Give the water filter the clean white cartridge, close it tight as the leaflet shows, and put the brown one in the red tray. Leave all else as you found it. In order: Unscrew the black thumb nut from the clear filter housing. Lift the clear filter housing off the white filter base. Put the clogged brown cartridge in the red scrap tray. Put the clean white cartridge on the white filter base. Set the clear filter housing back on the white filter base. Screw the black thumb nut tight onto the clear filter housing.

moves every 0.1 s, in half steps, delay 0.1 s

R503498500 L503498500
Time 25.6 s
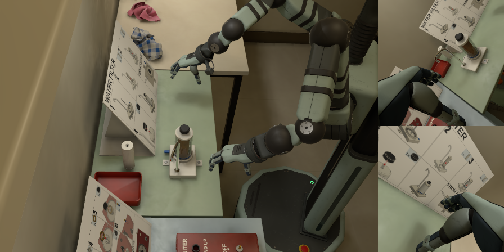C549 R511739511500600500404500529081t513490603i518589604m503589605r489590602e582672546 L542721404501600501595499470081t513510603i518411604m503411605r489410602e591635438

hold
Ri501500500r500491501
Rm501500500r500464495
Ri502500500m502500500r502447472
Rr502458456
Rr502482465
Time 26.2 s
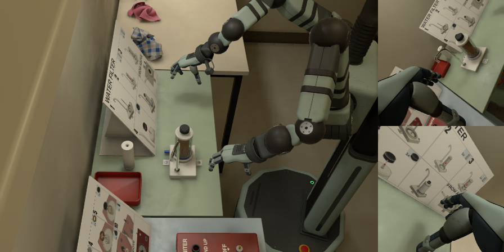C549 R511739511500600500404500529081t513490603i519589604m504589605r489552595e582672546 L542721404501600501595499470081t513510603i518411604m503411605r489410602e591635438

Rr501497483
Rr500499494
Rr500500495
hold
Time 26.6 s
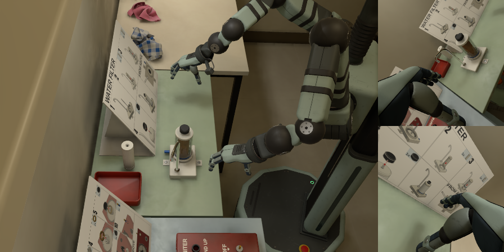C549 R511739511500600500404500529081t513489603i520589604m505589605r492533559e582672546 L542721404501600501595499470081t513510603i518411604m503411605r489410602e591635438

Li501500500r500509501
Lm501500500r500536496
Li502500500m502500500r502553473
Lr502543457
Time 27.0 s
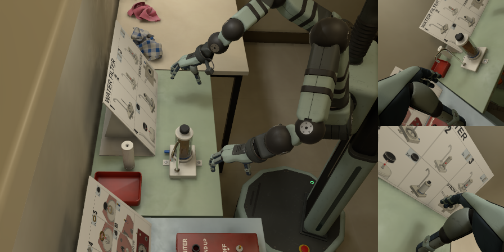C549 R511739511500600500404500529081t513489603i520589604m505589605r491533555e582672546 L542721404501600501595499470081t513510603i518411604m504411605r489425603e591635438

Lr502519463
hold
Lr500501494
Ri500499501 Lr500499496
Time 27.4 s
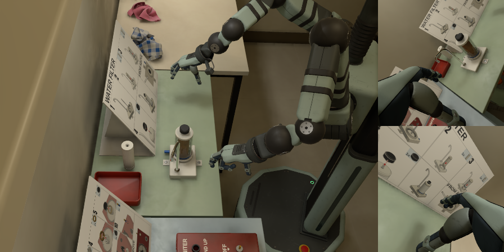C549 R511739511500600500404500529081t513489603i520589604m505589605r491533555e582672546 L542721404501600501595499470081t513510603i520411604m505411605r491467561e591635438

R513492508t500504501i500494501m500496500
R527484517t500507501i500490501m500493500
R544472530t500509501i500490500m500490500e524470537
R557464538t500510500i500493499m500490500e536454543
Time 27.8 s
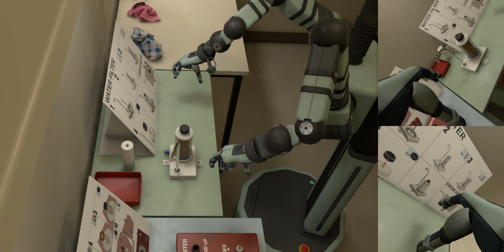C549 R514737513500600500404500529078t513493604i520582607m505586605r491533555e583670549 L542721404501600501595499470081t513511603i520411604m505411605r491466556e591635438

R565458542t500511500i500494499m500489500e549444544
R567454543t500505500i500497500m500495500e558442540
R565456540t500505500i500496500m500495500e562446535
R557462535t500508500i500497500
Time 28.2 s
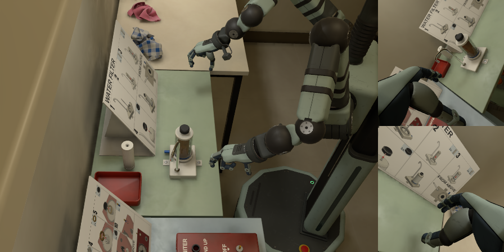C549 R527729521499600500404499529056t513505604i520573605m505574605r491533555e594658558 L542721404501600501595499470081t513511603i520411604m505411605r491466556e591635438

R546472531t501524497i499489499m500489498r500501498
R533480523t500501500i500499500m500499500r500501500
R519488513t500493500r500500501
R509492506i501505500
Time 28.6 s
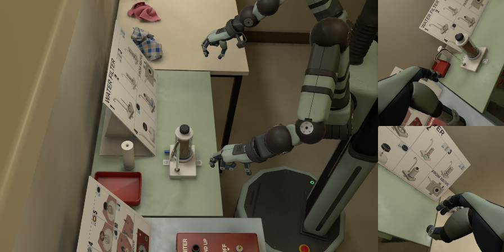C549 R537722527500600500404500529034t513519604i519566605m505566604r491534554e603652565 L542721404501600501595499470081t513511603i520411604m505411605r491466556e591635438

hold
hold
R502500499
hold
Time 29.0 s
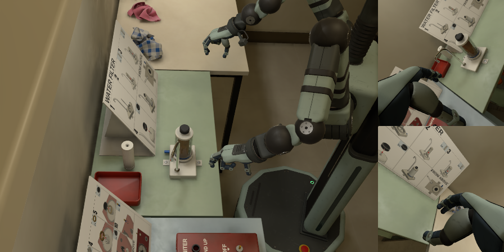C549 R537722528500600500404500529050t513508604i520571605m505570605r492534556e604652565 L542721404501600501595499470081t513511603i520411604m505411605r491466556e591635438

R503500500
hold
R506498501
hold
R503498500
hold
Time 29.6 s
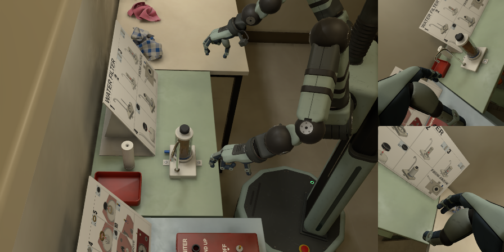C549 R538722528500600500404500529050t513508604i520571605m505570605r492534556e604652565 L542721404501600501595499470081t513511603i520411604m505411605r491466556e591635438

B500500501
B502502509
B506505522
B510509536
B513513549
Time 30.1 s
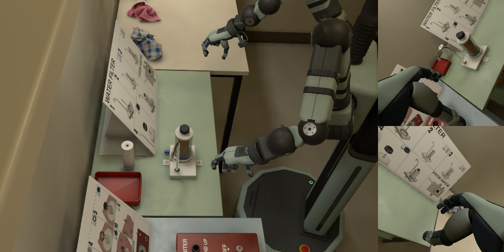C549 R536721524500600500404500526050t513508604i520571605m505570605r492534556e600652563 L543721401501600501596499473081t513511603i520411604m505411605r491466556e591635436

B515516560
B517517568
B518518573
B518519574
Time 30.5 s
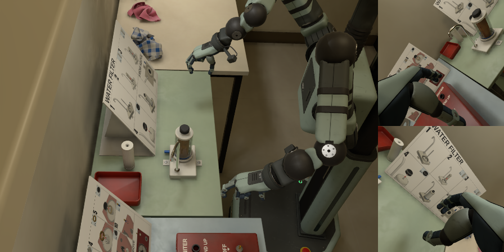C549 R523722504500600500401500512050t513508604i520571605m505570605r492534556e579652550 L549721382501600501599499487081t513511603i520411604m505411605r491466556e592635423

B517518571
B516517565
B515515558
B512512547
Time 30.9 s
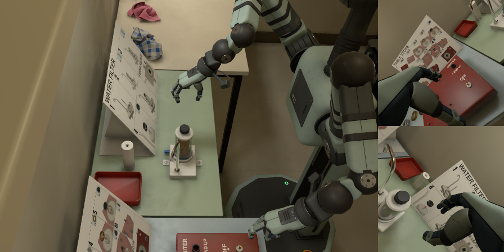C549 R512722470500600500400500490050t513508604i520571605m505570605r492534556e557652528 L563721357501600501600499509081t513511603i520411604m505411605r491466556e596635406

B509508535
B505505520
hold
hold
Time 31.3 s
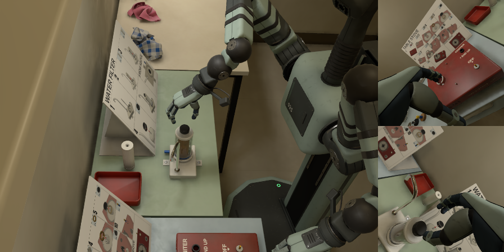C549 R509722449500600500403500478050t513508604i520571605m505570605r492534556e548652515 L574721344500600502598499522081t513511603i520411604m505411605r491466556e600635399

hold
hold
hold
hold
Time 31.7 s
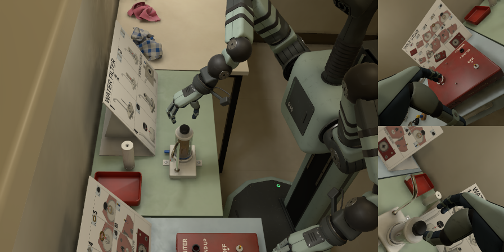C549 R509721449500600500403500477050t513508604i520571605m505570605r492534556e548652515 L575721344500600501598499522081t513511603i520411604m505411605r491466556e600635398

hold
hold
R503508505500518500500t500502500i500498500m500499500e511488475 L479496512500508500500t500497501i500505501m500503500e471510504
R503518505500538500500e528476446 L453496521500516500500t500495501i500507501m500505500e454516508
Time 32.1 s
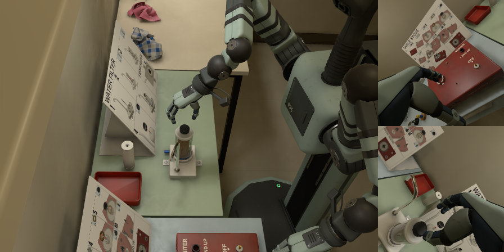C549 R509722449500600500403500477050t513508604i520571605m505570605r492534556e548652515 L575721344501600501598499522081t513511603i520411604m505411605r491466556e600635398

R505530504500554500500i500499500e530480422 L430496526500522500500m500505500
R505538504500564500500e533488405 L414496532500528500500t500496500m500505500
R505542504500566503500e532498401 L408494536500530500500t500494501i500502500m500503500
R503540505500560503500 L406494540500530503500t500481502i500509501m500508500r500500498
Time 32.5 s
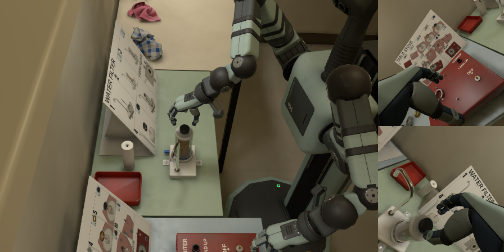C549 R509727449500600500400500508047t513509604i520569605m505570605r492534556e554648499 L563720348501600501600499509076t513506604i520418605m505416605r491466556e591638400

R503534505500546500500e510518434 L403494542500532503500t500496500i500501500m500502500r500500499
R502526503500532500500e512514452 L403494540500532500500t500504499i500497500m500499500e476516490
R501512502500518500500 L408492536500530500500r500500501
R504504502 L418492534500526503500
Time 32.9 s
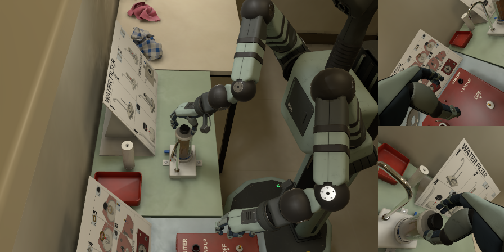C549 R510735450500600500411500545047t513510604i520569605m505570605r492534556e557650485 L542720356501600501599499486061t513495605i520422606m505421605r491466555e585641401

L436494528500520503500
L458498520500514503500
R501498502 L479498512t500501500
L495498503500502500500
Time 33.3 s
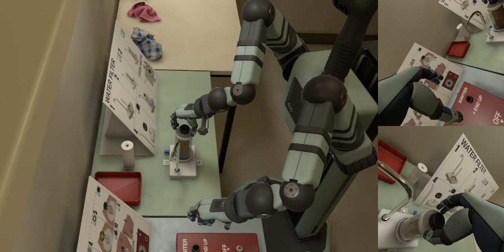C549 R510736450500600500413500550047t513510604i520569605m505570605r492534556e557651484 L525719362501600501595499468071t513502604i520418606m505419605r491466556e581644399

hold
hold
L502498503
hold
R501498504 L503498505
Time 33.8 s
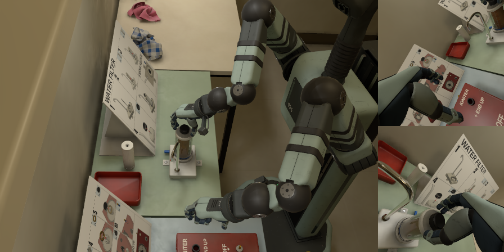C549 R510736449500600500413500550047t513510604i520569605m505570605r492534556e557651484 L524719362501600501594499467072t513503604i520418606m505419605r491466556e581645398

L503496505
R501498504
hold
hold
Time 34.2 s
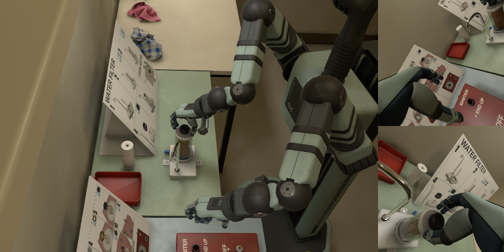C549 R510736450500600500413500550047t513510604i520569605m505570605r492534556e557651484 L524718363501600501594499467072t513503604i520418606m505419605r491466556e581644399

R503500505498498501500t500501500i500498500m500499500
R505500507t500505500i500495500m500495500
R505498507500498500500t500508500i500492500m500492500
Rt500511500i500490500m500490500
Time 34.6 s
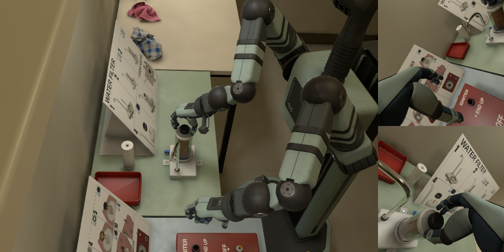C549 R510736450499600500413500549041t513512604i520566605m505567605r492534556e557650485 L524718363501600501594499467072t513503604i520418606m505419605r491466556e581644399

R501500502500498500500t500511500i500489500m500489500
R501500502500494500500t500510500i500489500m500489500
R502500503500488500500t500503499i499499500m500498499
R504500502500482500500t501514496i499496498m500495497r500500498
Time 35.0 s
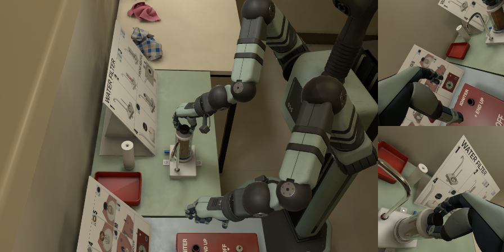C549 R510736451499600500411499546025t513519605i521556606m505558607r492534556e557650486 L524718363501600501594499467072t513503604i520418606m505419605r491466556e581644399

R503500500500466500500t502524492i498491496m500491495
R501498502500448500500t501525491i498488496m500489495r500500497
R500498503499420498500t501526491i498486496m500486495
R501498504499398498500r500500498
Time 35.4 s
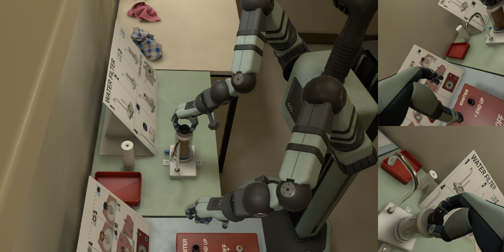C549 R510736450500600500401500516024t514521604i520557605m505558605r492534553e557648492 L524718363501600501594499467072t513503604i520418606m505419605r491466556e581644399

R501498504498390501500r500500498
R502498503498388501500r500500498
R501498502500390500500
R501498502500390500500r500500498
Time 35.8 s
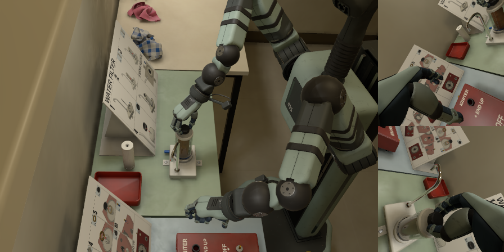C549 R510736451500600500415500448024t514521604i520557605m505557605r492534551e552648518 L524718363501600501594499467072t513503604i520418606m505419605r491466556e581644399

R501498502499388498500
R500498503499386498500
R500498503500384500500t501526490r500501498
R501498502500382500500
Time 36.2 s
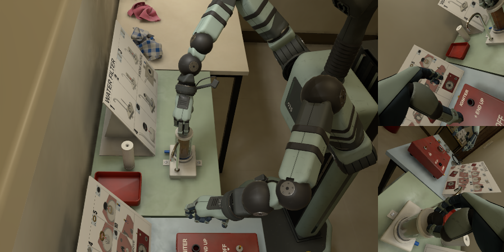C549 R510736451500600500492500400024t514521604i520557605m505557605r492534549e546657531 L524718363501600501594499467072t513503604i520418606m505419605r491466556e581644399

R501498502500384500500
R501498502500384500500
R501498502502384499500r500501499
R500498500502386499500
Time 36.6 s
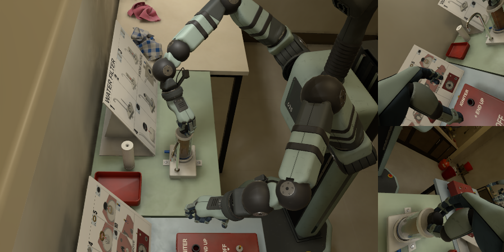C549 R510736451500600499562499422024t514521604i520557605m505558605r492535547e539662518 L524718363501600501594499467072t513503604i520418606m505419605r491466556e581644399

R501500502502384499500
R503498500503384500500
R503498500503384500500
R503500500503388500500e526516405
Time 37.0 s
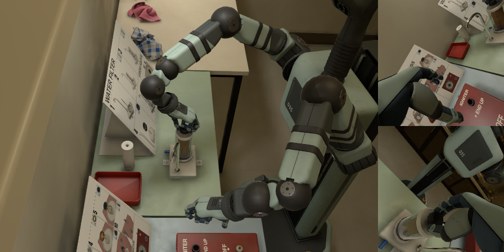C549 R510736451501600500600500507024t514521604i520557605m505558605r491536547e538667496 L524718363501600501594499467072t513503604i520418606m505419605r491466556e581644399

R503498500503422500500
R503498500503468500500
hold
hold
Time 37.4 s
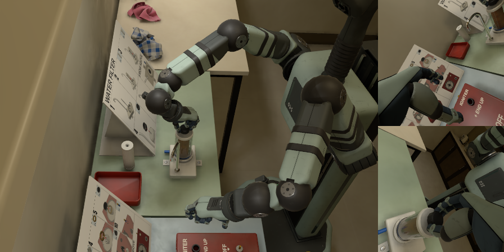C549 R510736451501600500586499550024t514521604i520557605m505558605r491536547e542669483 L524718363501600501594499467072t513503604i520418606m505419605r491466556e581644399

hold
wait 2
R506498501
Rt500525491
hold
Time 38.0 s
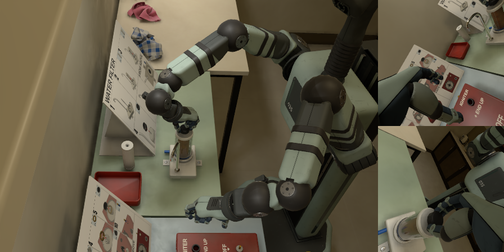C549 R510736451501600501587499550024t514521604i520557605m505558605r491536547e542668482 L524718363501600501594499467072t513503604i520418606m505419605r491466556e581644399

L504498502
hold
R503498500t499516496i499492498m500492497
R503498500498502501500t500503500i500499500m500499500
Rt500499500i500501500m500501500
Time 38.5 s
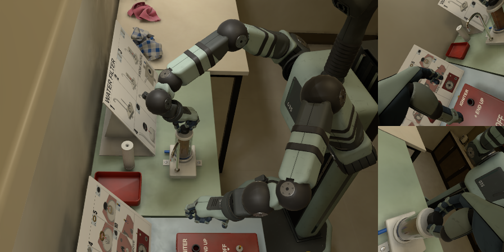C549 R510736451501600501587499550024t514520604i520557605m505558605r491536547e542668482 L524718363501600501594499467072t513503604i520418606m505419605r491466556e581644399

R502498499500502500500
R500498500500504500500t500500499i499501500m500501500
R501498502500510500500t500499500
R502498503500532500500t500496500i499503500m500503500
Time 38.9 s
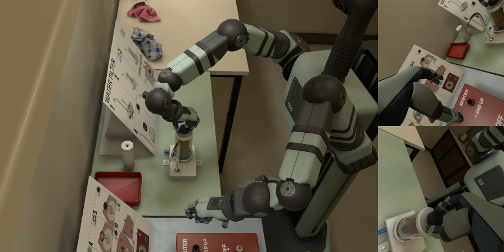C549 R510735450500600501588500547028t514519604i520560606m505560606r491536547e542668483 L524718363501600501594499467072t513503604i520418606m505419605r491466556e581644399

R502500503500572500500t499495500i500505499m500505499r500499503
R502500503500604500500t499497500i500504499m500503499r500499504
R501500504500616500500i500501500r500500505
R502498503498616501500r500499505
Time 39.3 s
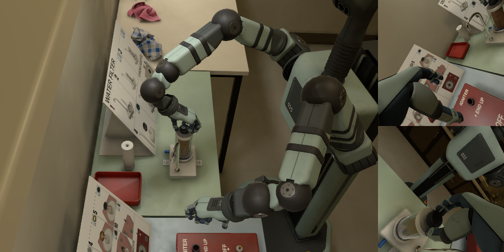C549 R510736450501600501600500491037t513515604i520565605m505564605r492535550e538667493 L524718363501600501594499467072t513503604i520418606m505419605r491466556e581644399

R504496502498614501500r500499504
R504496502500616500500r500499503e508486612
R503498500500616500500
R501500502498614501500
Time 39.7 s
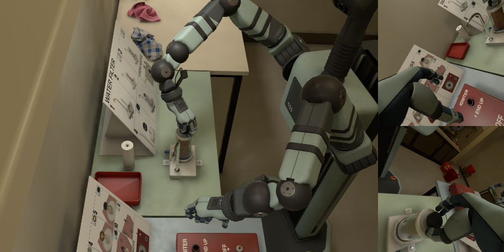C549 R510736450501600501566500425036t513515604i520564605m505564605r492534554e539662517 L524718363501600501594499467072t513503604i520418606m505419605r491466556e581644399

R500498500498616501500
R500498500500616500500
R502498499500616500500
R502498499500616503500e524466475
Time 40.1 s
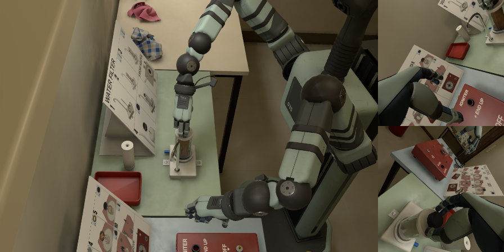C549 R510736451501600500475500403036t513515604i520564605m505564605r492534555e545658531 L524718363501600501594499467072t513503604i520418606m505419605r491466556e581644399

R500498500500614503500
R499498498500610500500
R500498497500610500500
R502500499501612502500
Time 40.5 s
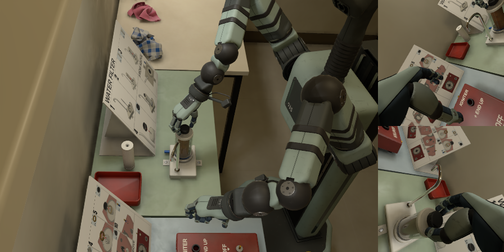C549 R510736451501600500411500453036t513515604i520564605m505564605r492534555e550650520 L524718363501600501594499467072t513503604i520418606m505419605r491466556e581644399

R500498500501616502500
R500498500500618500500
R501500502500618500500
R503502500500606500500
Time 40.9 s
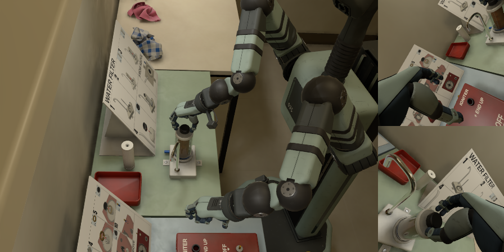C549 R510735451500600500407500536036t513515604i520564605m505564605r492534555e557648492 L524718363501600501594499467072t513503604i520418606m505419605r491466556e581644399

R504502499500564500500
R503500500500522500500
hold
hold
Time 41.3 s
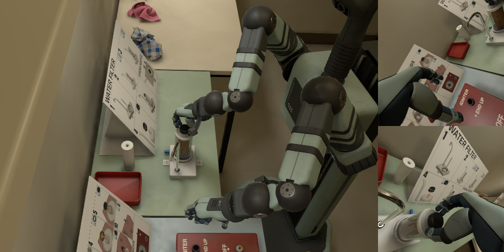C549 R510736450500600500428500570036t513515604i520564605m505564605r492534555e558653479 L524719363501600501594499467072t513503604i520418606m505419605r491466556e581644399

hold
hold
hold
R501500502
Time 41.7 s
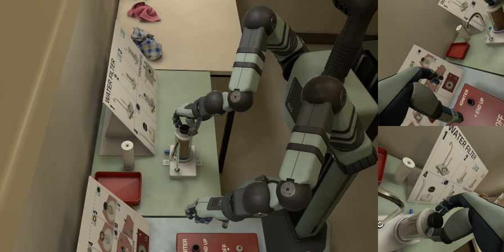C549 R510735450500600500428500570036t513515604i520564605m505564605r492534555e558654478 L524718363501600501594499467072t513503604i520418606m505419605r491466556e581644399

hold
hold
hold
R501500502500498500500t499502500i500497500m500499500
R502500503500496500500t499505500i500494500m500495500
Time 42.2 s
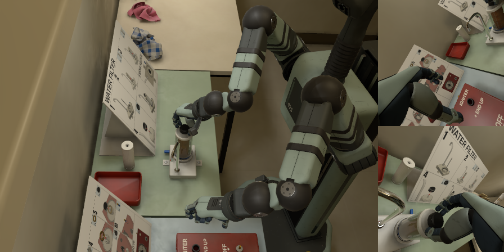C549 R510736450500600500428500569036t513515604i520564605m505564605r492534555e558654478 L524718363501600501594499467072t513503604i520418606m505419605r491466556e581644399

R502500503500494500500t500509500i500491500m500492500
R501498504500484500500t500511500i500490500m500490500
R500498503500446500500t500501500i500499500m500497500
R500498503500406500500t500506498i499498499m500499499
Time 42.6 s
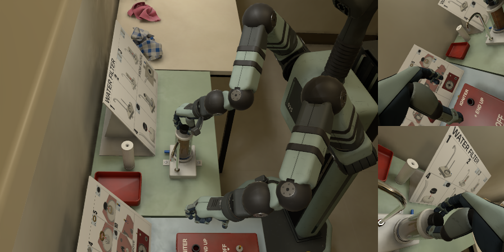C549 R510736450500600500421500561026t513518605i520556606m505558606r492534555e558653480 L524718363501600501594499467072t513503604i520418606m505419605r491466556e581644399

R502500503498386501500t501513496i499497498m500497498r500500498
R502500503497382500500t501515496i499495498
R502498503499384498500t500515496m500495498r500500497
R500498503500386500500t499514497i499494499
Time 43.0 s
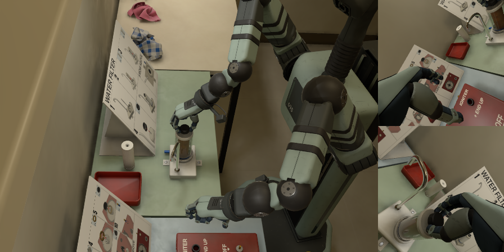C549 R510736450500600500402500482025t514520604i520557605m505558605r492534553e556646501 L524718363501600501594499467072t513503604i520418606m505419605r491466556e581644399

R500498503498388501500r500500498
R500498503498388501500r500500498
R497498502500386500500
R497498502500384500500t498513496r500500498e463550534
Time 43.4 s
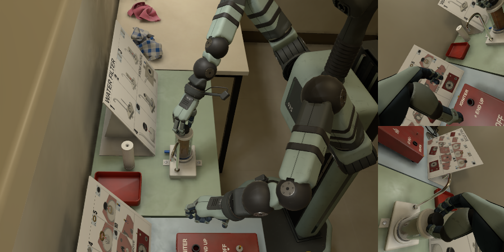C549 R510736450500600500447500415025t514520604i520557605m505558605r492534551e550652526 L524718363501600501594499467072t513503604i520418606m505419605r491466556e581645399

R497498502499382498500
R496498501499380498500r500501498
R496498501500380500500
R497496500500382500500
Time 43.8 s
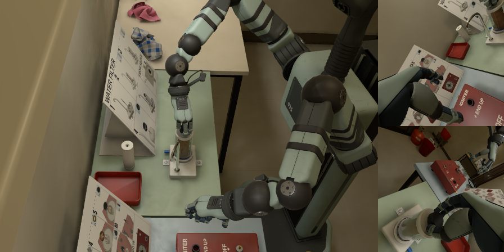C549 R510736451501600500531500405025t515520604i520557606m505558605r492534548e542660527 L524718363501600501594499467072t513503604i520418606m505419605r491466556e581645399

R497498500500380500500t496513497i499493498r500501499
R499498498500382500500
R499498498500382500500
R499498498501384502500
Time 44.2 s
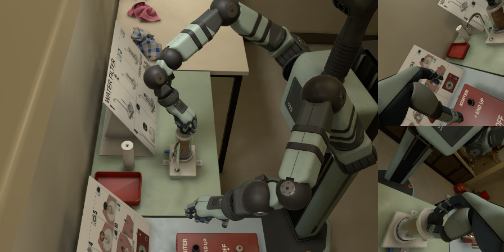C549 R510736451501600499593499463025t514521604i520558606m505559605r492536547e537664507 L524718363501600501594499467072t513503604i520418606m505419605r491466556e581644399

R500498497501382502500
R502498499501382502500
R502498499503420500500e521512433
R502498499503466500500
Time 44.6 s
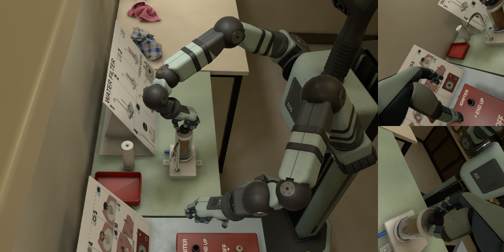C549 R510736451501600500590500544025t513521604i520558606m505559605r492536547e540669487 L524718363501600501594499467072t513503604i520418606m505419605r491466556e581644399

hold
hold
R503498498501502502500t498509498i499493498
R504498499501504502500t499504499i500497499m500497499
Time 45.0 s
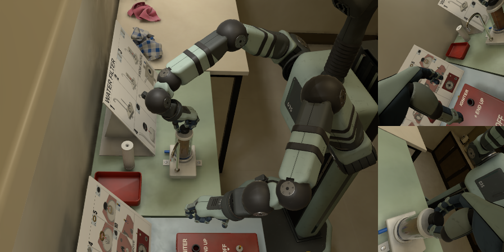C549 R510736451501600500586499550025t512521604i520558605m505559605r492536547e541669483 L524718363501600501594499467072t513503604i520418606m505419605r491466556e581644399

R503498500501508502500t501500500i500501500m500501500
R502498499501518502500
R502498499501556502500t500499500i499501500m500501500
R503498500500594500500i499501500m500501500
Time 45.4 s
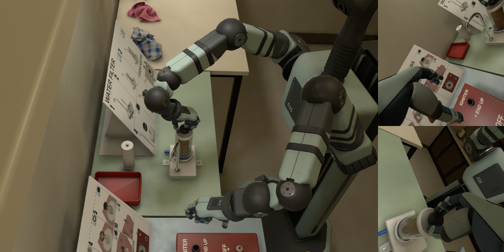C549 R510736450500600500592500540028t513520604i521560606m505561605r492536547e541669484 L524718363501600501594499467072t513503604i520418606m505419605r491466556e581644399

R502498503500614500500t500498500i499501500m500502500
R501498504500616500500t500497500i500503500m500503500
R502498503500618500500m500501500
R503498500500616500500i500502500r500499502
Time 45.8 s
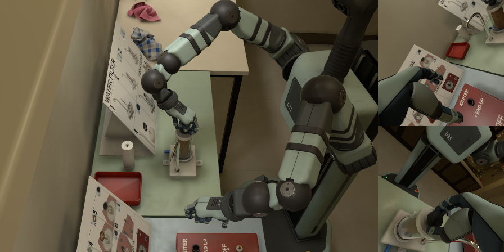C549 R510736450500600501591500458033t513517604i520562606m505563605r492536547e538665502 L524718363501600501594499467072t513503604i520418606m505419605r491466556e581644399

R501498502498616501500r500499504
R501498502498616501500r500499505e520488597
R501498502500618500500t500499500r500499505
R500498500500618500500m500501500r500499504
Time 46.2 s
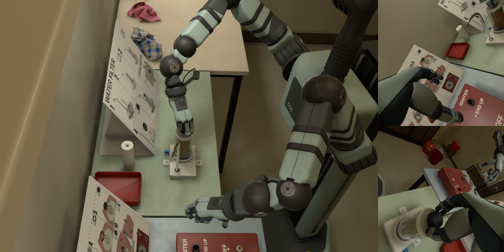C549 R510736451501600500537500407034t512516604i520563606m505563605r492534551e541661524 L524718363501600501594499467072t513503604i520418606m505419605r491466556e581644399

R502498499498616501500
R503498498500616503500
R502498499501614502500
R502500499500612500500e526458415
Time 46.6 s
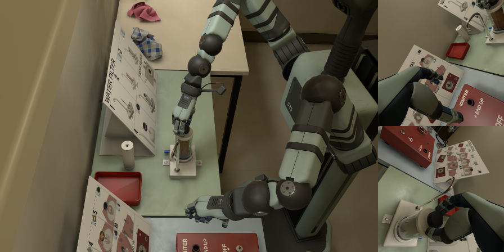C549 R510736451501600500443500418036t512515604i520563606m505564605r492533555e548654530 L524718363501600501594499467072t513503604i520418606m505419605r491466556e581644399

R500500497500612500500
R500498497501614502500
R499496498501614502500
R502498499500616503500
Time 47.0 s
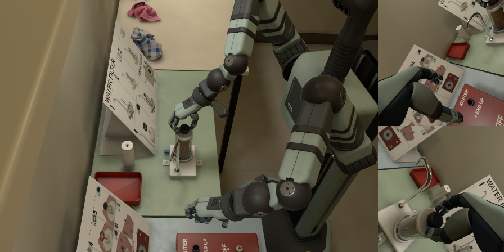C549 R510735451500600500401500487036t512515604i520563606m505564605r492533555e554646507 L524718363501600501594499467072t513503604i520418606m505419605r491466556e581644399

R503500500500618500500
R504502502500616500500
R503502500500580500500
R503500500500532500500
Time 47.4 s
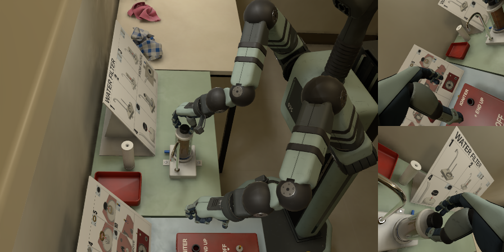C549 R510736450499600500424500565036t512515604i520563606m505564605r492533555e559651482 L524718363501600501594499467072t513503604i520418606m505419605r491466556e581644399

hold
R503498505
hold
hold
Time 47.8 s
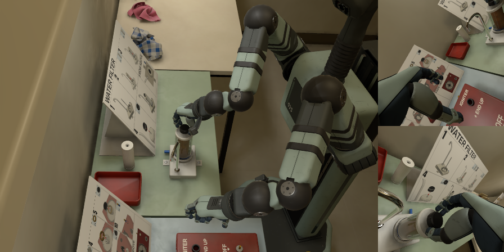C549 R510735451500600500428500570036t512515604i520563606m505564605r492533555e559653478 L524718363501600501594499467072t513503604i520418606m505419605r491466556e581644399

R500500500500498500500t500502500i500496500m500497500
R501500502500496500500t500506500i500493500m500494500
R501498504500494500500t500509500i500490500m500491500
R502498503498484501500t500511500i500494499m500490500
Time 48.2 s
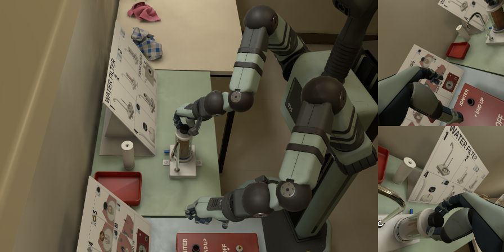C549 R510736450500600500427500568028t513518604i520559606m505560605r492533555e559653478 L524718363501600501594499467072t513503604i520418606m505419605r491466556e581644399

R501500502500446500500t500502499i499498499m500500499
R501500502500404500500t501508498i499496498m500498498r500501499
R502498503499386498500t501514496i499494498m500496497r500500497
R502498506499382498500i499494498m500494498
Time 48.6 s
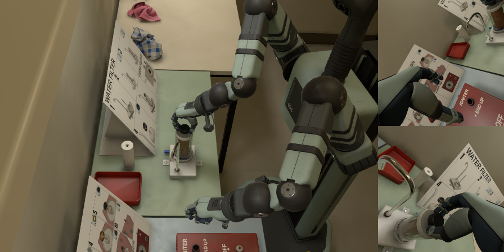C549 R510736450500600500403500525026t513519605i520557605m505559605r492534554e559648488 L524718363501600501594499467072t513503604i520418606m505419605r491466556e581644399

R501498504498384501500t500514496i499492498m500493498r500500498
R500498503498388501500t499514496r500500498
R500498503500390500500r500500498
R500498503500386500500i499493499r500500498
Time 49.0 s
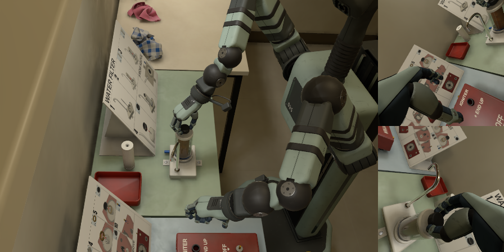C549 R510736450500600500417500444025t514520604i520556605m505558605r492534551e554647514 L524718363501600501594499467072t513503604i520418606m505419605r491466556e581644399

R500498503497386500500
R497498502497384500500t498514496r500501498e460550536
R497498502500382500500
R497498500500382500500
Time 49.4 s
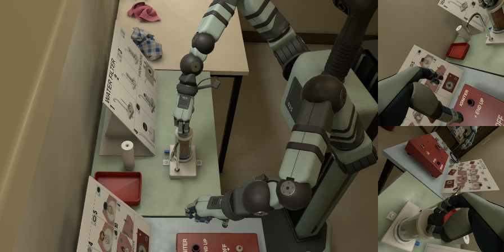C549 R510735451501600500488500401025t514519604i520556606m505558605r492534549e546656530 L524718363501600501594499467072t513503604i520418606m505419605r491466556e581644399

R497500500500382500500r500501499
R497500500500380500500
R497498500500380500500
R499498498500382500500
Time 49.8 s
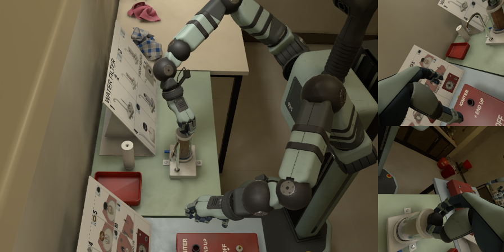C549 R510735451500600500569500427025t514519604i521556606m505557605r492535548e540661518 L524718363501600501594499467072t513503604i520418606m505419605r491466556e581644399

R499500498500382500500t497514497m500495498r500501499
R500500500501382502500
R502500499501382502500
R500500497503384500500
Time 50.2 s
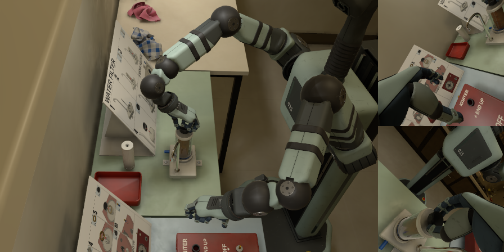C549 R510735451500600499600500505025t514520604i521557606m505558605r492536547e538667496 L524718363501600501594499467072t513503604i520418606m505419605r491466556e581644399

R500500497503418500500
R503500498503464500500
Re506502488
hold
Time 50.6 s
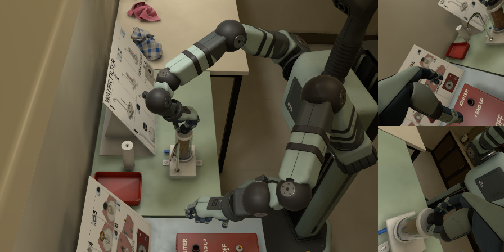C549 R510735451500600501587499550025t514521604i521557606m505559605r492536547e541670484 L524718363501600501594499467072t513503604i520418606m505419605r491466556e581644399

hold
R503498500500500500500
Rt497513497m500493498
hold
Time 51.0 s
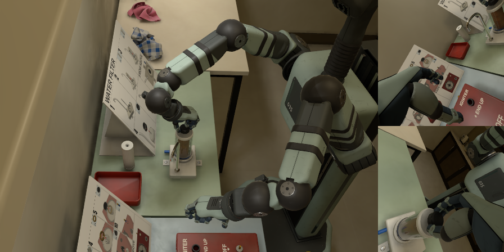C549 R510735451501600500586499550025t513521604i521557606m505559605r492536547e541669483 L524718363501600501594499467072t513503604i520418606m505419605r491466556e581644399

hold
Rt497512497
R502500499501502502500t499506499i499496499m500497499
R503500498501504502500t501500500i500501500m500501500
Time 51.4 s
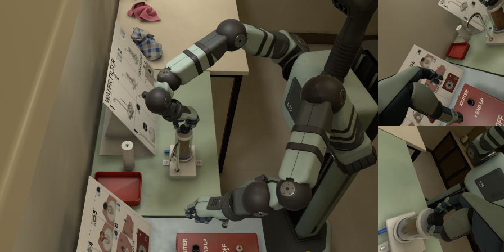C549 R510735451501600500587499550025t513520604i521557606m506559605r492536547e541669483 L524718363501600501594499467072t513503604i520418606m505419605r491466556e581644399

R503500498501506502500t500499500
R502500499501516502500i500501500
R503500500500556500500t499499500m500501500
R501498502500596500500t500498500i500501500m500502500
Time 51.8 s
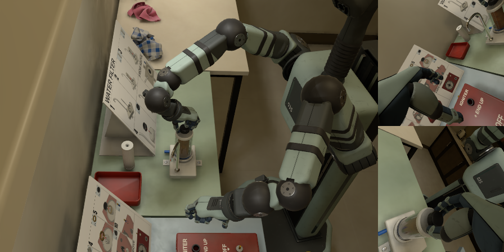C549 R510736450500600501591500540029t513519604i521560606m506560605r492536547e541669484 L524718363501600501594499467072t513503604i520418606m505419605r491466556e581644399

R501498504500614500500t500496500i499503500m500504500
R501498504500616500500i499504500m500502500
R502498503500618500500t500498500r500500501
R501498502500616500500i500502499r500499504
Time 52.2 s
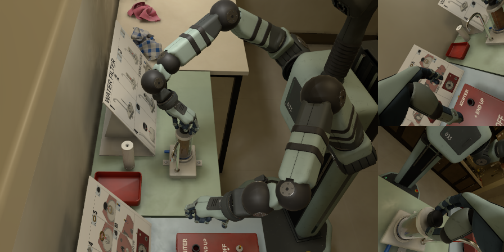C549 R510736450500600501595500468035t513516605i521563606m506563605r492536547e537665502 L524718363501600501594499467072t513503604i520418606m505419605r491466556e581644399

R503498500498618501500i500500499r500497505
R503498500498618501500r500498506e522484597
R501498502500618500500
R501498502500616500500r500500503
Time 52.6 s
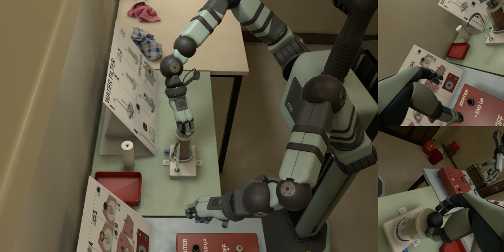C549 R510736451501600500526500403036t513515605i520564605m506563605r492534553e541660524 L524718363501600501594499467072t513503604i520418606m505419605r491466556e581644399

R502498499500616503500
R502498499500618503500
R502498499500616500500r500500501
R502498499500612500500e526458415
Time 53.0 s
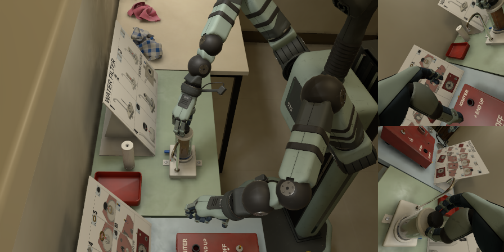C549 R510736451501600500443500418036t513515605i520564605m506563605r492534555e548654529 L524718363501600501594499467072t513503604i520418606m505419605r491466556e581644399

R499498498501612502500
R499498498500614503500
R502498499498614501500
R502498499500618500500
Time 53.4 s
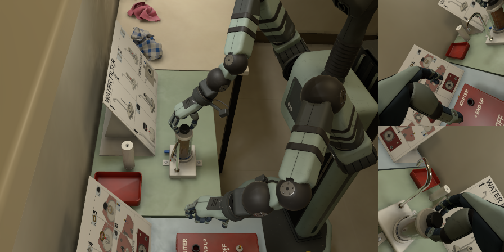C549 R510735451500600499401500486036t513515605i520564605m506563605r492534556e555645507 L524718363501600501594499467072t513503604i520418606m505419605r491466556e581644399

R500500500500620500500
R503502500500616500500
R504502499500580500500
R504500499500532500500
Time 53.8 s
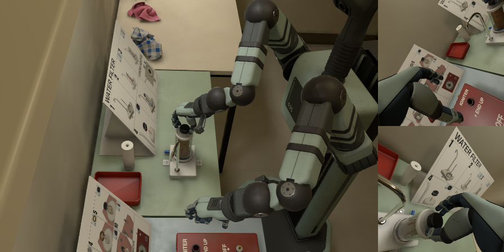C549 R510735450499600499424500564036t513515605i520564605m506563605r492534556e559650482 L524718363501600501594499467072t513503604i520418606m505419605r491466556e581644399

hold
hold
hold
hold
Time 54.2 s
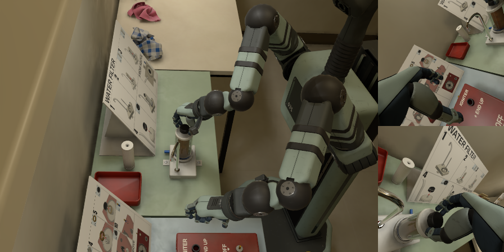C549 R510735450499600500428500570036t513515605i520564605m506563605r492534556e559652478 L524718363501600501594499467072t513503604i520418606m505419605r491466556e581644399

Rt500503500i500497500m500497500
R500500503502496499500t500507500i500494500m500494500
R501500504500494500500t500509500i500491500m500491500
R502498503500484500500t500511500i500490500m500492500
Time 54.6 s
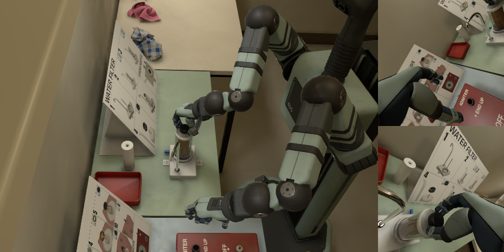C549 R510735450500600500427499568028t513519605i520559605m506560605r492534556e559652478 L524718363501600501594499467072t513503604i520418606m505419605r491466556e581644399

R502498503500446500500t500502499i499500500m500499499e492480550
R501500502500404500500t500508498i499500499m499497498r500500498
R502500503499386498500t500514496i499497498m499494497
R503498505499384498500r500500497
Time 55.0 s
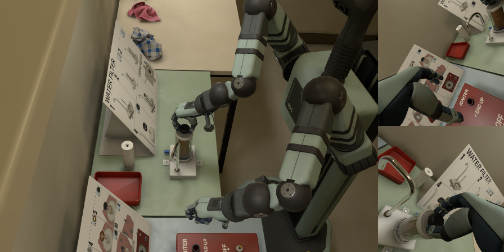C549 R510735450500600500403500525026t514520605i520558605m505558605r492534555e558648488 L524718363501600501594499467072t513503604i520418606m505419605r491466556e581644399

R501498504497384500500t499514496i499495499
R498500504498386501500r500500498
R498498504498390501500r500500498
R498498504500390500500r500500498
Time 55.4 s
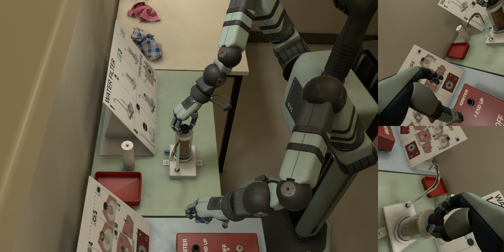C549 R510735450500600500418500443025t514520604i520557605m505558605r492534552e553647515 L524718363501600501594499467072t513503604i520418606m505419605r491466556e581644399

R498498504500386500500e462552571
R497498502500384500500t497513497r500500498
R497498502499384498500
R496498501497382500500
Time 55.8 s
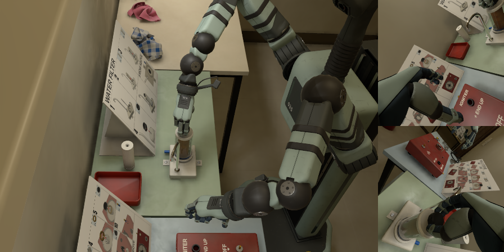C549 R511735451500600500488501401025t514520604i520558605m505558605r492534550e546656530 L524718363501600501594499467072t513503604i520418606m505419605r491466556e581644399

R497498500498382501500t497513496r500501498
R497498500500380500500
R497498500500382500500
R499498498500380500500
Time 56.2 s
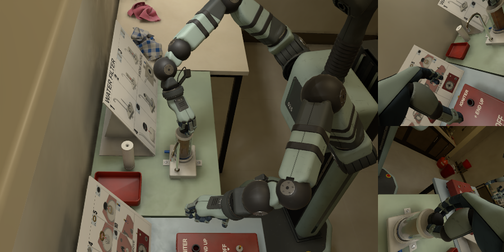C549 R510735451501600500568499427025t514521604i520558605m505558605r492535547e540661519 L524718363501600501594499467072t513503604i520418606m505419605r491466556e581644399

R499498498501380502500t495512497r500501499
R500498497501380502500
R500500497501380502500
R502500496503384500500
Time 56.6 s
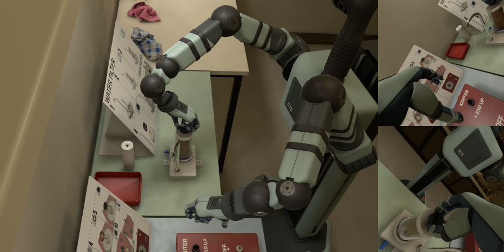C549 R510735451500600499600500505025t513521604i520558605m505559605r492536547e538666496 L524718363501600501594499467072t513503604i520418606m505419605r491466556e581644399

R502498496503420500500
R502498496503466500500
hold
hold
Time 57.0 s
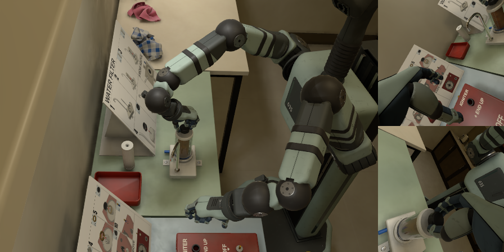C549 R510735451501600500587499550025t513521604i520558605m505559605r492536546e541669484 L524718363501600501594499467072t513503604i520418606m505419605r491466556e581644399

R503498500500500500500
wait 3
Rt497511497
R503500498501502502500t499505499i500497499m500496499
R505500497501504502500t501500500i500501500m500500501
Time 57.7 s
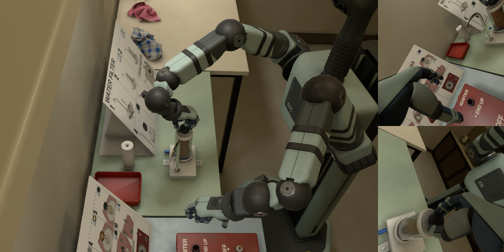C549 R510735451501600500587499550025t512521604i520558605m505559605r492536546e541669484 L524718363501600501594499467072t513503604i520418606m505419605r491466556e581644399

R505498497501506502500t500499500m500501500
R503498498501516502500
R502500499501554502500t499499500i500501500m500501499
R501500502500594500500t499499500i500501500m500502500
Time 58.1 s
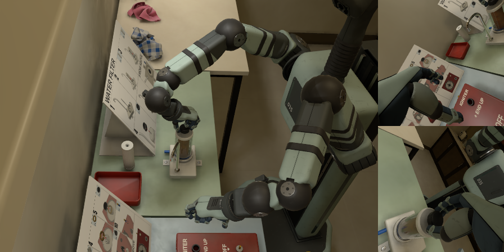C549 R510735450500600500590500544028t513519604i520560605m505561606r492536546e540669485 L524718363501600501594499467072t513503604i520418606m505419605r491466556e581644399

R501498504500614500500t499497500i499503500m500503500
R501498504500620500500
R502498503500618500500i500501500
R504496502500616500500r500499503
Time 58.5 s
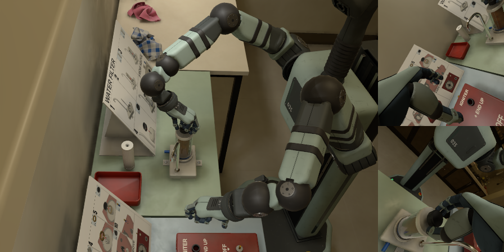C549 R510735450500600501598500479032t512518604i520562605m505563605r492536546e537665502 L524718363501600501594499467072t513503604i520418606m505419605r491466556e581644399

R504496502498616501500t500499500r500499504
R501498502498618501500r500499504e523482594
R501498502498616501500r500499505
R501498502500616500500r500499505
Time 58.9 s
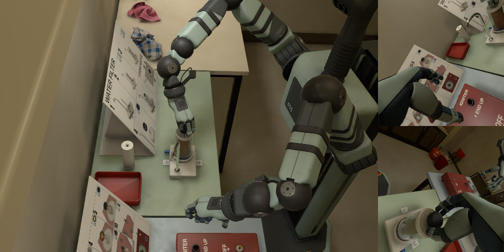C549 R510735451501600500536500407034t512516604i520563605m505564605r492535550e542659523 L524718363501600501594499467072t513503604i520418606m505419605r491466556e581644399

R500498500500618500500
R499498498501618502500
R500498497500616503500
R502500499500612503500e528460416
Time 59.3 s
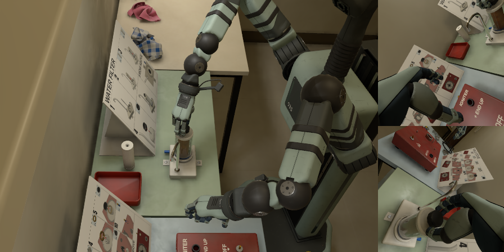C549 R510735451501600500462501408035t512516604i520563605m505564605r492534555e549653528 L524718363501600501594499467072t513503604i520418606m505419605r491466556e581644399

R502500499500612500500
R500498497500612500500
R500496497501614502500
R502498499501616502500
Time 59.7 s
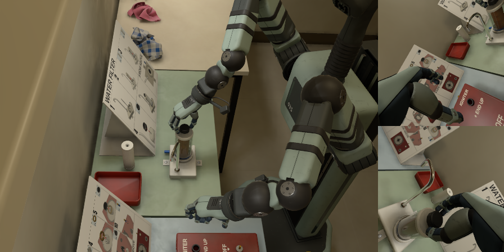C549 R510735451501600500403501476035t512516604i520563605m505564605r492534555e556645507 L524718363501600501594499467072t513503604i520418606m505419605r491466556e581644399

R502500499500618500500
R502502499500616500500e497552392
R503502500500580500500
R506502501500532500500
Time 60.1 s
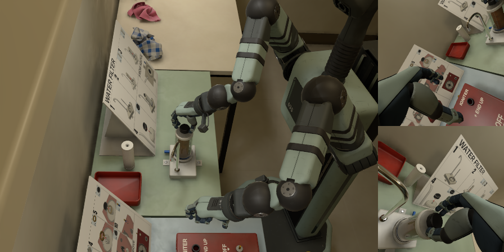C549 R510735451500600500413500549035t512516604i520563605m505564605r492534555e559650481 L524718363501600501594499467072t513503604i520418606m505419605r491466556e581644399

R503498505500506500500
hold
Rt501501500i500499500m500499500
R500500500500498500500t501504500i500495500m500495500
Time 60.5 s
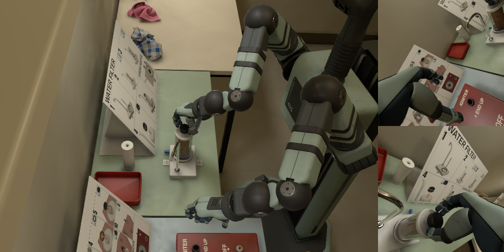C549 R510735451500600500428500570035t512516604i520563605m505564605r492534555e559653478 L524718363501600501594499467072t513503604i520418606m505419605r491466556e581644399

R501502502500496500500t500508500i500492500m500492500
R502500503500494500500t500510500i500490500m500490500
R502498503500488500500t500499500i500494500m500499500
R502500503500454500500t500504499i499498499m500498499
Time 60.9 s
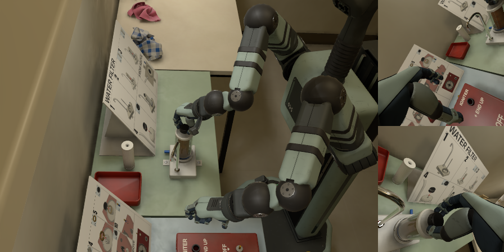C549 R510735450500600500427500568026t513519605i520557606m505559606r492534555e559652479 L524718363501600501594499467072t513503604i520418606m505419605r491466556e581644399

R502500503500412500500t500511497i499497498m500496497r500500498
R502498503499388498500t500514496i499496498m500494497
R502498503499384498500t500515496i499494498r500500497
R501498504498384501500m500493498
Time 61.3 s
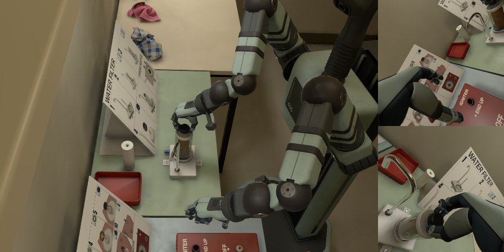C549 R510735450500600500402500519025t514520604i520557605m505558605r492534554e558646493 L524718363501600501594499467072t513503604i520418606m505419605r491466556e581644399

R501498504498386501500r500500498
R501498504498386501500r500500498e468528621
R500498503500386500500
R500498503500386500500t498513497r500500498
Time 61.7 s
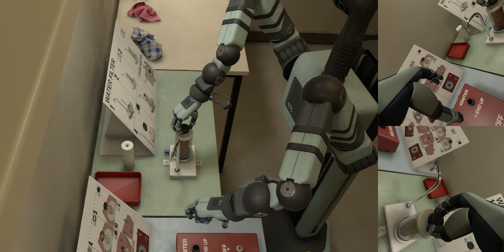C549 R510735450500600500421500439025t514520604i520557605m505558605r492534551e553647519 L524718363501600501594499467072t513503604i520418606m505419605r491466556e581644399

R500498503499384498500
R497498502499382498500r500501498
R497498502498380501500
R497498502498380501500
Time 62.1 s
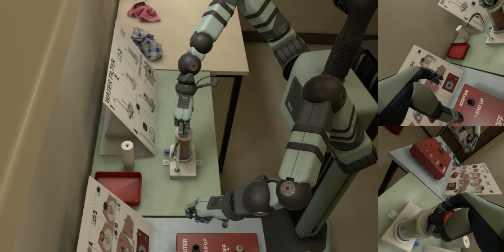C549 R510735451501600500494500400025t514520604i520557605m505558605r492534549e546656528 L524718363501600501594499467072t513503604i520418606m505419605r491466556e581644399

R497498500500382500500
R497498500500380500500r500501499
R497498500500382500500
R497500500500380500500
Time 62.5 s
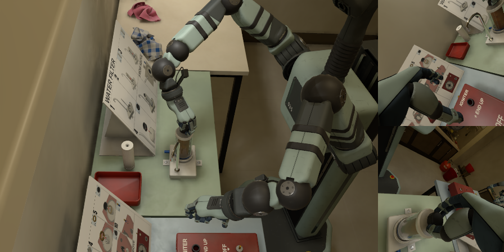C549 R510735451500600500572500431025t514520604i520557605m505558605r492535548e539661514 L524718363501600501594499467072t513503604i520418606m505419605r491466556e581644399

R500498500501380502500t496513497
R502498499501382502500
R502498499503382500500
R502498499503412500500
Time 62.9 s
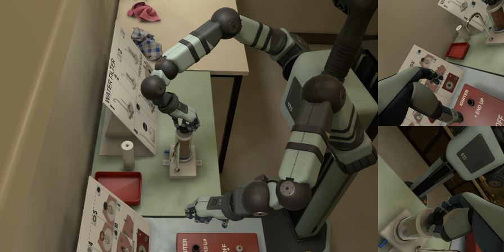C549 R510735451500600500599500512025t514521604i520557605m505558605r492536547e538668492 L524718363501600501594499467072t513503604i520418606m505419605r491466556e581644399

R502498499503458500500
R502498499500488500500
hold
R501500502
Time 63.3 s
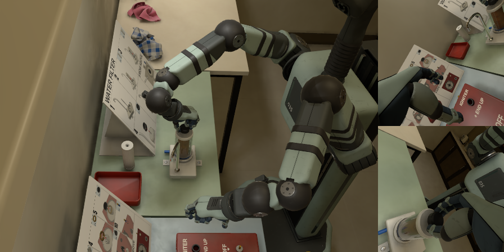C549 R510735451500600500586499550025t513521604i520557605m505559605r492536547e540670484 L524718363501600501594499467072t513503604i520418606m505419605r491466556e581644399

hold
R503498500
hold
hold
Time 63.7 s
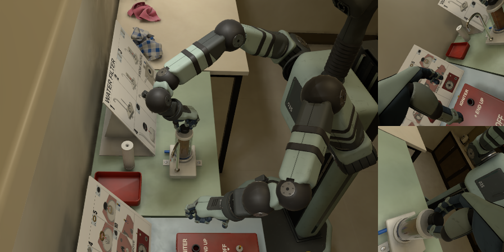C549 R510735451501600500586499550025t512521604i520557605m505559605r492536547e540670484 L524718363501600501594499467072t513503604i520418606m505419605r491466556e581644399

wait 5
Re502500496
hold
Rt499508498i500496499m500495498e507496493
R503500500500502500500t500502500i500499500m500499500
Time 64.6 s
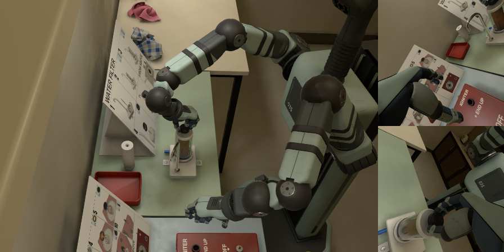C549 R510735451500600500587500550025t512520604i520557605m505559605r492536547e541669484 L524718363501600501594499467072t513503604i520418606m505419605r491466556e581644399

R502498499501504502500t500499500i500501500m500501500
R502498499501508502500
R501500502500524500500t499499500i500501500m500501500
R501500502500564500500
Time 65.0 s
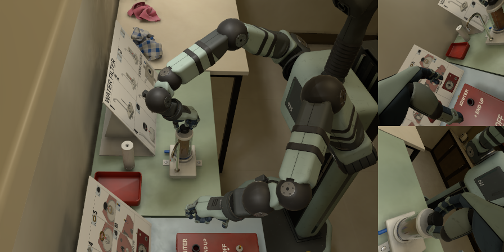C549 R510735451500600501588500548028t513519605i520559605m505561606r492536547e541668483 L524718363501600501594499467072t513503604i520418606m505419605r491466556e581644399

R501500502500600500500t500496500i499503500m500504500
R501498504500614500500i499503500m500503500
R501498504500616500500i499503500
R504498502498616501500
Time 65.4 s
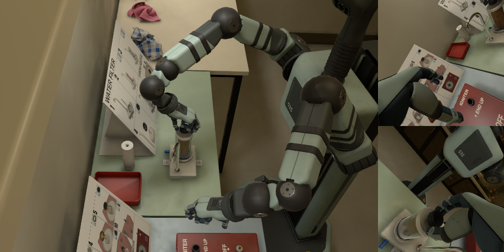C549 R510735450500600501599500485034t512516605i520562605m505563606r492536547e538666498 L524718363501600501594499467072t513503604i520418606m505419605r491466556e581644399

R504498502498618501500r500499503
R504498502500618500500r500498505
R501498502500616500500i501500500r500498505
R500498500498616501500r500499505
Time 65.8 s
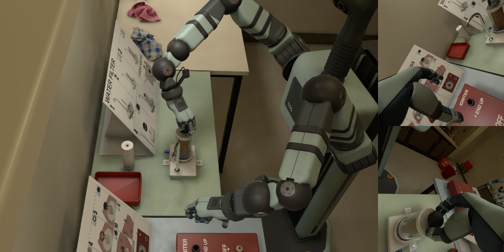C549 R510735451501600501552500415036t512515605i519564606m505564606r492534550e540661520 L524718363501600501594499467072t513503604i520418606m505419605r491466556e581644399

R502498499498616501500
R502498499500616500500e528474515
R502496499501616502500
R502498499501616502500r500500501
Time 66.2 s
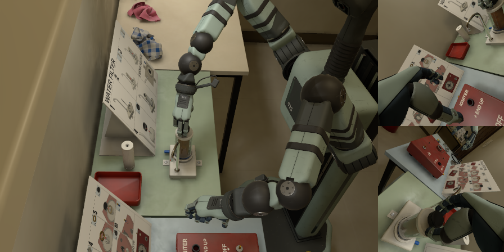C549 R510735451501600500469500405036t513515605i520563606m505564606r492533555e547655530 L524718363501600501594499467072t513503604i520418606m505419605r491466556e581644399

R500498497500612503500
R500498497498612501500
R502498499500612500500
R500498500500616500500e526498364
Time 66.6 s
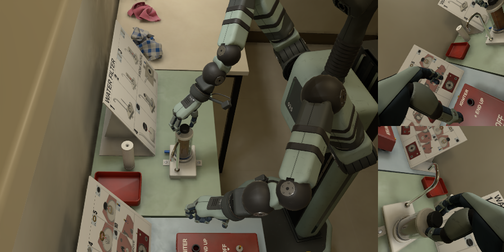C549 R510735451500600500413500451036t513515605i520563606m505564606r492533555e554646513 L524718363501600501594499467072t513503604i520418606m505419605r491466556e581644399

R500500500501618502500
R502502499501620502500
R504502499500610500500
R504500499500570500500
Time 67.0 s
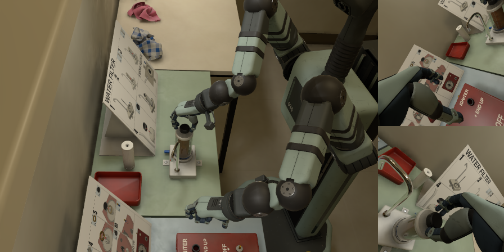C549 R510735451499600500410499544036t513515605i520563606m505564606r492533556e559648486 L524718363501600501594499467072t513503604i520418606m505419605r491466556e581644399

R504500502500526500500
hold
hold
hold
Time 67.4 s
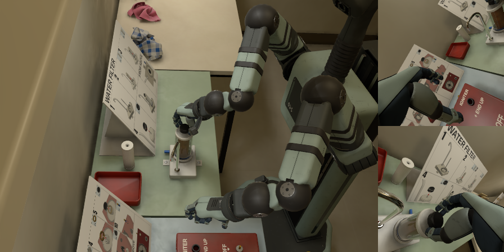C549 R510735451499600500429499570036t513515605i520563606m505564606r492533556e559652478 L524718363501600501594499467072t513503604i520418606m505419605r491466556e581644399

hold
R500500500500498500500t500504500i500496500m500496500
R500500503500496500500t500508500i500492500m500492500
R501498504500494500500t500510500i500490500m500490500
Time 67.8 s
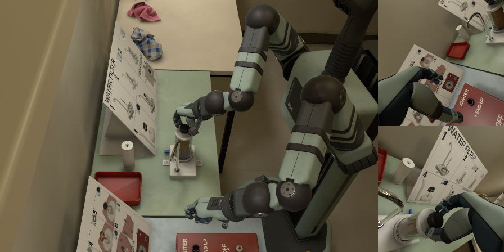C549 R510735450499600500428499570036t513515605i520563606m505564606r492533556e559652478 L524718363501600501594499467072t513503604i520418606m505419605r491466556e581644399

R501498504500484500500t500506500i500494500m500494500
R500498503500444500500t500505498i499498499m500498498
R501498502499404498500t501513496i499496498m500496497r500501498
R502498503499388498500t501519494i499494497m500493496r500500497e482470613
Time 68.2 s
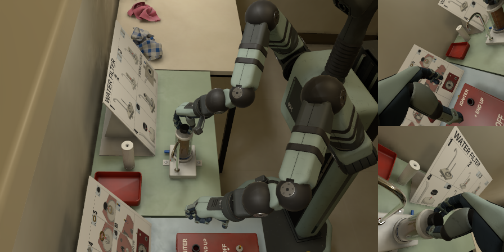C549 R510735450500600501416499553026t513518605i520556606m505557606r492533556e559649483 L524718363501600501594499467072t513503604i520418606m505419605r491466556e581644399

R501498504498384501500t501519495i499492498m500492497
R500498503498384501500t500518495r500500498
R500496503500386500500r500500498
R500498503500388500500t499518495r500500498
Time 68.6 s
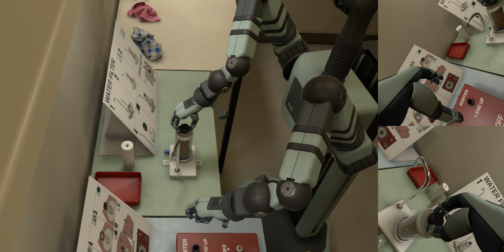C549 R510735451500600500404500472024t514520604i520557605m505557605r492534553e555645508 L524718363501600501594499467072t513503604i520418606m505419605r491466556e581644399

R500496503497388500500
R500496503499386498500r500500498
R498498501500384500500
R498498501498380501500
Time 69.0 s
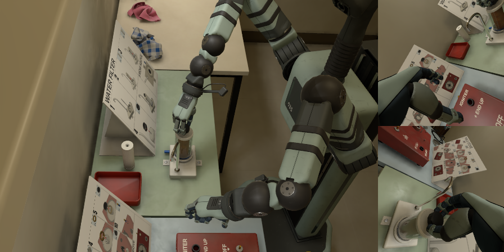C549 R510735451501600500456500410024t514520604i521557605m505558605r492534550e549653529 L524718363501600501594499467072t513503604i520418606m505419605r491466556e581644399

R498498501497382500500t499517495r500501498
R498498501500382500500
R498498501500380500500
R498500501502380499500
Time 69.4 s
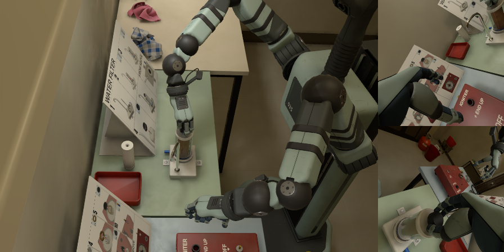C549 R510735451500600500541500409024t514521604i521557605m505558605r492535548e541660523 L524718363501600501594499467072t513503604i520418606m505419605r491466556e581644399

R498500501502382499500t498517495r500501499
R500498500501382502500
R500498500501382502500
R500498500501380502500e513528395
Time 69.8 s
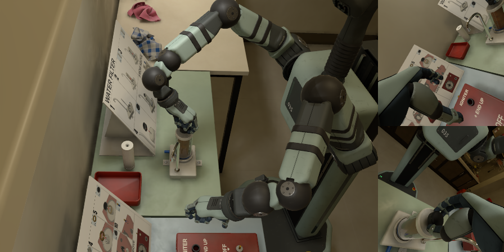C549 R510735451500600499596500473024t514521604i521557606m505558605r492535547e537665502 L524718363501600501594499467072t513503604i520418606m505419605r491466556e581644399

R500498500503386500500
R502496499503422500500
R501492502503466500500
R501492502
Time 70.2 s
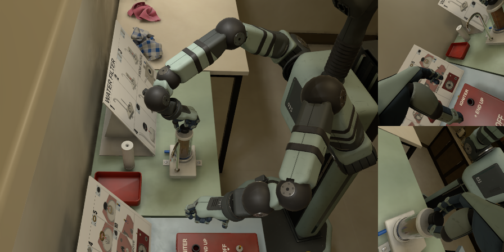C549 R510735451500600500588500547024t512521604i521557606m505559605r492536547e541669484 L524718363501600501594499467072t513503604i520418606m505419605r491466556e581644399

hold
hold
hold
Le515490487
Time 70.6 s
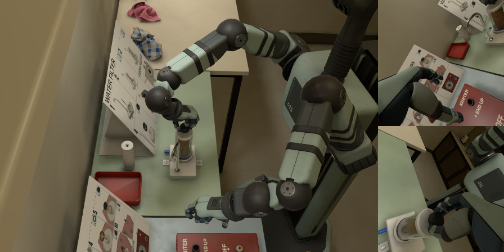C549 R510734451500600501586500550024t511521604i521557606m505559605r492536547e541669483 L524718363501600501594499467072t513503604i520418606m505419605r491466556e581644399

Rt502515496i498491497m500490497r500501500 Le539478472
Le552476463
Le553482457
Le552488456
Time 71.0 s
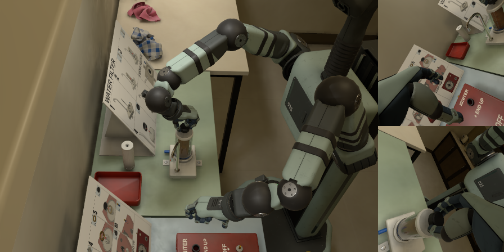C549 R510734451500600501587499550024t512521604i521557605m505559606r492536547e541669483 L524718363501600501594499467072t513503604i520418606m505419605r491466556e588641394

Le551494454
Le548498451
Le546504448
Le543510447
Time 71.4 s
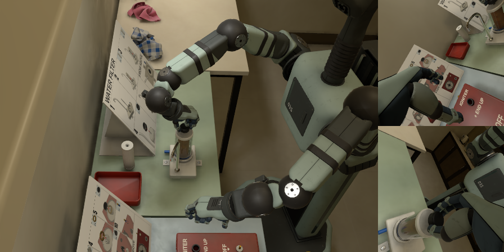C549 R510734451500600501587499550024t512521604i521557605m505559606r492537547e541669483 L524718363501600501594499467072t513503604i520418606m505419605r491466556e600638384

Le538516446
Le535520446
Le529524445
Le525530445
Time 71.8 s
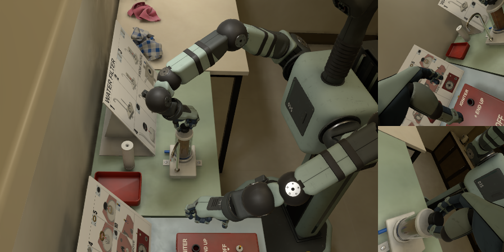C549 R510734451500600501587499550024t512521604i521557605m505559606r492537547e541669483 L524718363501600501594499467072t513503604i520418606m505419605r491466556e609641372

Le521534446
Le516538450
Le511542450
Le505544452
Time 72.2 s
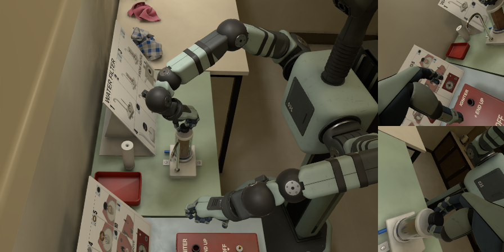C549 R510734451500600501587499550024t512521604i521557605m505559606r492537547e541669483 L524718363501600501594500467072t513503604i520418606m505419605r491466556e615648361

Le500546456
Le495548459
R501498502 L500498507t500498500i500501500m500501500e491544467
R502492503 L496498532t500496501m500502500
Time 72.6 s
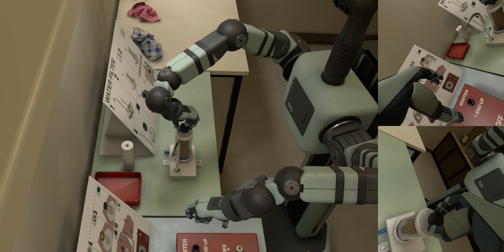C549 R510734451500600501587499550024t512521604i521557605m505559606r492537547e541669483 L524718363501600501594500467072t513503604i520418606m505419605r491466556e616658351

R502486503 L491498560t500484501i500506501m500508500r500500498
R502482503 L487496585t500499500i500499500m500501500r501500500e468486513
R502476506 L484500602t500492500i500504500m500504500r500500499
R501462512 L485502609t500508499i500498499m500496500r500500501
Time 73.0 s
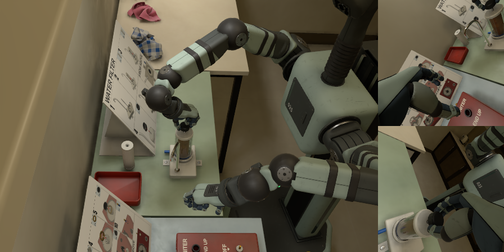C549 R510732450500600501587500550024t512521604i521557605m505558606r492537547e542668484 L522718374501600501594499467059t513494606i520421606m505423605r492466555e612659351

R501452522500508500500 L484502612i500499499m500497500
R500462534500536500500 L485498614
R496482547498566501500 L485496614
R491490563498586501500 L482498613e443478555
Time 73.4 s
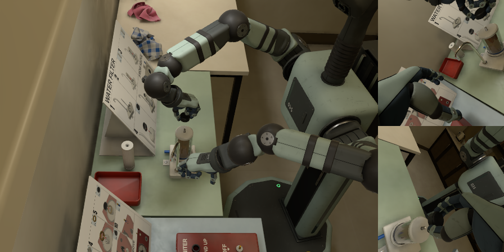C549 R509724453500600501589500545024t512521604i521557605m505558606r492537547e542663490 L519719394501600501594499467067t512500605i520420605m505420605r492466555e603652359

R489492574500594500500 L482502613
R491490580499598498500 L483506610
R492490582500598500500t502516496i498491498 L485508606
R492492582500598500500 L485514604
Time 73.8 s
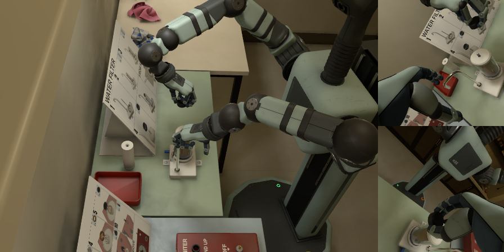C549 R507722469500600500596500473024t512521604i520557605m505558606r492537547e542657513 L515719421501600501594499467069t512501605i520420605m505420605r492466555e591647373

R494492581500598500500 L487522603
R494492578500596500500e552496615 L488536597
R493490576500598500500 L491552587
R490490576500598500500 L497572554
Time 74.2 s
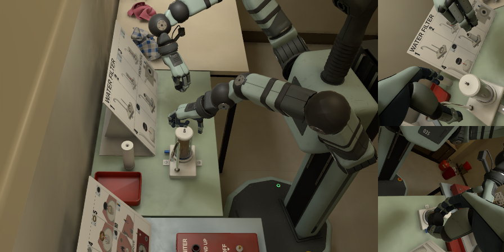C549 R505721487501600500553500415024t512520604i520557605m505558605r492537547e552654539 L511725444501600500594499467069t513501605i520420605m505420605r492466555e580647390

R491490573501594502500 L501580522
R492490567501590502500 L502568503
R491492560500580500500e555520559 L502546496
R495494548500562500500e528542556 L502522496
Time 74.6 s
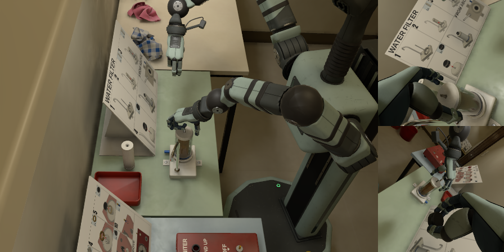C549 R503719503500600499484499401024t512520604i520557605m505558605r492537547e568655558 L511740452501600501594499467069t513501605i520420605m505420605r492466555e571653398

R497496534502542499500e508552549
R500496517503522500500
hold
hold
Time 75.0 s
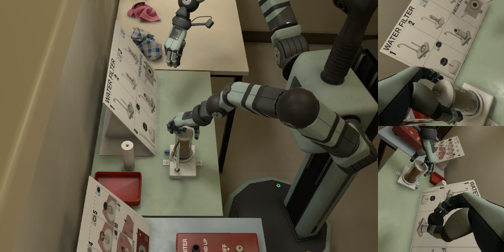C549 R501719511500600499452499412024t512520604i520557605m505558605r492537547e572664568 L511743452501600501594499467069t513501605i520420605m505420605r492466555e569654398

hold
hold
L503500500
L503500498
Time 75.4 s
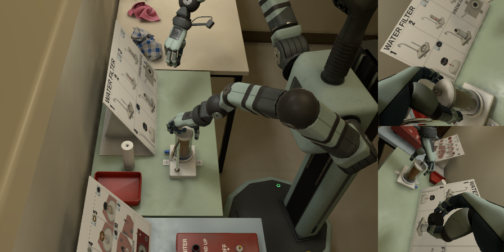C549 R502718511500600500451500413024t512520604i520557605m505558605r492537547e573663568 L511743451501600501594499467069t513501605i520420605m505420605r492466555e569654398

R503498498
L502498496
hold
hold
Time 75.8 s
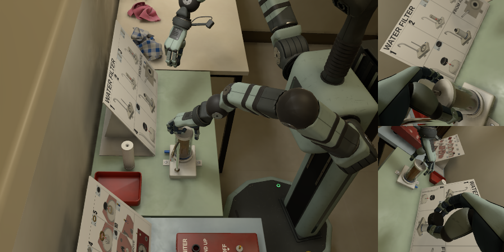C549 R502718511500600500452500413024t512520604i520557605m505558605r492537547e573663568 L511743451501600501594499467069t513501605i520420605m505420605r492466555e569654398

Li500501500
Lt500497500i500505500m500504500
Lt500493500i500508500m500507500
Lt500490500i500510500m500510500
Lt500489500i500510500m500511500
Lt500494500i500505500m500504500
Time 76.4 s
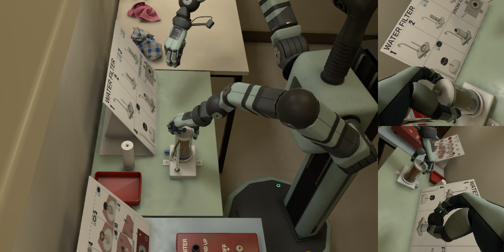C549 R502718511500600500452500412024t512520604i520557605m505558605r492537547e573663568 L511743451501600501594499467055t513495605i520428605m505427605r492466555e569654398

Li500502500m500502499
Lt501485499i499506500m500505499r500500498
Lt501476497i499510499m500510498
L503490498i499511499m500511498r500500497
L500476497t501476497i499513499m500513498
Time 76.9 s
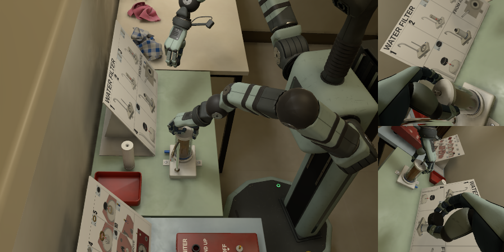C549 R502718511500600500452500412024t512520604i520557605m505558605r492537547e573663568 L511743451501600501594499467051t513493605i520430605m505428605r492466554e569654398

L500458497r500500498
L499444498r500500498
L499424498r500500498
L502410499
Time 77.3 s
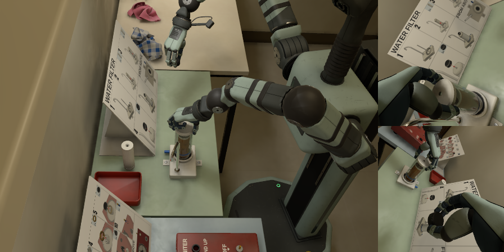C549 R502718511500600500452500412024t512520604i520557605m505558605r492537547e573663568 L510735451501600501594499467051t513493605i520431605m505429605r492466551e573651397

L503402498t502475496r500500498
L503406498
L503416498
R503498498 L503432498r500499498
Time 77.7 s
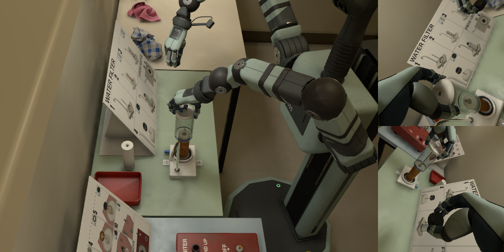C549 R502718511500600500452500412024t512520604i520557605m505558605r492537547e573663568 L510716451501600501594499467051t513493605i520431605m505429605r492466549e582644396

L500456497
L500480497
hold
hold
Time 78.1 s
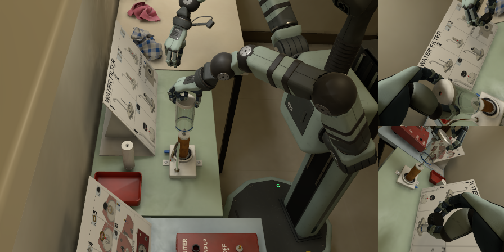C549 R502718511500600500452500412024t512520604i520557605m505558605r492537547e573663567 L510706451501600501594499467051t513493605i520431606m505429605r492465547e585642397

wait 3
L503500498
hold
hold
L504498502
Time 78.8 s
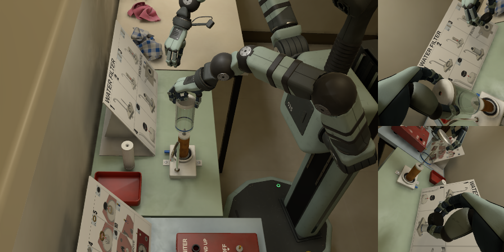C549 R502718511500600500452500412024t512520604i520557605m505558605r492537547e573663568 L510706451501600501594499467051t513493605i520431606m505429605r492465547e585642397

L503496522500504500500
L503498545500508500500
L503514566501512502500
L503534576501514502500
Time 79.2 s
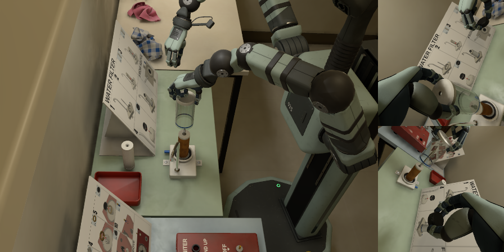C549 R502718511500600500452500412024t512520604i520557605m505558605r492537547e573663568 L510706455501600501593499464051t513493605i520431606m505429605r492465547e584642400

L502560565500514500500
L503580549500512500500
L502590538501510502500
L502590533501508502500
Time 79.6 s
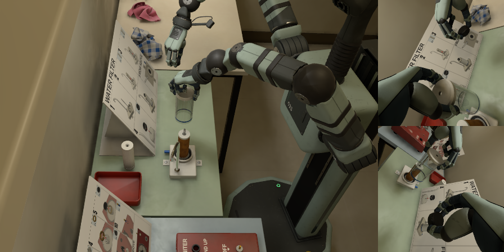C549 R502718511500600500452500413024t512520604i520557605m505558605r492537547e573663567 L510718470501600500589499455051t513493605i520431606m505429605r492465547e577646409

L501590529500506500500e453546524
L502588523500504500500
L502574513
L504556502
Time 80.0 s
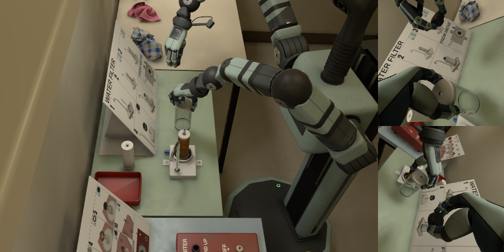C549 R502718511500600500452500412024t512520604i520557605m505558605r492537547e573663567 L510738476501600500587499451050t513493605i520431606m505429605r492465547e568655414

L503536498
L506524498
L503518498t500476496r500499500
L503514498
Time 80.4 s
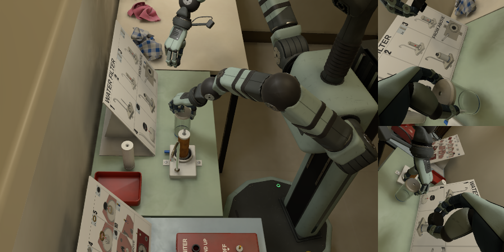C549 R502718511500600500452500412024t512520604i520557605m505558605r492537547e573663567 L510748477501600501587500451050t513493605i520431606m505429605r492465547e564660416

hold
L503500498
L503500498
L502500499
Lt501482498i499510499m500510498
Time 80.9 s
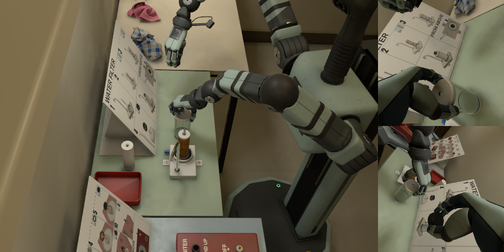C549 R502718511500600500452500412024t512520604i520557605m505558605r492537547e573663567 L510750477501600501587500451051t512493604i520431606m505429605r492464547e564661416

Lt500494500i500503500m500503500
L502498499t500501500i500499500m500499500
hold
L503496498i500499500m500499500
Lt500499500i500499500m500499500
L503490498t500502500i500497500m500497500
L502470499t500506500i500493500m500493500r500501502
L503448493r500502505
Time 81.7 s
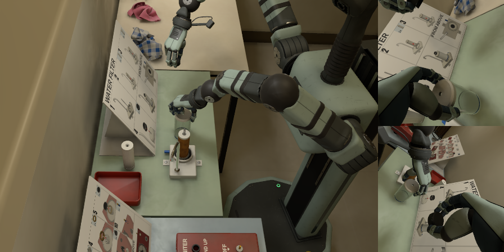C549 R502718511500600500452500412024t512520604i520557605m505558605r492537547e573663567 L510749477501600501587499451056t512496604i520428606m505426605r492464547e564660416

L502444462500492500500m500497500r500502505
L502452427500486500500t501501500r500501505
L504464402500482500500m500501500r500500504
L504480392500480500500t500499500
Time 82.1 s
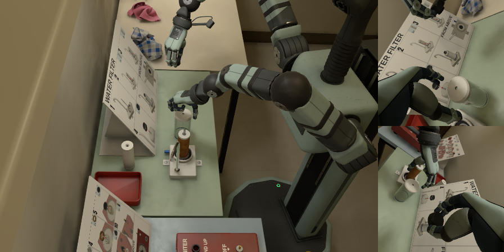C549 R502718511500600500452500412024t512520604i520557605m505558605r492537547e573663567 L510740471501600501589500454067t512501604i520422606m505421606r492466552e569654410

L503512412500484500500t500499500
L502542444500490500500
L503552476
L504544495e475526496
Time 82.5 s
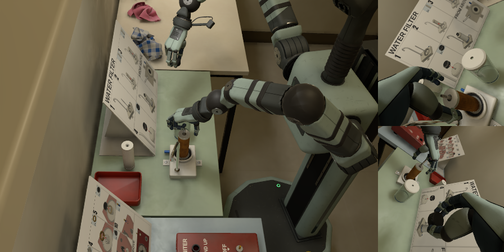C549 R502718511500600500452500412024t512520604i520557605m505558605r492537547e573663568 L510740451501600501594500466066t513500604i520422606m505421606r492466555e571652398

L504526499
hold
hold
hold
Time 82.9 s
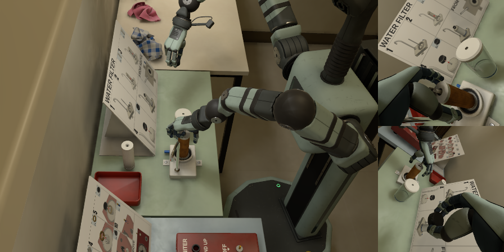C549 R502718511500600500452500412024t512520604i520557605m505558605r492537547e573663568 L510747450501600501594500466066t513500604i520422606m505421606r492466555e568655398

Lt500498500i500501500m500501500
Lt500495500i500504500m500505500
Lt500491500i500508500m500508500
Lt500489500i500510500m500510500
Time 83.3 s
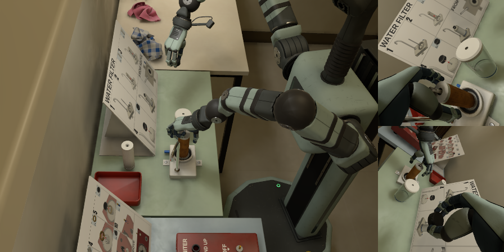C549 R502718511500600500452500412024t512520604i520557605m505558605r492537547e573663568 L510747450501600501594500466060t513497604i520425606m505424606r492466555e568655398

Lt500489500i500511500m500511500
Lt500489500i500511500m500511500
Lt500490500i500511500m500511500
Lt500490500i500506500m500506500
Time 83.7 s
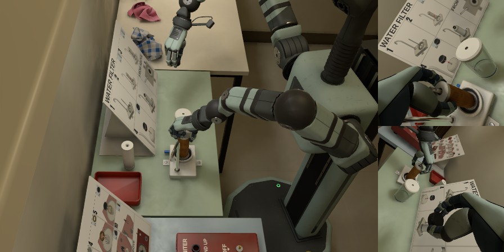C549 R502718511500600500452500412024t512520604i520557605m505558605r492537547e573663568 L510747450501600501594500466034t513484605i520438606m505438606r492466555e568655398

L502496499t500498499i499503499m500502499
L502486499t501489497i498507498m500505497r500500498
L502472499t502480494i498511497m500509496
L503454500t502477493i499511497m500510496r500500498
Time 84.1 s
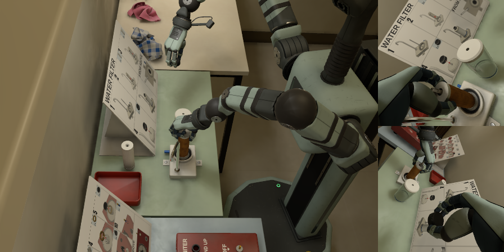C549 R502718511500600500452500412024t512520604i520557605m505558605r492537547e573663568 L510745450501600501594499466031t513484604i520440605m505440605r492466554e569655398

L502436503t502477494i499513497m499511497r500500498
L502418503r500500498
L501406502r500500498
L503402500r500500498
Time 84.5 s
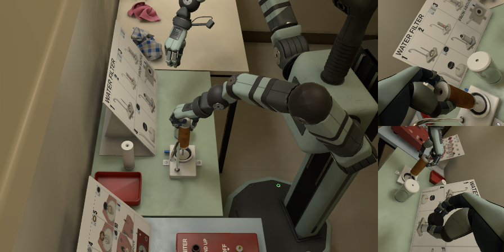C549 R502718511500600500452500412024t512520604i520557605m505558605r492537547e573663568 L510730451501600501594500466030t512483604i520440605m505441605r492466552e575649397

L503408498
L503422498r500500498
L503440498
L500466497r500499498
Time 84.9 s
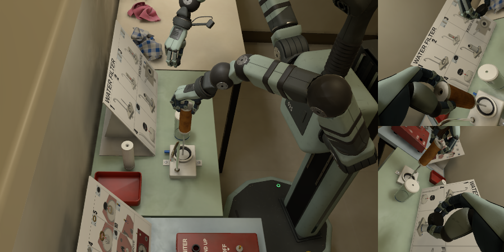C549 R502718511500600500452500412024t512520604i520557605m505558605r492537547e573663568 L510712451501600501594500466030t512483604i520440605m505441605r492466550e583643397

hold
L503498498
hold
L500498497500498500500r500499499
L481500484500496500500
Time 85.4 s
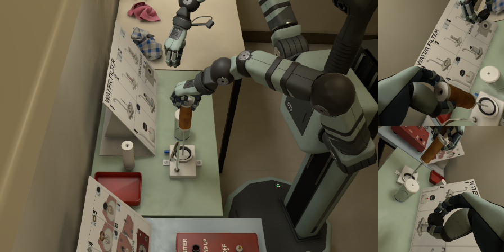C549 R502718511500600500452500412024t512520604i520557605m505558605r492537547e573663568 L510710451501600501594500466030t512483604i520440605m505441605r492465548e585642397

L461502469500494500500
L442508453500490500500
L431516444500488500500
L425528440500484500500
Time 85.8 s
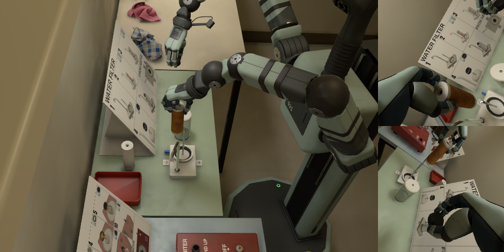C549 R502718511500600500452500412024t512520604i520557605m505558605r492537547e573663568 L504710447501600501595499470030t512483604i520440605m505441605r492464547e581644397

L425540440500480500500
L429552442501480502500
L431558444500482503500
L432560443500484503500
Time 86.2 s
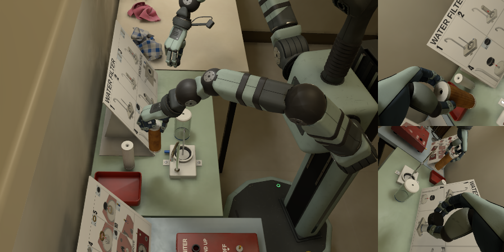C549 R502718511500600500452500412024t512520604i520557605m505558605r492537547e573663568 L488718434502600501598499482030t512483604i520440605m505441605r492464547e571652398

L435560443500484500500
L440556447500486500500
L446550455500488503500
L460538467500490503500
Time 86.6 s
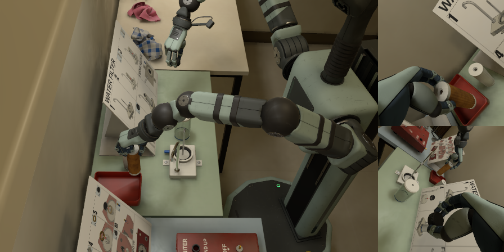C549 R502718511500600500452500412024t512520604i520557605m505558605r492537547e573663568 L471733421502600501600498495030t512483604i520440605m505441605r492464547e561665400

L474526477500492500500
L489512488
hold
L503498498500500503500
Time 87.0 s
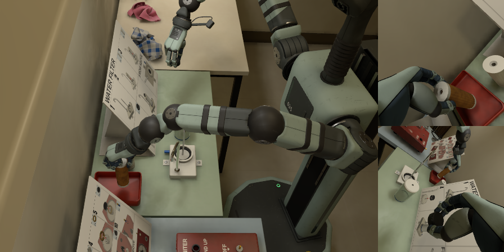C549 R502718511500600500452500412024t512520604i520557605m505558605r492537547e573663568 L464739416502600501600498501029t512483604i520440605m505441605r492464547e556673402

hold
hold
L503522500
L503546500
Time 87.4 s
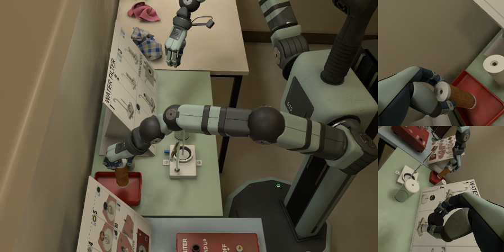C549 R502718511500600500452500412024t512520604i520557605m505558605r492537547e573663568 L464739416500600501600500501029t512483604i520440605m505441605r492464547e556673401

L504554499
L503542498
L503530498
L502518499
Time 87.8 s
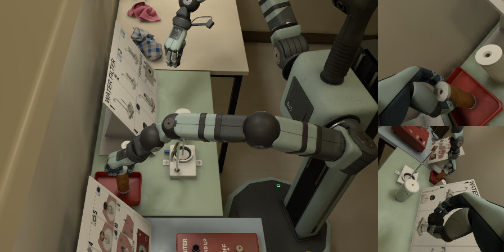C549 R502718511500600500452500412024t512520604i520557605m505558605r492537547e573663568 L464749416501600501600499501029t512483604i520440605m505441605r492464547e554678401

L503510500
hold
hold
hold
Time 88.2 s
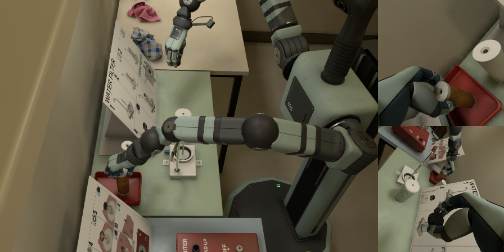C549 R502718511500600500452500412024t512520604i520557605m505558605r492537547e573663568 L463751416500600501600500501029t512483604i520441605m504442605r492464547e554679401

L504502499t502488498i499507499m500505499
L504500499t500499500i500500501m500501500
Lt500501500i500499500m500499500
L503498500
Lt500500499i500499500m500499500
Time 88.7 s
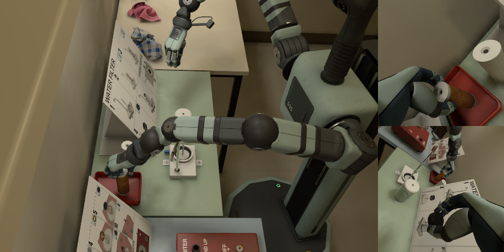C549 R502718511500600500452500412024t512520604i520557605m505558605r492537547e573663568 L463751416500600501600500501033t512485605i521439606m504440606r492464547e554679401

L503492500t500501500i500499500m500499500
L504470499t500504500i500495500m500495500
L504446502t500507500i500492499m500491499r500501504
L507428520500504500500t501507500i499491500m500490500
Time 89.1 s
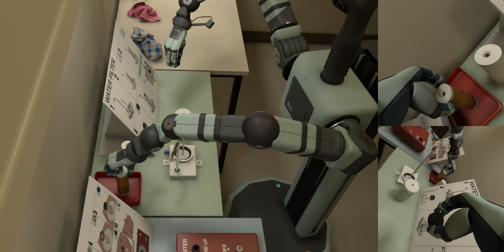C549 R502718511500600500452500412024t512520604i520557605m505558605r492537547e573663568 L463749416501600501600499501037t512487604i521437606m504438606r492464547e554678401

L509424543500508500500i499494500m501493500r500501505e507478524
L508452570500514500500t500502500r500501504
L509488589500518500500r500501504
L510518586500518500500
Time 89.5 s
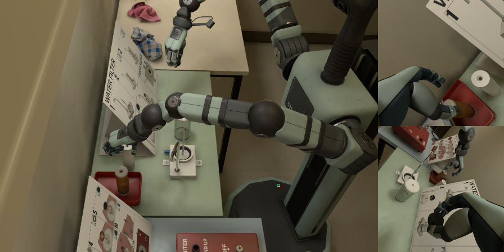C549 R502718511500600500452500412024t512520604i520557605m505558605r492537547e573663568 L464735428500600501600500493052t513493604i520428606m505428605r492466553e556672405

L509532575502516499500
L507538544502510499500
L504536517
L503522500
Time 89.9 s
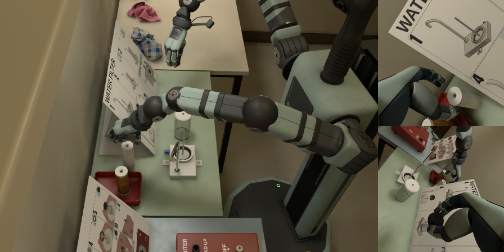C549 R502718511500600500452500412024t512520604i520557605m505558605r492537547e573663568 L466742441501600501599499484053t512493604i520428606m505428605r492466555e555676412

hold
hold
hold
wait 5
L503500498
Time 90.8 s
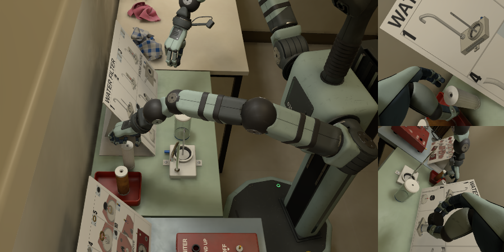C549 R502718511500600500452500412024t512520604i520557605m505558605r492537547e573663568 L465744441501600501599499484053t512493604i520428606m505428605r492466555e554677412

L502504499
L500508497
L500510497
L502510499
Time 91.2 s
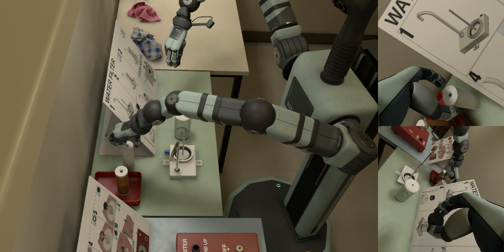C549 R502718511500600500452500412024t512520604i520557605m505558605r492537547e573663568 L465746441501600501599499484053t512493604i520428606m505428605r492466555e554678413

L503508500
L502508499
L503508498
L503510498
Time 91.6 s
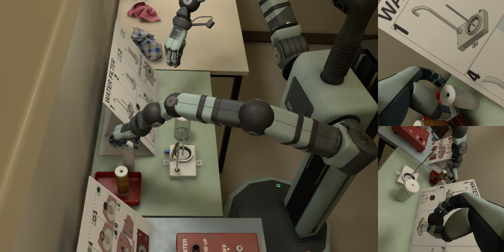C549 R502718511500600500452500412024t512520604i520557605m505558605r492537547e573663568 L465748441501600501599499484053t512493604i520428606m505428605r492466555e553679413

L503510498
L503508498
L506508498
L506508498
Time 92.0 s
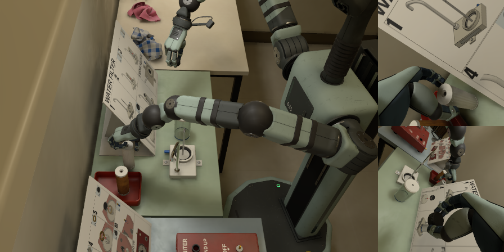C549 R502718511500600500452500412024t512520604i520557605m505558605r492537547e573663568 L465750441501600501599499484053t512493604i520428606m505428605r492466555e553681413

L503510498
L502508496
hold
hold
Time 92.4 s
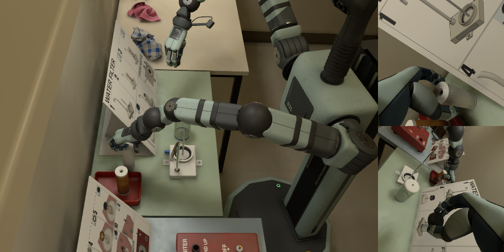C549 R502718511500600500452500412024t512520604i520557605m505558605r492537547e573663568 L465752441501600501599499484053t512493604i520428606m505428605r492466555e553681412

hold
Lt500496500i500502500m500504500
Lt500492500i500506500m500507500
Lt500489500i500509500m500510500
Lt500489500i500510500m500511500
Lt500490500i500511500m500511500
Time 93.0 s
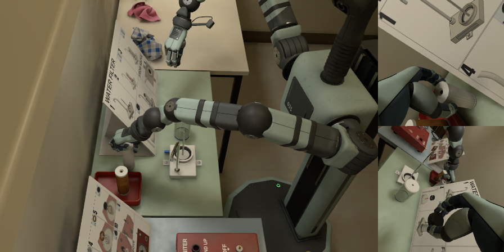C549 R502718511500600500452500412024t512520604i520557605m505558605r492537547e573663568 L465752441501600501599499484040t512487604i520434606m505435605r492466555e552681412

Lt500502500i500501500m500503500
L502490499t501492498i500504498m500502498
L502478499t502482496i499507498m500505497r500500498
L502460499t502475493i499511497m499509496
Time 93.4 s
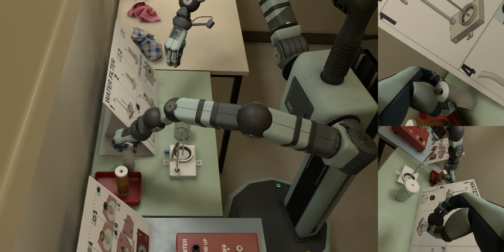C549 R502718511500600500452500412024t512520604i520557605m505558605r492537547e573663568 L465752441501600501599499484033t512486605i520439606m505441606r492466555e553681412

L504442499t502478494r500500497
L503432498t502478494i498513497m500511497
L503436498m500511497r500500498
L503452498r500500498
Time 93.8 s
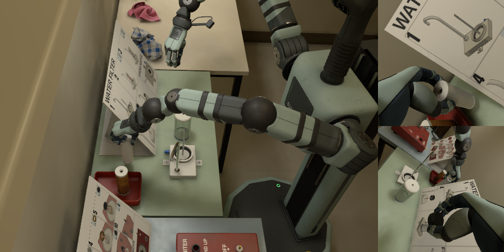C549 R502718511500600500452500412024t512520604i520557605m505558605r492537547e573663568 L465741441501600501599499484030t512482604i520439605m505441605r492466552e555676413

hold
L503494498t502481495i499511498m500508497r500500498
Lt502484496i499509498m500507498r500500498
Lr500499498
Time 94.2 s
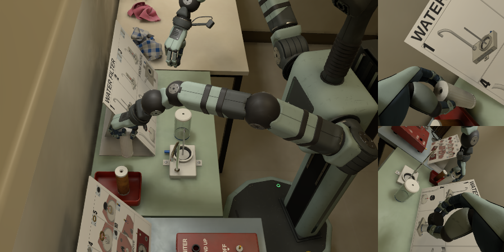C549 R502718511500600500452500412024t512520604i520557605m505558605r492537547e573663568 L465735441501600501599499484030t512482604i520439605m505441605r492466550e556674414

L516488501498502501500r500499498
L535474507500504503500
L554454511501506502500
L570440512500506500500r500499499
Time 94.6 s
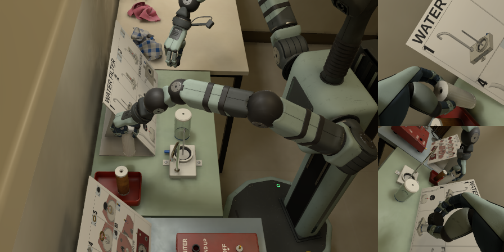C549 R502718511500600500452500412024t512520604i520557605m505558605r492537547e573663568 L467733442500600501598500482030t512483604i520439605m505441605r492465548e558670412

L578430513500508500500t502483496i499510498
L584424514500510500500e551436468
L585430513500510497500t502480495i499511498m500509497
L590440512500512497500t502478494i499512497m500510496
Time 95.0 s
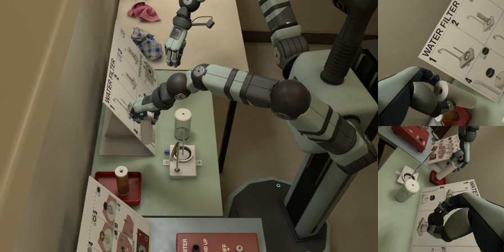C549 R502718511500600500452500412024t512520604i520557605m505558605r492537547e573663568 L481721444500600501597500478030t512483604i520439605m505441605r492464547e568654405

L592456515500512500500t502477493i499513497
L590472517500510500500
L579488515500508497500t502480495i499510498m499508498
L560498511t503478494i498512497m499510497
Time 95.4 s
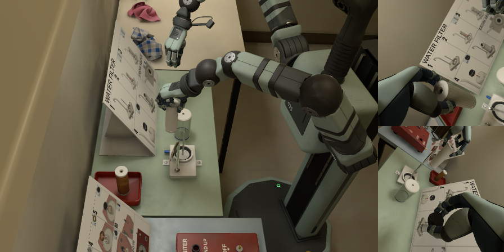C549 R502718511500600500452500412024t512520604i520557605m505558605r492537547e573663568 L502709448500600501595500469030t512482604i520439605m506441605r492464547e581644398

L536502509500502500500t503481495i498511498m500509497
L517502503t503479495
hold
Lt502484496i499509498m500507498
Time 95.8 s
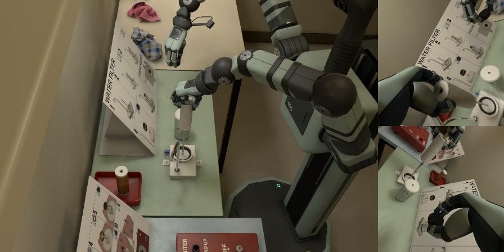C549 R502718511500600500452500412024t512520604i520557605m505558605r492537547e572663568 L511709450500600501594500467030t513482604i520439606m505441605r492464547e585642396

hold
L502504499502500499500
L502516499504500499500
L502524499
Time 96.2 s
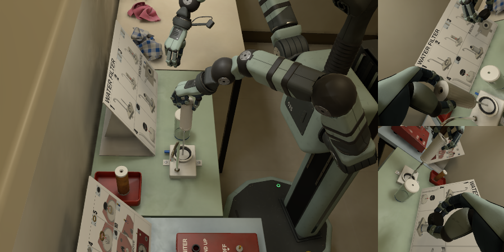C549 R502718511500600500452500412024t512520604i520557605m505558605r492537547e573663568 L511710450501600501594499467030t513483604i520439606m506441605r492464547e585642396

L502526499503500500500
L503534500
L504546499
L504562499
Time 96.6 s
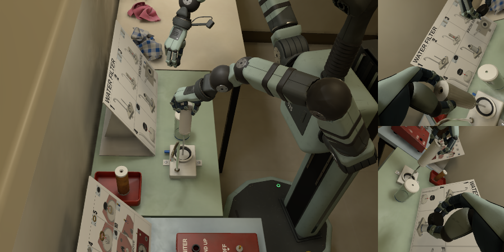C549 R502718511500600500452500412024t512520604i520557605m505558605r492537547e573663568 L510716450501600503594500467030t513483604i520439606m506441605r492464547e582644395

L504574499
L503582498e458534500
L503582498t501483496i499510498
L503574500t501480495i499511498m499509497
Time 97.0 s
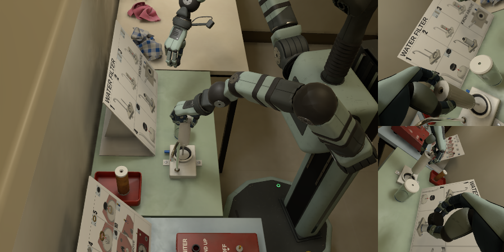C549 R502718511500600500452500412024t512520604i520557605m505558605r492537547e573663568 L511731450501600503594500467030t513483604i520439606m506441605r492464547e576649395

L504558502t502478494i499512497m499510497
L506540501t503477493i499512497m500510496
L503526500
L503514500
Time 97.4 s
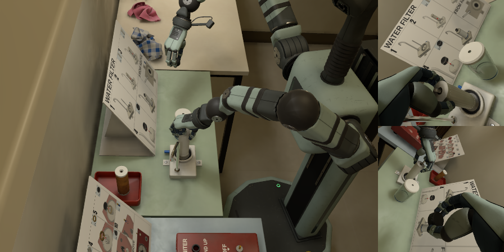C549 R502718511500600500452500412024t512520604i520557605m505558605r492537547e573663568 L511745450501600503594500467030t511482604i520439606m505441605r492464547e569655397

L503504500
hold
hold
Lt504483496i499509498m499508498
Lt501494499i499503499m500503499
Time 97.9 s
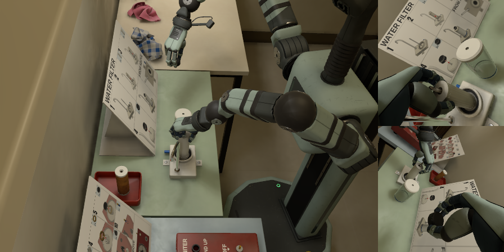C549 R502718511500600500452500412024t512520604i520557605m505558605r492537547e573663568 L510747450501600503594500467029t511482604i520439605m506441605r492464547e568656397

L503496500t500501500i500499500m501500500
L503494500m500499500
Li500499500m500499500
L502490499t501500500i500499500
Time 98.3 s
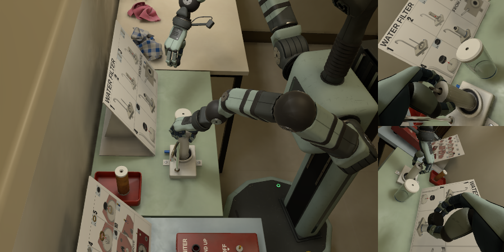C549 R502718511500600500452500412024t512520604i520557605m505558605r492537547e573663568 L510747450501600503594500467033t510484604i520438605m506439605r492464547e568656397

L503472498498500501500t501502500i500497500m500497500
L503454500t501506500i500494500m500493500r500501502
L502450523497506500500t501509500i500492500m500490500r500502505
L500458552497512500500t501510500i500490500m500490500r500502506
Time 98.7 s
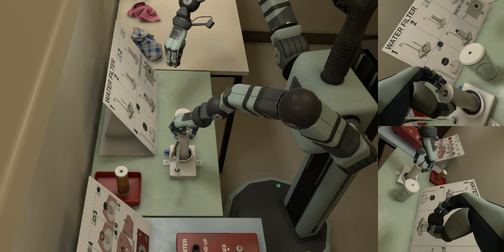C549 R502718511500600500452500412024t512520604i520557605m505558605r492537547e573663568 L511741451500600502594500467039t511487604i520435606m506435606r492464547e571653397

L499478577497516500500t501510500i500490500m500490500r500501505
L499498592498518501500t501510500i500490500m500490500r500500504
L499512584500516500500
L499518564500514500500
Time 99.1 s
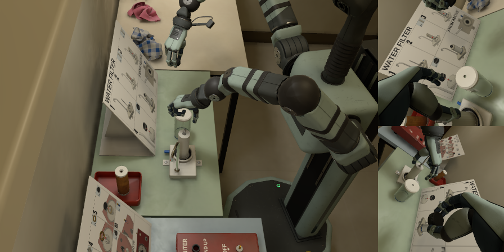C549 R502718511500600500452500412024t512520604i520557605m505558605r492537547e573663568 L510736466501600500590499456064t512499604i520422606m506422606r492466554e570652407

L502524538
L503528515e480524510
L502518503
hold
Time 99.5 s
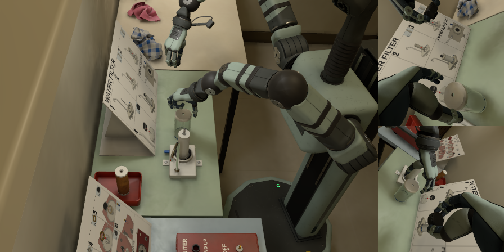C549 R502718511500600500452500412024t512520604i520557605m505558605r492537547e573663567 L510742475501600500587499451072t513503604i520419606m506419606r492466555e567657414

hold
hold
L503502498
L503506498
L502510496
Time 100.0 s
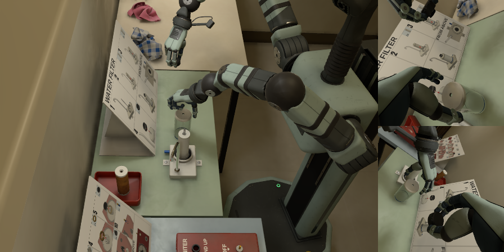C549 R502718511500600500452500412024t512520604i520557605m505558605r492537547e573663568 L510742476501600500587499451072t513503604i520419606m506419606r492466555e566657414

L500510497
L502510499
L504510499
L504510499
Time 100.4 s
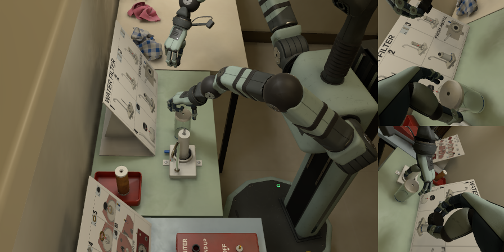C549 R502718511500600500452500412024t512520604i520557605m505558605r492537547e573663567 L510745475501600500587499451072t513503604i520419606m506419606r492466555e565659414

L503508498
L502508499
L503510500
L503510500
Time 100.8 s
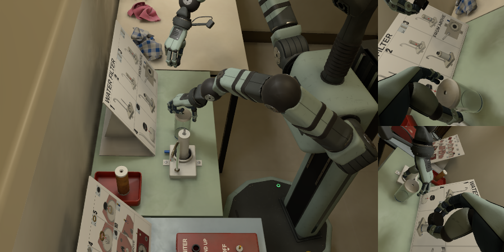C549 R502718511500600500452500412024t512520604i520557605m505558605r492537547e573663568 L510747475501600500587499451072t513503604i520419606m506419606r492466555e564660415

L503510498
L503508498
hold
hold
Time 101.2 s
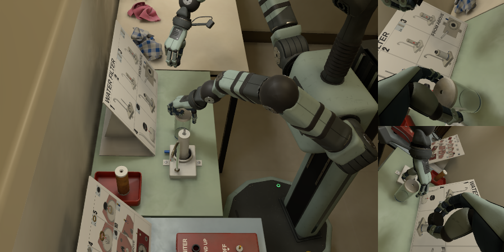C549 R502718511500600500452500412024t512520604i520557605m505558605r492537547e573663568 L510749476501600500587499451072t513503604i520419606m506419606r492466555e563661415

hold
Lt500496500i499502499m500503499
Lt500492500i499506499m500506499
Lt500490500i500508500m500509500
Lt500489500i500510500m500510500
Lt500489500i500510500m500511500
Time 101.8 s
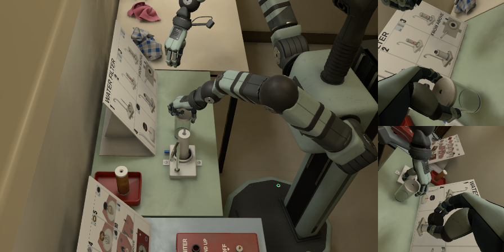C549 R502718511500600500452500412024t512520604i520557605m505558605r492537547e573663568 L510750476501600500587499451062t513497604i520423605m506423605r492466555e563661415

Lt500497500i500501500m500501500
Lt501487499i500504500m500503499r500500499
Lt501478498i499508500m499508499r500500497
L503490498t502475496i499511499m499511498
L503478498t502475496i499513499m500513498r500500498
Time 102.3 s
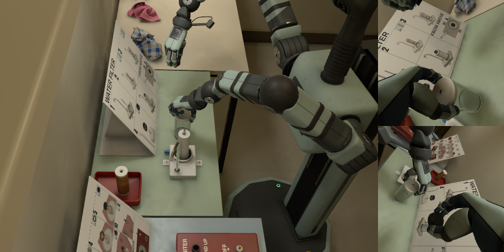C549 R502718511500600500452500412024t512520604i520557605m505558605r492537547e573663568 L510750476501600500587499451052t513492604i520428605m505428605r492466554e563661415

L503460498t502476496i499514499r500500498
L503440498r500500498
L503432498r500500498
L500434497
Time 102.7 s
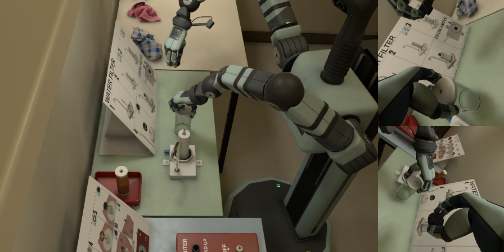C549 R502718511500600500452500412024t512520604i520557605m505558605r492537547e573663568 L510744475501600500587499451051t513492605i520428605m505428605r492466551e566657414

L500452497r500500498
L502476499
hold
Lr500499499
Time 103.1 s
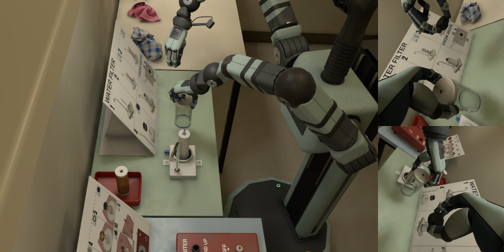C549 R502718511500600500452500412024t512520604i520557605m505558605r492537547e573663568 L510732475501600500587499451051t513492605i520428605m506429605r492466549e570652413

hold
hold
hold
L502500499r500499499
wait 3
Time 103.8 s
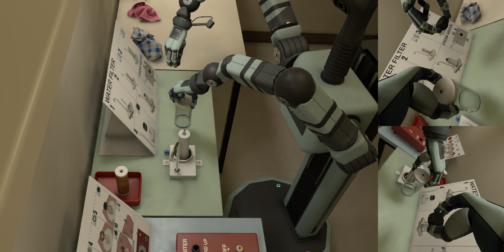C549 R502718511500600500452500412024t512520604i520557605m505558605r492537547e573663567 L510732475501600500587499451051t513492605i520428605m506429605r492464547e570653413

L505476489
L504452478501498502500
L504430468501494502500
L505418459502492499500
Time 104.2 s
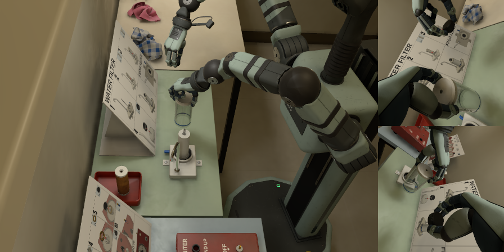C549 R502718511500600500452500412024t512520604i520557605m505558605r492537547e573663568 L510726473500600501588500452051t513492605i520428605m506429605r492464547e572650411

L504414450500490500500
L504420440500486500500
L505444435500486500500
L506468429500486500500
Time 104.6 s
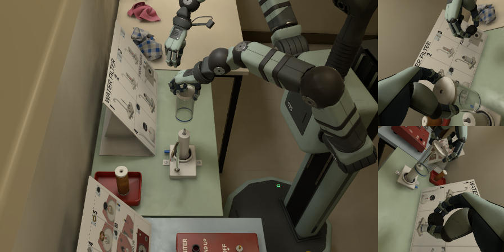C549 R502718511500600500452500412024t512520604i520557605m505558605r492537547e573663568 L510709462501600501592500460051t513492605i520428605m506429605r492464547e581644404

L503486439500490500500
L503498456500492500500
L504502478
hold
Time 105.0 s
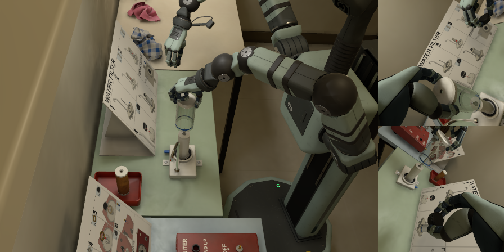C549 R502718511500600500452500412024t512520604i520557605m505558605r492537547e573663568 L510707451501600501594500466051t513492605i520428605m506429605r492464547e586642397

L502498499
hold
L503502498
L505520497
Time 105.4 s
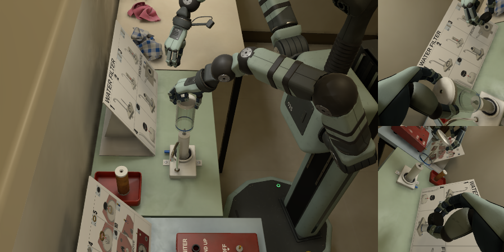C549 R502718511500600500452500412024t512520604i520557605m505558605r492537547e573663568 L510707450501600501594500467051t513492605i520428605m506429605r492464547e586642396

L505540497499500498500e478516493
L503558498
L502568499
L503576498
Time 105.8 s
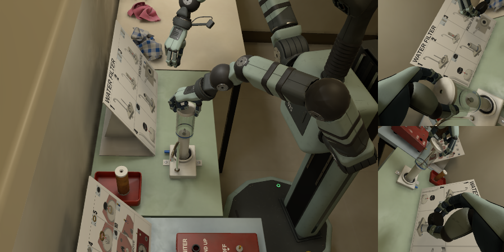C549 R502718511500600500452500412024t512520604i520557605m505558605r492537547e573663567 L511717450501600500594499467051t513492605i520428605m506429605r492464547e582644395

Rt501517495i499492498m500490496 L503574498
L504564499
L503552500
L503538500
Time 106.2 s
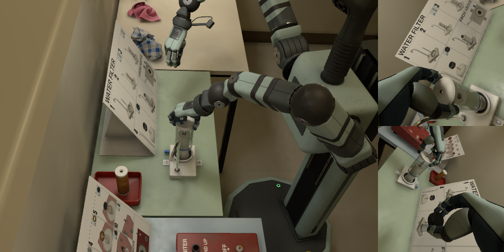C549 R502718511500600500452500412024t512520604i520556605m505558605r492537547e573663568 L511732450501600501594499467051t513492605i520428605m506429605r492464547e576649396

L503528500
L503524498
L503520498
L503512498
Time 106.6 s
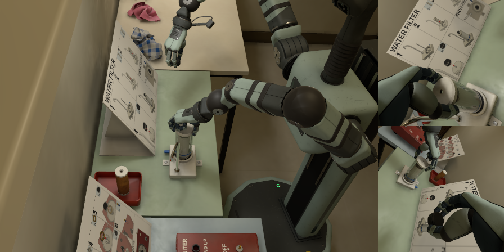C549 R502718511500600500452500412024t512520604i520556605m505558605r492537547e573663568 L511739450501600500594499467051t513492605i520428605m506429605r492464547e572652397

hold
hold
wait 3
L500496497
hold
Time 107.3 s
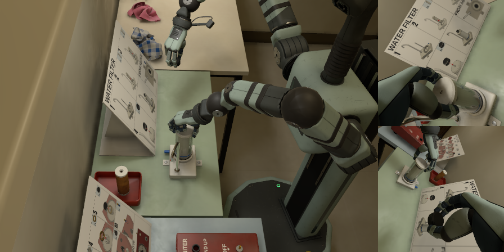C549 R502718511500600500452500412024t512520604i520556605m505558605r492537547e573663568 L511740450501600500594499467051t513492605i520428605m506429605r492464547e572652397

hold
hold
hold
L503500498503500500500
L504502499
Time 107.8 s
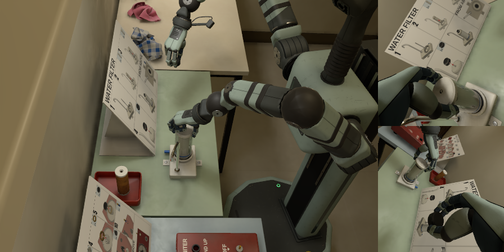C549 R502718511500600500452500412024t512520604i520556605m505558605r492537547e573663568 L511740450501600501594499467051t513492605i520428605m506429605r492464547e572652397

L504506499
L504508499
L503510500
L503510500
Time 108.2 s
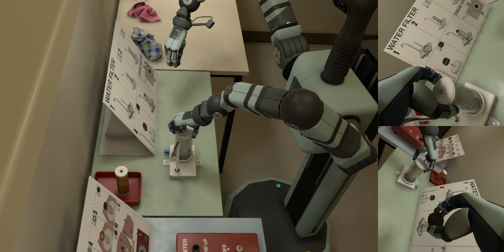C549 R502718511500600500452500412024t512520604i520556605m505558605r492537547e573663568 L511741450501600502594499467051t513492605i520428605m506429605r492464547e571653396

L502510499
L502508499
hold
L503500498
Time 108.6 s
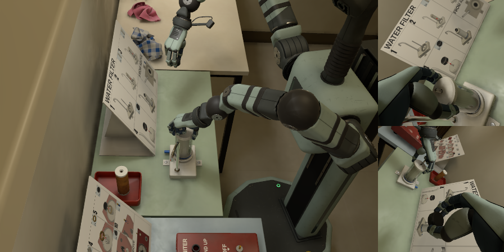C549 R502718511500600500452500412024t512520604i520556605m505558605r492537547e573663568 L511743450501600502594499467051t513492605i520428605m506429605r492464547e570654397

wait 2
Lt501487499i499507500m500506499
R502498496500496500500 L502498499t499500500i500500501m500501500
R506500481500478500500e477508495 Lt500501500i500499500m500499500
R508502463500456500500 L502496499
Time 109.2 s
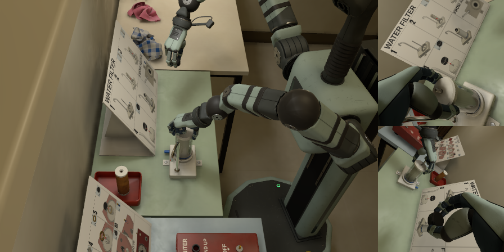C549 R502718510500600500454500411024t512520604i520556605m505558605r492537547e572663567 L511743450501600502594499467053t513493605i520427606m506428605r492464547e570654397

R508506443500434500500 Lt501500500i500499500m500499500
R512506427500418500500 L503496498t500501500i500499500m500499500
R515506421500410500500 L503496498t500505500i500495500m500495500
R515506421500408500500 L503490498t500509500i500493500m500492500r500501504
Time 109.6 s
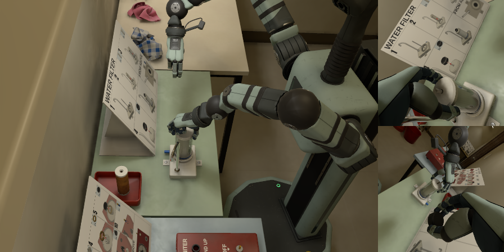C549 R503720498501600500505500400024t512520604i520556605m505558605r492537547e562660559 L511743450501600502594499467056t513495605i521425606m506426605r492464547e570654397

R515506421500406500500 L503470500t500509500i500492500m500492500r500502505
R516506422500406500500 L502446496t500505500i499496500r500502506
R518506421497406500500 L502428479r500501505
R516506420499406498500 L503422459498500501500
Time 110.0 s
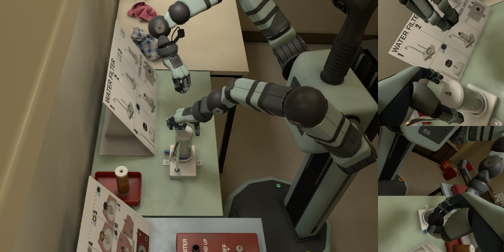C549 R506721481500600501568500427024t512520604i520556605m505558605r492537547e549656536 L511735450501600502594499467074t513504605i520417606m506418605r492466553e573651396

R514506419500406500500 L503438432498504501500
R514508419500406500500 L504460406500506500500e539500423
R515510421500408500500 L503474394500506500500
R516510422500410500500 L503478394500506500500
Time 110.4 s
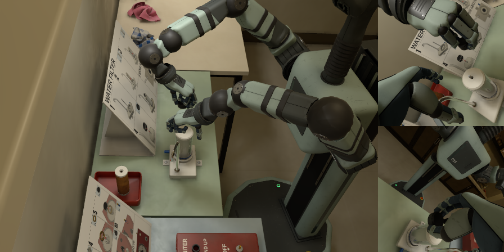C549 R508723464501600500599499489024t512521604i520556605m505558605r492537547e542657508 L511723433501600501593500464074t513504605i520417606m506417605r492466555e582647385

R514510441498428501500 L505478396500506500500
R509514461498448501500 L502478400500506500500
R506522481500472500500 L503478407500506500500
R501528492500490500500 L502480417
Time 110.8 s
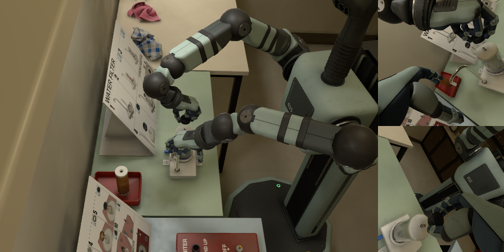C549 R510726451500600501593499538024t512521604i520556605m505558605r492537547e543663488 L511719411501600502592500460074t513504605i520417606m506417605r492466555e592650370

R499520498 L502484437497504500500
L501488457
Rt502517496m500491497 L502492479
L504496495500500500500
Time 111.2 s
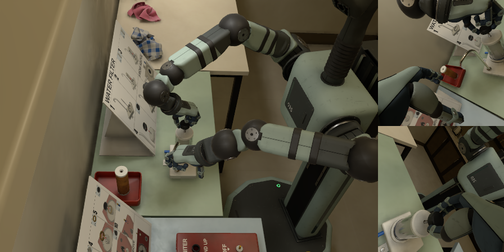C549 R510730450501600501592499539024t512521604i520556605m505558605r492537547e543665485 L511716398501600501590500457074t513504605i520417606m506417605r492466555e597652363

hold
hold
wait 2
R503500505 L502498506
L500498507
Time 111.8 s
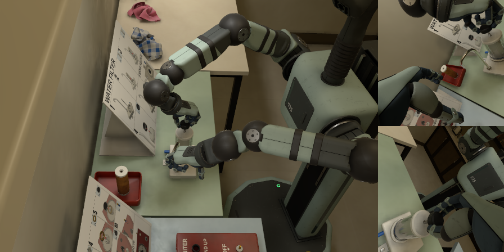C549 R510730450500600501592499539024t513520605i520556605m505558605r492537547e543665485 L511716397501600501590500457074t513504605i520417606m506417605r492466555e598652363

L500500507
R501498504
hold
hold
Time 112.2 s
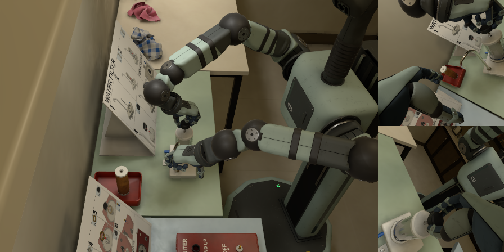C549 R510730451501600501592499539024t513520605i520556605m505558605r492537547e543665485 L511716398501600501590500457074t513504605i520417606m506417605r492466555e597652363

R502500503
R502504503
R501508504
R500510503
R501512502
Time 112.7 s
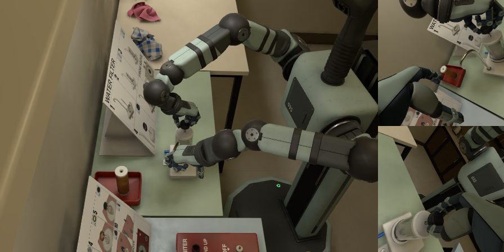C549 R510731451500600501592499539024t513520605i520556605m505558605r492537547e543665485 L511716398501600501590500457074t513504605i520417606m506417605r492466555e597652363

R502512503
R502510503
R502508503
R502510503
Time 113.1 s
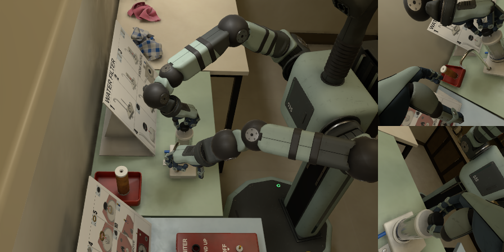C549 R510733451501600500592499539024t513521605i520556605m505558605r492537547e542666485 L511716398501600501590500457074t513504605i520417606m506417605r492466555e597652363

R502512503 L501498502
R502510503
hold
hold
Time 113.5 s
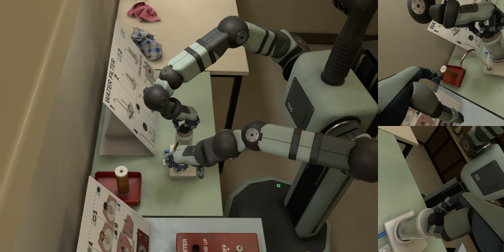C549 R510735451500600501592499539024t512520605i520556605m505558605r492537547e542667485 L511716398501600501590500457074t513504605i520417606m506417605r492466555e597652363

hold
R500504503500502500500
R500502503500508500500
R500502503498524501500
R501504502498546501500
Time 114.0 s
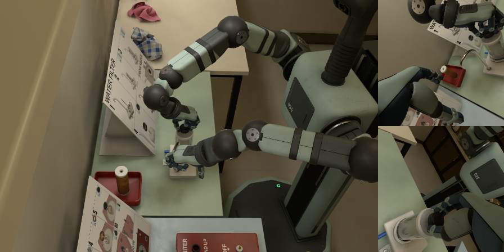C549 R510735451500600501594499535024t512521605i520556605m505558605r492537547e542667485 L511716398501600501590500457074t513504605i520417606m506417605r492466555e597652363

R501504502500576500500
R500504503500600500500
R501502504500610500500
R501502504500612500500
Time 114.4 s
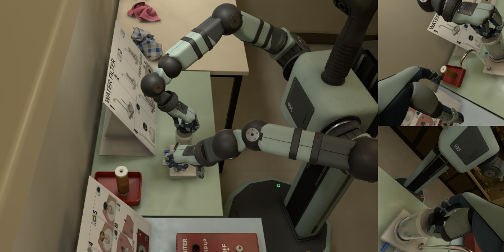C549 R510735451500600500597500476024t512521605i521557605m505558605r492537547e538665498 L511716398501600501590500457074t513504605i520417606m506417605r492466555e597652363

R501502502500614500500
R501502502500614500500
R501502502500614500500e512502600
R501502502500614500500 Le495506496
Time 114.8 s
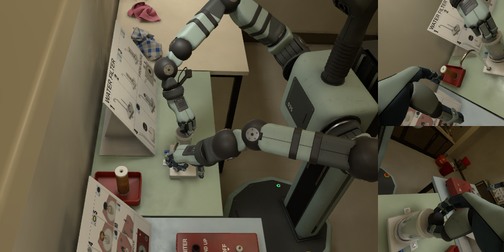C549 R510735451501600500548500412024t512521605i521557605m505558605r492537547e539663521 L511716398501600501590500457074t513504605i520417606m506417605r492466555e597652363

R500504500500614500500
R500504500500614500500
R501502502500614500500
R501504502501612502500
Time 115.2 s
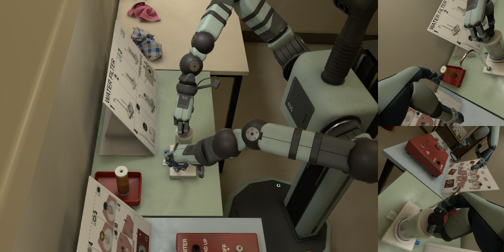C549 R510735451501600500467500406024t513521605i521557605m505558605r492537547e543661534 L511716398501600501590500457074t513504605i520417606m506417605r492466555e597652363

R501504502501614502500
R501502502500614500500
R501502502500614500500e522468372
R501502502501614502500
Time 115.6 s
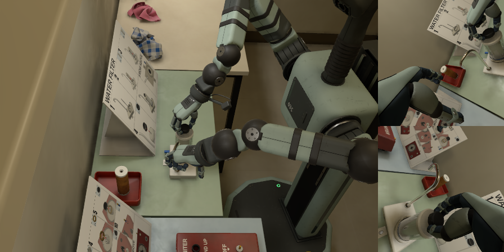C549 R510735451501600500408501461024t512521605i521556605m505558605r492537547e549651519 L511716398501600501590500457074t513504605i520417606m506417605r492466555e597652363

R500504503501614502500
R501502502501606502500e533510374
R501502502501568502500t503518495i498492498m500492497
hold
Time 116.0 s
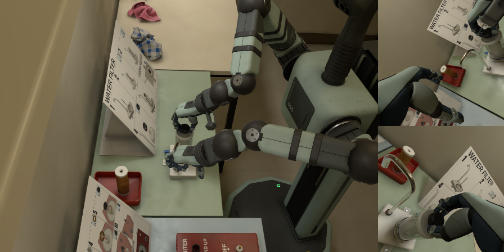C549 R510735450500600500407500536024t512520605i521556605m505558605r492537547e554649492 L511716398501600501590500457074t513504605i520417606m506417605r492466555e597652363

hold
hold
R502500503t502513496i499494498m500494498
R503496505500498500500t500505499i500498499m500498499
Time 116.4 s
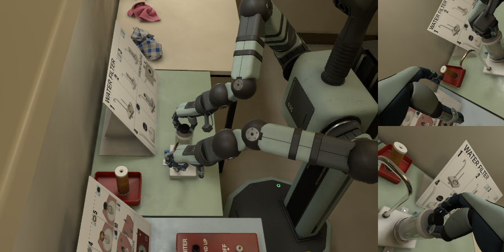C549 R510735450500600500409500541024t513520605i520556605m505557605r492537547e556650488 L511716398501600501590500457074t513504605i520417606m506417605r492466555e597652363

R503496505499494498500t499500500i500501500m500501500
R502498503497484500500t499499500
R501498504498446501500m500501500
R502498503500406500500t500499500i500501500
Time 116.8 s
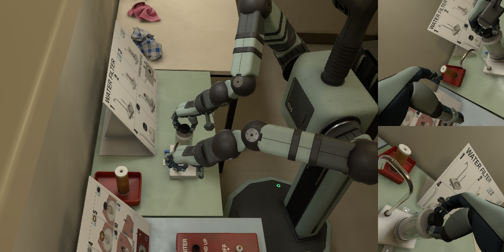C549 R510735451500600500405500530028t513518605i520558605m505559605r492537547e555649490 L511716398501600501590500457074t513504605i520417606m506417605r492466555e597652363

R503498505500388500500t500497500i500503500m500503500
R502498503500384500500t500496500i500505500m500504500r500499502
R501498502497384500500t500497500i499505500m500504500r500498505
R501498502497388500500t500499500i499502500m500502500r500498505
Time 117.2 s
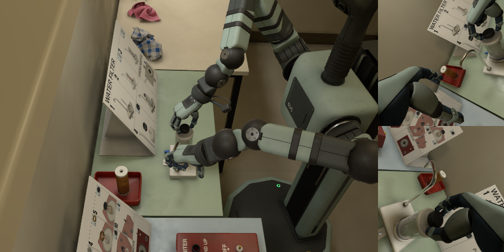C549 R510735451500600500413501451035t513515605i520562605m505563605r492536548e552648515 L511716398501600501590500457074t513504605i520417606m506417605r492466555e597652363

R501498502500386500500r500499505
R500498500500384500500r500499504
R500498500497384500500
R498498501497384500500
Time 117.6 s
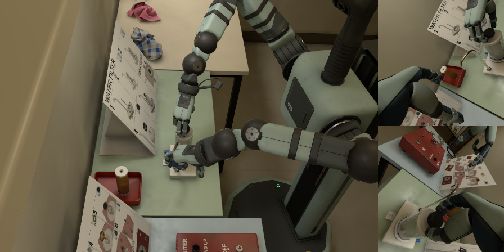C549 R510735451501600500479501402036t512515605i520564605m505564605r492534554e546657532 L511716398501600501590500457074t513504605i520417606m506417605r492466555e597652363

R500500500500382500500
R502500499500384500500
R503498500500384500500
R504498502500382500500
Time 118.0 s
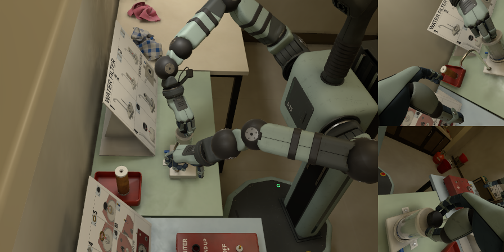C549 R510735451500600500561500421036t512515605i520564605m505564605r492534555e540662521 L511716398501600501590500457074t513504605i520417606m506417605r492466555e597652363

R504500502500384500500
R504500502500384500500
R504500502500384500500
R504498502503390500500e521518402
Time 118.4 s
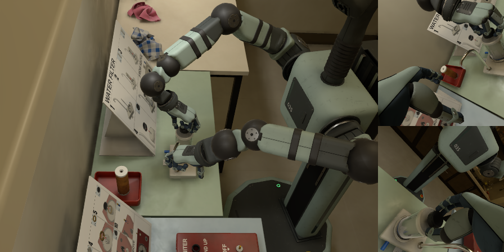C549 R510735451500600500600500496036t512515605i520564605m505564605r492534555e538665498 L511716398501600501590500457074t513504605i520417606m506417605r492466555e597652363

R502498503503428500500
R502498503500472500500
hold
R501500504
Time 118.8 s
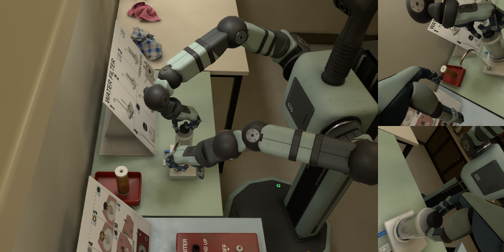C549 R510735451500600500592500539036t512515605i520564605m505564605r492534555e541667485 L511716398501600501590500457074t513504605i520417606m506417605r492466555e597652363

Rt500502500i500499500m501499500
R503498500500502500500t500506500i500495500m501495500
R504498502500504500500t500509500i500492500m500492500
R502498503500508500500t500511500i500490500m500490500
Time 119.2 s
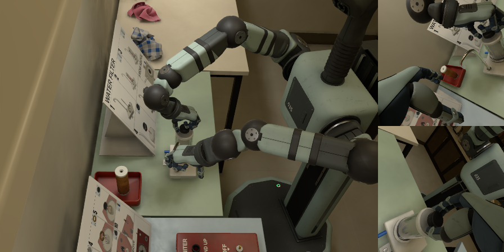C549 R510735451500600500592500538030t513518605i520561605m506561605r492534555e541667485 L511716398501600501590500457074t513504605i520417606m506417605r492466555e597652363

R502500503500514500500t500502500i500496500m500499500
R501500502500550500500t501509497i500497498m500497498r500500499
R501500502500590500500t502516495i499495498m499494497r500500498
R502500503498610501500t502513496i499495498m499494497r500500497
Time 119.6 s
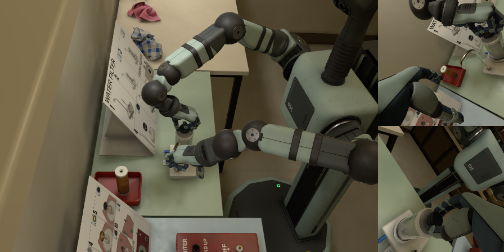C549 R510735451500600501599500512026t512520605i520558605m506559605r492534554e540667489 L511716398501600501590500457074t513504605i520417606m506417605r492466555e597652363

R502500503498616501500m500494498
R504500502500616500500t501511497r500500498
R503498500500618500500r500500498e505492614
R503498500500618500500t502513497i499494499r500500498
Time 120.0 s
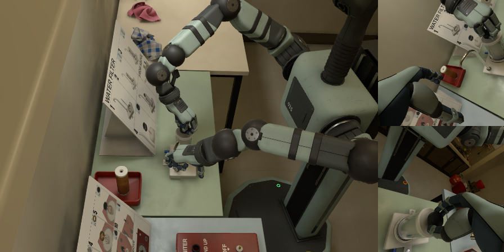C549 R510735451500600501574500432025t512520604i520558605m506559605r492534551e538663511 L511716398501600501590500457074t513504605i520417606m506417605r492466555e597652363

R501500502500614500500t502515496m499493498r500500498
R501500502498616501500t503517496i499493499m499492498r500500498
R500498500500618503500m500492497r500501498
R500498500500618500500i499492498
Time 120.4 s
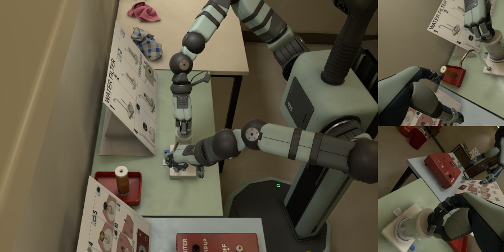C549 R510735451501600500496500400025t512521604i520558605m505559605r492534549e543661531 L511716398501600501590500457074t513504605i520417606m506417605r492466555e597652363

R500500500500616500500t502515496
R500500500500614500500e521458436
R500498500501614502500r500501499
R500500500501614502500t501511497i498494498m499494498
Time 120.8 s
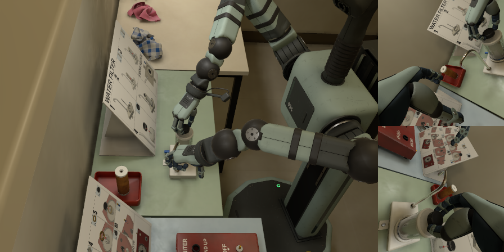C549 R510735451501600500422501437025t513521604i521558605m506559605r492535548e548653526 L511716398501600501590500457074t513504605i520417606m506417605r492466555e597652363

R498500501500616500500i498495499
R500498503498616501500r500501499
R501498504500614503500t501513497m500495499e518518377
R501500504500578503500t501512497
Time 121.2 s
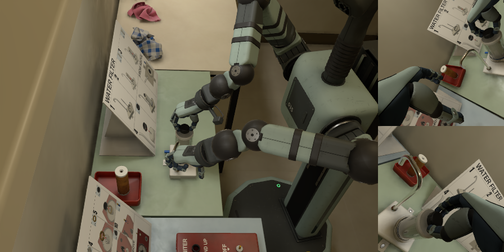C549 R510735451501600500400501507025t513520604i519558605m505559605r492536547e555647499 L511716398501600501590500457074t513504605i520417606m506417605r492466555e597652363

R501500504500534500500
Rt502513497
Rt502515496i500494498m500494498
Rt502513497i500494499
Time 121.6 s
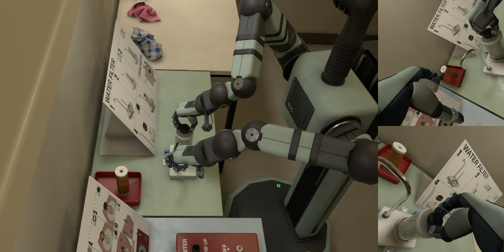C549 R510735451500600500409500541025t513520604i519558605m505558605r492536546e556650489 L511716398501600501590500457074t513504605i520417606m506417605r492466555e597652363

Rt500506499i500498500m500498500
R500500503500496500500t499500500i499500500m500501500
R500500503500494500500t499499500i499501500
R501500502500488500500i499501500m500501500
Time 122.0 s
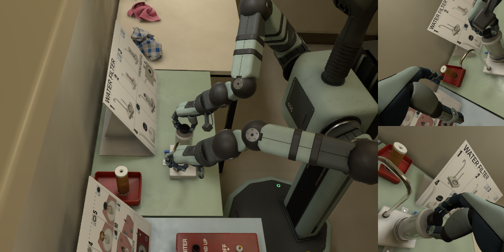C549 R510735451500600500409500540027t513519605i520558605m505559605r492536546e556650489 L511716398501600501590500457074t513504605i520417606m506417605r492466555e597652363

R501500502500454500500t500500499i500502500m500502500
R502500503500412500500t500498500i500503500m500503500
R502498506497392500500t500497500i500503500m500503500
R502498506497388500500
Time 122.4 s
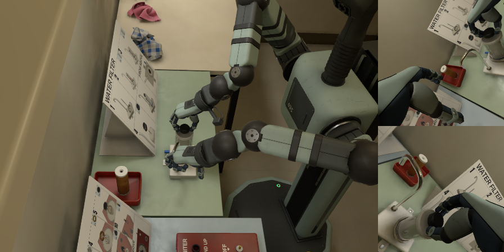C549 R510735451500600501400500497032t513517604i519561605m505562605r492536546e554647499 L511716398501600501590500457074t513504605i520417606m506417605r492466555e597652363

R502498503498388501500r500499504e464534632
R503498500500388500500i501501500
R500498500500386500500r500499505
R502498499497384500500r500499505
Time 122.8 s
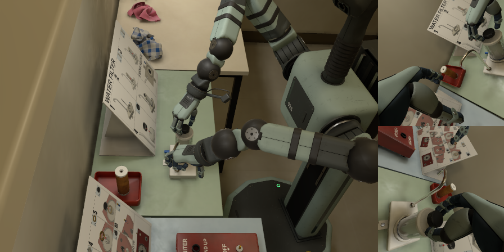C549 R510735451501600501435501424035t513515604i520563605m505563605r492535550e548652525 L511716398501600501590500457074t513504605i520417606m506417605r492466555e597652363

R502498499497384500500
R500498500499382498500r500499503
R500498500500382500500
R501500502500384500500
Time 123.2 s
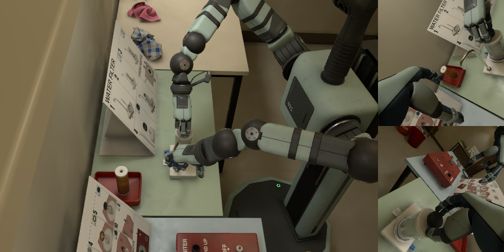C549 R510735451501600500516500401035t513515604i520563605m505563605r492534555e543660531 L511716398501600501590500457074t513504605i520417606m506417605r492466555e597652363

R503500500500384500500
R503498500500382500500
R506498501500382500500
R506500501500382500500
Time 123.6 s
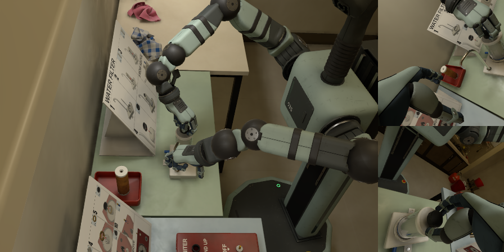C549 R509735451500600500586500449036t513515604i520563605m505563605r492534555e538663512 L511716398501600501590500457074t513504605i520417606m506417605r492466555e597652363

R504500502500384500500
R502500503502384499500
R502498503502416499500
R504498502502460499500
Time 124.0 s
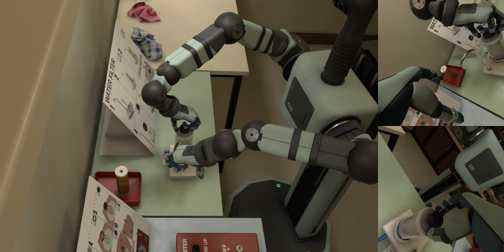C549 R510735450500600500595500530036t513515604i520563605m505563605r492534555e540667489 L511716398501600501590500457074t513504605i520417606m506417605r492466555e597652363

hold
R502500506
hold
R501500502498502501500t500504500i500496500m500496500
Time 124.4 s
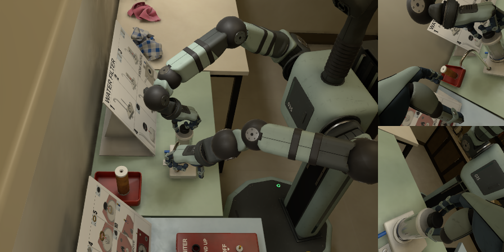C549 R510735451500600501592499539036t513515604i520563605m505563605r492534555e541668485 L511716398501600501590500457074t513504605i520417606m506417605r492466555e597652363

R503498500498504501500t500507500i500493500m500493500
R502498503500506500500t500510500i500490500m500490500
R501498504500508500500t500511500i500494500
R500500503500538500500t501505499i499498499m500498499
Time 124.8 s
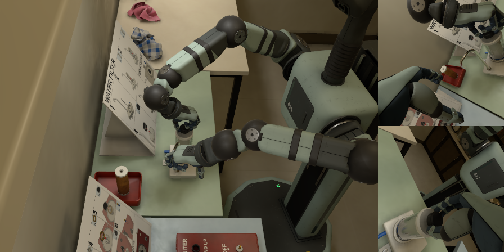C549 R510735451500600501593500536026t512519605i521558606m505558606r492534555e541667486 L511716398501600501590500457074t513504605i520417606m506417605r492466555e597652363

R500500503500582500500t502512496i498495498m500495497r500500498
R501500504498608501500t502516495i498492497m499492496
R502500503498616501500r500500497
R502500503500616500500t502514496i499491498
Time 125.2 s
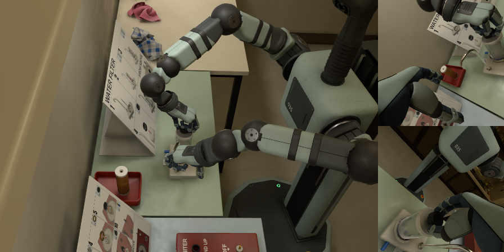C549 R510735451500600500597500476025t512521604i520559605m505558605r492534553e538665498 L511716398501600501590500457074t513504605i520417606m506417605r492466555e597652363

R501498502500616500500r500500498e501494615
R501498502500618500500r500500498
R501500502500616500500
R501500502500616500500r500500498
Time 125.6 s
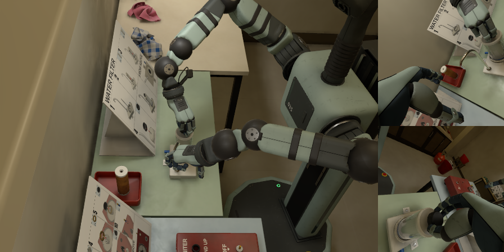C549 R510735451501600501544500410024t513521604i520558605m504558605r492534551e539663522 L511716398501600501590500457074t513504605i520417606m506417605r492466555e597652363

R501498502498616501500
R501498502500616503500r500501498
R500500500501616502500
R500500500500614500500
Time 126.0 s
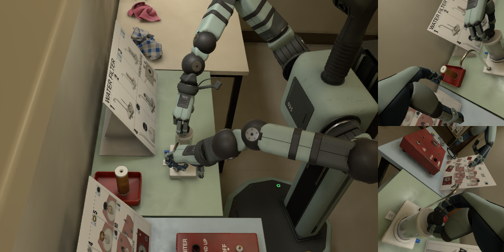C549 R510735451500600500461500408024t513521604i521559605m504558605r492534548e545659533 L511716398501600501590500457074t513504605i520417606m506417605r492466555e597652363

R500500500500614500500e521456412
R500500500500614500500r500501499
R498500501500614500500
R500500503501618502500
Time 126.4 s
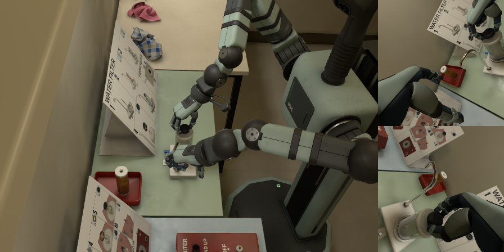C549 R510735451501600500405501468024t513520604i520558605m504557605r492535548e550650516 L511716398501600501590500457074t513504605i520417606m506417605r492466555e597652363

R501498502501618502500t500516496m501495498
R501498502500594503500
R502498503498546501500
hold
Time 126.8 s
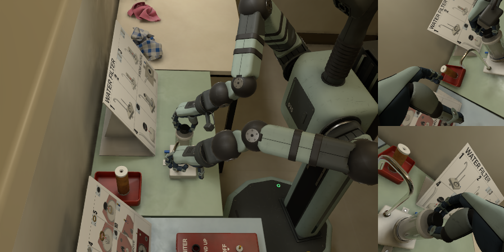C549 R510735450499600500408499540025t510520604i520557605m505558605r492536547e555649490 L511716398501600501590500457074t513504605i520417606m506417605r492466555e597652363

Rt504515496m500493498
hold
Rt501508498i499496499m500497499
R501500502500498500500t499500500i500499500m500501500
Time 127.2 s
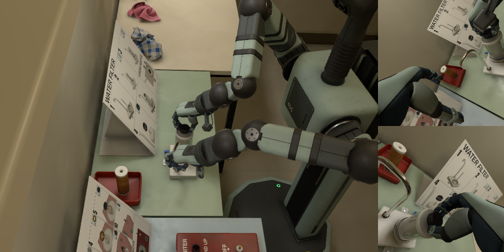C549 R510735451500600500409500541025t512520604i521557605m505557605r492536547e555650489 L511716398501600501590500457074t513504605i520417606m506417605r492466555e597652363

R501500502500496500500t499500500i500501500
R501498502500492500500t499500500m500501500
R501498502500466500500t499500500i500501500m500501500
R501500504500424500500t499499500i500501500m500502500
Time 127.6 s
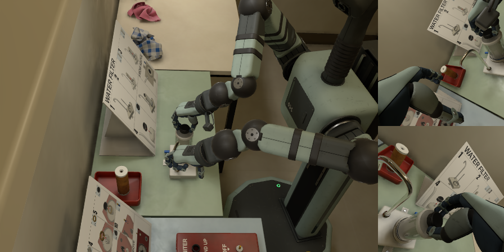C549 R510735450500600500406500535028t511518604i521559605m505559605r492536547e555649489 L511716398501600501590500457074t513504605i520417606m506417605r492466555e597652363

R502500506499394498500t499496500i500504500m500504500
R502498506499384498500
R502498503499384498500t500498500i500503500m500502500r500499502
R501500502500386500500t501500500r500499504
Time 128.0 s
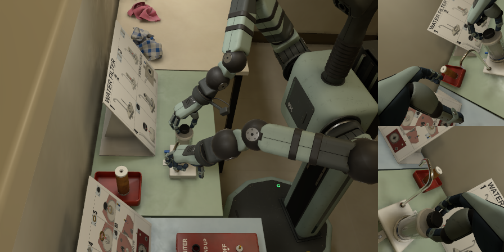C549 R510735451501600500408501461035t511515604i521562605m505563605r492536547e552648511 L511716398501600501590500457074t513504605i520417606m506417605r492466555e597652363

R500500500498386501500i499501500r500499505
R500498500497386500500t501501500r500499505
R501498502497384500500t501500500r500499504
R501498502499384498500t501500500
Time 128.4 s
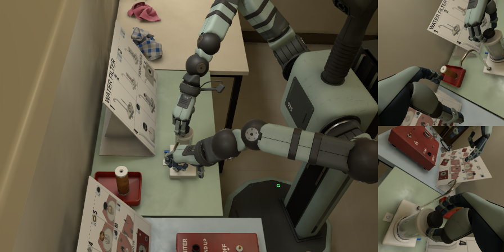C549 R510735451500600501459501409035t511515604i520563605m505563605r492534552e546656531 L511716398501600501590500457074t513504605i520417606m506417605r492466555e597652363

R501498502500382500500
R502498499500382500500r500500501
R502500499500384500500
R503500500500384500500
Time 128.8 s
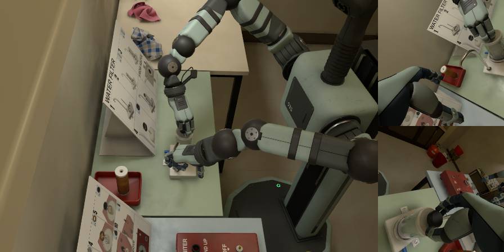C549 R510735451500600500543500410035t512515604i520563605m505563605r492534555e540661524 L511716398501600501590500457074t513504605i520417606m506417605r492466555e597652363

R504500502500384500500
R505500504500382500500
R504498502502386499500
R504498502502384499500
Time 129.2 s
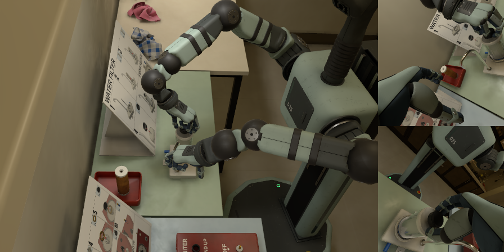C549 R510735451500600500599500486035t512515604i520563605m505563605r492534555e538665501 L511716398501600501590500457074t513504605i520417606m506417605r492466555e597652363

R504498502502406499500e521516419
R504500502500450500500
hold
R502500506500500500500
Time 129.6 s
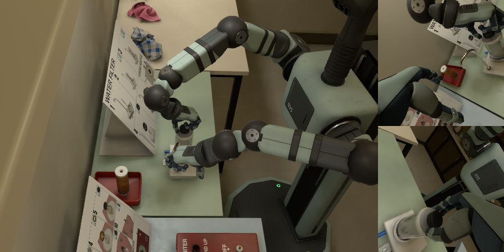C549 R510735450500600500592500539035t512515604i520563605m505563605r492534555e541667485 L511716398501600501590500457074t513504605i520417606m506417605r492466555e597652363

hold
hold
R503500500500502500500t500503500i500497500m500497500
R501500502500504500500t500507500i500493500m500493500
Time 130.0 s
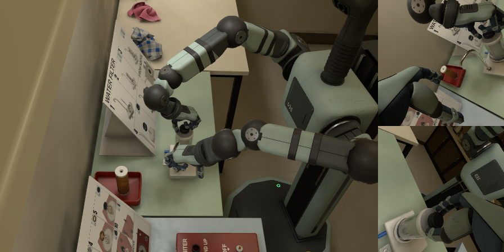C549 R510735451500600500592500539035t512515604i520563605m505563605r492534555e541667485 L511716398501600501590500457074t513504605i520417606m506417605r492466555e597652363

R501500502500508500500t500510500i500490500m500491500
R502500503500516500500t500511500i500491500m500492500
R501500502498554501500t500503499i500498499m500498499
R501500502498594501500t502510497i499496498m499495497r500500498
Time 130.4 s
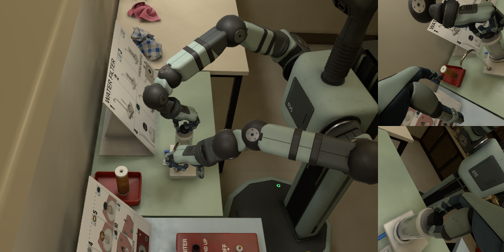C549 R510735451500600501596500528026t512519606i521557606m506558606r492534555e541667486 L511716398501600501590500457074t513504605i520417606m506417605r492466555e597652363

R501500502500612500500t502517494i498493497m499492496
R501498502500616500500t502517495i498492498r500500497
R501498502500616500500
R501498502498616501500r500500498
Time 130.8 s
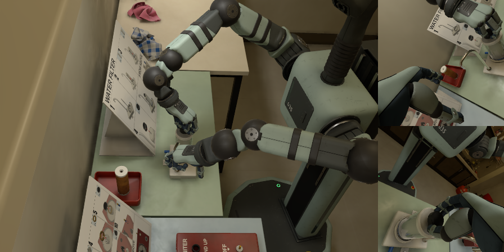C549 R510736451500600501585500448025t513521604i520558605m505559605r492534553e538664506 L511716398501600501590500457074t513504605i520417606m506417605r492466555e597652363

R501498502498616501500r500500498e514494606
R500498500500616500500t501515496r500500498
R500498500500616500500
R500498500501618502500m500491497r500500498
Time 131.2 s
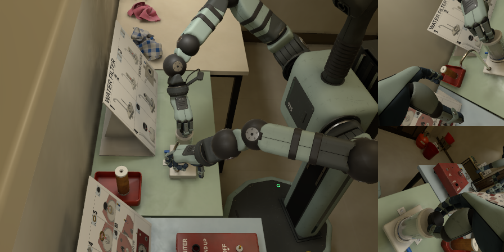C549 R510736451501600501515500401025t513521604i520558605m505559605r492534550e541662528 L511716398501600501590500457074t513504605i520417606m506417605r492466555e597652363

R498498501501616502500e522474507
R498498501500618503500
R500498503498614501500r500501499
R500498503500614500500
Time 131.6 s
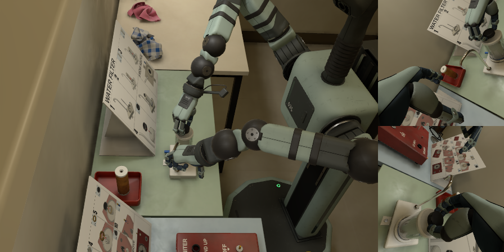C549 R510736451501600500435500424025t513521604i520558605m505559605r492534549e546656530 L511716398501600501590500457074t513504605i520417606m506417605r492466555e597652363

R498498501500614500500
R498498501501614502500r500501499
R500498503501618502500
R501498504500614503500e516520378
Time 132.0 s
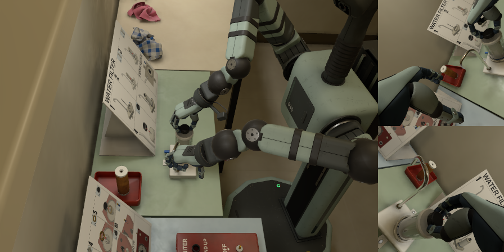C549 R510735451501600500400501498025t513520604i520557605m505558605r492535548e553647505 L511716398501600501590500457074t513504605i520417606m506417605r492466555e597652363

R502498503498576501500
R502498503500530500500
hold
hold
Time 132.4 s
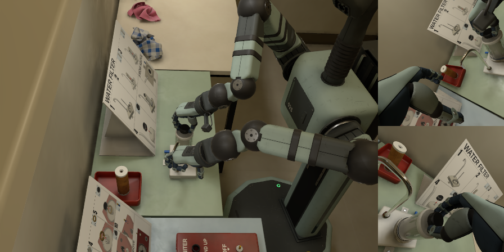C549 R510735451500600500409500542025t512520604i519557605m505558605r492535547e555650489 L510716398501600501590500457074t513504605i520417606m506417605r492466555e597652363

R501498504500498500500t501513497i500494498m500494498r500501500
R500498503500496500500t500505499i500498499m500498499
R501498504500494500500t499500500i500501500m500501500r500499500
R502498503498484501500t500499500r500499500
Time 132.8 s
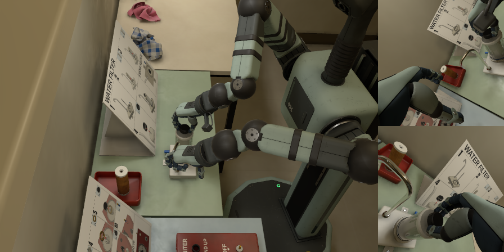C549 R510735451500600500408500540026t512519605i520558605m505558605r492536547e555650489 L511716398501600501590500457074t513504605i520417606m506417605r492466555e597652363

R501498502500444500500i499501500m500501500
R501500504500406500500i500501500m500501500
R502500506499390498500t499498500i500503500m500503500
R503498505499386498500t499496500i500504500m500504500
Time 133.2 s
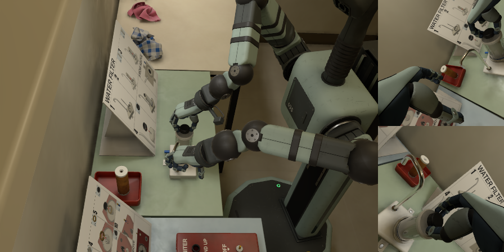C549 R510735451500600500400500493029t513518605i520559605m505560605r492535547e554647500 L511716398501600501590500457074t513504605i520417606m506417605r492466555e597652363

R501498502497386500500m500503500e465538633
R500500500498388501500t500499500i500502500m500501500r500499503
R500498500498386501500r500499505
R503498500497382500500r500500505
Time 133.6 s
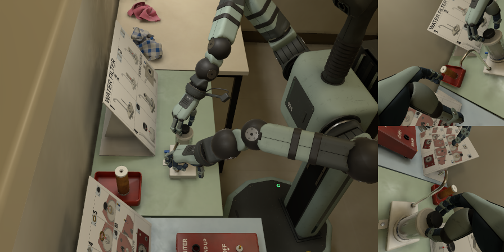C549 R510735451500600501438501422036t512514605i520563605m505563605r492534549e548653526 L511716398501600501590500457074t513504605i520417606m506417605r492466555e597652363

R501498502499382498500r500500505
R501500502500384500500
R503500500500382500500
R503500500499384498500
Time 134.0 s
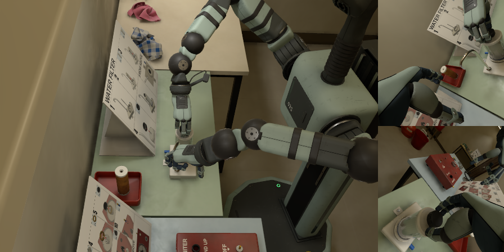C549 R510735451500600501520501402036t512515605i520563605m505563605r492534555e542660530 L511716398501600501590500457074t513504605i520417606m506417605r492466555e597652363

R503500500499382498500
R503500500500382500500
R504498499500382500500
R506498501500384500500
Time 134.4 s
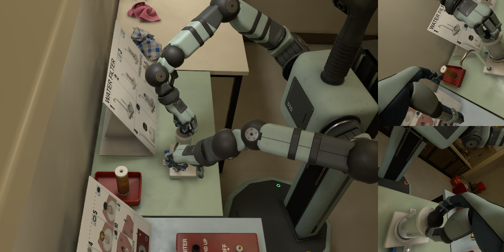C549 R509735451500600500588500453036t512515605i520563605m505563605r492534555e538663510 L511716398501600501590500457074t513504605i520417606m506417605r492466555e597652363

R504500502500384500500
R502498503500386500500
R502498503502424499500e518514433
R502498503502470499500
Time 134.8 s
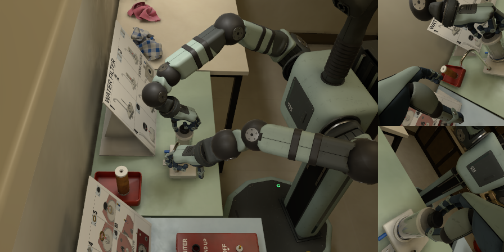C549 R510735450500600500594500533036t512515605i520563605m505563605r492534555e540667488 L511716398501600501590500457074t513504605i520417606m506417605r492466555e597652363

hold
hold
Rt500502500i500499500m500499500
R503500500500504503500t500505500i500496500m500496500
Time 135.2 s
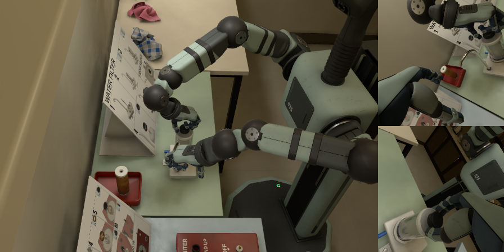C549 R510735451501600501592499539035t512515605i520563605m505563605r492534555e541667485 L511716398501600501590500457074t513504605i520417606m506417605r492466555e597652363

R503498500500508503500t500508500i500492500m500492500
R502498503500516500500t500510500i500490500m500490500
R502498503500554500500t500502500i500499500m500499500
R500500503500594500500t501507498i499498499m500498498r500500499
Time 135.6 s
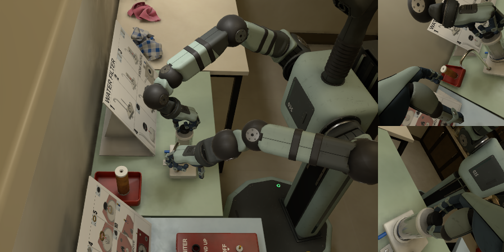C549 R510735451500600501596500528026t512519605i520558606m505558606r492534555e541667486 L511716398501600501590500457074t513504605i520417606m506417605r492466555e597652363

R500500503497612500500t502514496i499495498m500495497r500500497
R501500504498618501500t502511497m500495498
R502498503500616500500t502511497i499493498m499494498r500500498
R504498502500616500500t503513496i499492498m499493497r500500498
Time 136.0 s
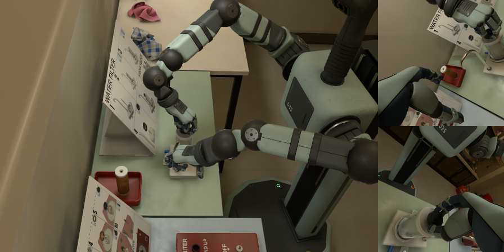C549 R510735451500600501585501448025t512521604i520560605m506559605r492534552e538664506 L511716398501600501590500457074t513504605i520417606m506417605r492466555e597652363

R503498500500616500500t503515496i499492498m500492497r500500498e512498607
R503498500498616501500m500493498r500500498
R501498502498618501500r500500498
R503498500500616500500r500500498
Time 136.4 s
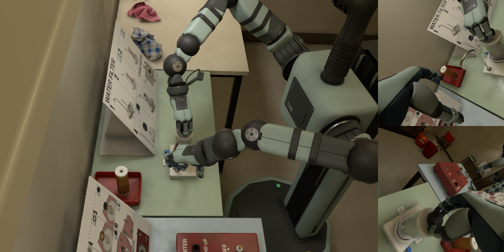C549 R510736451500600501515500401025t512521604i520559605m505558605r492534550e541662528 L511716398501600501590500457074t513504605i520417606m506417605r492466555e597652363

R502498499500614500500
R502500499500616500500
R502500499501614502500r499501499e518458433
R502500499501614502500
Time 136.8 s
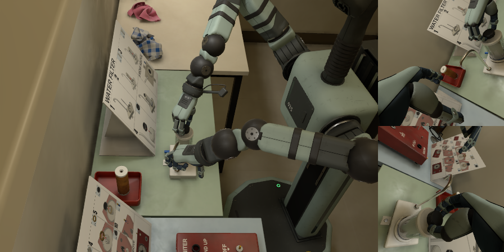C549 R510736451501600500435501424025t512521604i520559605m505558605r492534548e546656530 L511716398501600501590500457074t513504605i520417606m506417605r492466555e597652363

R502500499500614500500
R500500500501616502500
R500498500501616502500m500494498r500501499
R500498500501612502500
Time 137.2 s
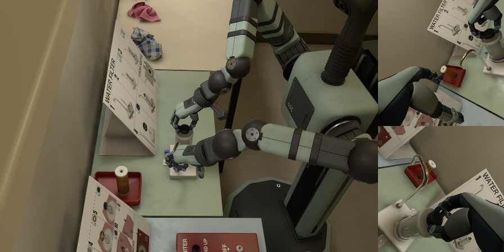C549 R510735451501600500400501498025t512521604i520559605m505558605r491535548e552648506 L511716398501600501590500457074t513504605i520417606m506417605r492466555e597652363

R500500500498574501500
R500498500498530501500
R498498501500506500500t505516495
hold
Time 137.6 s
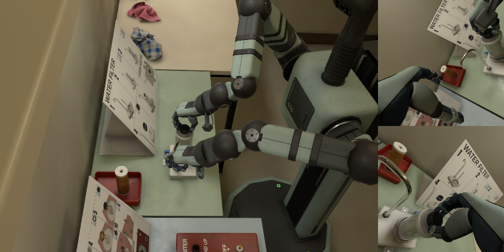C549 R510735451500600499409500541025t511521604i520558605m505558605r491536547e555650489 L511716398501600501590500457074t513504605i520417606m506417605r492466555e597652363

R500498500
R501500502
hold
hold
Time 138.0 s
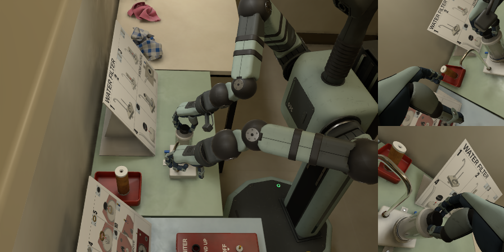C549 R510736451499600500409499541025t513520604i520558605m505557605r491536547e555650489 L511716398501600501590500457074t513504605i520417606m506417605r492466555e597652363

hold
R501500502500500500500
hold
hold
hold
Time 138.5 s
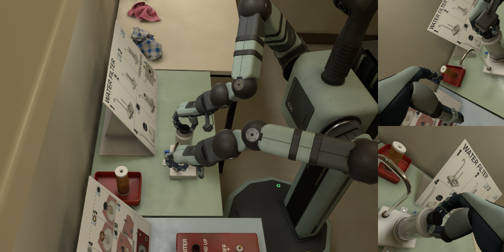C549 R510736451499600500409499541025t513521604i520558605m505557605r491536547e555650489 L511716398501600501590500457074t513504605i520417606m506417605r492466555e597652363

hold
Rt501508498i499496499m500497499
R498498501499496498500t499500500i500499500m500499500
R498498501499492498500t500499500i500501500m500501500
R500498500500484500500
R501500502500446500500t501501500i500502500m500502500
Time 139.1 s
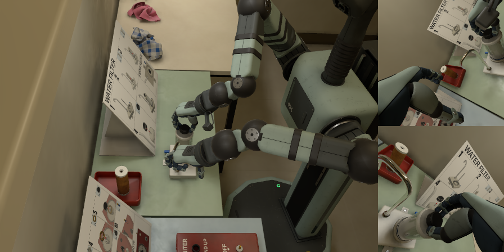C549 R510735451500600500408500538028t512518604i520559605m505558605r491536547e555650490 L511716398501600501590500457074t513504605i520417606m506417605r492466555e597652363

R501500502500408500500t501500500i500502500m500502500
R503500505499390498500t500498500i500503500m500503500
R502498506499388498500i500502500e466520635
R501500504500388500500
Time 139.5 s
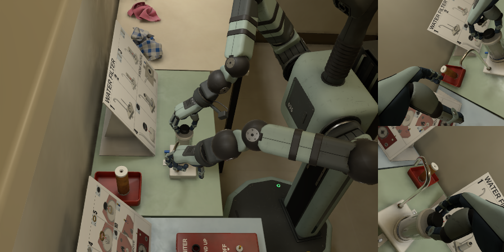C549 R510736451501600500404501472032t513517604i520562605m505561605r491536547e552648507 L511716398501600501590500457074t513504605i520417606m506417605r492466555e597652363

R501500502498388501500t500499500m500501500r500499504
R502498499497388500500m500501500
R500498500499386498500i500501500r500499504
R501500502500382500500r500499504
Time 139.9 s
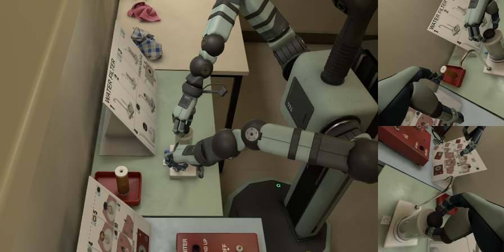C549 R510735451501600500456500410034t513516604i520562605m505563605r491535550e546656530 L511716398501600501590500457074t513504605i520417606m506417605r492466555e597652363

R503500500500380500500r500499504
R502500499499382498500r500499503
R502500499499384498500
R503500500500384500500r500500501
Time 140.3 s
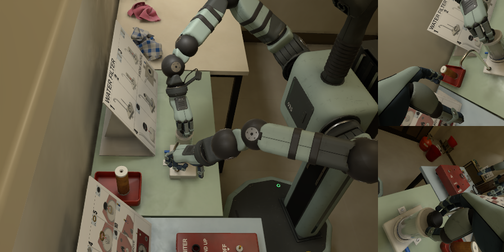C549 R510736451500600501531500405035t513516604i520563605m505563605r491534554e541662526 L511716398501600501590500457074t513504605i520417606m506417605r492466555e597652363

R504498502500384500500t499500500
R504498502500382500500
R504498502500384500500
R504498502500384500500
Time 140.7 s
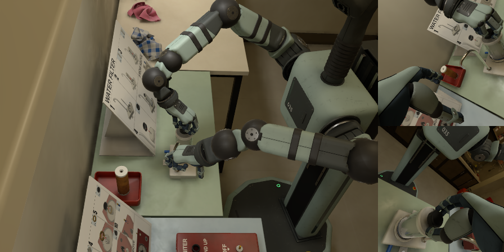C549 R510736451500600500596500473035t512516604i520563605m505563605r491534555e538664505 L511716398501600501590500457074t513504605i520417606m506417605r492466555e597652363

R504498502500388500500
R504500502502422499500e520512432
R504500502502468499500
hold
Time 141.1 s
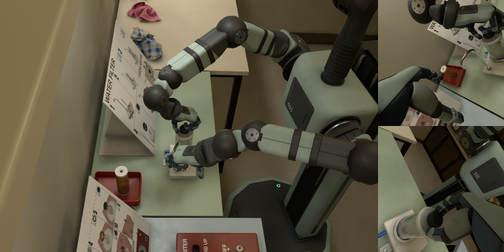C549 R510735450500600500592500538035t512516604i520563605m505563605r491534555e541667485 L511716398501600501590500457074t513504605i520417606m506417605r492466555e597652363

hold
hold
hold
hold
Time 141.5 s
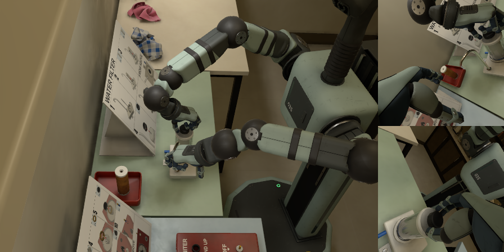C549 R510736451500600500592499539035t512516604i520563605m505563605r491534555e542667484 L511716398501600501590500457074t513504605i520417606m506417605r492466555e597652363

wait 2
Rt500501500i500499500
R501500502500502500500t500504500i500496500m500496500
R501498502500506500500t500508500i500492500m500492500
R504498502498518501500t500510500i500490500m500490500
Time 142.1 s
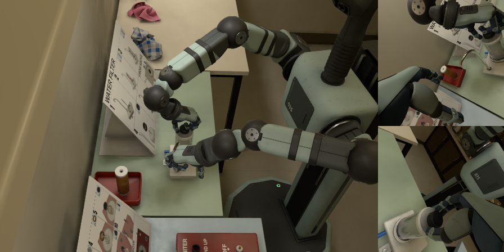C549 R510736450500600501593499538032t512517604i520562605m505562605r491534555e541667484 L511716398501600501590500457074t513504605i520417606m506417605r492466555e597652363

R502500503500554503500t500504500i500498500m500496500
R501500502500594500500t501506498i499498499m500499498r500500499
R500500503499612498500t502513496i498496498m500497497r500500497
R501500504500618500500t503517495i498493498m500495497
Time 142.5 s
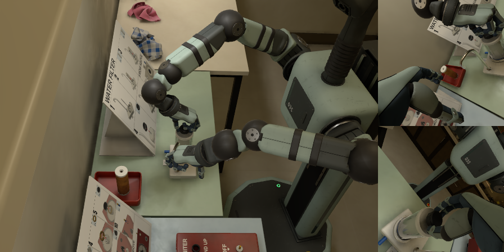C549 R510735450499600501599501511026t512519605i521559606m505558606r491534555e539666494 L511716398501600501590500457074t513504605i520417606m506417605r492466555e597652363

R504498502500616500500t502515496m500494498r500500498
R503498500500616500500t502515496i499490498m500492498r500500498
R503498500500616500500r500500498e511500605
R503498500498616501500t503516496r500500498
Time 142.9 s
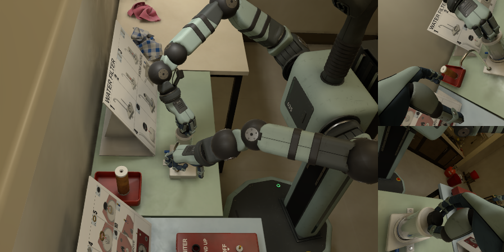C549 R510736451501600501564500423025t512521604i520559605m505558604r491534552e538663518 L511716398501600501590500457074t513504605i520417606m506417605r492466555e597652363

R503498500500614503500i498492498r500501498
R504500499500616500500
R503500498500616500500r500501498
R502500499500616500500e520464469
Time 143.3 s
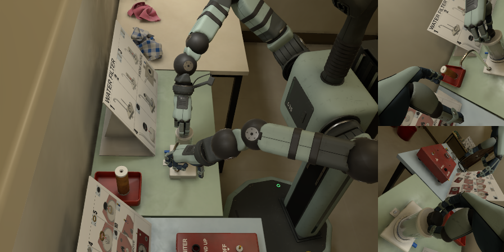C549 R510736451501600500483500402024t511521604i520558605m505558605r491535549e543661533 L511716398501600501590500457074t513504605i520417606m506417605r492466555e597652363

R502500499501614502500
R503500498501610502500t504517495r500501499
R502500499501612502500
R502498499500616500500
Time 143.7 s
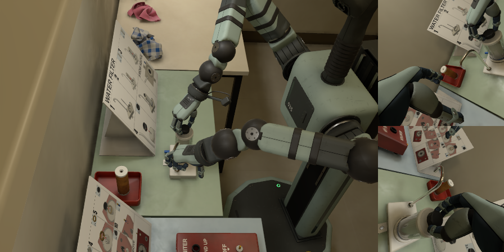C549 R510736451501600500421501439024t512521604i520558605m505557605r491535548e548652521 L511716398501600501590500457074t513504605i520417606m506417605r492466555e597652363

R500498497500618500500e522500359
R500500497501614502500
R502500499501574502500e519514410
R502498499501528502500
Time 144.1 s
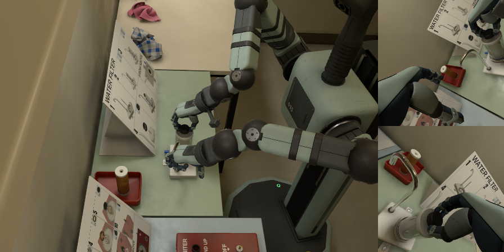C549 R510736451500600499404500529024t512520604i520558605m505557605r491536547e553650493 L511716398501600501590500457074t513504605i520417606m506417605r492466555e597652363

R500498500500506500500
hold
Rt504514497i499493499m500495499
Rt501505499i500498499m500498499
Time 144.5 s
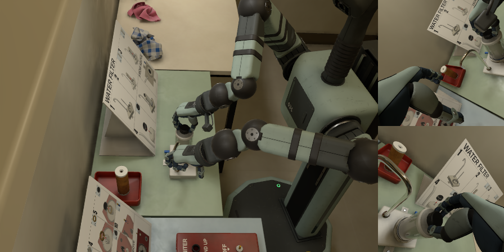C549 R510736451500600499409500541024t512521604i520558605m505557605r491536547e555650489 L511716398501600501590500457074t513504605i520417606m506417605r492466555e597652363

R502498499502496499500t499500500i500501500m500501500
R502500499502492499500t500499500
R502500499500486500500i500501500m500501500
R501500502499450498500t500499500i500501500m500501500
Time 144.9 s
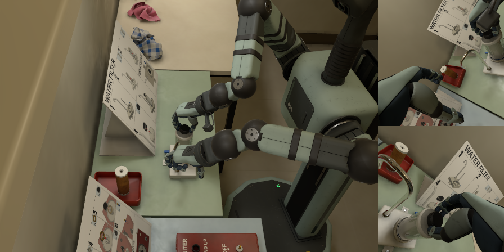C549 R510736451500600500407500538028t511519604i520559605m505559605r491536547e555650489 L511716398501600501590500457074t513504605i520417606m506417605r492466555e597652363

R501500502499408498500t500498500i500503500m500502500
R502500506500390500500t500497500m500503500
R502498506500388500500
R501498502499388498500t501498500r500499502
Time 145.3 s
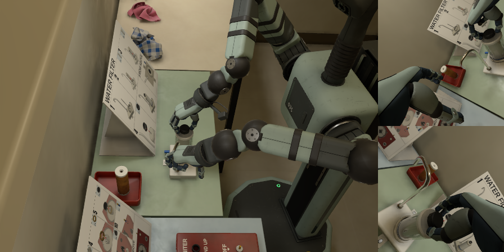C549 R510736451500600500404500473033t511516604i520562605m505562605r491536547e553647506 L511716398501600501590500457074t513504605i520417606m506417605r492466555e597652363

R502500499499390498500t501499500i500501500r500498505e464550614
R500500500500388500500r501498506
R501500502498384501500r500499505
R501498502497382500500r500500503
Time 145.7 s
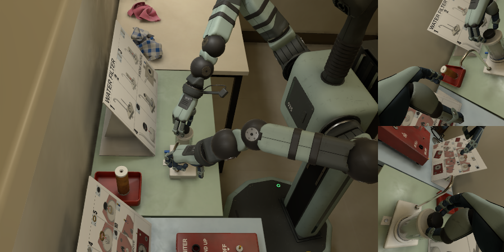C549 R510736451500600501455501411035t512515604i520563605m505563605r492534553e546656530 L511716398501600501590500457074t513504605i520417606m506417605r492466555e597652363

R501498502499382498500r500500502
R501500502500382500500
R502502499500384500500
R503500500500384500500
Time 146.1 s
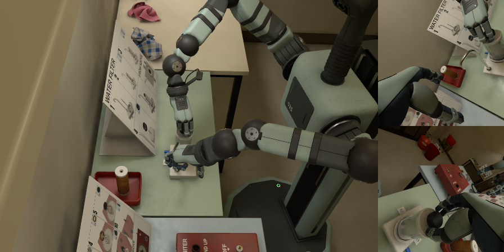C549 R510736451500600500539500408035t512515604i520563605m505563605r492534555e541662527 L511716398501600501590500457074t513504605i520417606m506417605r492466555e597652363

R504498502500382500500
R504498502500384500500
R503500500500384500500
R503500500500384500500
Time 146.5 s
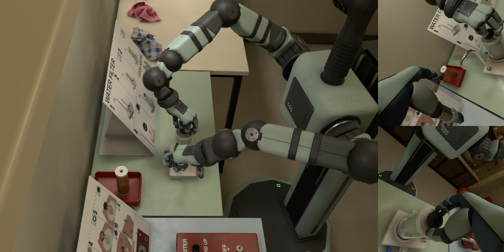C549 R510736451500600500592500461035t512515604i520563605m505563605r492534555e538664505 L511716398501600501590500457074t513504605i520417606m506417605r492466555e597652363

R504498502503386500500
R502498503503418500500
R502498503500464500500
hold
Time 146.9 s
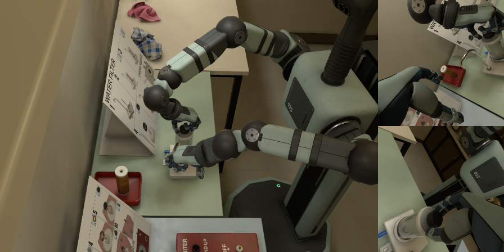C549 R510736450500600501592500538035t512515604i520563605m505563605r492534555e541668485 L511716398501600501590500457074t513504605i520417606m506417605r492466555e597652363

R502500506500502500500
Rt501501500i500499500m500499500
R503500500t501504500i500496500m500496500
R503500500500502500500t500508500i500492500m500492500
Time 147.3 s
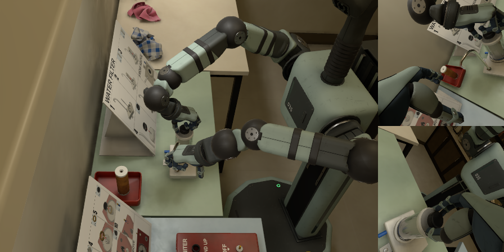C549 R510736451500600500592500539034t512516604i520563605m505562605r492534555e541668485 L511716398501600501590500457074t513504605i520417606m506417605r492466555e597652363

R501498502500504500500t500510500i500490500m500490500
Ri500495500m500497500
R501500502498504501500t502514496i498493498m500494497r500500499
R501500502500510500500t504527489i497487495m500487493r500500497
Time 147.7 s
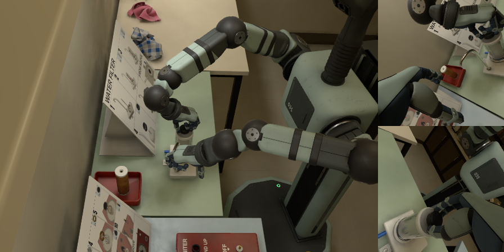C549 R510736450500600501593500537026t512520605i521558606m505558606r492534555e541668485 L511716398501600501590500457074t513504605i520417606m506417605r492466555e597652363

R502500503500536500500t505534484i497482493m499483491
R502500503500570500500m499484492r500500498
R503498505498590501500t504534484i498480493m500482492r500500498
R503498505498594501500m500483493r500500498
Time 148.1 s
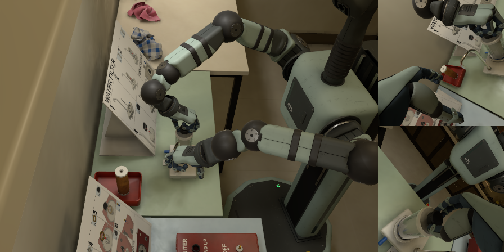C549 R510736450500600501600500502023t513522604i520558605m504557604r492534552e539667491 L511716398501600501590500457074t513504605i520417606m506417605r492466555e597652363

R502498503500596500500r500500498
R502498503500594500500e495494592
R503498500500594500500r500500498
R503498500500596500500t507532487i496483495m501485494
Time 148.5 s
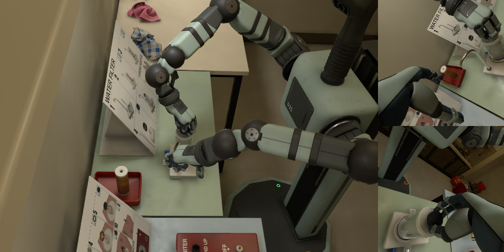C549 R510736451500600501577500436022t510522604i522557605m503556605r492534550e538664510 L511716398501600501590500457074t513504605i520417606m506417605r492466555e597652363

R503498500500594500500t508534485i496481494m501483493r500501498
R503498500498594501500t508535484i496481493
R504498499498596501500
R506498501500594500500r500501499
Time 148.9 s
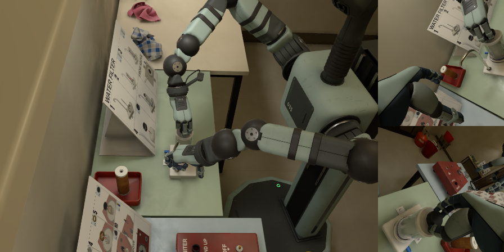C549 R510736451500600500516500401023t511521604i522557605m504556605r492535548e540663529 L511716398501600501590500457074t513504605i520417606m506417605r492466555e597652363

R504498499500592500500
R504498499500596500500
R504498499500594500500
R503498498500594500500
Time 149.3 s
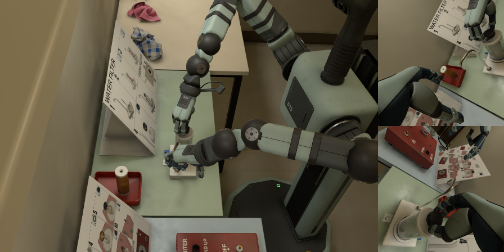C549 R510736451501600500448500415022t511522604i522557605m504556605r492536547e545658532 L511716398501600501590500457074t513504605i520417606m506417605r492466555e597652363

R503498498500594500500
R503498498502594499500t510535484i496481493r500501500e521466394
R502498499503596500500
R502498499501596502500
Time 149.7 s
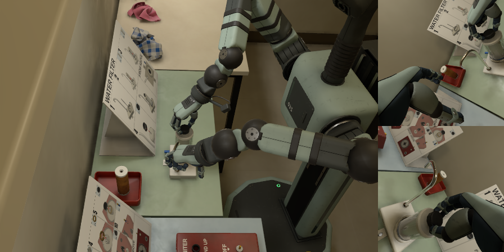C549 R510736451501600499405500468022t508522604i522556605m505557605r492536547e550650516 L511716398501600501590500457074t513504605i520417606m506417605r492466555e597652363

R502498499501578502500t514535484
R501498502500500500500
Rt519535483
R501498504
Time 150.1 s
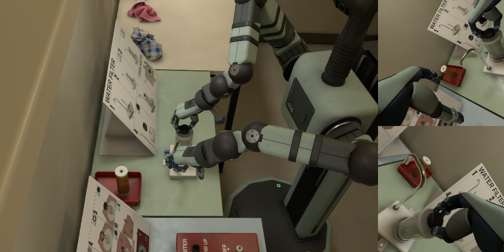C549 R510736451500600499400500494022t506522604i522556605m505557605r492537547e553648502 L511716397501600501590500457074t513504605i520417606m506417605r492466555e597652363

hold
Ri495480493
Rt515534484i495481493
Rt508518495i497491497m500492497
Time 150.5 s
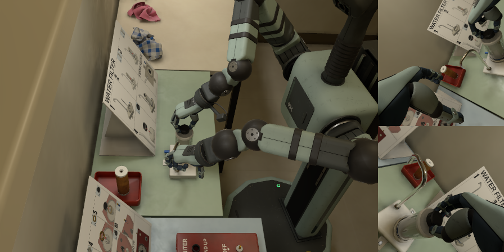C549 R510736451500600500400500493022t508522604i521557605m505556605r492537547e553648504 L511716398501600501590500457074t513504605i520417606m506417605r492466555e597652363

R502498499t501500500i501500500m501500500
R503496500t500499500m500501500
Ri501501500
R503496500t501500500m500501500
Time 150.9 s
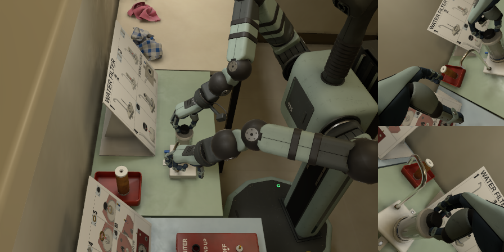C549 R510736451500600499400500493026t507519604i522558606m505558606r492537547e553648504 L511716398501600501590500457074t513504605i520417606m506417605r492466555e597652363

R503494500t501500500i500501500
Rt502496500i500505500m500505500r500500501
R501496502t504492500i499508500m500509499r500499504
R501484502t504491500i498510500m500511499r500497505
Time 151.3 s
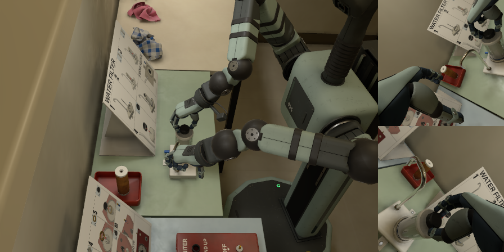C549 R510735451500600499400500493032t509516604i522561606m505562606r492537548e553647504 L511716398501600501590500457074t513504605i520417606m506417605r492466555e597652363

R502462503t503491500i498510500m500510500r500498506
R498448518500494500500t501493500i499508500
R493444542500486500500i500504500r500500503
R486454566500478500500t500498500i500501500
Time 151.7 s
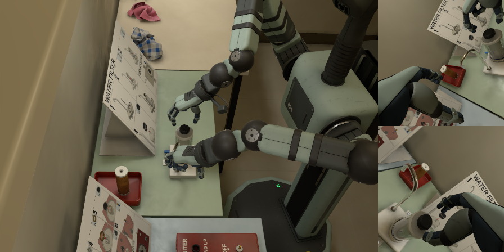C549 R510728452500600500400500492053t512507604i520572606m505572605r492534554e556645508 L511716398501600501590500457074t513504605i520417606m506417605r492466555e597652363

R477468585500472500500e500512618
R474478595500468500500
R476482598500466500500
R478480597500466500500
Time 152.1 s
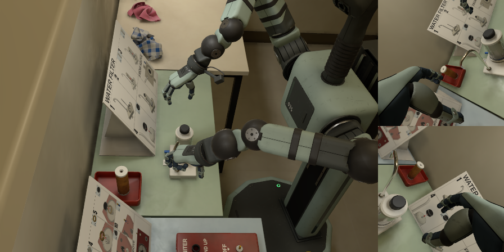C549 R505720471500600499405500469056t512505604i520573606m505573606r492534555e558646532 L511716398501600501590500457074t513504605i520417606m506417605r492466555e597652363

R478478597502466499500
R475478596502466499500
R474480595500466500500e515560580
R476484591501468502500e506570570
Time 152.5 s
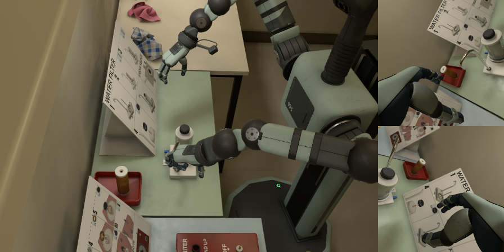C549 R499716492501600499416500446056t512505604i520573606m505573606r492534555e564655555 L511716398501600501590500457074t513504605i520417606m506417605r492466555e597652363

R482488584501470502500
R486488569502476499500e504534529
R490486549502482499500
R496492525501490502500
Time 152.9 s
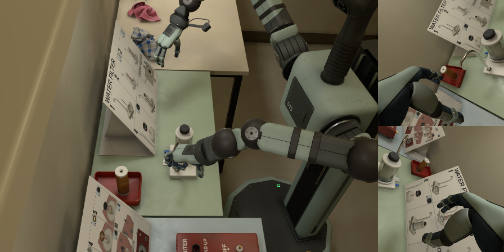C549 R495713507501600499427500432056t512505604i520573606m505573606r492534555e566667567 L510716399501600501590500457074t513504605i520417606m506417605r492466555e597652363

R499496508501496502500
hold
hold
hold
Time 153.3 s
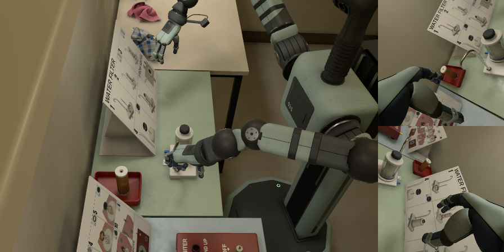C549 R495713511500600500430500428056t512505604i520573606m505573606r492534555e566668568 L511716398501600501590500457074t513504605i520417606m506417605r492466555e597652363

hold
R503496498
hold
hold
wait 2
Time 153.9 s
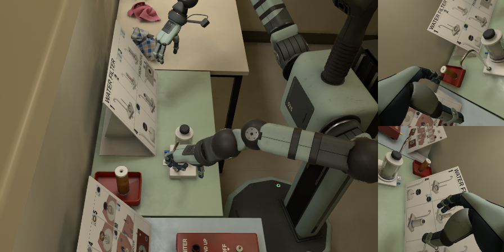C549 R495712511500600500430500428056t512505604i520573606m505573606r492534555e566668567 L511716398501600501590500457074t513504605i520417606m506417605r492466555e597652363

hold
hold
hold
hold
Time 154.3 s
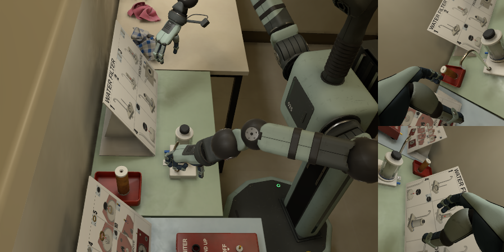C549 R495712511500600500430500428056t512505604i520573606m505573606r492534555e566668567 L511716398501600501590500457074t513504605i520417606m506417605r492466555e597652363

hold
hold
hold
hold
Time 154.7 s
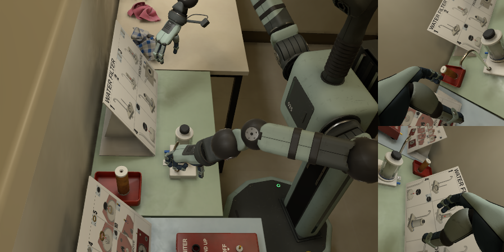C549 R495712511500600500430500428056t512505604i520573606m505573606r492534555e566668567 L511716398501600501590500457074t513504605i520417606m506417605r492466555e597652363

done
